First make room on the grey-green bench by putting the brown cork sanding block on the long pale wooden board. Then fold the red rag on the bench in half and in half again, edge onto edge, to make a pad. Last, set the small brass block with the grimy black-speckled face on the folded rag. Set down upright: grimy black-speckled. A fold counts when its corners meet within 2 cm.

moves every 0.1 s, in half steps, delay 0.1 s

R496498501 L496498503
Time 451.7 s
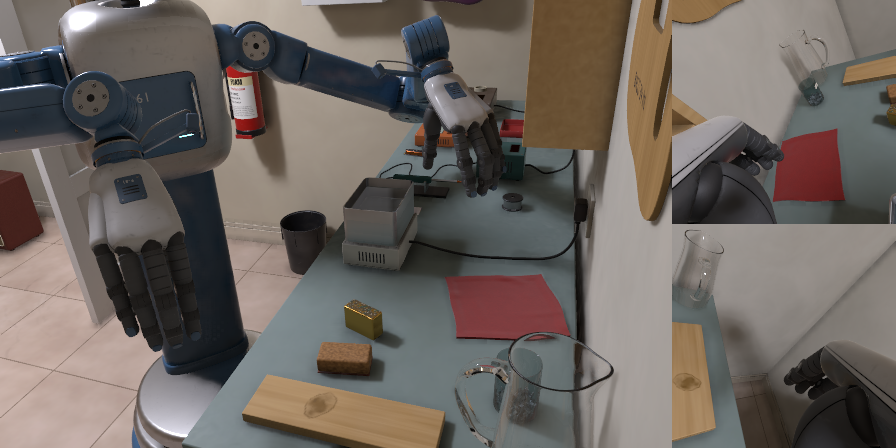C528 R436609409499600501543501410136t521485675i530648677m506649678r482650673l460647646e309551438 L551611512500600500457500590136t521515675i530352677m506351678r482350673l460353646e543607636

R505502505500502500500t500503501i500497501m500496500r500496500l500497501 Lt500497501i500503501m500504500r500504500l500503501
R518510512500506500500t500507501i500493501m500493500r500493500l500495503 Lt500493501i500507501m500507500r500507500l500505503
R535520519500512500500t500510501i500490501m500490500r500491500l500494503 Lt500490501i500510501m500510500r500510500l500506503
R550526523500516500500t500510500i500491500m500490500r500490500l500495503 Lt500490500i500509500m500510500r500510500l500506503
R559532528498518500500t500510500i500491500m500490500r500490500l501494503 Lt500491500i500509500m500510500r500510500l501506503
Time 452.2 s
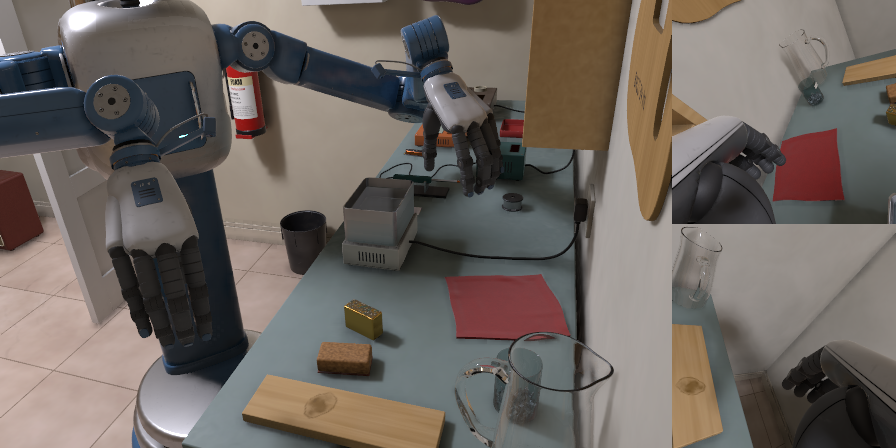C528 R443612412500600501535501406121t521496677i530637678m506638678r482639673l461638651e318552437 L551612512500600500457500590120t522504677i530363678m506362678r482362673l461363651e543607636

R561534531498518500500t500510500i500491500m500490500r500490500l500495502 Lt500490500i500509500m500510500r500510500l500503502
R559534532498520498500t500510500i500490500m500490500r500490500l500493503 Lt500490500i500510500m500510500r500510500l500505502
R559532530498520498500t500510500i500490500m500489500r500490500l500492503 Lt500489500i500510500m500511500r500510500l500507503
R559532530500520500500t500510500i500490500m500489500r500490500l500493502 Lt500489500i500510500m500511500r500510500l500508502
R561534531500518500500t500511500i500490500m500490500r500489500l500492501 Lt500489500i500510500m500510500r500510500l500509501
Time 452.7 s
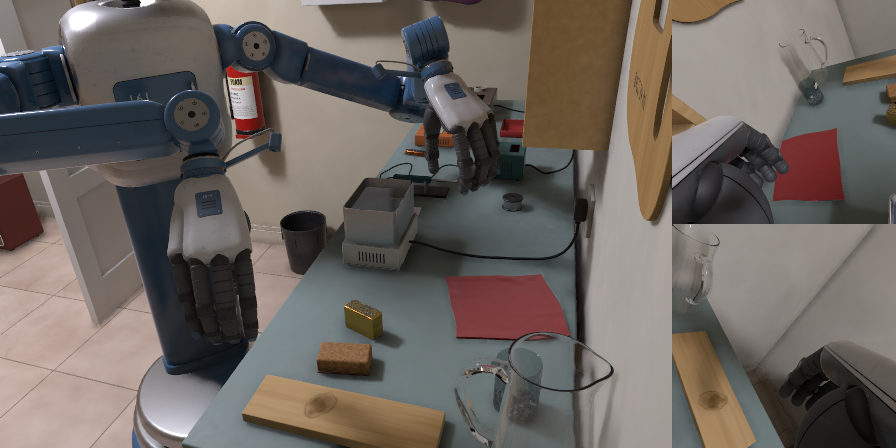C528 R460622419500600501518501402087t521512677i530621678m506620678r482622673l461627655e341556437 L551612512500600500457500590087t522488677i530379678m506380678r482378673l461374655e543607636

R561534531498518500500t500510500i500489500m500490500r500489500l500492500 L498496500t500490500i500510500m500510500r500511500l500508500
R559534530498518500500t500503500i500496500m500495500r500495500l500491500 Lt500490500i500511500m500510500r500511500l500507499
R559532530498520498500t500502500i500496500m500496500r500496500 Lt500491500i500511500m500511500r500511500l500507499
R561534529498520498500t500503500l500495500 Lt500491500i500511500m500511500r500510500l500508500
R561532529498520498500m500498500 Lt500491500i500510500m500510500r500510500l500509500
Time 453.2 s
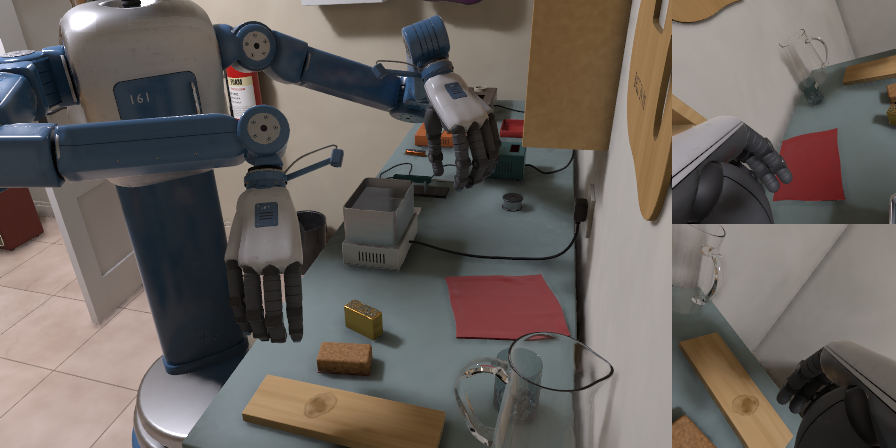C528 R479632427500600501498501400067t521522677i530610678m506610678r482611673l461614655e364561443 L551611511500600500457500590050t522471677i530399678m506399678r482398673l461389655e544606636

R559532530498518500500t500504500i500497500m500498500 Lt500491500m500505500r500505500l500510500
R555534528498516500500t500501500i500500499m500499500 Lt500491500i500506500m500505500r500505500l500510500
R546536526498514498500 Lt500497500m500505500r500504500l500504500
R533540521498510498500i500501500m500501500 Lt500501500i500502500m500501500r500504500l500504500
R523544517 Lt500496499i500504499m500501500l500504500
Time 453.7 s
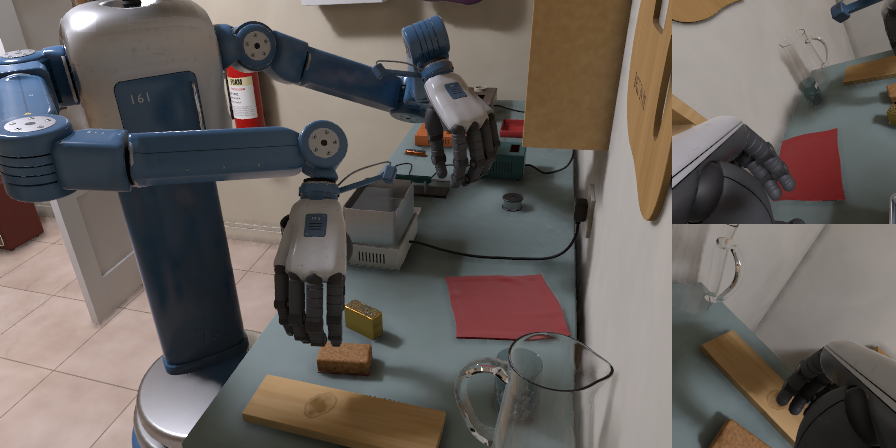C528 R491642433499600500485500401065t521523677i530610678m506609678r482610673l461614655e382567451 L551612512500600500457500590035t522463677i530406678m506406678r482405673l461400655e544606636

R514540512e523536519 Lt500498500i500501500m500501500l500501500
R507530509e516530514 Lt500498500i500501500m500501500l500501500
R501520506 Lt500495499i500502499m500502499l500501500
Lt499500500i500499500m500501500
R498498502 Lt500501500
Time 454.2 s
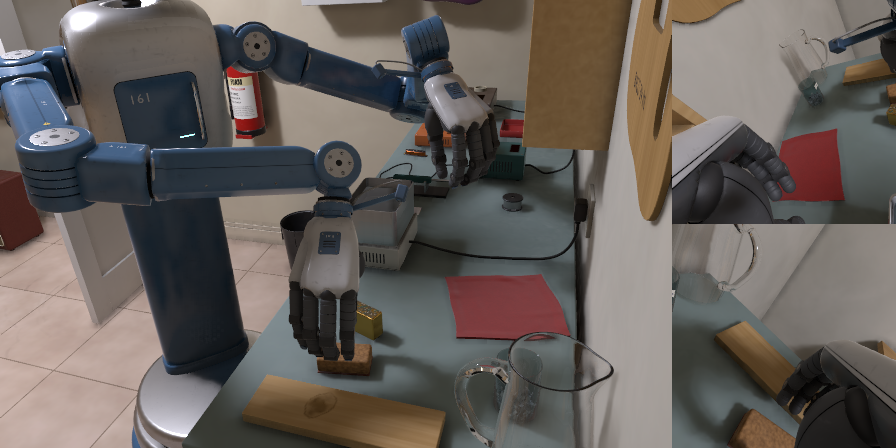C528 R494649435500600500485500401065t521523677i530609678m506610678r482610673l461614655e385573454 L551611511500600500457500590028t522458676i530409678m506407677r482406673l461403655e544606636

hold
Lm500499500
hold
hold
R494496501 L494494503
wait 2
R496496501
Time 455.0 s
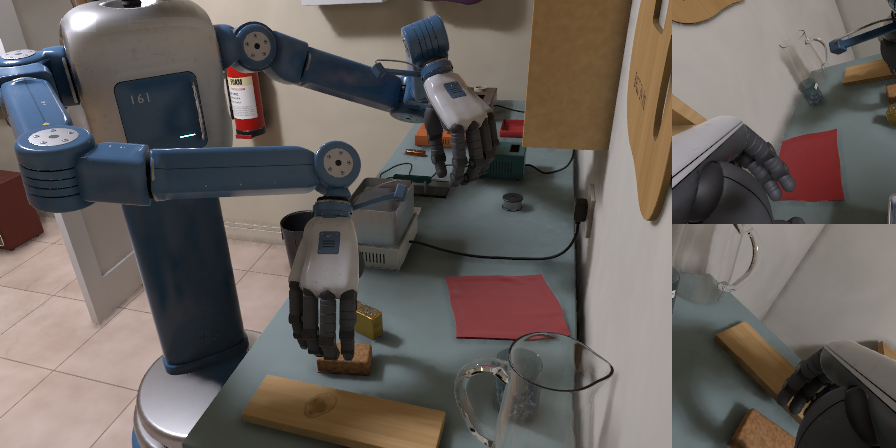C528 R494649435500600500485500401065t521523677i530609678m506610678r482610673l461614655e385572454 L550611512500600500457500590032t522460676i530407678m506406678r482406673l461403655e544606636

hold
hold
R496502503
R496506503
R496510503
R498510500
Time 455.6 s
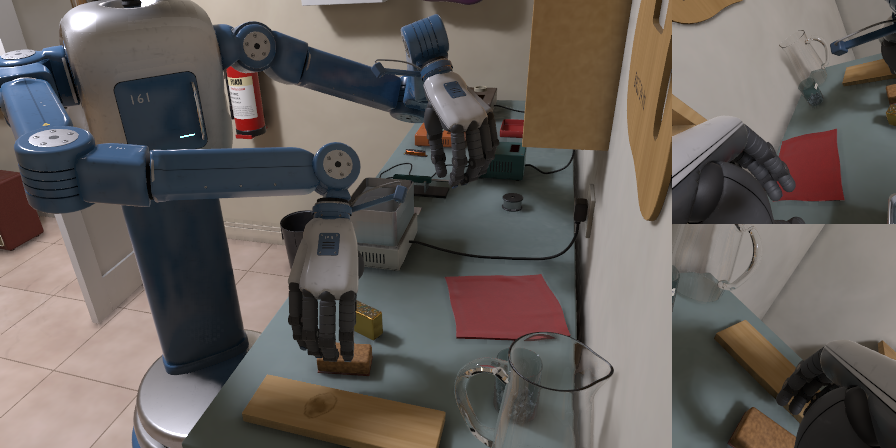C528 R494650435500600500485500401065t521523677i530609678m506610678r482610673l461614655e385573454 L550611512500600500457500590032t522460676i530407678m506406678r482406673l461403655e544606636

R498510500
R496508501
R496508503
R496508503
R496508503
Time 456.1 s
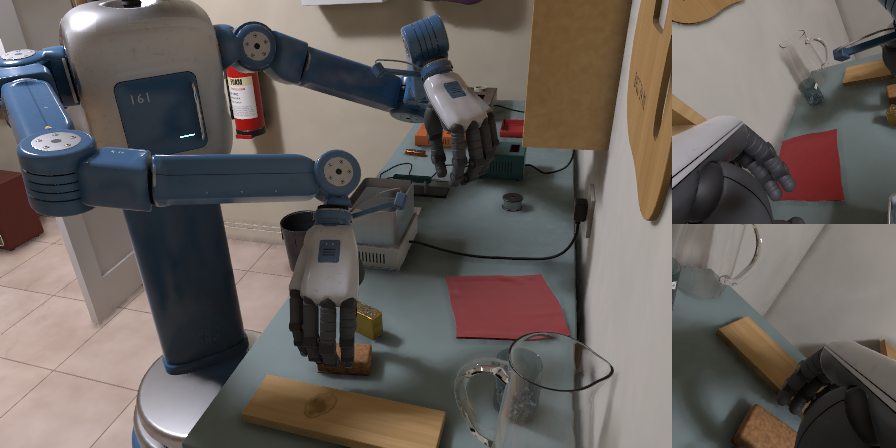C528 R494653435500600500485500401065t521523677i530609678m506610678r482610673l461614655e385575454 L550611512500600500457500590032t522460676i530407678m506406678r482406673l461403655e544606636

R496508501
R498508500
R498508502
R496508503
R496508503t500502500i500498500m500498500r500498500l500497500
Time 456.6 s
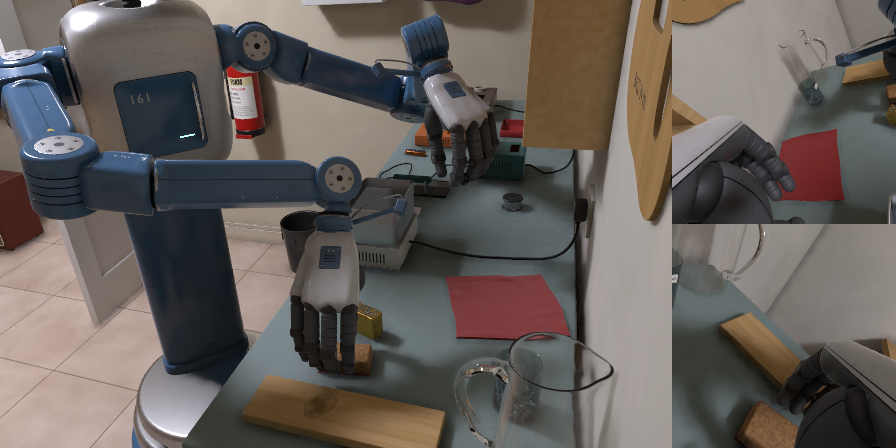C528 R493656435500600500485500401065t521523677i530609678m506610678r482610673l461614655e385576454 L551611512500600500457500590032t522460676i530407678m506406678r482406673l461403655e544606636

R496508501t500505500i500495500m500495500r500495500l500494500
R498508502i500495500m500495500r500495500l500494500
Rt500504500i500495500m500495500r500495500l500494500
R496500503t500504500i500495500m500495500r500495500l500494500
R496498501t500504500i500495500m500495500r500495500l500494500
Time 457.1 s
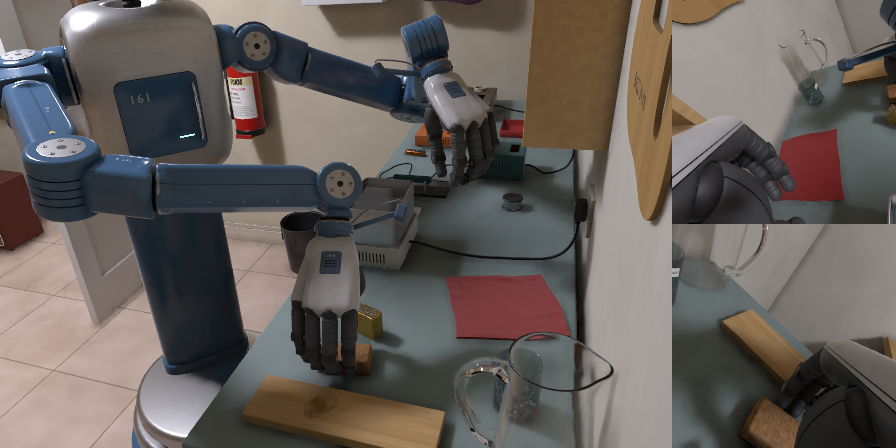C528 R494658435500600500485500401052t522529677i530602678m506602678r482603673l461604655e386577455 L551611512500600500457500590032t522460676i530407678m506406678r482406673l461403655e544606636

Rt500504500i500495500m500495500r500495500l500495500
Rt499500500i500499500m500495500r500495500l500495500
Rt500504499i500498499m500500499r500495500
Rt500512498i500495499m500499499
Rt501519496i500492498m500498499
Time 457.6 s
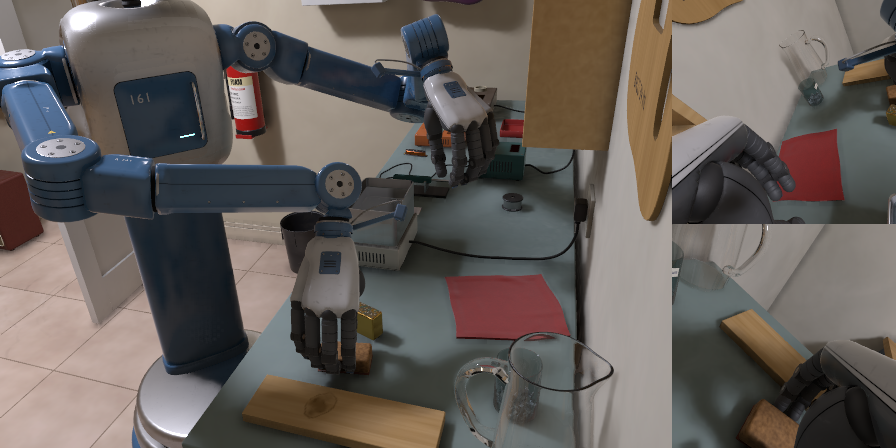C528 R493658435500600500485500401047t522531677i530599678m506599677r482597673l460597655e385577455 L550611512500600500457500590032t522460676i530407678m506406678r482406673l461403655e544606636

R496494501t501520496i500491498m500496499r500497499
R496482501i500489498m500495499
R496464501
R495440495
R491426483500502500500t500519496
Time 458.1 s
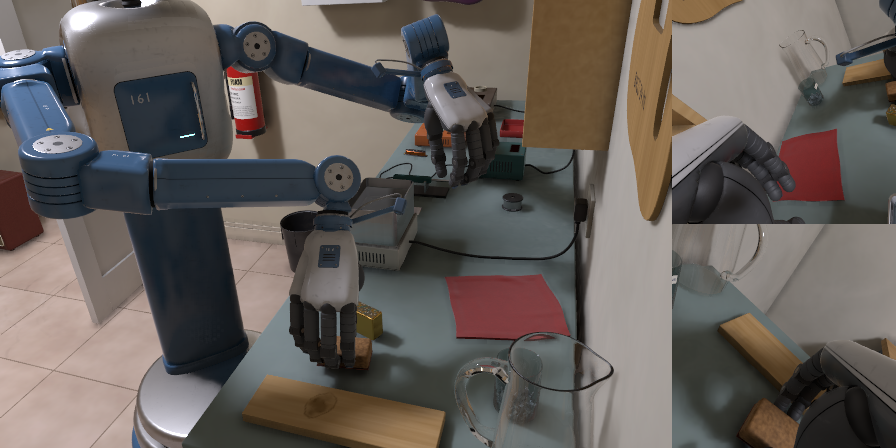C528 R493652435500600500486500401045t522533676i530599678m506598678r482597673l460597655e385573454 L551611512500600500457500590032t522460676i530407678m506406678r482406673l461403655e544606636

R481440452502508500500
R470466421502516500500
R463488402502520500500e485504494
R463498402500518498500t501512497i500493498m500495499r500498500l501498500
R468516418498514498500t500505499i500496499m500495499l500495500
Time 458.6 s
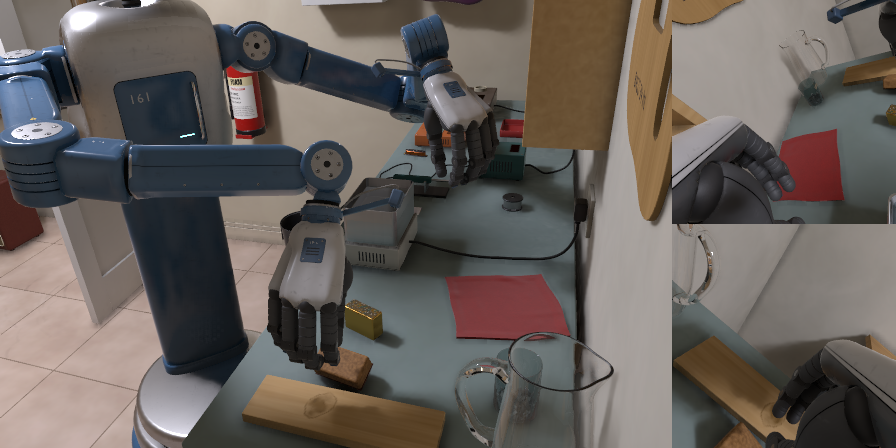C528 R486644415500600501473501404018t523551672i530588676m506593676r482594672l461597655e380569451 L550611512500600500457500590032t522460676i530407678m506406678r482406673l461403655e544606636

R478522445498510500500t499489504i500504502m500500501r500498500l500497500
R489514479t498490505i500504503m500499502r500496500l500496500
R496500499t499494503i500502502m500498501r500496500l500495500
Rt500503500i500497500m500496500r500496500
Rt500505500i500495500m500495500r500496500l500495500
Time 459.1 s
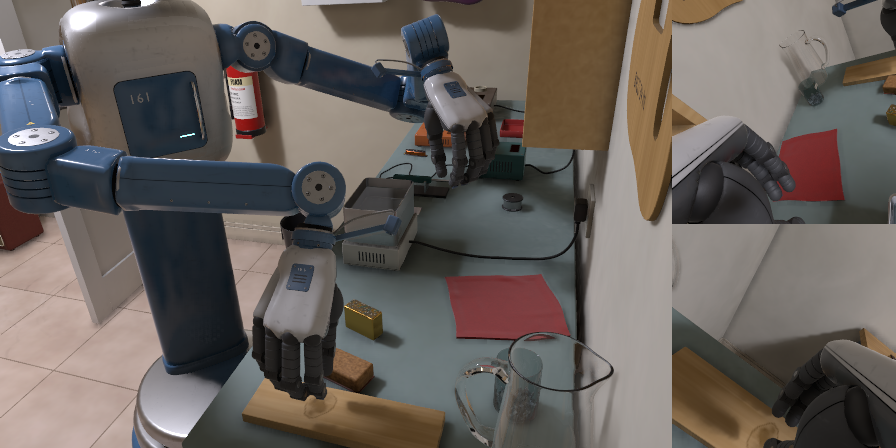C528 R484647408500600501469501405023t521545676i530589678m506589678r482589672l460589655e380571450 L551611512500600500457500590032t522460676i530407678m506406678r482406673l461403655e543606636

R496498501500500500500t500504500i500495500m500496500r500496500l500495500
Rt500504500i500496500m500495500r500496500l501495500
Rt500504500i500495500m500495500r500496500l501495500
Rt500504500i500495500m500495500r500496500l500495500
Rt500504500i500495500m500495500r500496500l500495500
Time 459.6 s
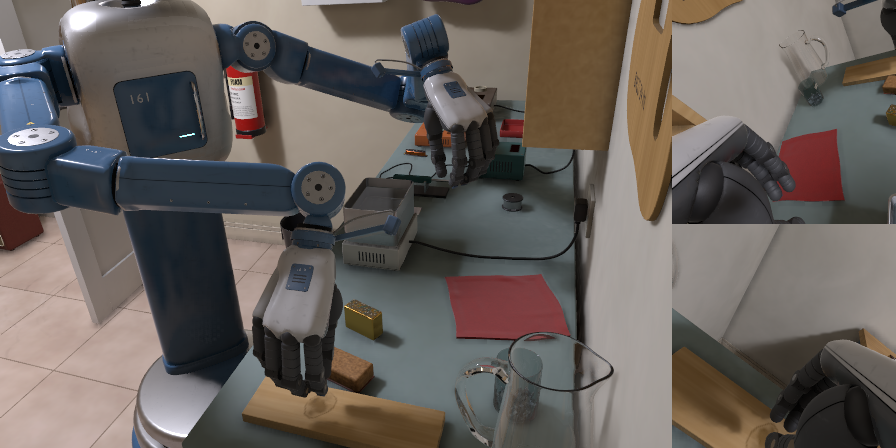C528 R484647408500600501469501405009t522551677i530581678m506581678r482582672l461581655e380571450 L550611512500600500457500590032t522460676i530407678m506406678r482406673l461403655e543606636

Rt500504500i500495500m500495500r500496500l500496500
Rt500504500i500495500m500495500r500496500
Rt500502500i500497500m500499500r500499500l500501500
R499498508500504500500t499495500i500506500m500506500r500505500l500508500
R503498520500508500500t499491500i500512501m500510500r500509500l500510500
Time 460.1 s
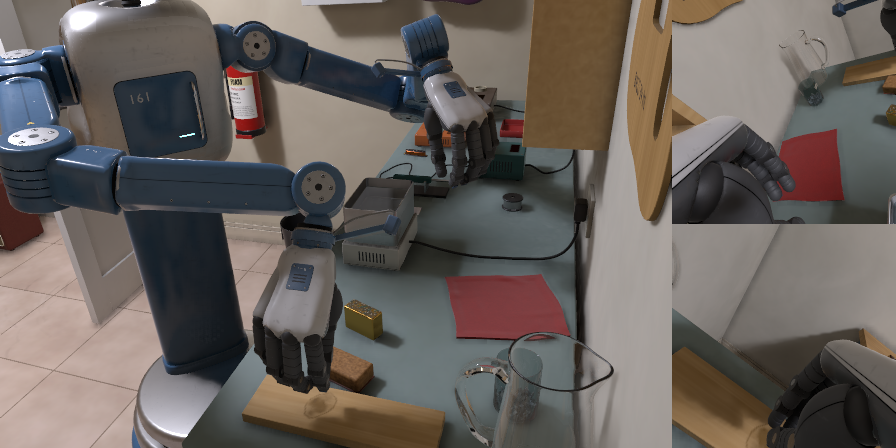C528 R484647409500600501468501405002t522555677i530577678m506578678r482579672l461580655e380571451 L550611512500600500457500590032t522460676i530407678m506406678r482406673l461403655e543606636

R507498531500512500500t500489500i500514500m500512500r500511500l501510500
R509498537500516500500t500489500i500511499m500511500r500511500l501511500
R510498539500518500500t500489500i500510499m500511500r500511500l500511500
R512498541500518500500t500489500i500510500m500510500r500511500l500512500
R510500541500518500500t500489500i500510500m500510500r500510500l499512500
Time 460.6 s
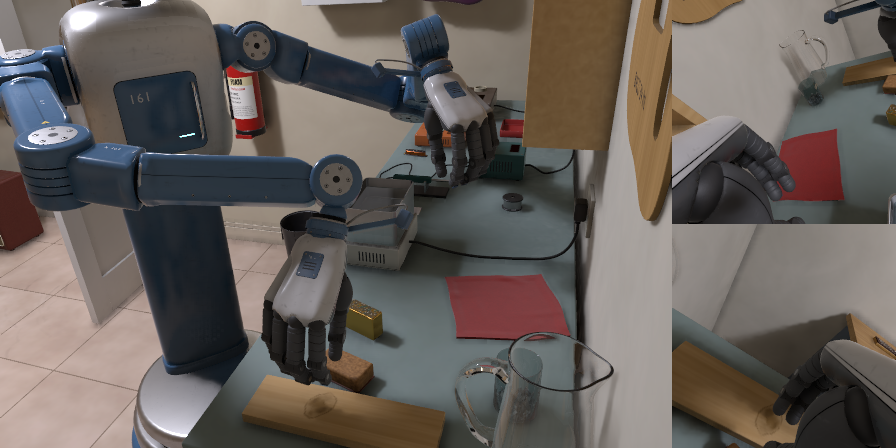C528 R487647417501600500455501411039t521537677i530597678m506597678r482598672l461599655e387572455 L551611512500600500457500590032t522460676i530407678m506406678r482406673l461403655e544606636

R510500543500518500500t500489500i500510500m500510500r500510500l500512500
R510500539500518502500t500491500i500508500m500508500r500508500l500509500
R512500539500516502500t500495500
R509504533500510500500
R508510525500504500500
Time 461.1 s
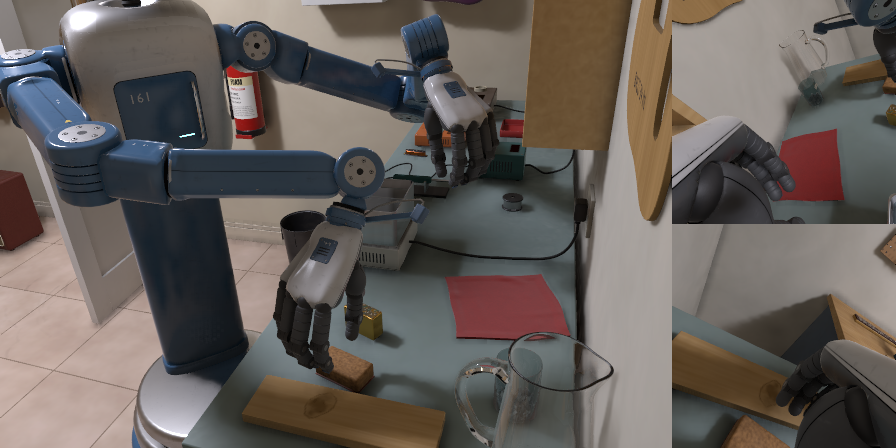C528 R491648427500600500442500418062t521525677i530608678m506608678r482609672l461612655e395574460 L551611512500600500457500590032t522460676i530407678m506406678r482406673l461403655e544606636

R504508516
R501502508500500500500
hold
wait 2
R496500503
R496506503
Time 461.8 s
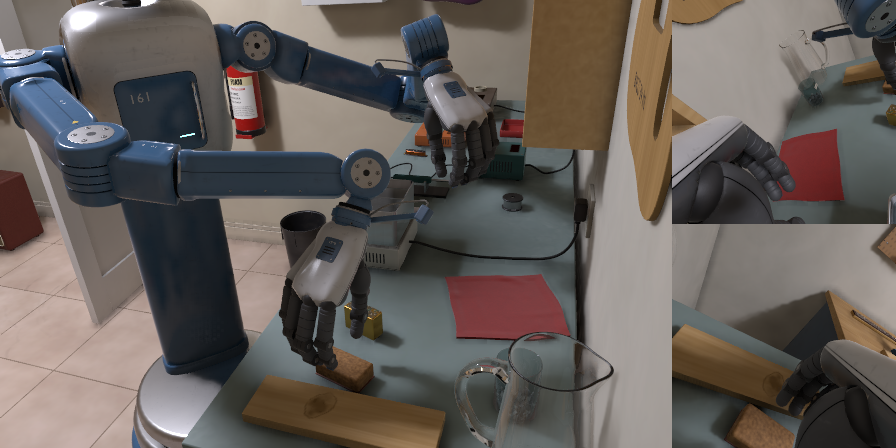C528 R492650429500600500442500419062t521525677i530608678m506608678r482609672l461612655e396575462 L550611512500600500457500590032t522460676i530407678m506406678r482406673l461403655e544606636

R496508501
R496508501
R496508503
R496510503
R496508501
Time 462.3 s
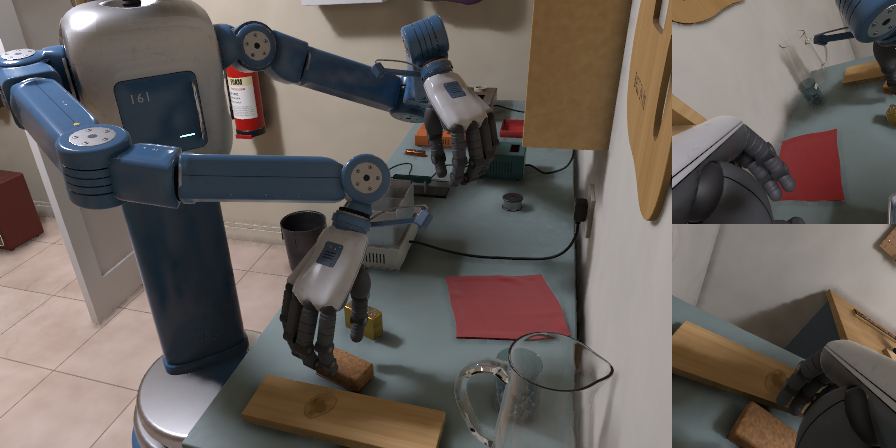C528 R492653429500600500442500419062t521525677i530608678m506608678r482609672l461612655e396576462 L550611512500600500457500590032t522460676i530407678m506406678r482406673l461403655e544606636

R496508501
R496508503
R496510503
R496508501
R496508501
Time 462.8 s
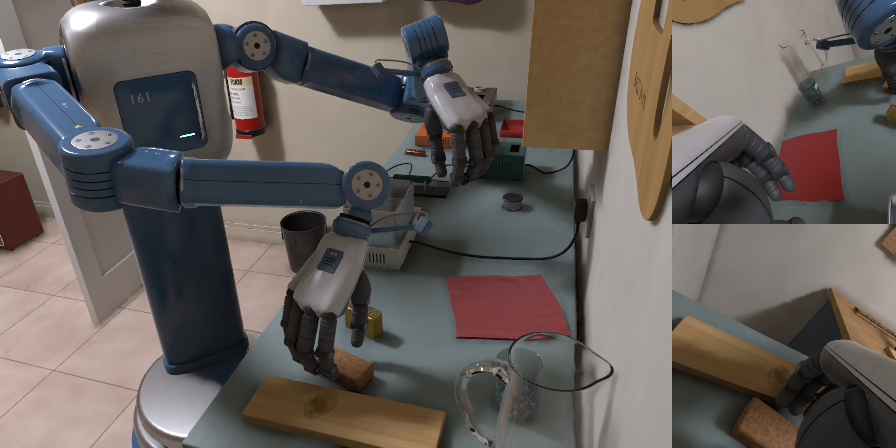C528 R492655429500600500442500419062t521525677i530608678m506608678r482609672l461612655e397578462 L550611512500600500457500590032t522460676i530407678m506406678r482406673l461403655e544606636

R496508503
R496508503t500502500
R496508503t500505500i500497500m500496500r500497500l500497500
R496508501t500506500i500496500m500495500r500495500l500495500
R498506502i500496500m500495500
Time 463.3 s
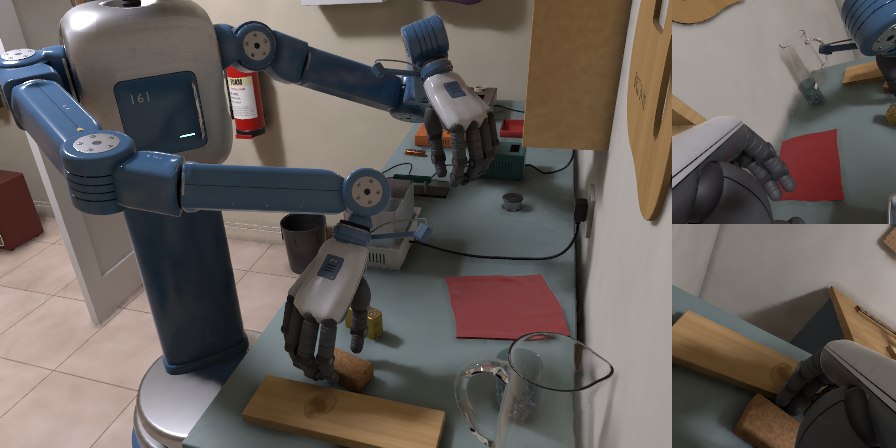C528 R492658430500600500442500419056t521528677i530606678m506606678r482607672l461610655e397579463 L550611512500600500457500590032t522460676i530407678m506406678r482406673l461403655e544606636

Rt500504500i500496500m500495500r500495500l500495500
Rt500503500i500496500m500495500r500495500l500495500
R496496501t500504500i500496500m500495500r500495500l500495500
Rt500499500i500500501m500501500r500496500l500495500
Rt501509498i500497499m500498499r500496500
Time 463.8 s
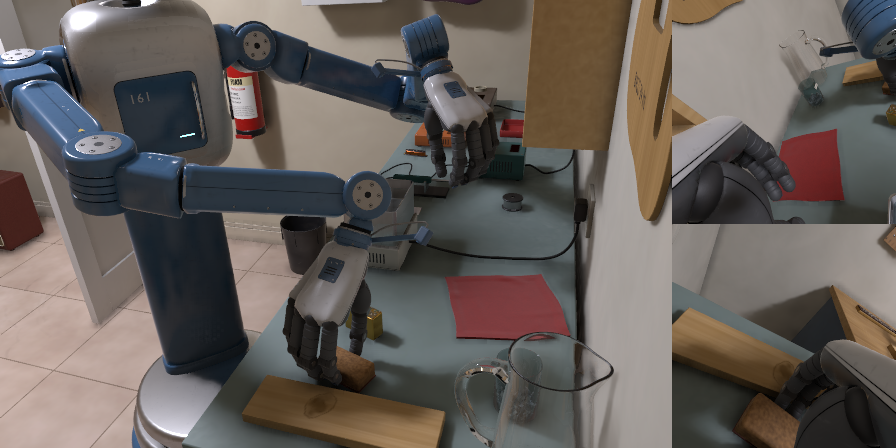C528 R492659430500600500442500419047t521532677i530601678m506600678r482599672l461602655e397579463 L550611512500600500457500590032t522460676i530407678m506406678r482406673l461403655e544606636

Rt502519496i500492498m500496498
Rt502525494i500488497m500493498
Rr500497499
R496488503i499487497m500492498l500499500
R496472503t500523494
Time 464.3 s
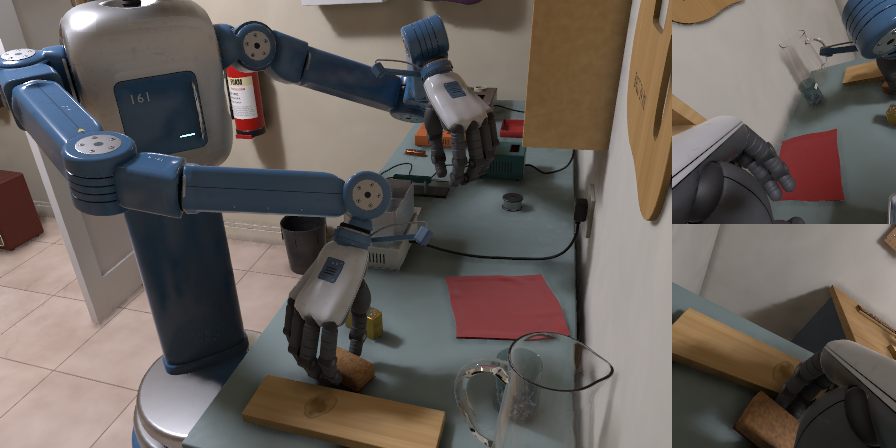C528 R492659430500600500442500419044t522535676i530601678m506600678r482598673l461599655e397579463 L551611512500600500457500590032t522460676i530407678m506406678r482406673l461403655e544606636

R496450499e508484501
R493432493e506476497
R486434474500494500500
R479452451502480500500
R471476425502470500500
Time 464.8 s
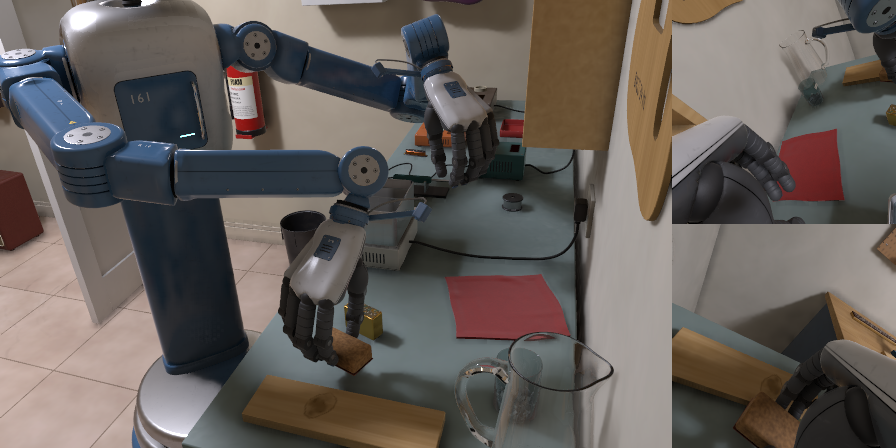C528 R490646426500600499445500417044t522535676i529601678m505599678r482597672l461598655e392572458 L551611512500600500457500590032t522460676i530407678m506406678r482406673l461403655e543606636

R465492412500466500500
R468508420500470500500
R475524441500478498500
R485536468500488498500
R492538489
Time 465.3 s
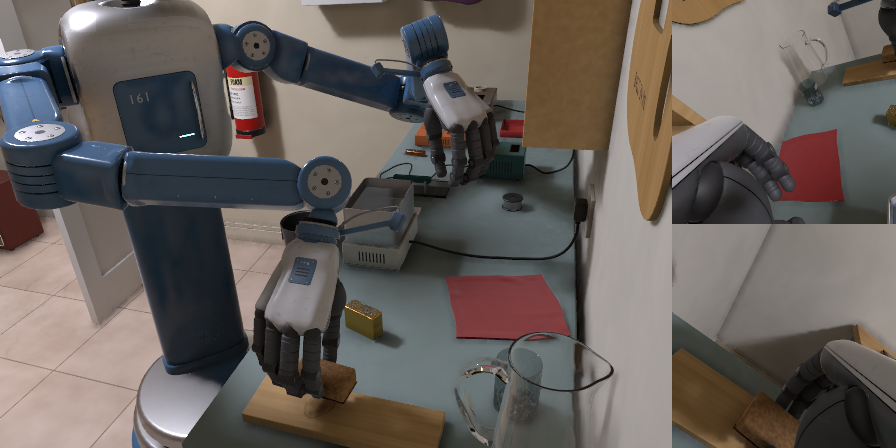C528 R483648407499600501467501406044t522535676i529601678m505599678r482597672l461598655e380571451 L550611512500600500457500590032t522460676i530407678m506406678r482406673l461403655e543606636

R498530500t499523494
R496522503
R496512501
Rt499522495i500488498
Rt499511498i500494499m500497499r500498500
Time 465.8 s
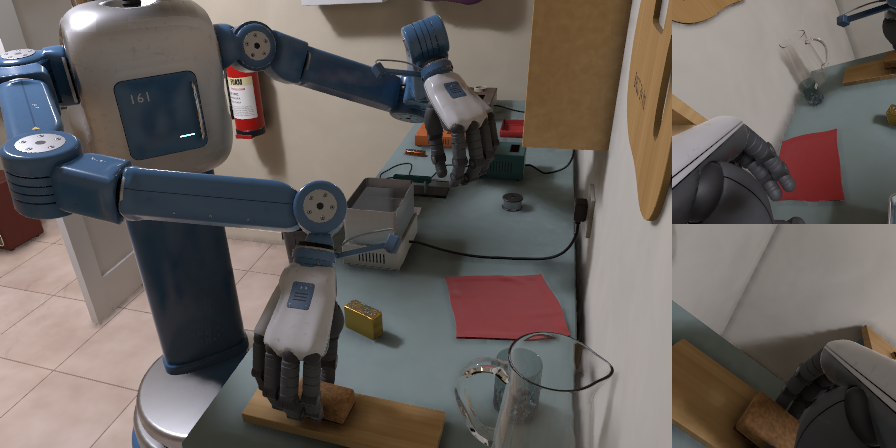C528 R483654406500600501468501405044t522534676i529601678m505599678r482598672l461598655e380574451 L550611512500600500457500590032t522460676i530407678m506406678r482406673l461403655e543606636

R496498503t501500500i500501500m500500501r500499500
Rt501500500m500501500r500501500l500501500
Rt500500499i500501500
Rt499500500m500501500r500502500l500502500
Rt499499500i500501500m500502500r500502500l500503500
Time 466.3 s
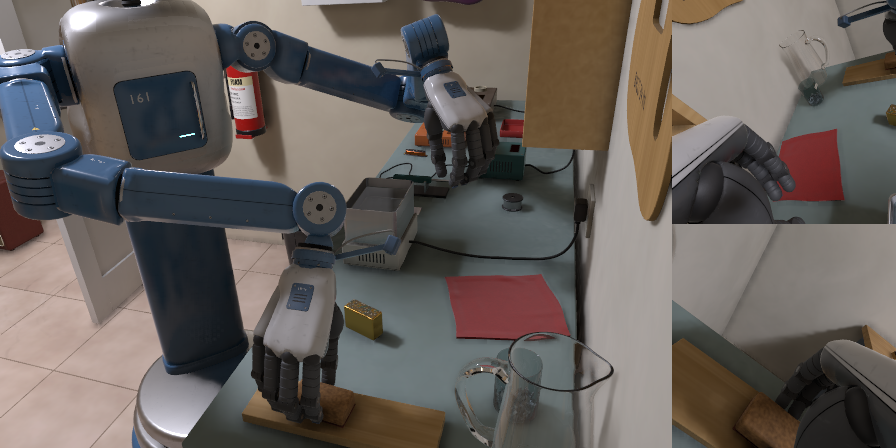C528 R483654407500600501468501405048t522532676i529603678m505601678r482599673l461599655e380574451 L550611512500600500457500590032t522460676i530407678m506406678r482406673l461403655e543606636

Rt500495500i500505500m500506500r500506500l500506500
Rt500494500i500505500r500507500l500508500
Rt500496500l500508500
Ri501500500
hold
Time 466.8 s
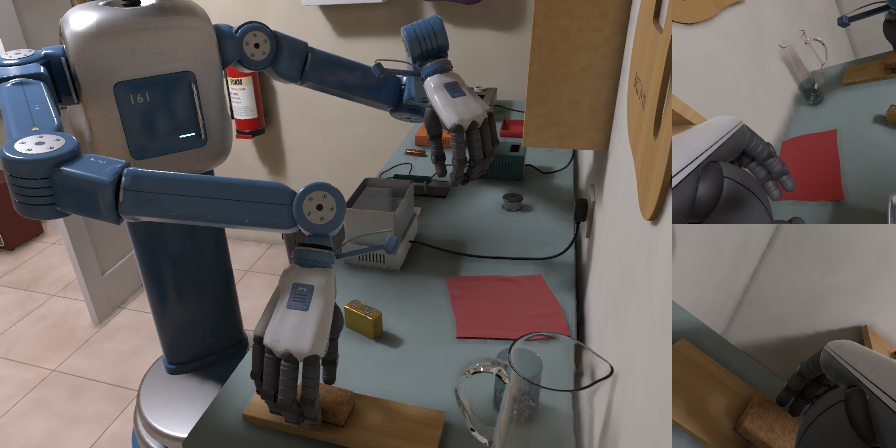C528 R483654407500600501468501405059t522526676i530607678m505607678r482607673l461610655e380574451 L550611512500600500457500590032t522460676i530407678m506406678r482406673l461403655e543606636

Ri500499500r501501500
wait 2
R498496502m501500500
R498490502e509502507 L496490503e501494496
R496478501e509490507 L496476503e501480496
R496464501e509472507 L496462501e501466496
R496450501e509460507 L496452501e501458494
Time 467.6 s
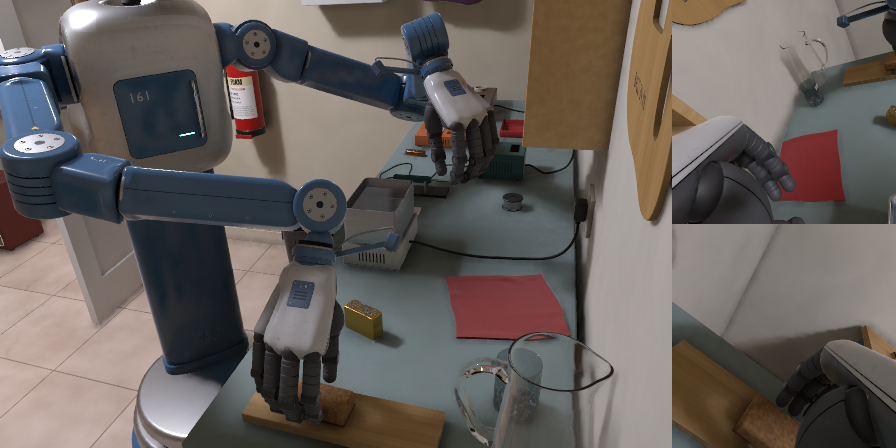C528 R483652406500600501468501405059t522526676i530607678m506607678r483608673l461610655e380571451 L551608512500600500457500590032t522460676i530407678m506406678r482406673l461403655e544602636

R496442503e509454505 L496444503e503452492
R496444503e509454505 L498444502e503452493
R498452502e511458506 L498450502e503454493
R498456500e511462506 L498456500e501458494
R498456500e511462506 L496456501e501458494
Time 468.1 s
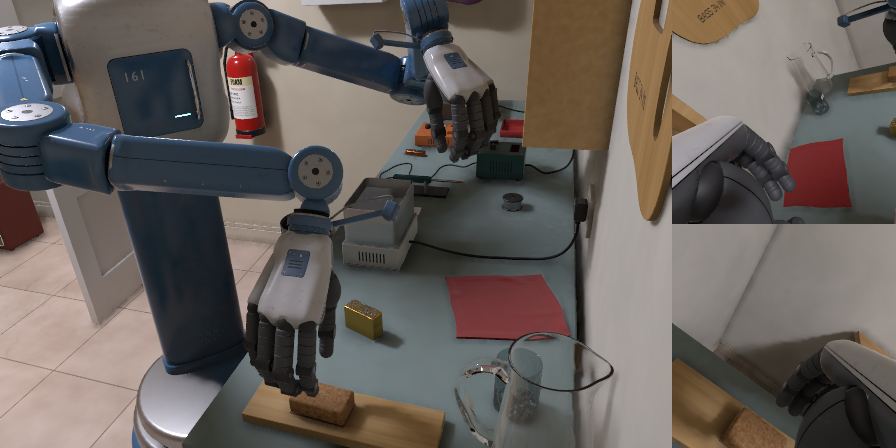C528 R483638407500600501468501405059t522526676i530607678m506607678r483608673l461610655e380558451 L551595512500600500457500590032t522460676i530407678m506406678r482406673l461403655e544590635

R496454501e509462507 L496454501e501458496
R496456503e509462507 L496454503e501460496
R496456503e509464507 L496456503e501462496
R496462503e511466506 L496462503e499464496
R496462501e511466506 L496460503e499464496
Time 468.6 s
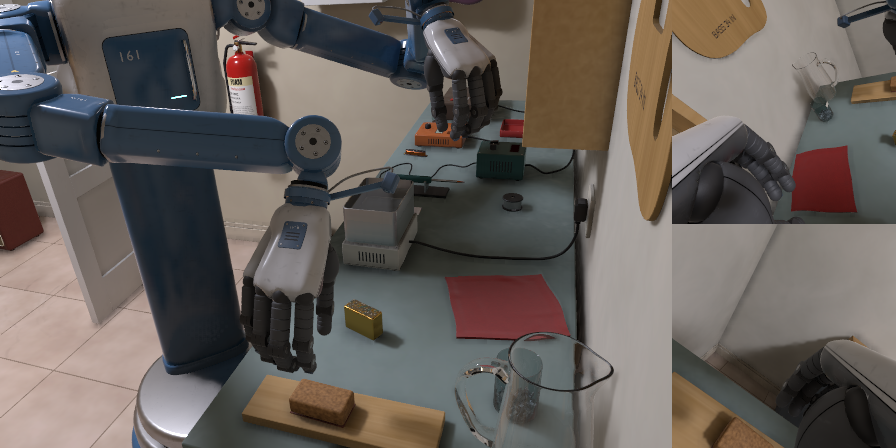C528 R483627407500600501468501405059t522526676i530607678m506607678r483608673l461610655e380547451 L550584512500600500457500590032t522460676i530407678m506406678r482406673l461403655e544579635

R496458501e511464506 L496458501e499462494
R496454501e511462506 L496456501e501458494
R496460503e511464508 L496460503e499462496
R496472503e511474508 L496472503e496470499
L496486503
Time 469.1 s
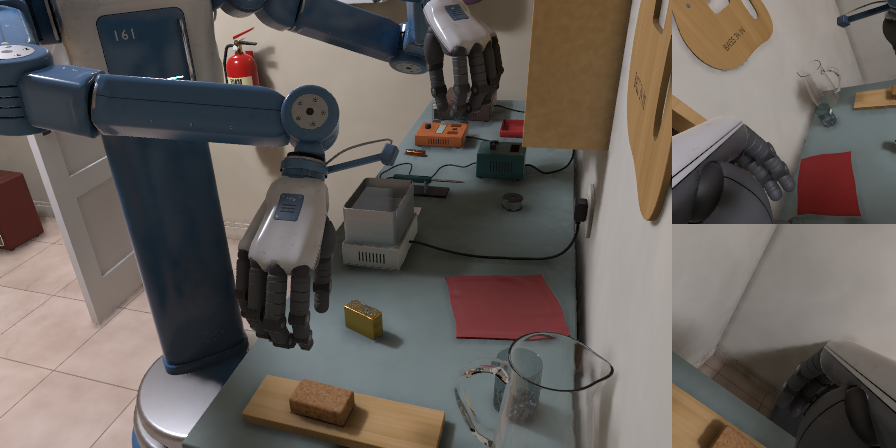C528 R483618407500600501468501405059t522526676i530607678m506607678r483608673l461610655e380537451 L550574512500600500457500590032t522460676i530407678m506406678r482406673l461403655e544569636

hold
hold
hold
hold
R478492503498494500500t500499500 L495508491500494500500
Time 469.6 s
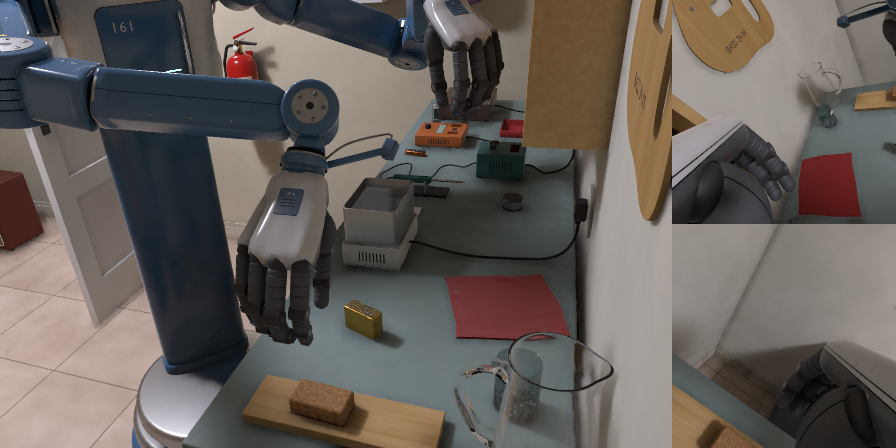C528 R483617407500600501468501405059t522526676i530607678m506607678r483608673l461610655e380537451 L551574512500600500457500590032t522460676i530407678m506406678r482406673l461403655e543569636

R456490506498488500500 L495524479500488500500
R430488508500480498500 L491544463500480500500
R410488509502472500500 L489558451500472498500
R395484511502468500500 L489570441500466498500
R389482514502466500500 L491576437500464498500
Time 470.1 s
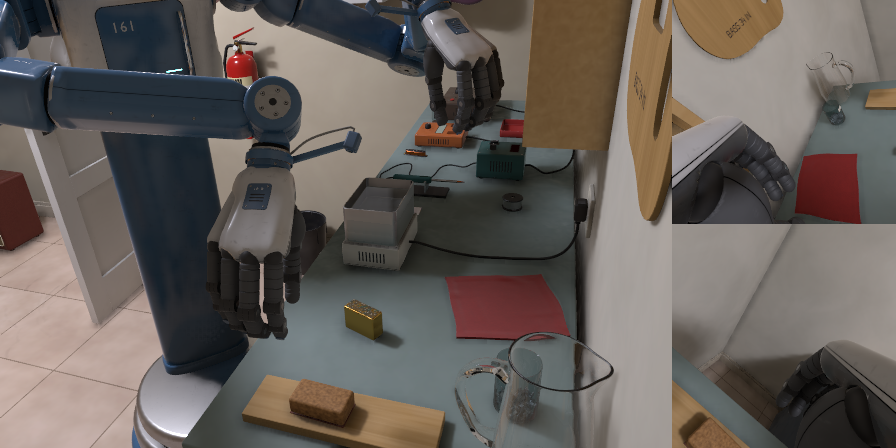C528 R468615409500600499484499401060t522526676i530607678m506607678r483608673l461610655e356534441 L550585503500600500442500582032t522460676i530407678m506406678r482406673l461403655e542576626

R387482515502464502500 L491580437500464498500
R387484517504464501500 L491582437500462498500
R397484515504468501500 L491582437500462498500
R411486511502474502500 L490582435499462496500
R435490510502480502500 L492582434499462496500
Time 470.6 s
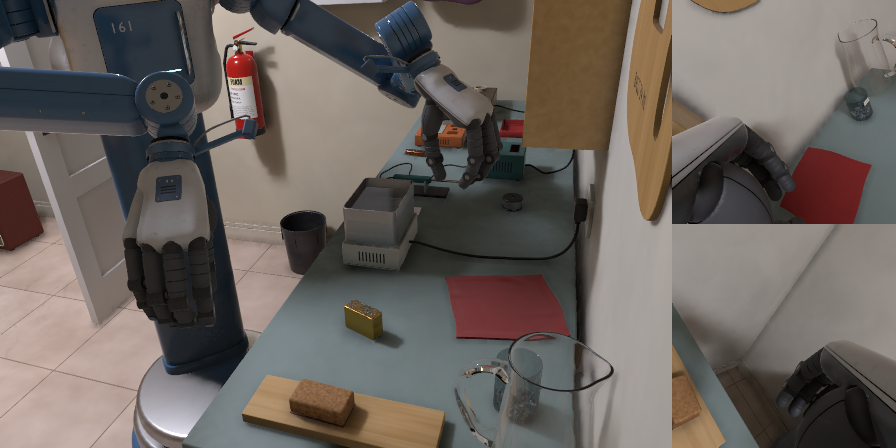C528 R441611413501600498515498401060t522525676i530607678m506607678r483608673l461610655e321528437 L548606486499600500418499558032t522460676i530407678m506406678r482406673l461403655e534592605

R456494506504486501500 L495582436499464496500
R478496503 L506580443500464498500
L521576452500464498500
R496498503500500500500 L546572467499468496500
L566568480499474496500
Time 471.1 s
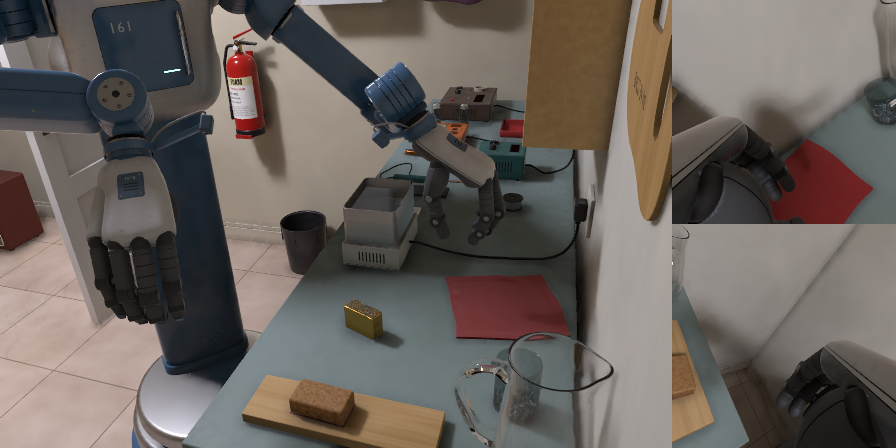C528 R434610414500600500523500403060t522525676i530607678m506607678r483608673l461610655e314527437 L551628471498600501404498528032t522460676i530407678m506406678r482406673l461403655e523601587

L580560492497478496500
L583552498497480496500
L581542500497486496500e505490479
L573536499
L571532500
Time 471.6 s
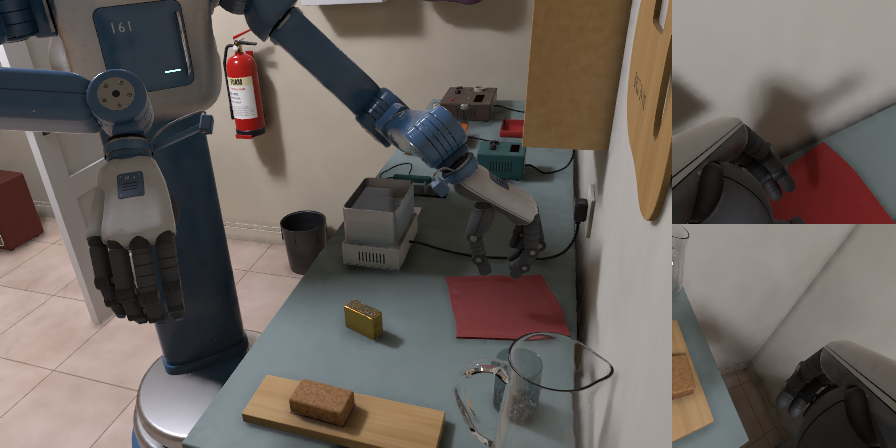C528 R433610414500600499523499403060t522525676i530607678m506607678r483608673l461610655e314527437 L572643468499600501401499512032t522460676i530407678m506406678r482406673l461403655e523600583

L567530500
L555528500
L538528500
L523528503
L512524502
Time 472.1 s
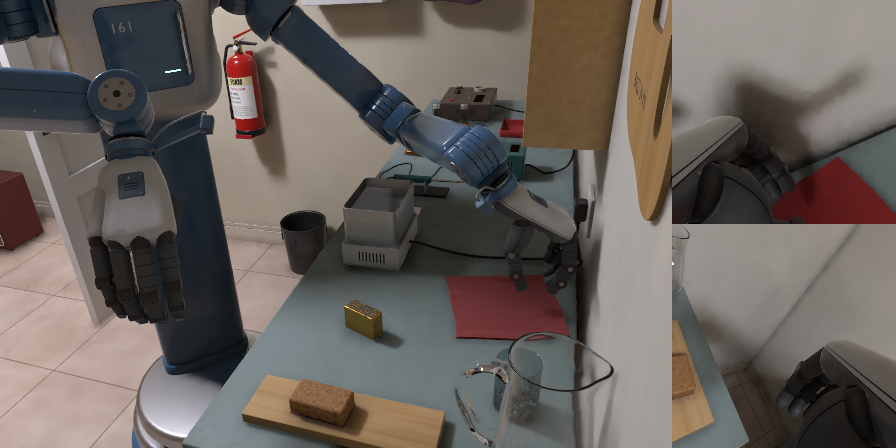C528 R434610414500600499523499403060t522525676i530607678m506607678r483608673l461610655e314527437 L587652467499600500401499512032t522460676i530407678m506406678r482406673l461403655e523599580

L505514503
L500502502500500498500
L498496502
hold
L496498503
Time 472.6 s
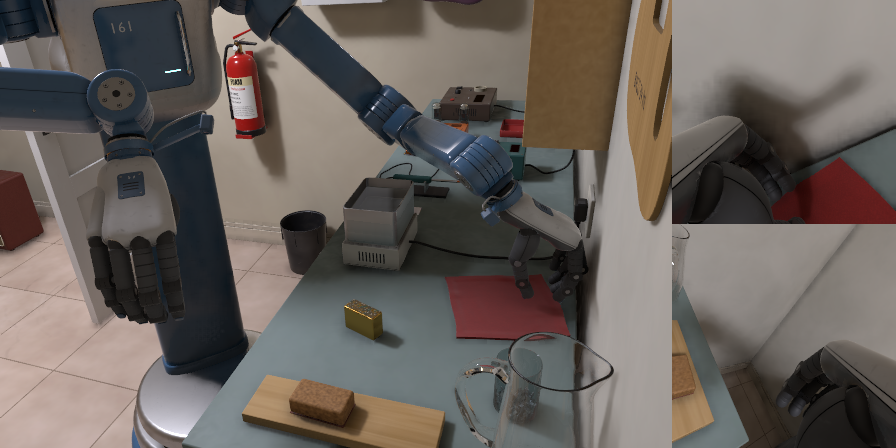C528 R434610414500600499523499403060t522525676i530607678m506607678r483608673l461610655e314527437 L588654467500600500401500512032t522460676i530407678m506406678r482406673l461403655e523599580

L499500504
L501502508
L503504510
L503504510
L503504508
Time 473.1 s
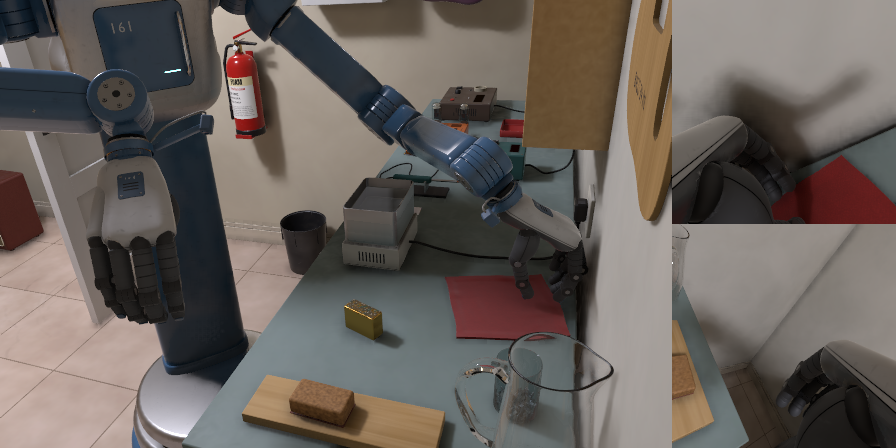C528 R434610414500600499523499403060t522525676i530607678m506607678r483608673l461610655e314527437 L589656468500600500401500512032t522460676i530407678m506406678r482406673l461403655e523600581

L503504508
L501506508
L501506506
L499506504
L498506502
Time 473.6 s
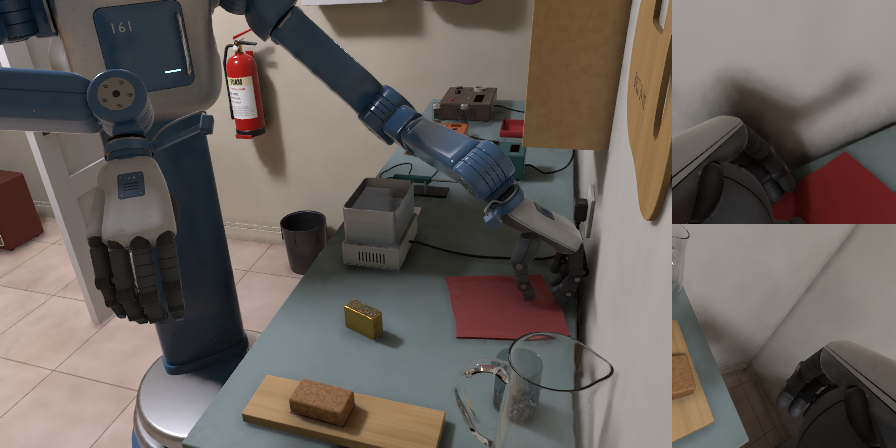C528 R434610414500600499523499403060t522525676i530607678m506607678r483608673l461610655e314527437 L590658470500600500401500512032t522460676i530407678m506406678r482406673l461403655e523600582

L496508503
L496508503
L496496503
hold
Lt499500501
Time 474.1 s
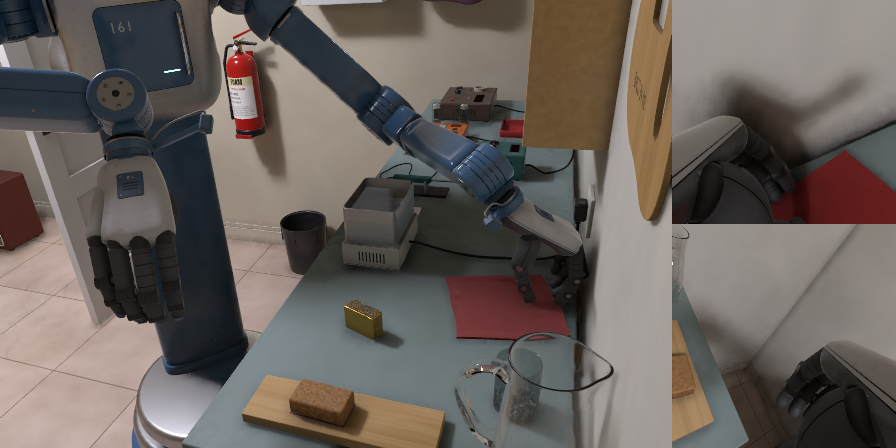C528 R433610414500600499523499403060t522525676i530607678m506607678r483608673l461610655e314527437 L590658470500600500401500512032t522460676i530407678m506407678r482406673l461403655e523600582

L498498500
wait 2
Lt500500499
hold
L494500503500498500500t500498500i500502500m500503500r500502500l500503500
L492500503t500494499m500501500r500506500l500506500
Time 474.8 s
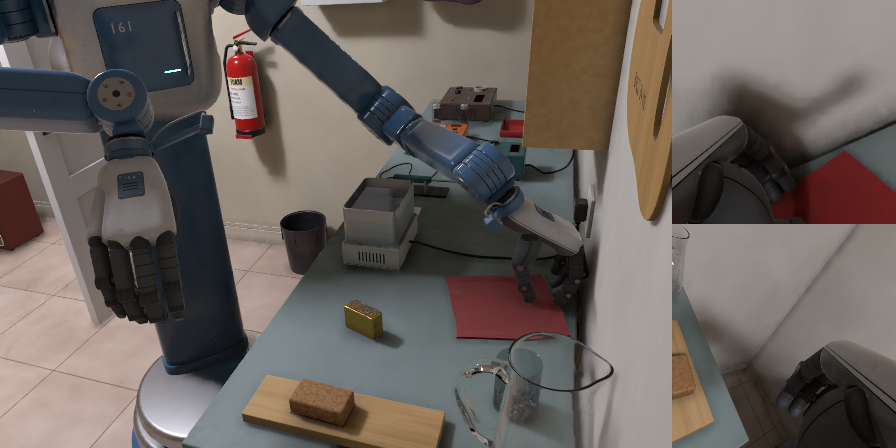C528 R434610414500600499523499403060t522525676i530607678m506607678r483608673l461610655e314527437 L590659470500600500401500512032t521460676i530407678m506407678r482406673l461403655e522600582

L490500501t501490498i500505499m500501499
L490502501t501486496i500507498m500502499r500504500l500504500
L488502502
L488500502t500494499m500502500
L490500501
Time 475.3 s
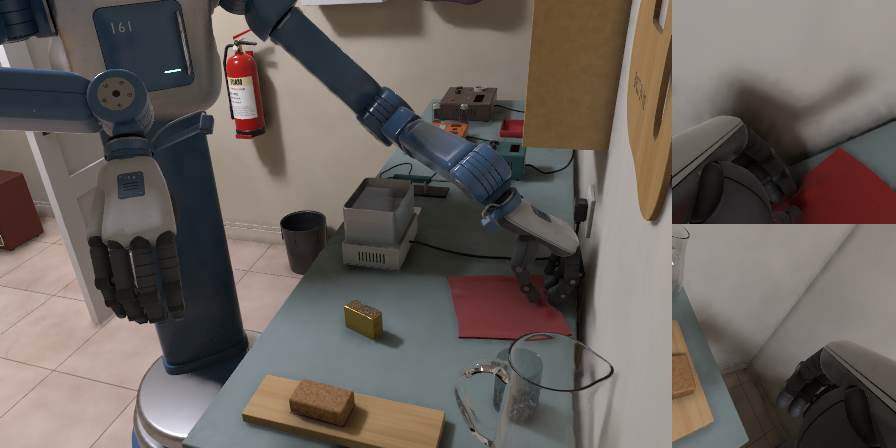C528 R434610414500600499523499403060t522525676i530607678m506607678r483608673l461610655e314527437 L588659470500600500401500511011t522445673i530415676m506410677r482413673l461410655e522601583

L490500501t500498500i500502500m500501500r500501500l500501500
L488502504i500503500m500502500r500502500
L488502504t500498500m500502500l500502500
L490502501i500503499m500502500r500502500
Lt500497499i500503499m500502500l500502500
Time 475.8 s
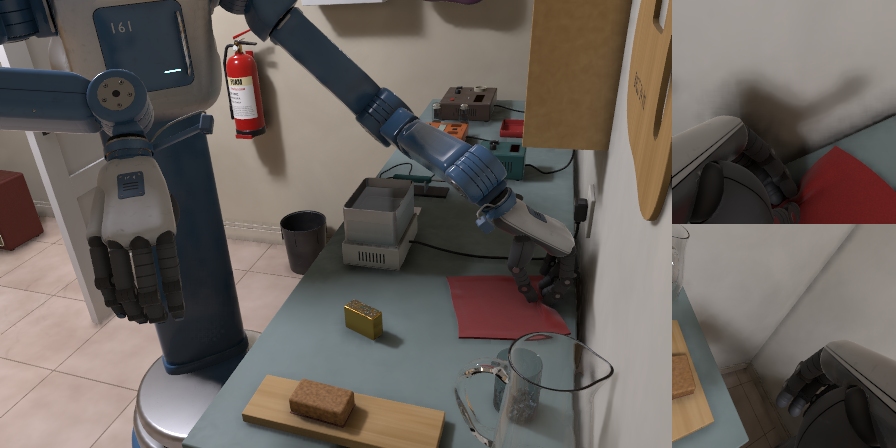C528 R433610414500600499523499403060t522525676i530607678m506607678r483608673l461610655e314527437 L587659470501600500401501511008t522443673i530416677m506413676r482415673l461412655e521602583

Lr500502500
Li500502500
Lt500499500
hold
Li500502500m500501500l500501500
L496488501500500500500t500498500r500501500
L492474503l500501500
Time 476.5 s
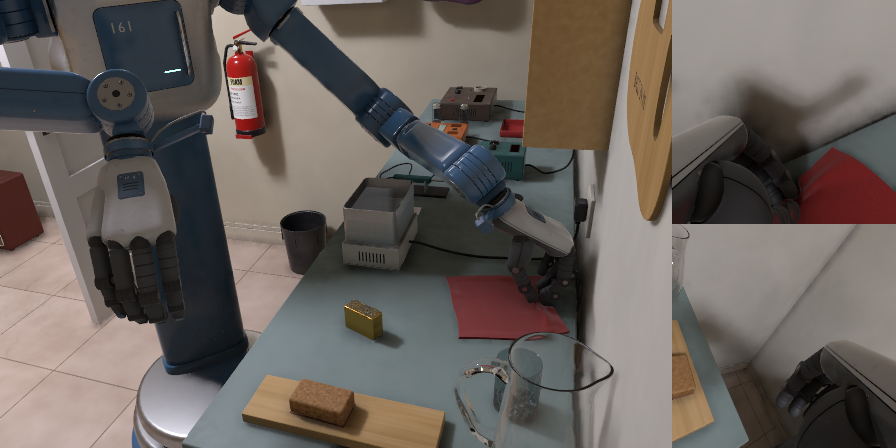C528 R433610414500600499523499403060t522525676i530607678m506607678r483608673l461610655e314527437 L586659470501600500401500511003t523441673i530419676m506415676r482417673l461414655e521602583

L486458504i500502499m500502500r500501500l500501500
L481448505t500497499i500503499r500501500l500502500
L470444504r500501500
L456446506m500501500r500501500
L445458508
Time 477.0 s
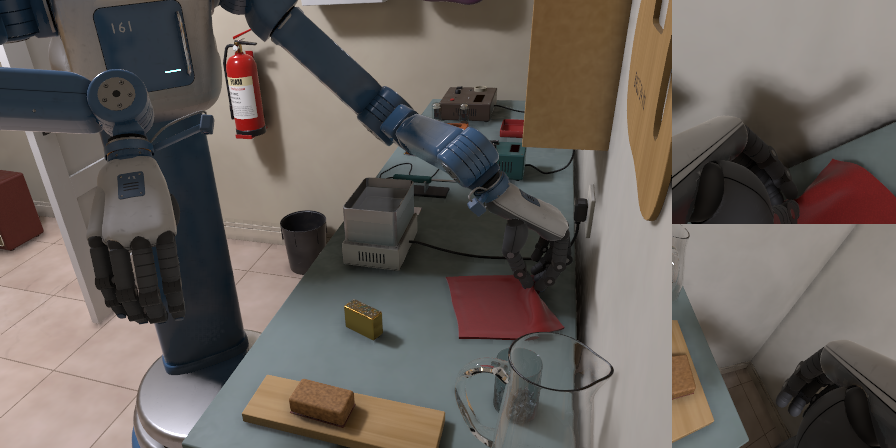C528 R434610414500600499523499403060t522525676i530607678m506607678r483608673l461610655e314527437 L580647471501600499401501511001t523440673i530420676m506416677r482419673l461416655e522601586

L435476510m500501500
L435496510r500501500e488512504
L441510509
L453522509
L460530506m500501500
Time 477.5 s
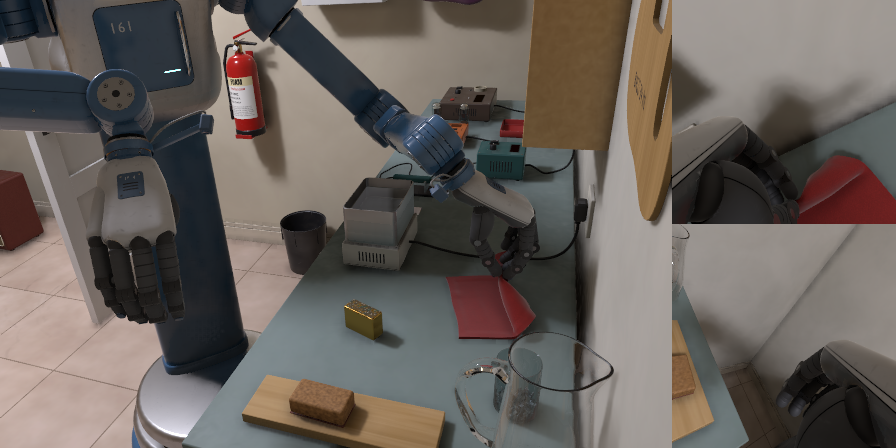C528 R433610414500600499523499403060t522525676i530607678m506607678r483608673l461610655e314527437 L566646473501600500401501511001t522440673i530420676m506417677r483420673l461417655e519605590

L472532504500500502500
L480532503i500503500
L488526504l500501500
L494522503t500497499
L496516503t500499500i500501499m500499500r500499500l500499500
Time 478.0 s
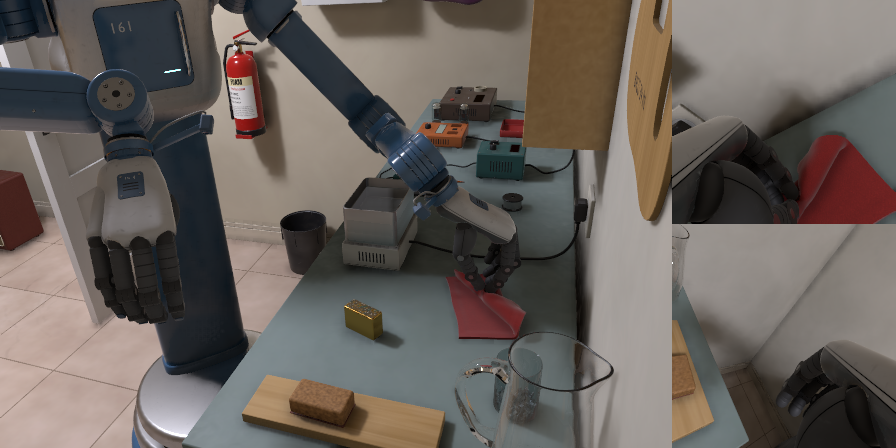C528 R433610414500600499523499403060t522525676i530607678m506607678r483608673l461610655e314527437 L561655474500600500401500511000t522440673i530420677m506418677r483420673l460417655e516608591

Lt500507502i500495500m500495501r500494500l500494500
Lt499517503i500489501m500491501r500489500l500490500
Lt499519503i500488502m500491501r500489500l501490500
Li500492501r500492500l500492500
Ll500496500
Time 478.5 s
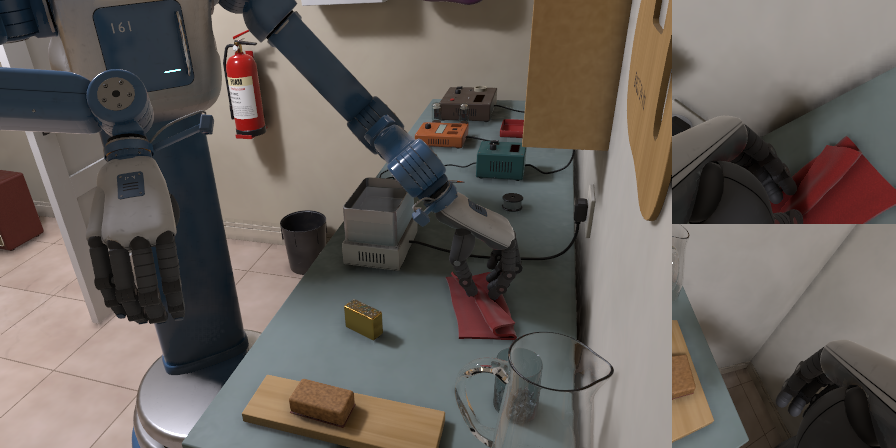C528 R433610414500600499523499403060t522525676i530607678m506607678r483608673l461610655e314527437 L561656474500600500401500511028t521457676i530409678m506408678r482408673l461406655e516609591

Lr500499500
hold
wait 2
L496496501
L492496501
L488494502500502500500
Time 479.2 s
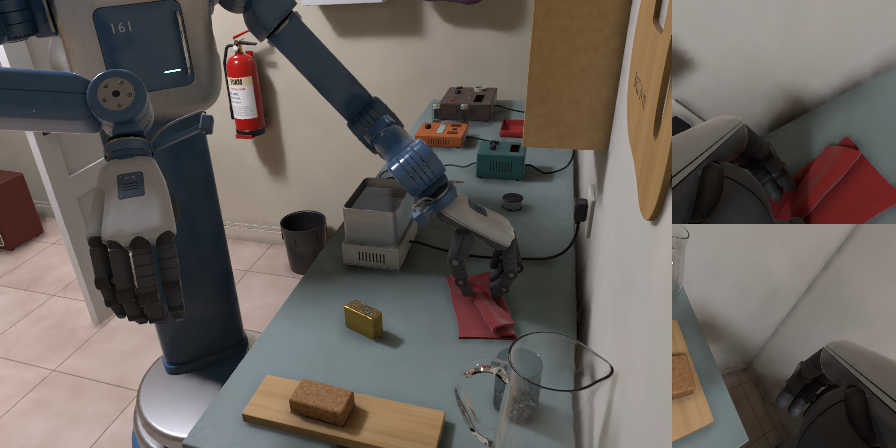C528 R433610414500600499523499403060t522525676i530607678m506607678r483608673l461610655e314527437 L561656474500600500401500511032t521460677i530407678m506407678r482406673l461404655e516609591

L486494504
L486494504500500502500t500503500i500497500m500497500r500497500l500496500
L482494503501500506500t500504500i500496500m500496500r500496500
L478492501501500508500
L472490502499500510500
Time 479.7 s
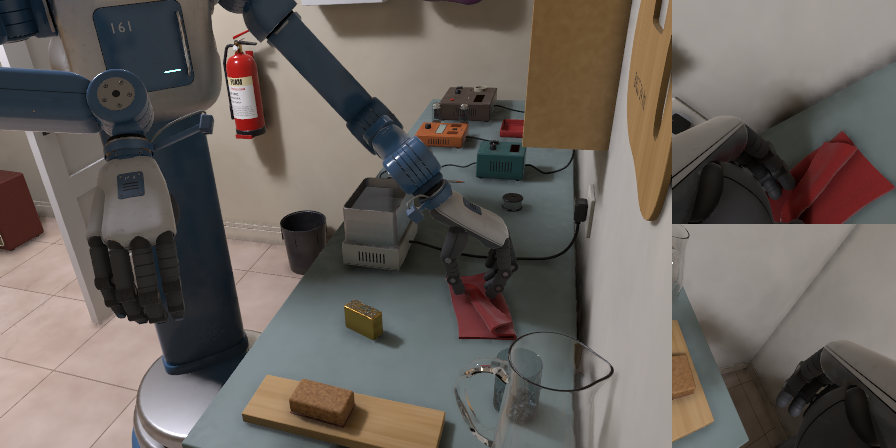C528 R433610414500600499523499403060t522525676i530607678m506607678r483608673l461610655e314527437 L557655475497600500401497512039t521464677i530403678m506403678r482402673l461400655e515609591

L470490502499500510500e501498490
L470488502502500512500
L472484502502500514500
L470482502502500516500
L468476503502500514500
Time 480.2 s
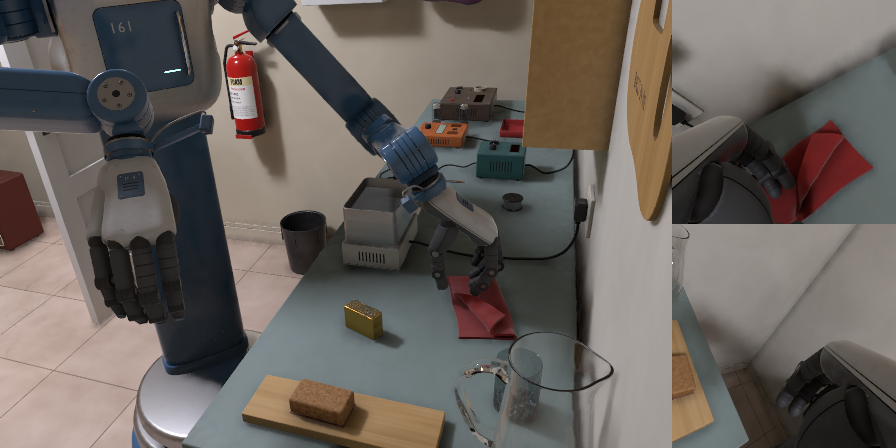C528 R433610414500600499523499403060t522525676i530607678m506607678r483608673l461610655e314527437 L549653475486599501402486511040t521464677i530403678m506403678r482402673l461400655e515610591

L468466503502502512500
L476454501501502510500
L490440501
L496440501
L500452502
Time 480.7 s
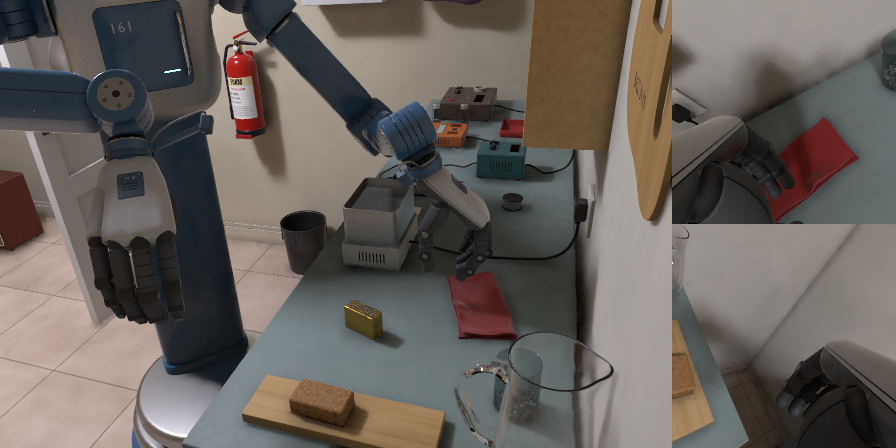C528 R433610414500600499523499403060t522525676i530607678m506607678r483608673l461610655e314527437 L544641476479598502403479512040t521464677i530403678m506403678r482402673l461400655e516608588

L500470502
L498486502
L498494500
hold
hold
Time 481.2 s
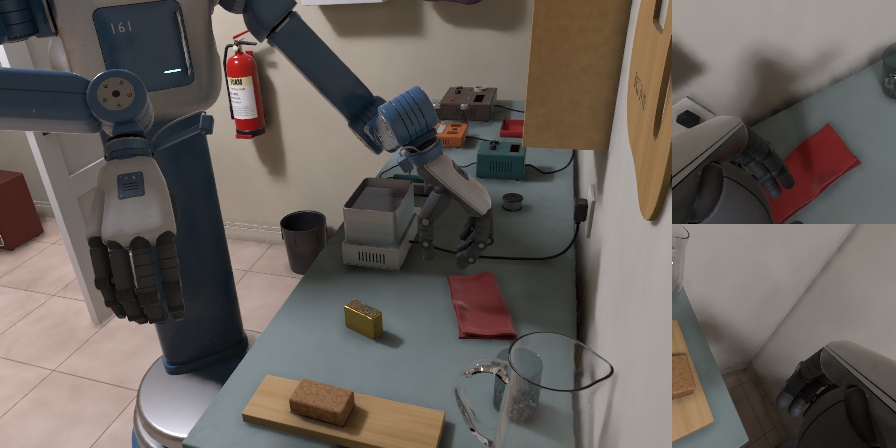C528 R433610414500600499523499403060t522525676i530607678m506607678r483608673l461610655e314527437 L544637475479598502403479512040t521464677i530403678m506403678r482402673l461400655e517607586

L498498498500506500500t500496500i500503500m500503500r500503500l500503500
L499500494500512498500t501495499i500502499m500501499
L501502490497520496500t500498500i500501500m500501500r500501500l500501500
L502504486495528497500t500499500i500501500r500501500l500501500
L504504483495534497500t500494499i500503500m500502500
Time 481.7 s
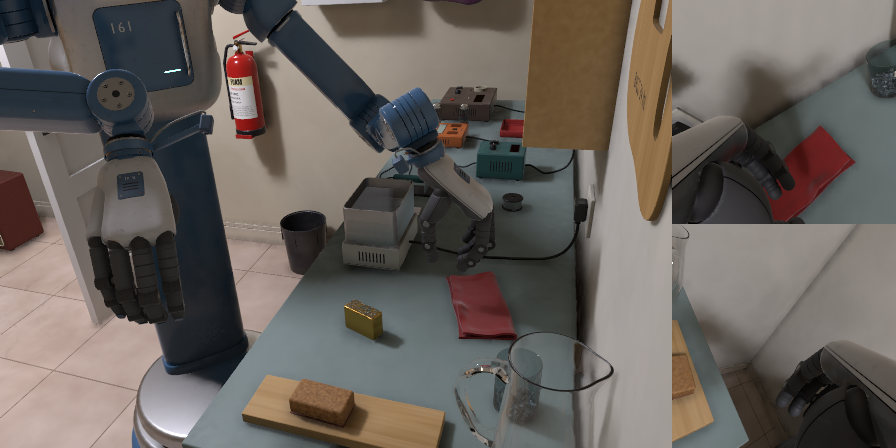C528 R433610414500600499523499403060t522525676i530607678m506607678r483608673l461610655e314527437 L545638473481598504405481526035t521461676i530405678m506405678r482405673l461402655e518606588

L503506481495536495500t500500501i500501500m500501500
L503504481493536495500t500499500i500501500e518486514
L501506482493536497500t500503500i500499500
L503504481493538495500t500502500
L503506479493538495500m500501500
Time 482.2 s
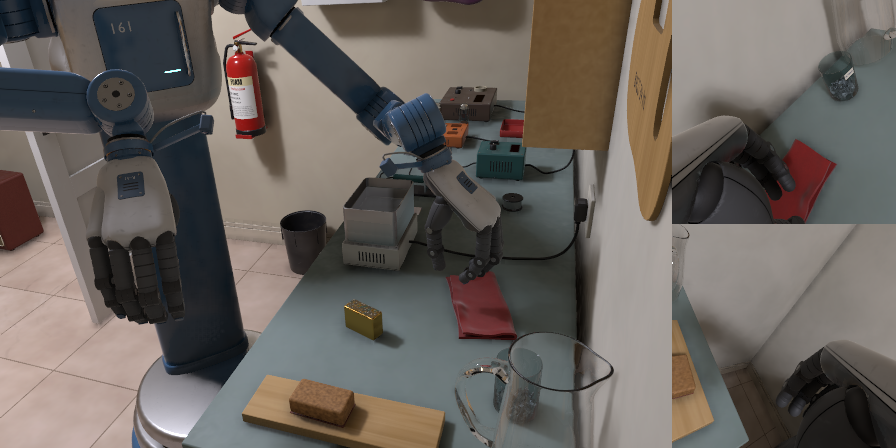C528 R433610414500600499523499403060t522525676i530607678m506607678r483608673l461610655e314527437 L546641468487599507419485557033t521460676i530406678m506406678r482405673l460403655e523603592

L505504481493536495500
L503504481493536497500
L501504482493538497500
L503506481493538497500
L503506481491536495500
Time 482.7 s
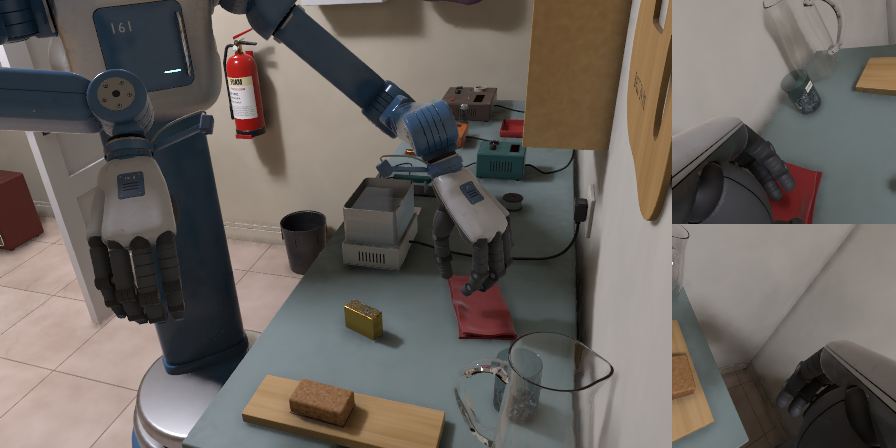C528 R433610414500600499523499403060t522525676i530607678m506607678r483608673l461610655e314527437 L548643462493600507446490583033t521461677i530406678m506407678r482405673l460403655e526599593

L501506482491536495500
L502506484493536497500
L504506483493536497500
L506508485493536497500
L508510487493538495500
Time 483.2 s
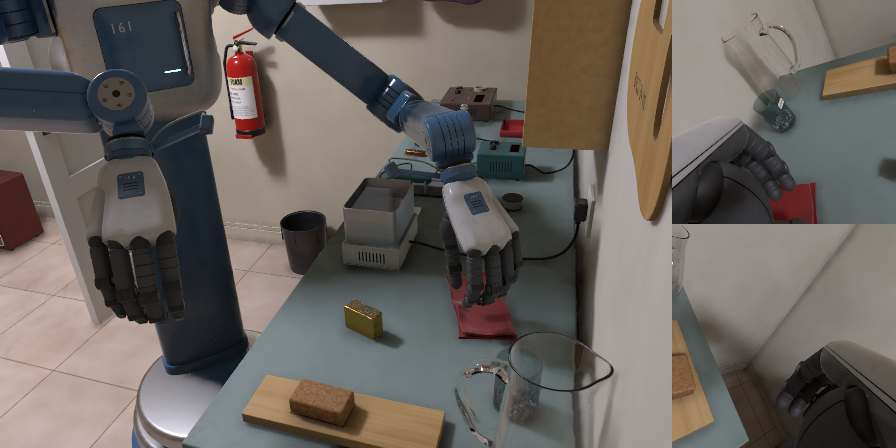C528 R433610414500600499523499403060t522525676i530607678m506607678r483608673l461610655e314527437 L550645457498600505473495596033t521461677i530406678m506407678r482405673l460403655e529596593

L508514489493538497500
L511520490493536497500
L513520492495532497500
L512518496495528497500
L506512497496520499500
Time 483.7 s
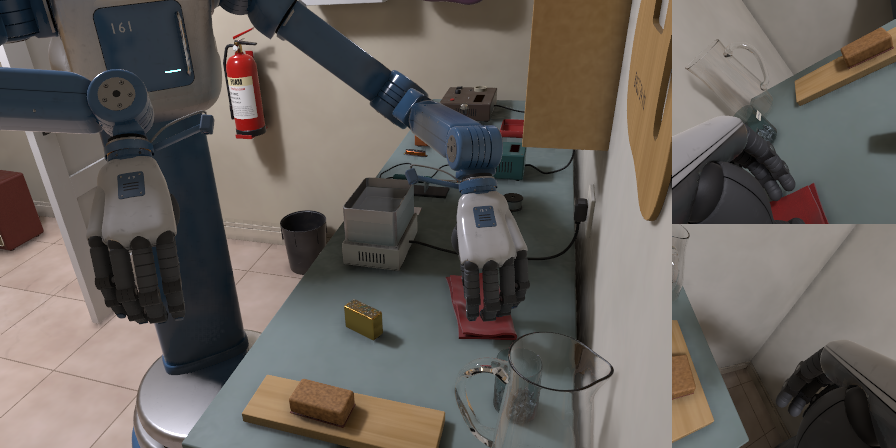C528 R434610414500600499523499403060t522525676i530607678m506607678r483608673l461610655e314527437 L553651454503600501504498600033t521461677i530406678m506407678r482405673l460403655e531593591

L502506500496512499500
L500500500498506498500
hold
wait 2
L498498500
L498502500500498500500
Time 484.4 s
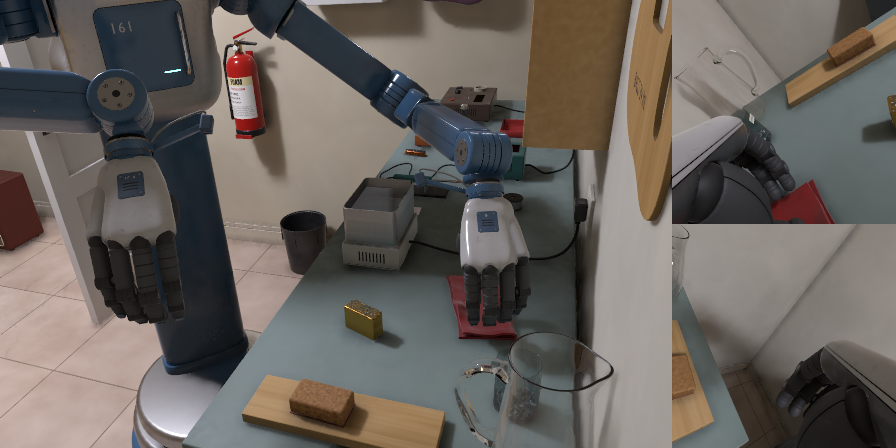C528 R433610414500600499523499403060t522525676i530607678m506607678r483608673l461610655e314527437 L554652454504600500510500599033t521461677i530406678m506407678r482405673l460403655e531593591

L498506500500496500500
L500508500500494500500
L500506500500494500500
L500504500500496500500
L498506500500496500500
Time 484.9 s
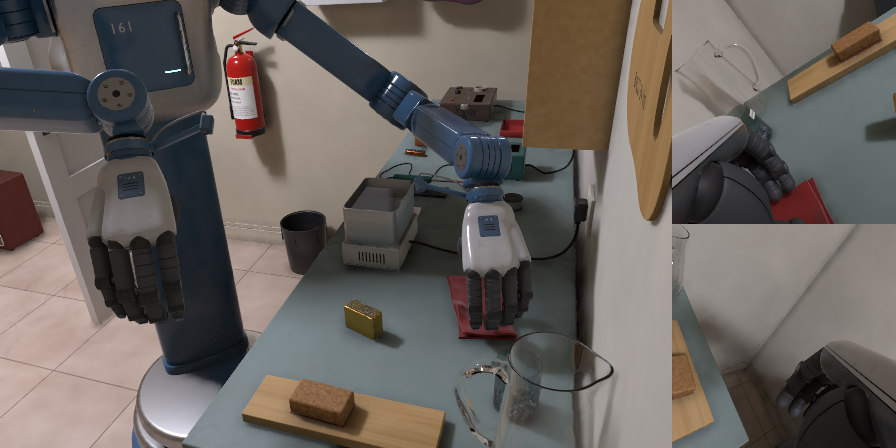C528 R434610414500600499523499403060t522525676i530607678m506607678r483608673l461610655e314527437 L555654454503600500506500600033t521461677i530406678m506407678r482405673l460403655e530594590

L498508502
L498508502
L498508502
L496508503
L496508503
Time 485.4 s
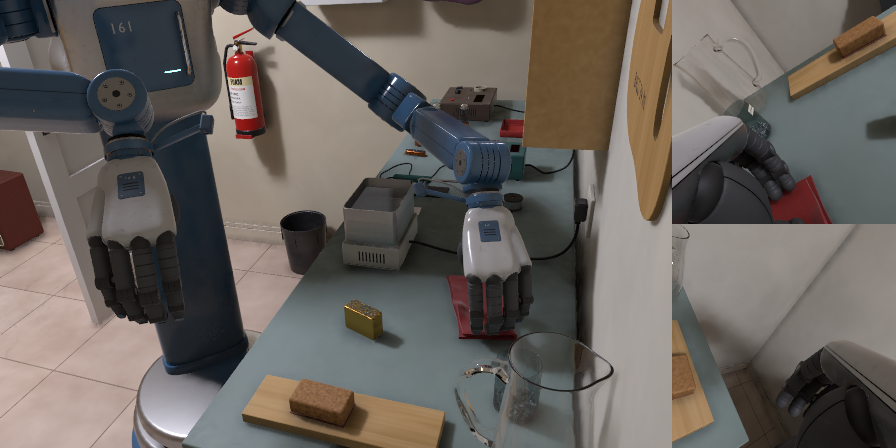C528 R434610414500600499523499403060t522525676i530607678m506607678r483608673l461610655e314527437 L555657453503600500505500600033t521461677i530406678m506407678r482405673l460403655e529595590

L498508500
L496510503
L496494503
Li500500501m499499501
hold
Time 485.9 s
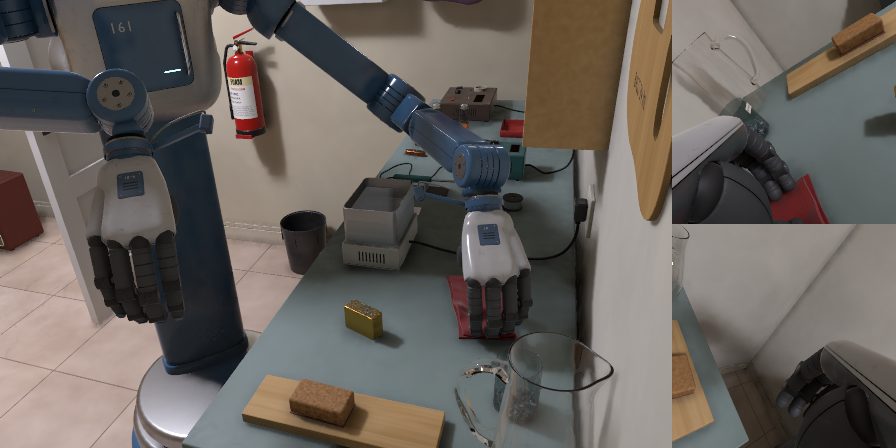C528 R433610414500600499523499403060t522525676i530607678m506607678r483608673l461610655e314527437 L555658453503600500505500600033t521461677i530406678m506407678r482405673l460403655e529595590

hold
Lm500499500
hold
hold
L498500500
L498502502t500497500i500502500m500503500r500503500l500502500
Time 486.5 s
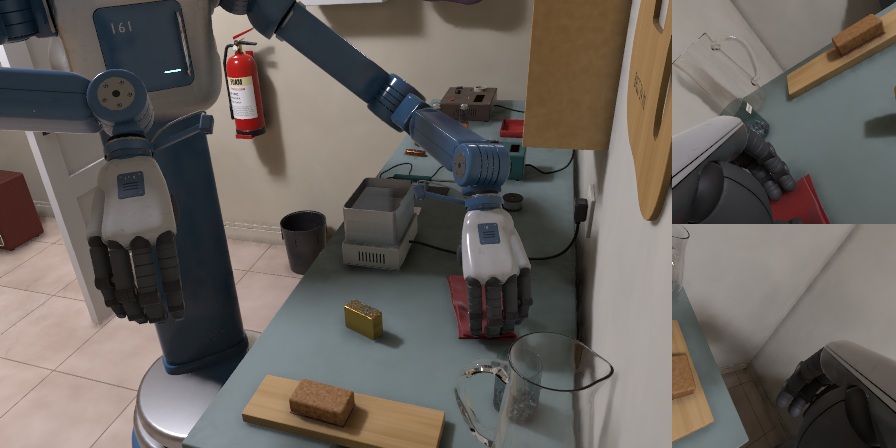C528 R433610414500600499523499403060t522525676i530607678m506607678r483608673l461610655e314527437 L555658453503600500505500600033t521461677i530407678m505406678r482405673l460403655e529595590

L499500504t501495499i500504499m500501500r500506500l500506500
L497500508t501490497i500507498m500502499r500507500l501507500
L497502508t501486497i500508498m500503499r500505500
L497502508
L499500506l500501500
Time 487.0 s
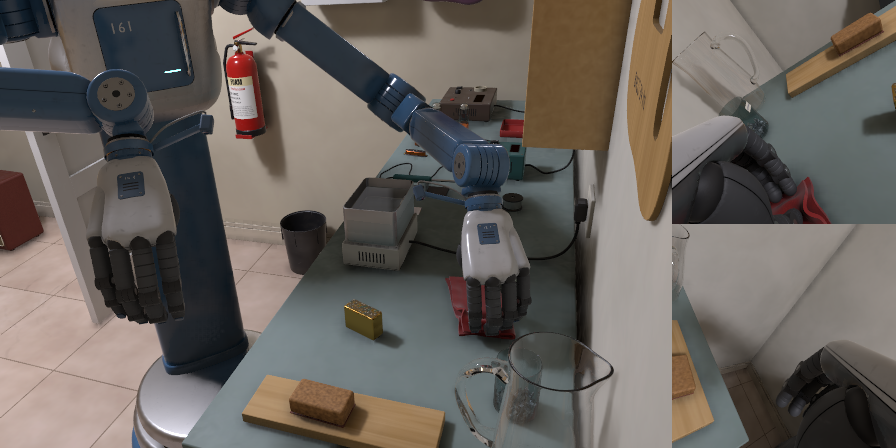C528 R434610414500600499523499403060t522525676i530607678m506607678r483608673l461610655e314527437 L555658455503600500505500600013t522447674i530415676m505411677r483413673l461410655e529595591

L499500506t500497499i500503500m500502500r500502500l500502500
L497500507t500497499i500503500m500502500l500503500
L497500508i500503499m500502500r500502500
L497502508t500497500i500503499m500502500r500502500l500502500
hold
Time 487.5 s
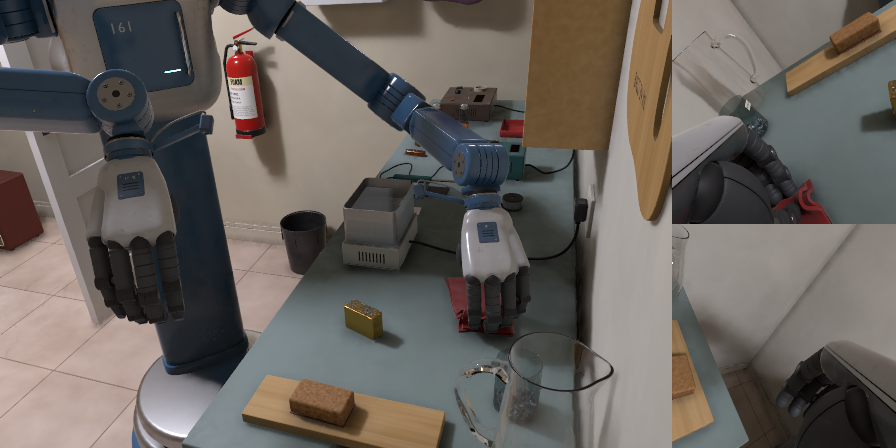C528 R433610414500600499523499403060t522525676i530607678m506607678r483608673l461610655e314527437 L555659456503600500505500600008t522445673i530417676m506414676r483416673l461414655e530595593

Li500503499m500502500r500502500l500501500
Lt500497499i499504499l500501500
Lm500502500r500502500l500501500
Lt500497499l500501500
Li500504499l500501500
Lt500496499
L498490502m500501500l500501500
L497478507
L497464510i500505499r500501500
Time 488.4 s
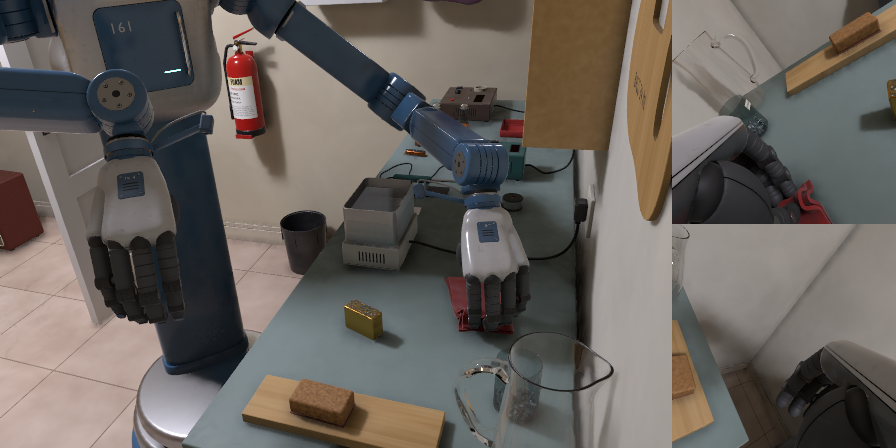C528 R434610414500600499523499403060t522525676i530607678m506607678r483608673l461610655e314527437 L555658457503600500505500600005t522444674i529418676m506416677r483419673l461416655e530595594

L496452515m500501500
L497444523l500501500
L497446533t500495499m500502500
L499456547r500501500
L498472557i500505499l500501500
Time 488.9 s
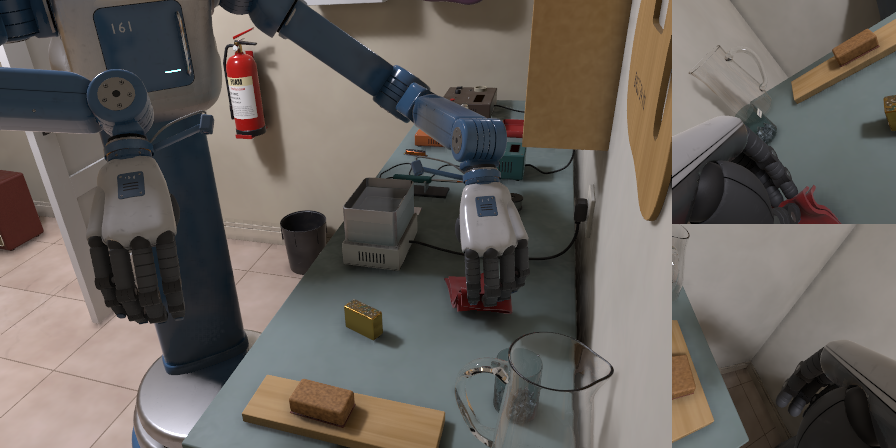C528 R433610414500600499523499403060t522525676i530607678m506607678r483608673l461610655e314527437 L555646462504600500505500600005t522444674i530419677m505417677r483420673l461417655e535590602

L499490561t501494498m500502499r500501500
L498506557i500506499r500501500l500501500
L497520549r500501500l500501500
L498526539t500493498
L498530529m500502500r500501500l500501500
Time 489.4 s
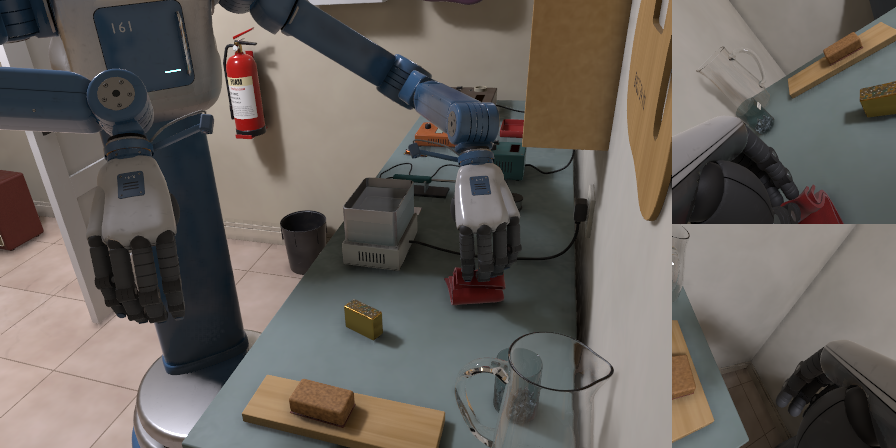C528 R434610414500600499523499403060t522525676i530607678m506607678r483608673l461610655e314527437 L555646476504600500505500600003t522444674i530420678m505418676r483422673l461419655e536588615

L496526517
L495524509i499506498l500501500
L496520503t500492498r500501500
L498516502t500494498i499505498r499500500l500499500
Lt500502500i500498500m500496501r499494501l500493500
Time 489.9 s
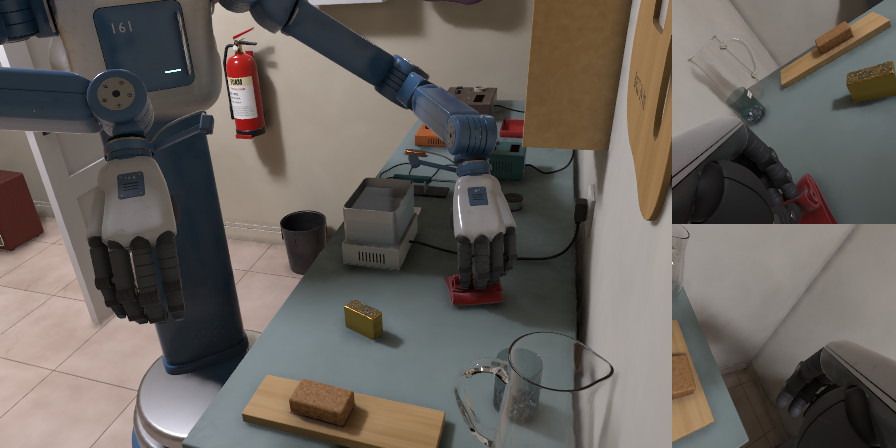C528 R434610414500600499523499403060t522525676i530607678m506607678r483608673l461610655e314527437 L556654479503600500505500600002t522443675i530420678m505419677r483423672l461420655e535589617

Lt500512501i500490500m500490501r500486500l500487500
L496498501t500516502i500488501m500488501r500486500l500487500
Lt500514502i500488501m500490501r500489500l500491500
Lt500506501i500492501m500494501r500495500
hold
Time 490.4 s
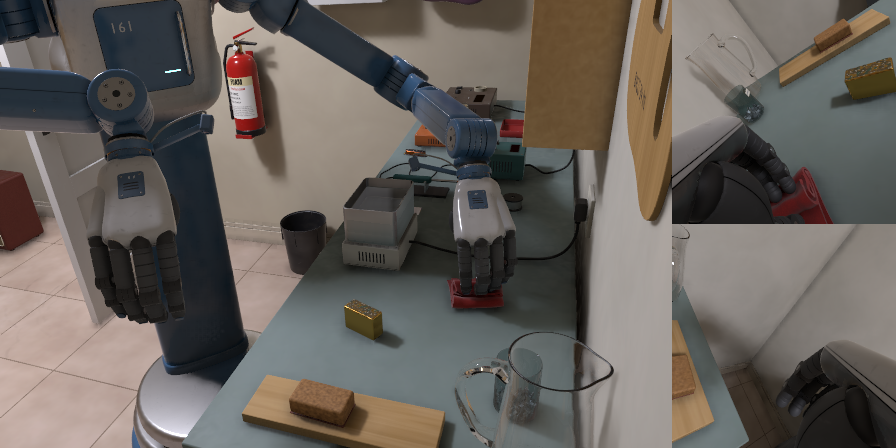C528 R434610414500600499523499403060t522525676i530607678m506607678r483608673l461610655e314527437 L556654479503600500505500600032t522460677i529407678m505407678r482407673l461404655e535590617

Li501497500m501498500
hold
Li500499500
L498498502i500501500m500500501
L497496505502500500500m500501500
L497494507504500499500i500501500
L497494507i500501500
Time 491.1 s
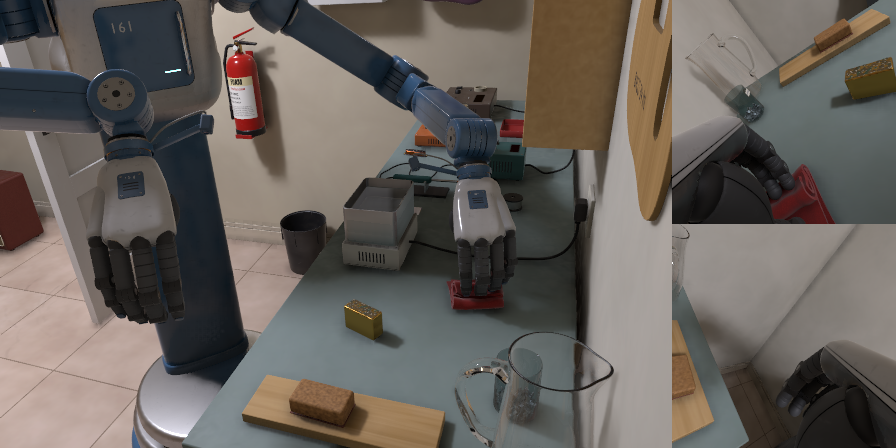C528 R433610414500600499523499403060t522525676i530607678m506607678r483608673l461610655e314527437 L555654480503600501505499600034t522460677i530405678m506405678r482406672l461404655e535589617

L499494506504502499500i500502500m499501500
L499494504504502499500m499502500
L499494504504500499500t500502500i500499500m499499500r500498500l500498500
L496494503506500499500
L496492503506500499500
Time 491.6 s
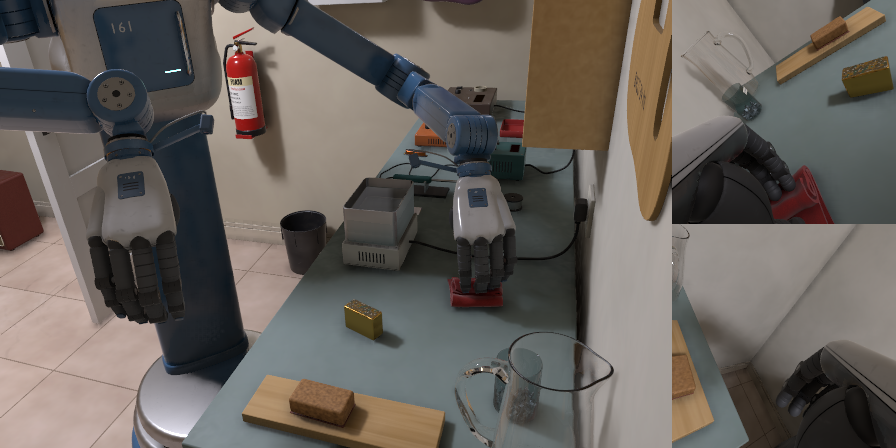C528 R434610414500600499523499403060t522525676i530607678m506607678r483608673l461610655e314527437 L556653481504600504505495600035t522461677i530405678m505405678r482405672l461403655e536588616

L496492501506500499500m501500500
L496492501508500499500
L498492498508500501500
L498492500508500501500
L498492500508500499500
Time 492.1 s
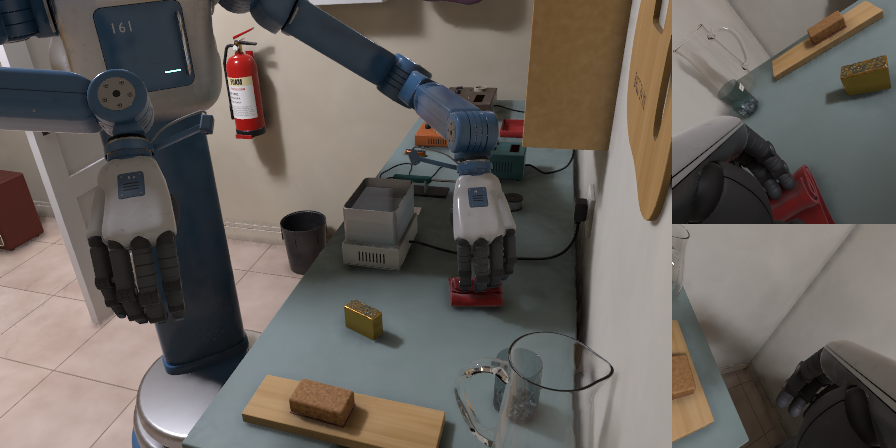C528 R434610414500600499523499403060t522525676i530607678m506607678r483608673l461610655e314527437 L556652481504599511505489599036t521462677i530405678m506405678r482404672l461402655e537587612

L498490498508498499500
L496492499508498499500
L496492499508500499500
L498490498508500499500
L498490498508500499500
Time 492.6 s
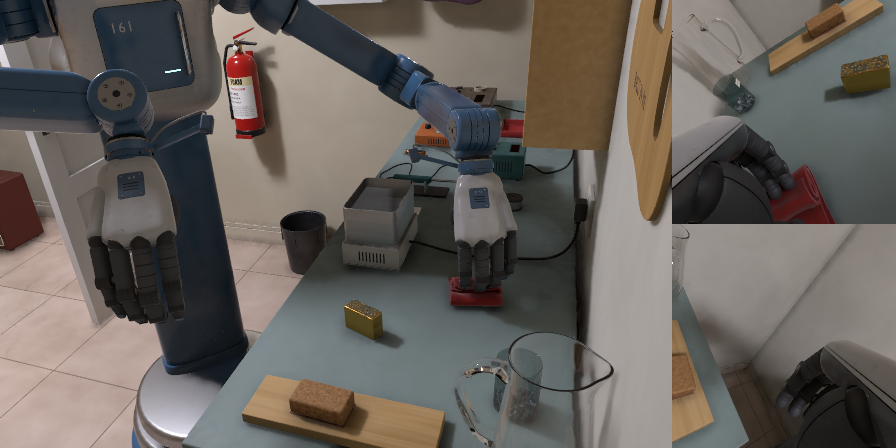C528 R434610414500600499523499403060t522525676i530607678m506607678r483608673l461610655e314527437 L556650481504598519505481598036t521462677i530405678m506405678r482404672l461402655e537587608

L498492498508500499500
L496492499508500499500
L496492501508500501500
L498492500
L498494500502500500500
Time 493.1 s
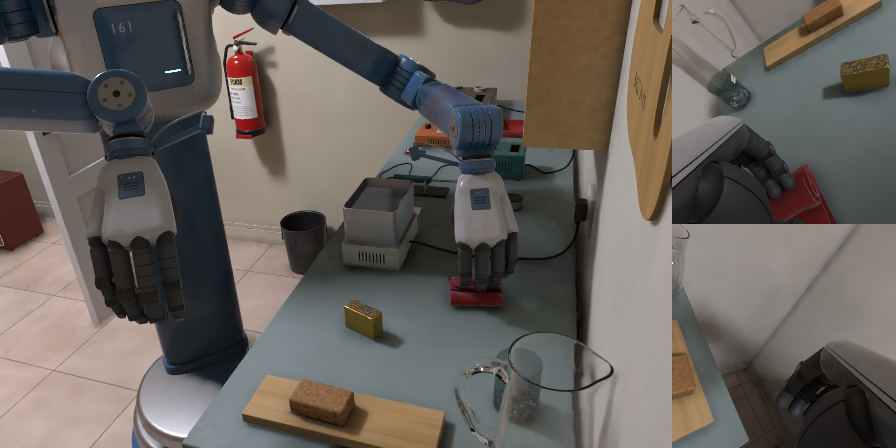C528 R434610414500600499523499403060t522525676i530607678m506607678r483608673l461610655e314527437 L556649481504597525504475597036t521462677i530405678m506405678r482404672l461402655e538586603

hold
hold
hold
L497496490t500498500i500501500r500503500l500502500
L495496481t500494499i500503500m500501500r500506500l500505500
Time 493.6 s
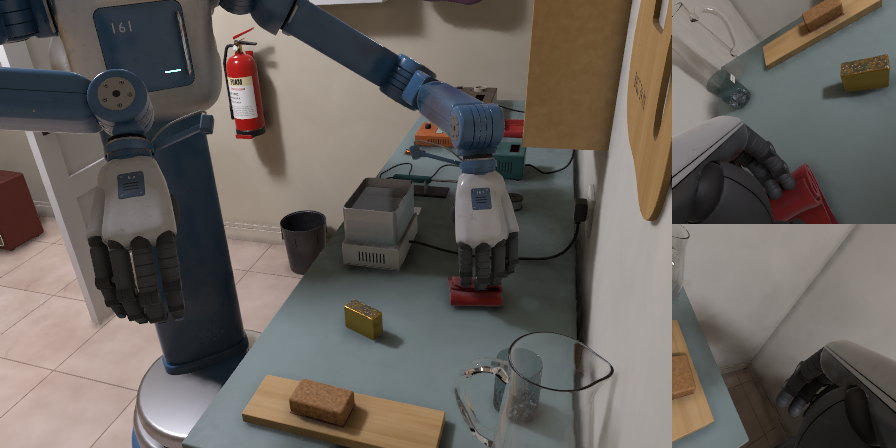C528 R434610414500600499523499403060t522525676i530607678m506607678r483608673l461610655e314527437 L556649481504597526504474597036t521462677i530405678m506405678r482404672l461402655e538586602

L492496475t500498500i500502500r500501500l500501500
L492500475m500502500
L495504482
L497508490500500498500t500501500
L497512496
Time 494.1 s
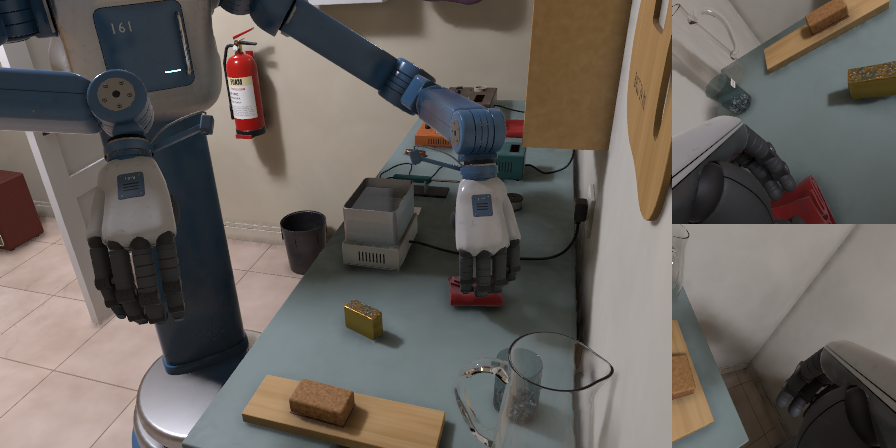C528 R434610414500600499523499403060t522525676i530607678m506607678r483608673l461610655e314527437 L555650475504596526504474596031t521459677i530407678m506407678r482406672l460403655e536587596

L496514501
L496512503
L496510503t500498500i500502500m500502500r500501500l500502500
L499506504t500497500m500501500r500505500l500505500
L499502506t501492498i500504499m500502499r500507500l501506500
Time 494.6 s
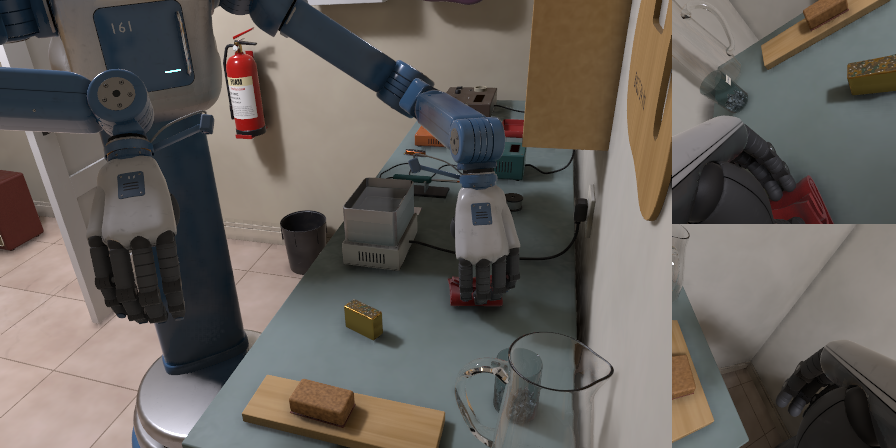C528 R434610414500600499523499403060t522525676i530607678m506607678r483608673l461610655e314527437 L555654475505596526504474596030t521459677i530408678m506408678r482407672l460405655e535589596

L497498507t501487497i499507498m500503499l501505500
L497496507t501488497i499507498m500504499r500503500
L497498507
Lt500496499m500502500r500502500l500501500
L497500505i500502500l500502500
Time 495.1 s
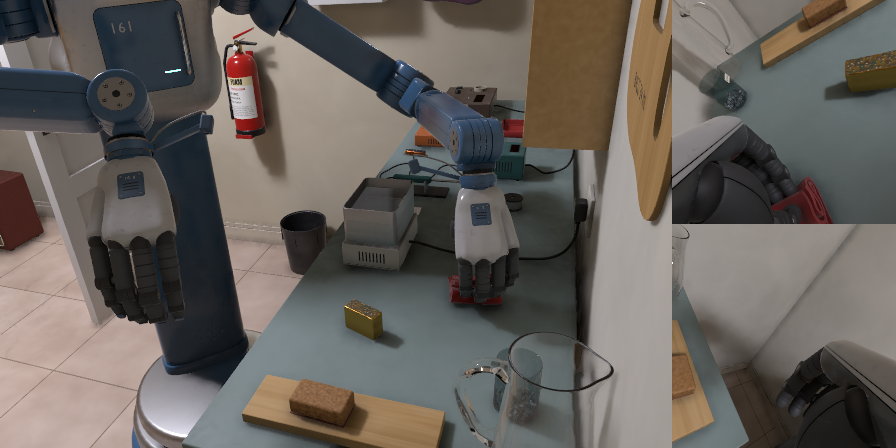C528 R434610414500600499523499403060t522525676i530607678m506607678r483608673l461610655e314527437 L555654476505597526504474596010t523445674i529416676m506412677r482413673l461411655e535589598

L499498504t500498500m500502500r500502500
L499498506t500497500i500502500l500502500
Li500503500m500502500r500502500
L497498505t500497499m500502500r500502500l500502500
Lt500496499i500504499m500502500r500503500l500502500
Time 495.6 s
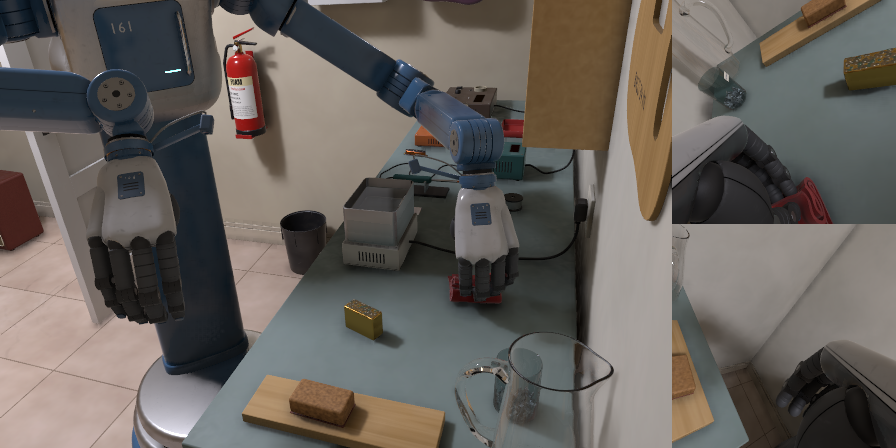C528 R434610414500600499523499403060t522525676i530607678m506607678r483608673l461610655e314527437 L555654477505597526504474596006t523443674i529418677m506414677r482416673l461414655e536588599

Lm500502500l500502500
hold
Lt500496499i500504499m500502500r500501500l500501500
Ll500501500
Lr500501500l500501500
L497494505t500495498m500502499r500501500l500501500
L498488512i500505499r500501500l500501500
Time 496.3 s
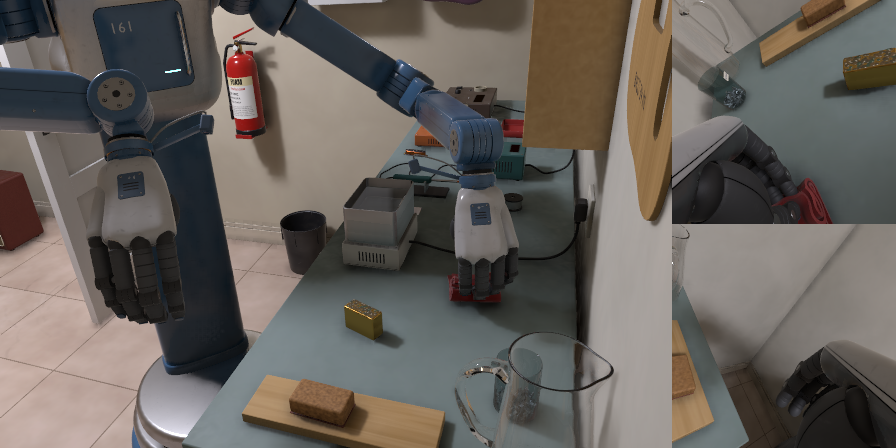C528 R434610414500600499523499403060t522525676i530607678m506607678r483608673l461610655e314527437 L555654477505596526504474596003t523442674i529418677m506417677r482420673l461417655e536588599

L499484518t500495499
L499482520
L497484523r500501500l500501500
L498488525t500495498m500501500
L498492527i500506498r500501500l500501500
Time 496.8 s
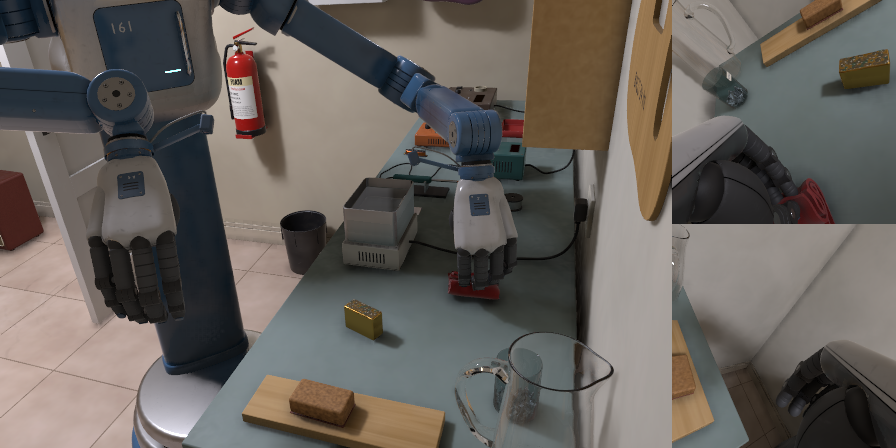C528 R434610414500600499523499403060t522525676i530607678m506607678r483608673l461610655e314527437 L555651483505597525504474597001t523441674i530419677m506419676r482421673l461418655e537586605

L500494530
L498496529
L498498527
L499496518t500497499i500504499m500499500r500499500l500499500
L497496510t499506501i500498500m500495501r500493500l500493500
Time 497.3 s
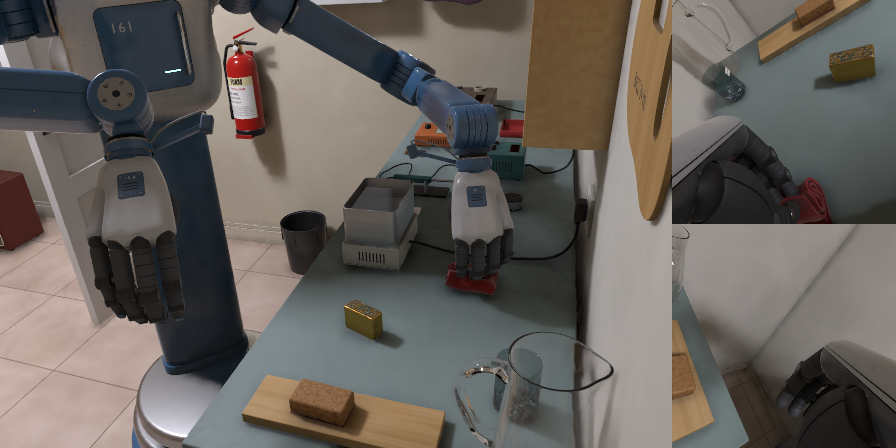C528 R434610414500600499523499403060t522525676i530607678m506607678r483608673l461610655e314527437 L556651489505597525504474597001t523441674i530419677m506420676r482421673l461419655e539584611

Lt499515502i500491500m499489501r500489500l500491500
Lt499517503i500488501m500489502r500489500l501490500
L498498500t499512502m500493501r500491500l500491500
Lr500495500
Lt500502500
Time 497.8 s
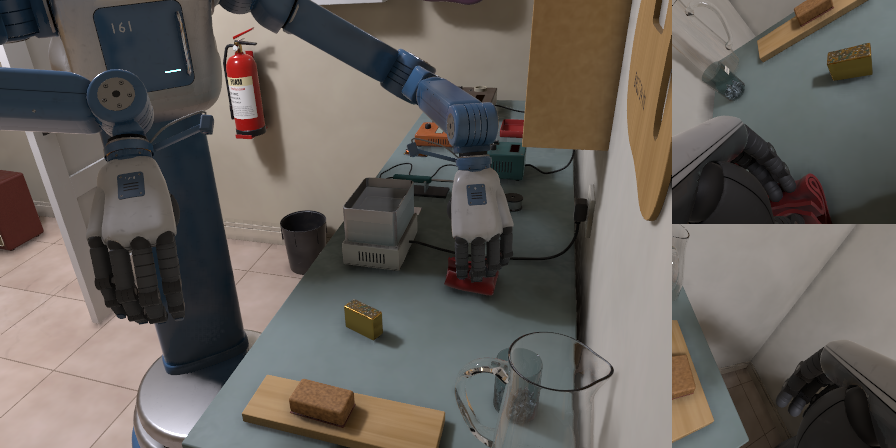C528 R434610414500600499523499403060t522525676i530607678m506607678r483608673l461610655e314527437 L556651489505597526504474596031t521459677i530407678m506407678r482407672l461405655e539584611

hold
hold
hold
L497496507
L498494514
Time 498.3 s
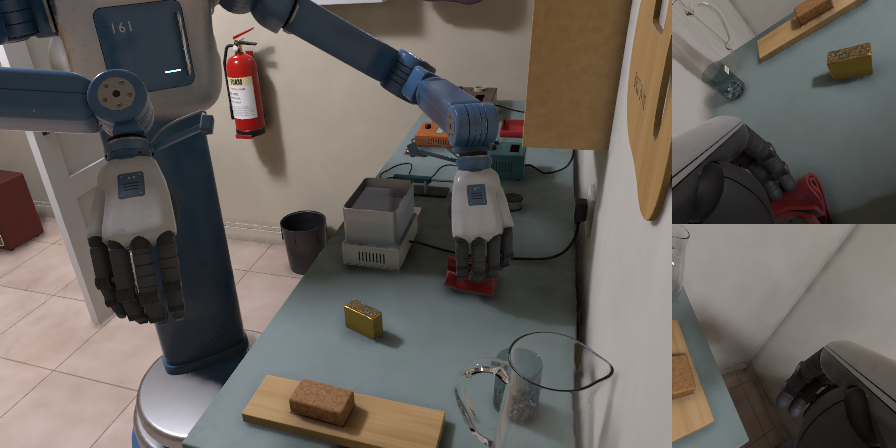C528 R434610414500600499523499403060t522525676i530607678m506607678r483608673l461610655e314527437 L556651489505596526504474596032t521460677i530407678m506407678r482406673l461404655e539584612

L497492521
L499492522
L497490521t500502500i500498500m500498500r500498500l500498500
L497488521
L497478521
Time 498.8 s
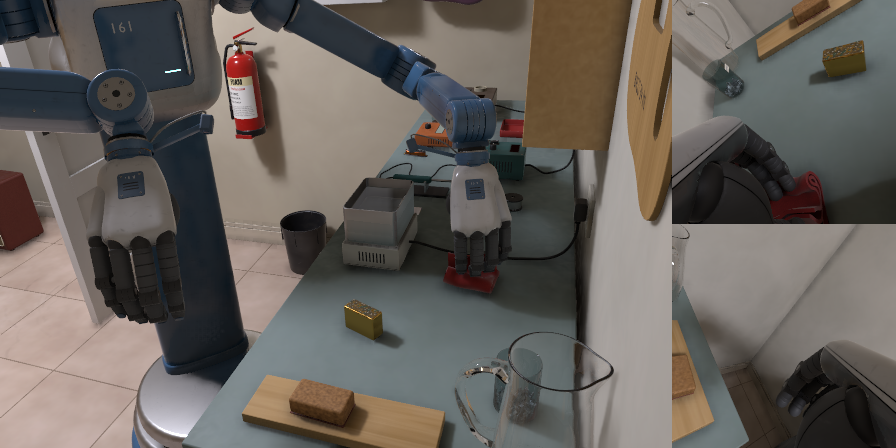C528 R434610414500600499523499403060t522525676i530607678m506607678r483608673l461610655e314527437 L555649494505597526504474597034t521461677i530405678m506406678r482405673l461402655e540582617

L496464517
L491452509498500500500
L484442500494500501500
L481442493494500501500
L483454492494500501500
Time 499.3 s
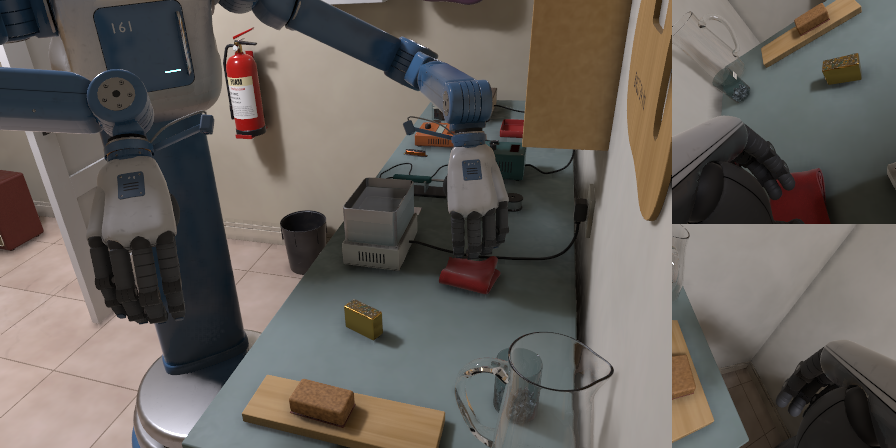C528 R434610414500600499523499403060t522525676i530607678m506607678r483608673l461610655e314527437 L554639496505597522504477597036t521462677i530405678m506405678r482404673l461402655e542577621

L489472496
L494488499
hold
hold
hold
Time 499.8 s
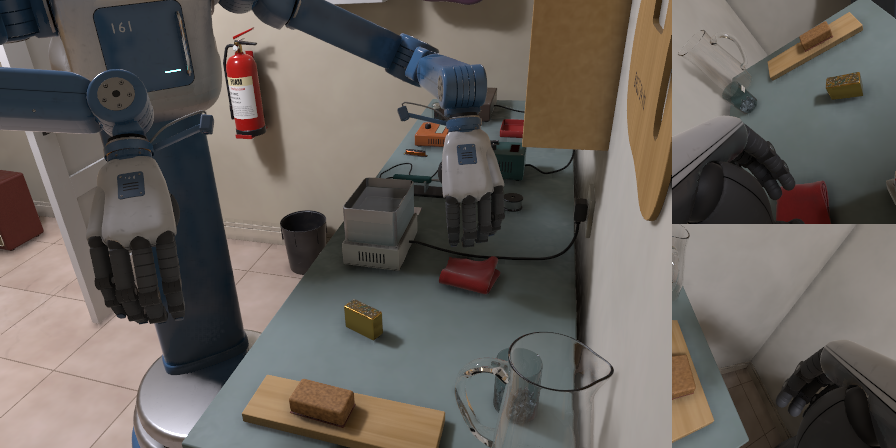C528 R434610414500600499523499403060t522525676i530607678m506607678r483608673l461610655e314527437 L552634495505598521504479598036t521462677i530405678m506405678r482404673l461402655e543577621

L487496494498494500500t500503500i500498500m500497500r500498500l500497500
L476496485496488501500t500506500i500494500m500494500r500494500l500494500
L460498476496482499500t500509500i500491500m500491500r500491500l500491500
L451498467493476497500t500510500i500490500m500490500r500490500l500490500
L439498458492470497500t500511500i500490500m500490500r500490500l500489500
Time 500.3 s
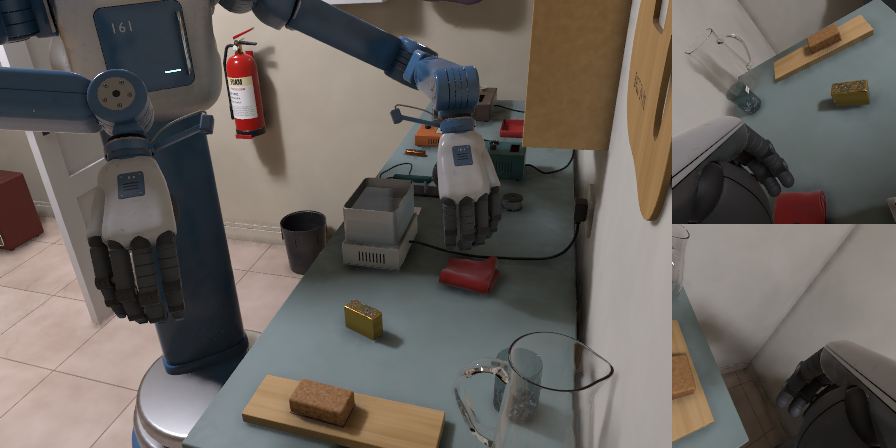C528 R434610414500600499523499403060t522525676i530607678m506607678r483608673l461610655e314527437 L546634491502598519494482598052t521470677i530397678m506397678r482396673l461393655e540581619

L435498455492466497500t500511500i500490500m500490500r500490500l501491500
L431500456492466497500t501511500i500490500m500490500r500489500l501493500
L431500454492466497500t501508500i500492500m500492500r500492500l500492500
L433500453492466497500l500495500
L433500453492466497500t500502500l500497500
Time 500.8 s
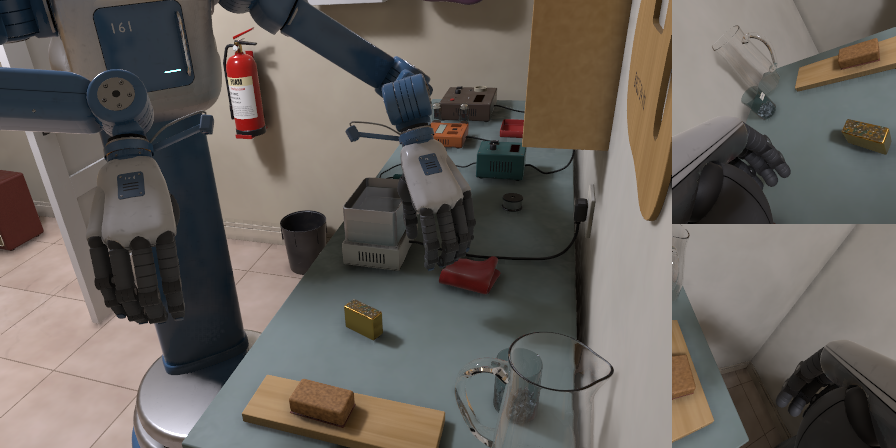C528 R434610414500600499523499403060t522525676i530607678m506607678r483608673l461610655e314527437 L530635479499599511464490593083t522485677i530382678m506381678r482381673l461378655e532594609

L431500454492466497500
L431500454493468495500
L433500455493468495500
L435502457493470497500
L442508462494476499500
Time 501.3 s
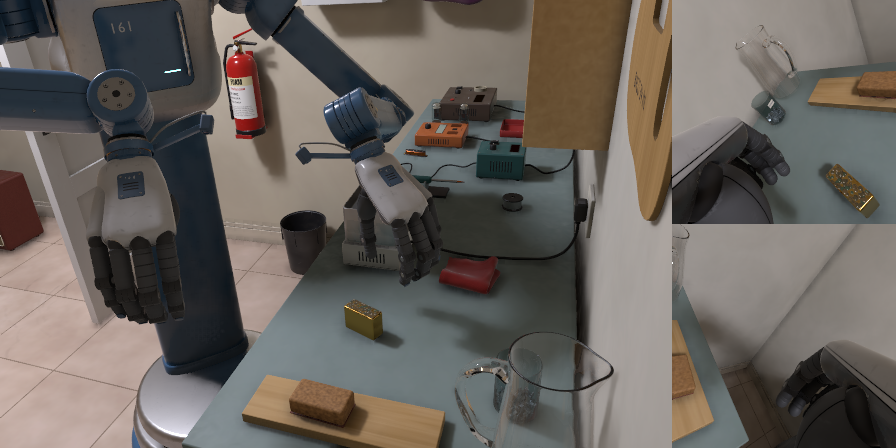C528 R433610414500600499523499403060t522525676i530607678m506607678r483608673l461610655e314527437 L513635467499600502436497577085t521487677i530381678m506380678r482380673l461376655e518607593

L453514468496482499500
L462524473
L466530477e477510469
L473528484
L480520489
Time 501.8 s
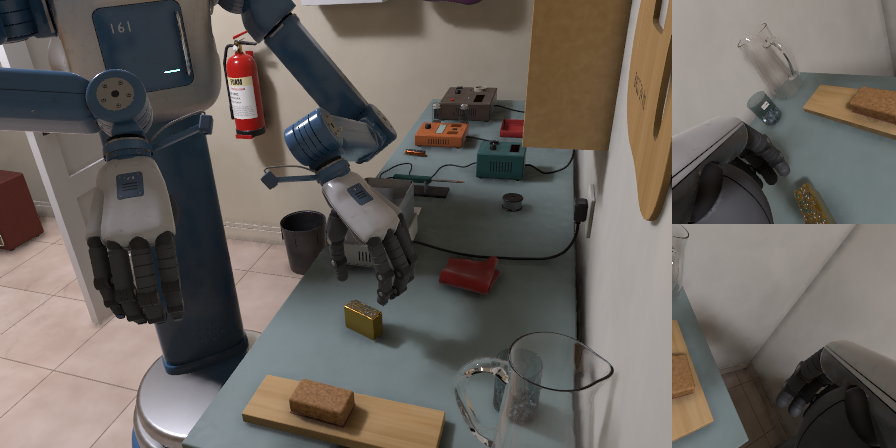C528 R433610414500600499523499403060t522525676i530607678m506607678r483608673l461610655e314527437 L502641459499600500429499570085t521487677i530381678m506380678r482380673l461376655e510612585

L489510496
L496502499
hold
hold
hold
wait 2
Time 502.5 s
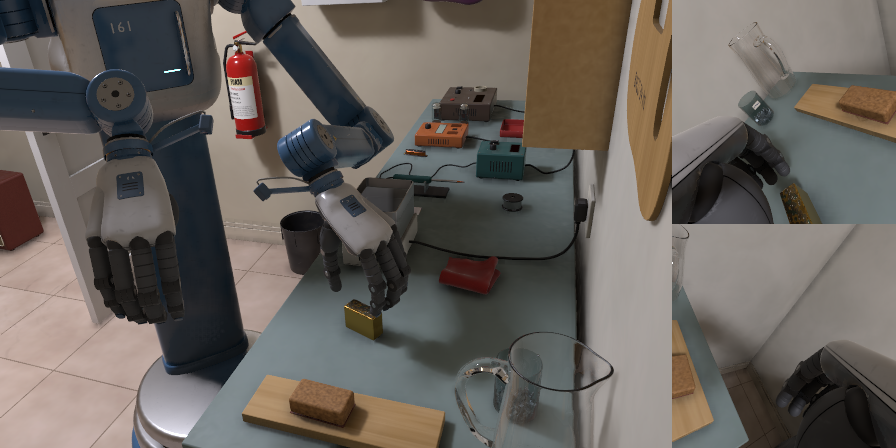C528 R433610414500600499523499403060t522525676i530607678m506607678r483608673l461610655e314527437 L500644457499600500429500570085t521487677i530381678m506380678r482380673l461376655e509613585

L501498504
hold
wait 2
L498500500
L500504500
L500506502
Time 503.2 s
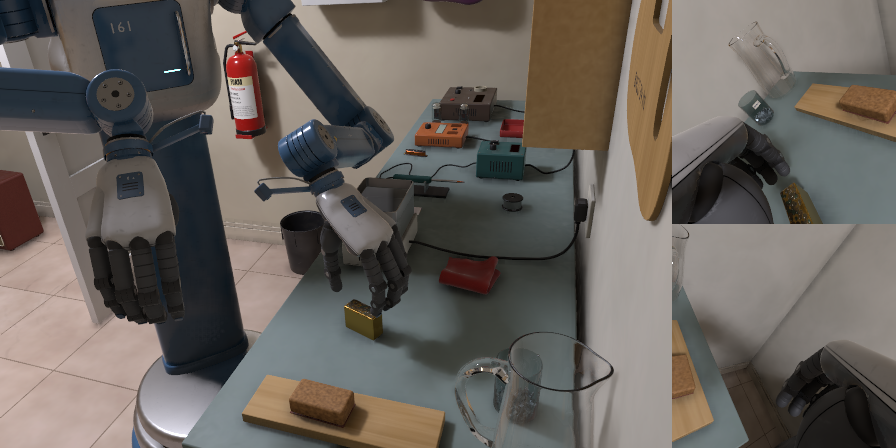C528 R433610414500600499523499403060t522525676i530607678m506607678r483608673l461610655e314527437 L501645457499600500429500570085t521487677i530381678m506380678r482380673l461376655e509613585

L500508502
L500510502
L500510502
L500508502500498498500
L500508500
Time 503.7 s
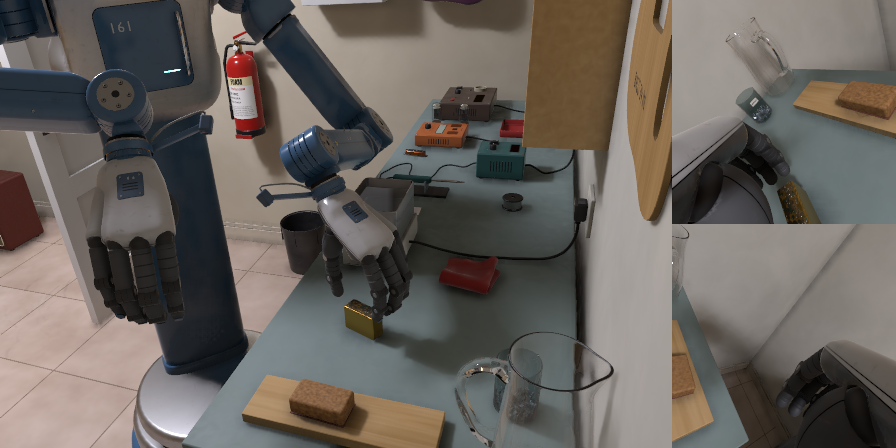C528 R433610414500600499523499403060t522525676i530607678m506607678r483608673l461610655e314527437 L501647457500600500428500570085t521487677i530381678m506380678r482380673l461376655e508613586

L498508500
L500508502
L500508502
L500510502
L500510502
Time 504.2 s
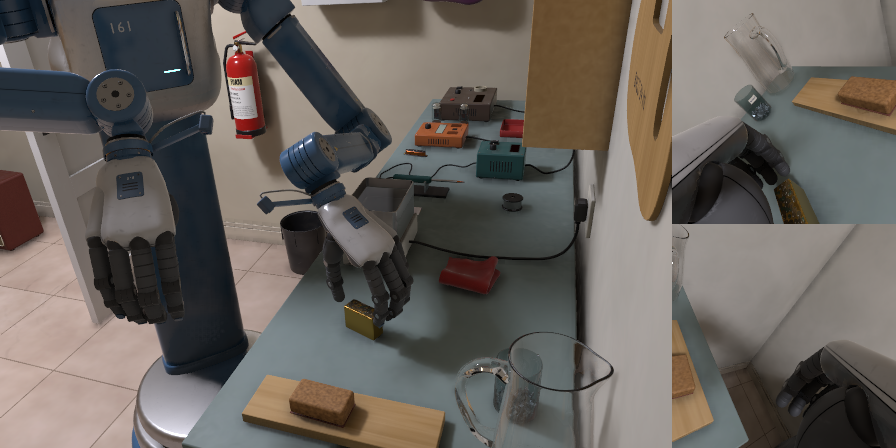C528 R433610414500600499523499403060t522525676i530607678m506607678r483608673l461610655e314527437 L501650457500600500428500570085t521487677i530381678m506380678r482380673l461376655e508614586

L500508502
L500508500
L500508500
L500508500
L500508502
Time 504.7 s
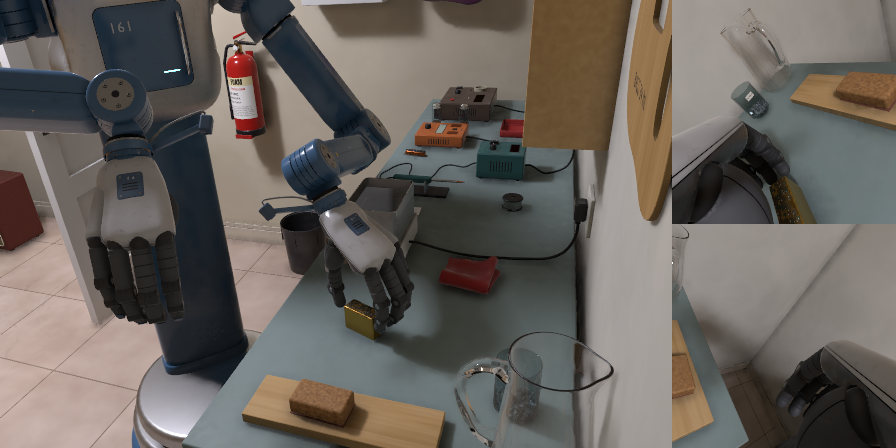C528 R433610414500600499523499403060t522525676i530607678m506607678r483608673l461610655e314527437 L502653457500600500428500570085t521487677i530381678m506380678r482380673l461376655e507615587

L498508502t500497500i500503500m500504500r500504500l500502500
L500508502t500495500i500504500m500505500r500505500l500504500
L500504500i500504500m500505500r500505500
L500502502t500496500i500505500m500505500r500505500l500503500
Lt500496500i500505500m500505500r500505500l500503500
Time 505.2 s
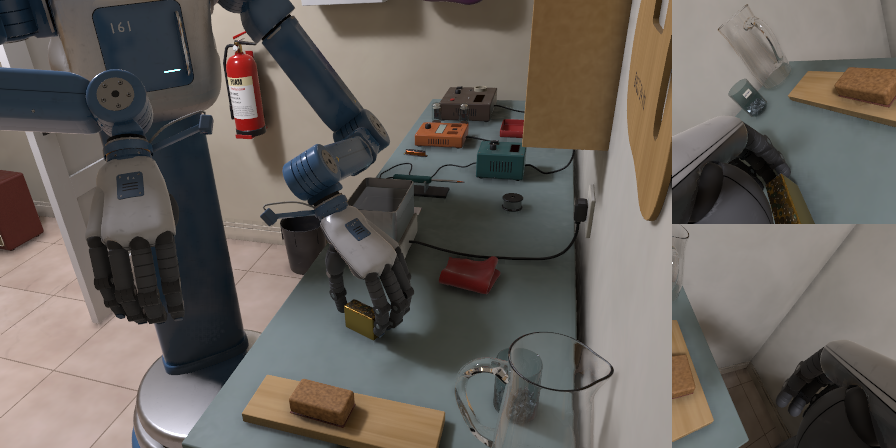C528 R433610414500600499523499403060t522525676i530607678m506607678r483608673l461610655e314527437 L502655457500600500428500570074t522482677i530386678m506387678r482386673l461381655e507615587

L498498502t500496500i500505500m500505500r500505500l500503500
Lt500496500i500501500m500501500r500505500l500503500
Lt500496500r500505500l500503500
Lt500495499i500504499m500502499r500504500l500505500
Lt501485498i499510499m500506499l500507500
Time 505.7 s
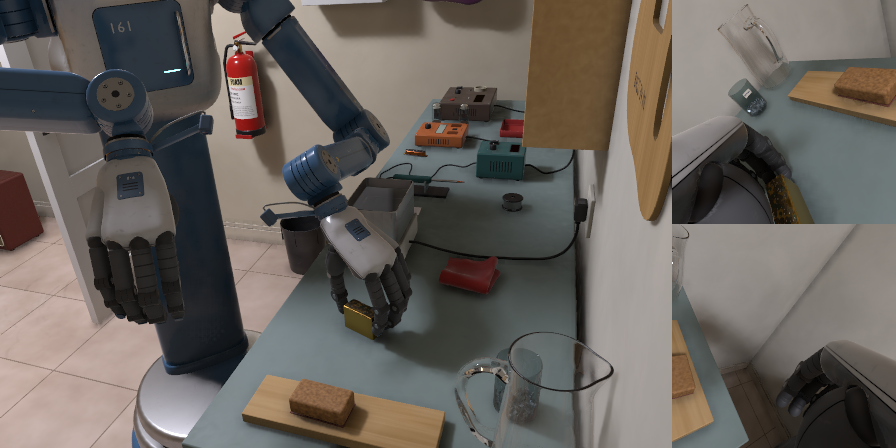C528 R433610414500600499523499403060t522525676i530607678m506607678r483608673l461610655e314527437 L502655457500600500428500570067t522478677i530389678m506389678r482394673l461387655e507615587

Lt501476496i499515498m500509498
L500486502t502474495i499515498
L500470502t502472495i500516498m500510498r500501500l500502500
L507448505i500517497r500502500l500502500e518484485
L518430515500498500500r500502500
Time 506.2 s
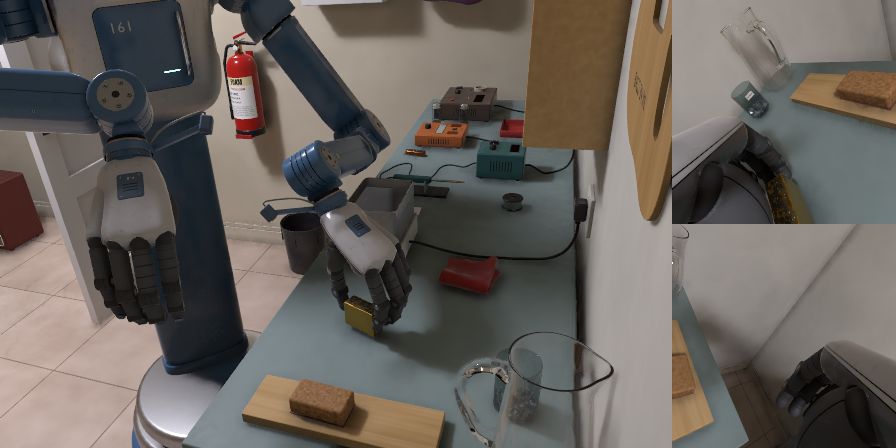C528 R433610414500600499523499403060t522525676i530607678m506607678r483608673l461610655e314527437 L502651457500600500428500570064t522476677i530390678m506391678r482396673l461393655e508614587

L543436534500496500500
L570464552502492500500
L588488564502490500500
L595494569502490500500e540474563
L593492567500490500500e540470563
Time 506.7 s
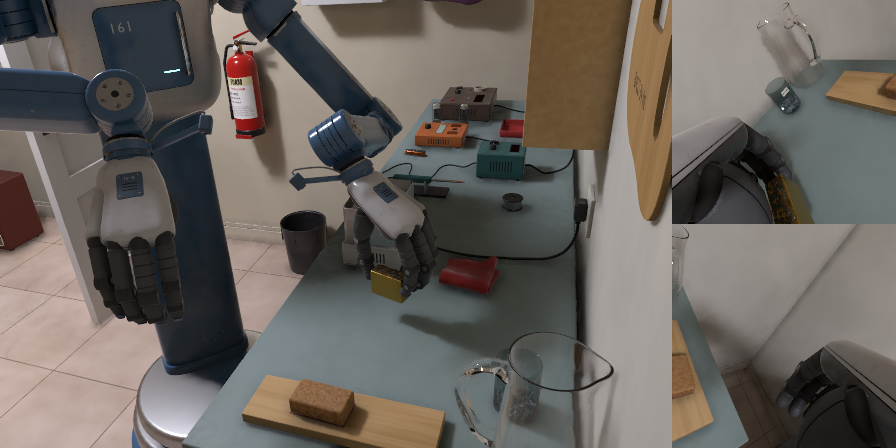C528 R433610414500600499523499403060t522525676i530607678m506607678r483608673l461610655e314527437 L521642469500600500424500565064t522476677i530391678m506391678r482397673l461394655e518608598

L590492566500490500500e535470562
L588494566502490500500e531470558
L590492566502490500500e530468556
L588492564502490498500e528468554
L586492564502490498500
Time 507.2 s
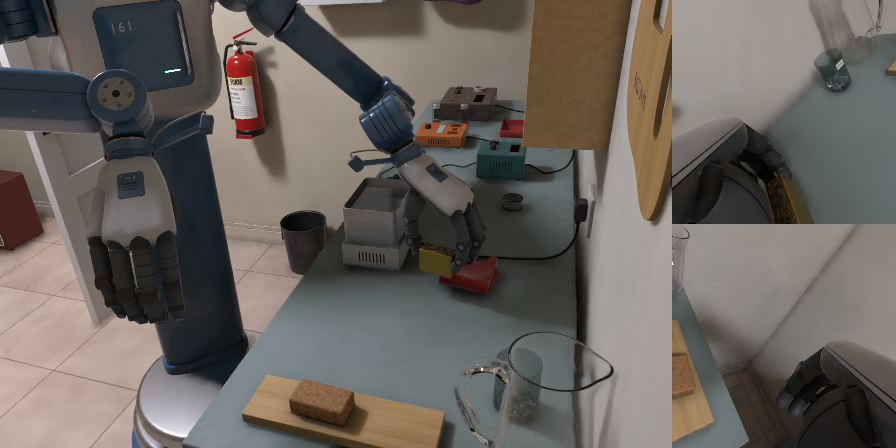C528 R433610414500600499523499403060t522525676i530607678m506607678r483608673l461610655e314527437 L546642486500600500418500558064t522476677i530391678m506391678r482397673l461394655e527600616

L571500554500490498500
L550514539
L526526523
L507528507502498498500
L498520502
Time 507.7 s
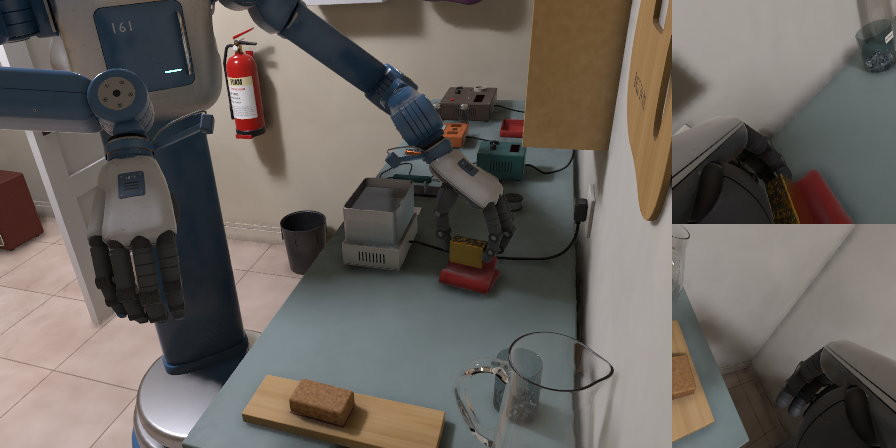C528 R434610414500600499523499403060t522525676i530607678m506607678r483608673l461610655e314527437 L558647494500600500416500554064t522476677i530391678m506391678r482397673l461394655e528597624

L496506499
L496496501
hold
hold
L496494501498500500500
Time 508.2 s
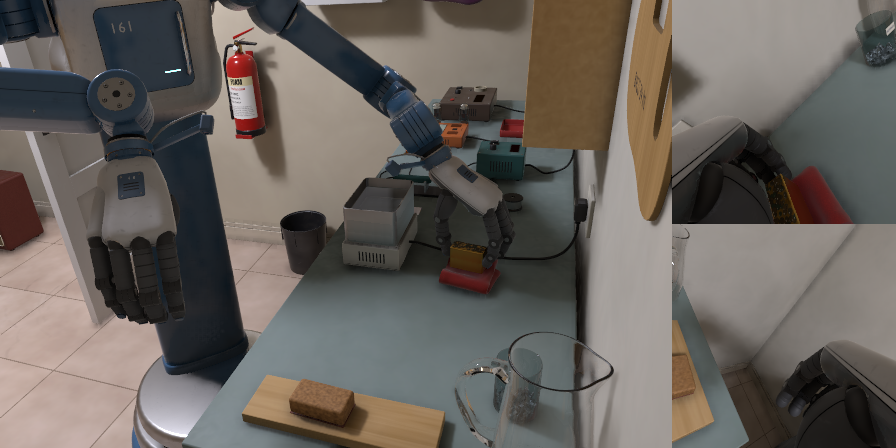C528 R434610414500600499523499403060t522525676i530607678m506607678r483608673l461610655e314527437 L558648494501600501415500553064t522476677i530391678m506391678r482397673l461394655e528597624

L496496501
L498500500
L498504502
L496506503
L496506503
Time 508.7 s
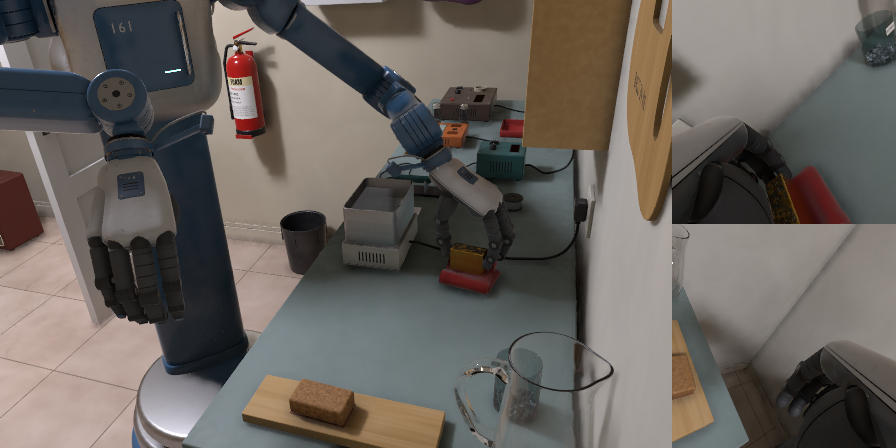C528 R434610414500600499523499403060t522525676i530607678m506607678r483608673l461610655e314527437 L558650494500600500415500553064t522476677i530391678m506391678r482397673l461394655e527598625

L496506501
L496506501
L496506503
L498508502
L498510502
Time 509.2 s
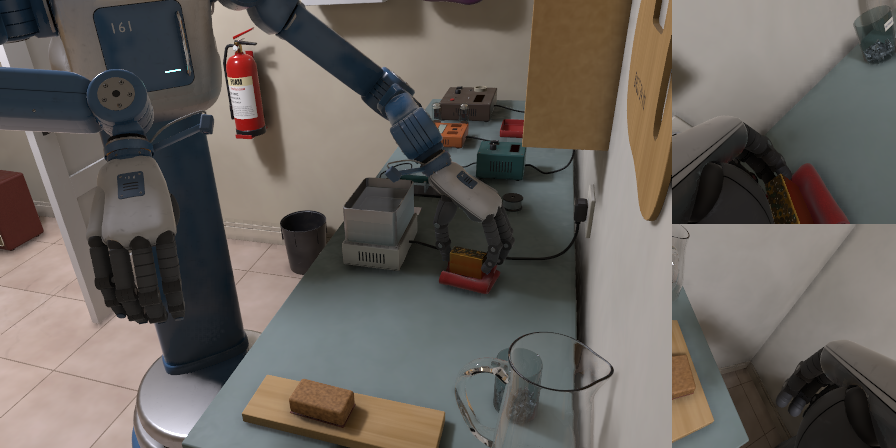C528 R433610414500600499523499403060t522525676i530607678m506607678r483608673l461610655e314527437 L558652494500600500415500553064t521476677i530391678m506391678r482397673l461394655e526599625

L496492503
hold
L498496500
hold
hold
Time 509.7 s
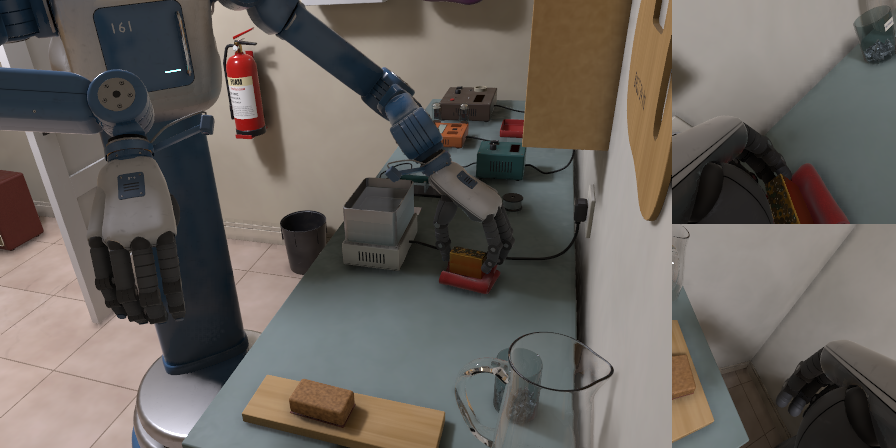C528 R434610414500600499523499403060t522525676i530607678m506607678r483608673l461610655e314528437 L558651494500600500415500553064t522476677i530391678m506391678r482397673l461394655e526599624

hold
L496494501
hold
L498496500
hold
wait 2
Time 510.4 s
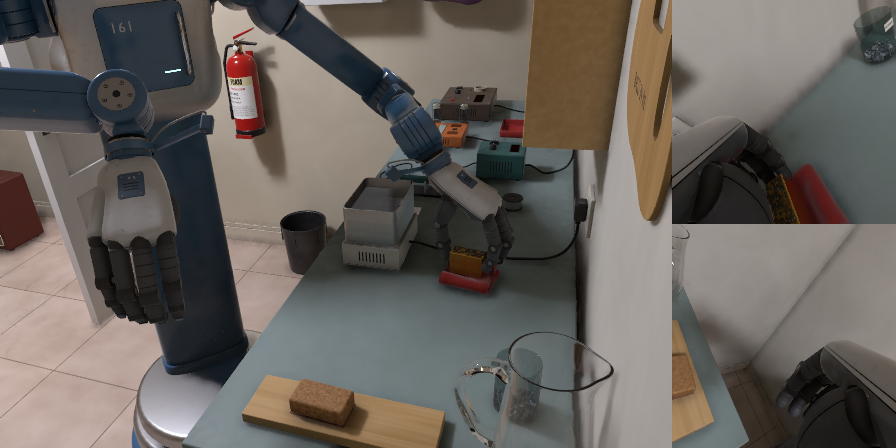C528 R434610414500600499523499403060t522525676i530607678m506607678r483608673l461610655e314527437 L558651494500600500415500553064t522476677i530391678m506391678r482397673l461394655e526599624

L498498502t501485498i500509499m500506499
Lt500499500i500501500m500501500
Lt500501500i500499500m500499500r500499500l500499500
hold
L496498501t500499500i500499500m500499500r500498500l500498500
Lt500500499i500499500m500499500r500498500l500498500
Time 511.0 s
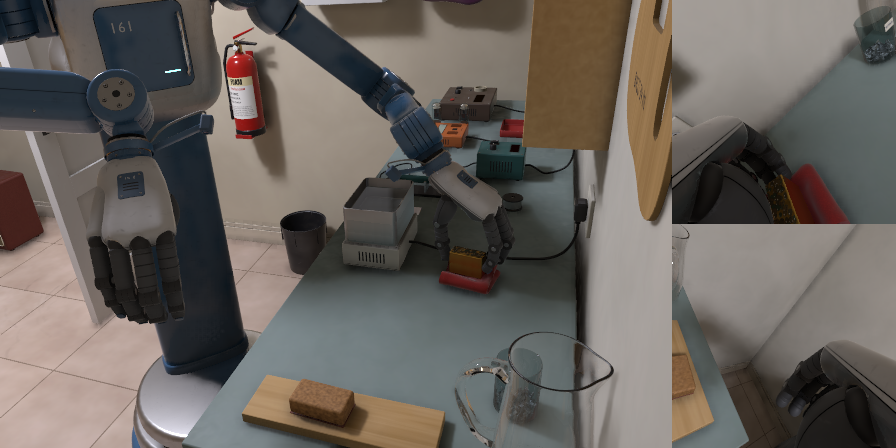C528 R433610414500600499523499403060t522525676i530607678m506607678r483608673l461610655e314527437 L558651494500600500415500553068t521479677i530389678m506390678r482396673l461393655e526599624

Lt500503500i500495500m500496500r500495500l500495500
Lt500508500i500492500m500493500r500489500l500488500
Lt500510500i500490500m500490500r500484500l501489500
Lt500506500i500495500m500493500l501493500
Lm500497500l500495500
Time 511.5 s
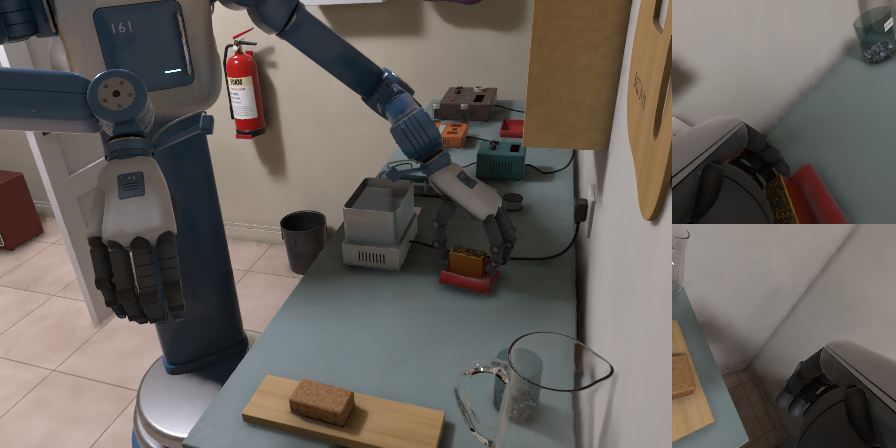C528 R434610414500600499523499403060t522525676i530607678m506607678r483608673l461610655e314527437 L558651494500600500415500553088t521488676i530379678m506379678r482379673l462379656e526599624

hold
Ll500498499
hold
hold
L498498502
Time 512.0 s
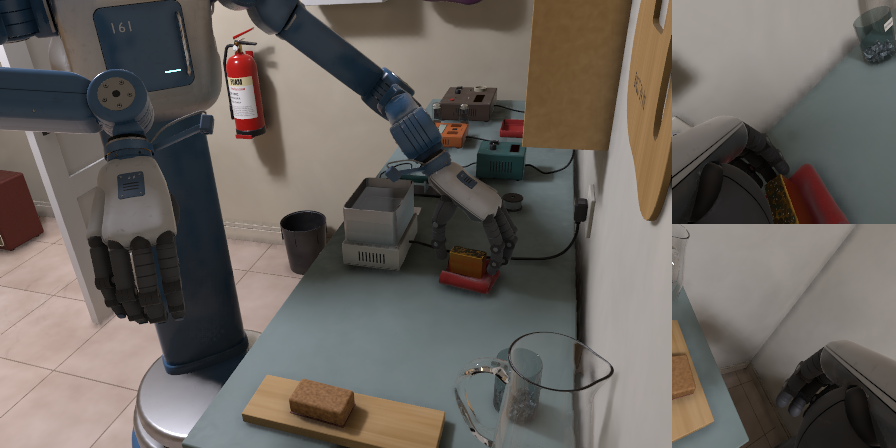C528 R434610414500600499523499403060t522525676i530607678m506607678r483608673l461610655e314527437 L558651494500600500415500553088t521489677i530379678m506379678r482378673l461376655e526599624

hold
L498498502
L498490502
L498476502
L498462500
L496456501
L494454501
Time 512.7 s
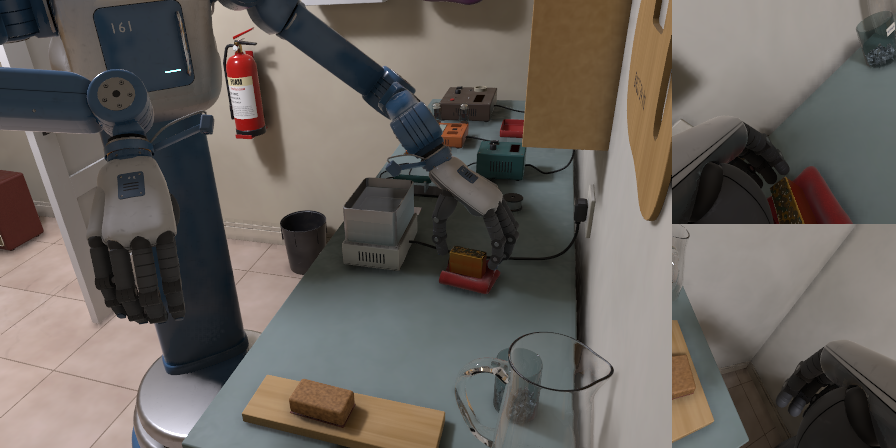C528 R434610414500600499523499403060t522525676i530607678m506607678r483608673l461610655e314527437 L558646494500600500415501553088t521489677i530379678m506379678r482378673l461376655e528597624

L494452501
L488450502
L481450505
L469446507
L453434509e512488486
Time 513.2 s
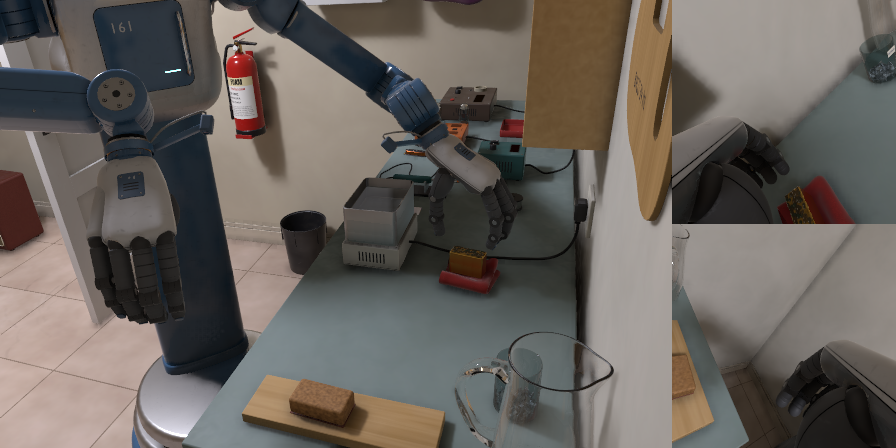C528 R434610414500600499523499403060t522525676i530607678m506607678r483608673l461610655e314527437 L554633495501600499415501553088t521489677i530379678m506379678r482378673l461376655e530594624

L439424511
L431420514
L431424514
L437432511
L451446507
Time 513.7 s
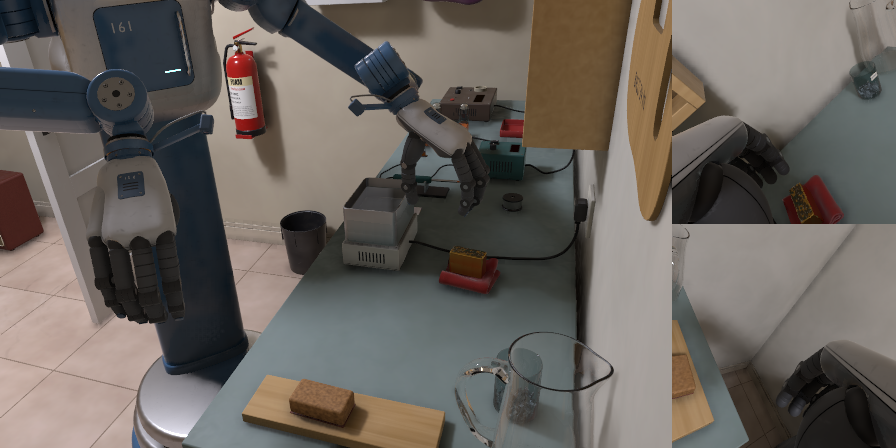C528 R433610414500600499523499403060t522525676i530607678m506607678r483608673l461610655e314527437 L540616498501600499415502553088t521489677i530379678m506379678r482378673l461376655e532593621

L464462505
L479478505
hold
hold
hold
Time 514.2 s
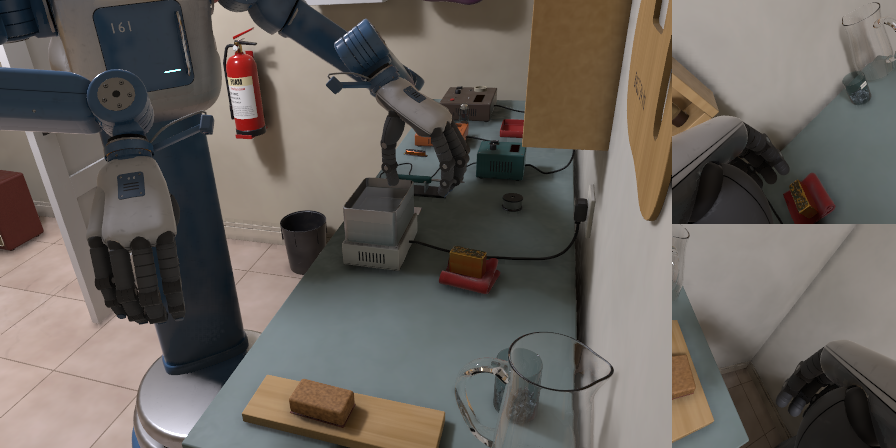C528 R434610414500600499523499403060t522525676i530607678m506607678r483608673l461610655e314527437 L534609499501600500415501553088t521489677i530379678m506379678r482378673l461376655e532593618

L496496501
L496496501
hold
hold
hold
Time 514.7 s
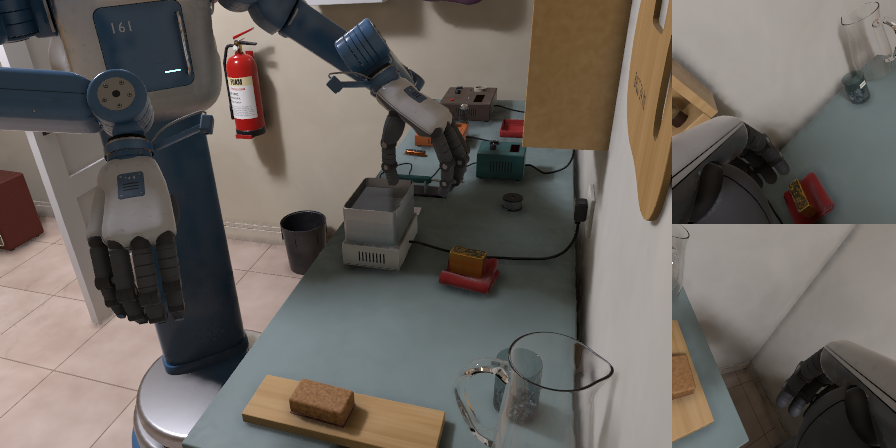C528 R433610414500600499523499403060t522525676i530607678m506607678r483608673l461610655e314527437 L534609499500600500415500553088t521489677i530379678m506379678r482378673l461376655e532593618

hold
hold
hold
hold
hold
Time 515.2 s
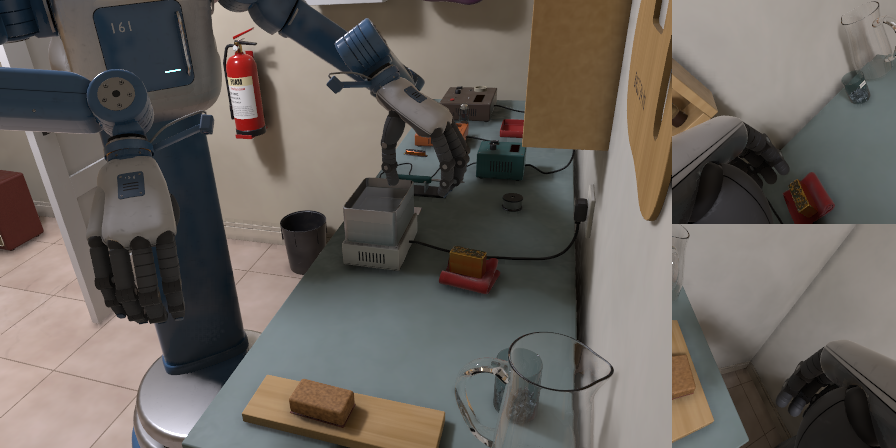C528 R434610414500600499523499403060t522525676i530607678m506607678r483608673l461610655e314527437 L534609499500600500415500553088t521489677i530379678m506379678r482378673l461376655e532593618

done
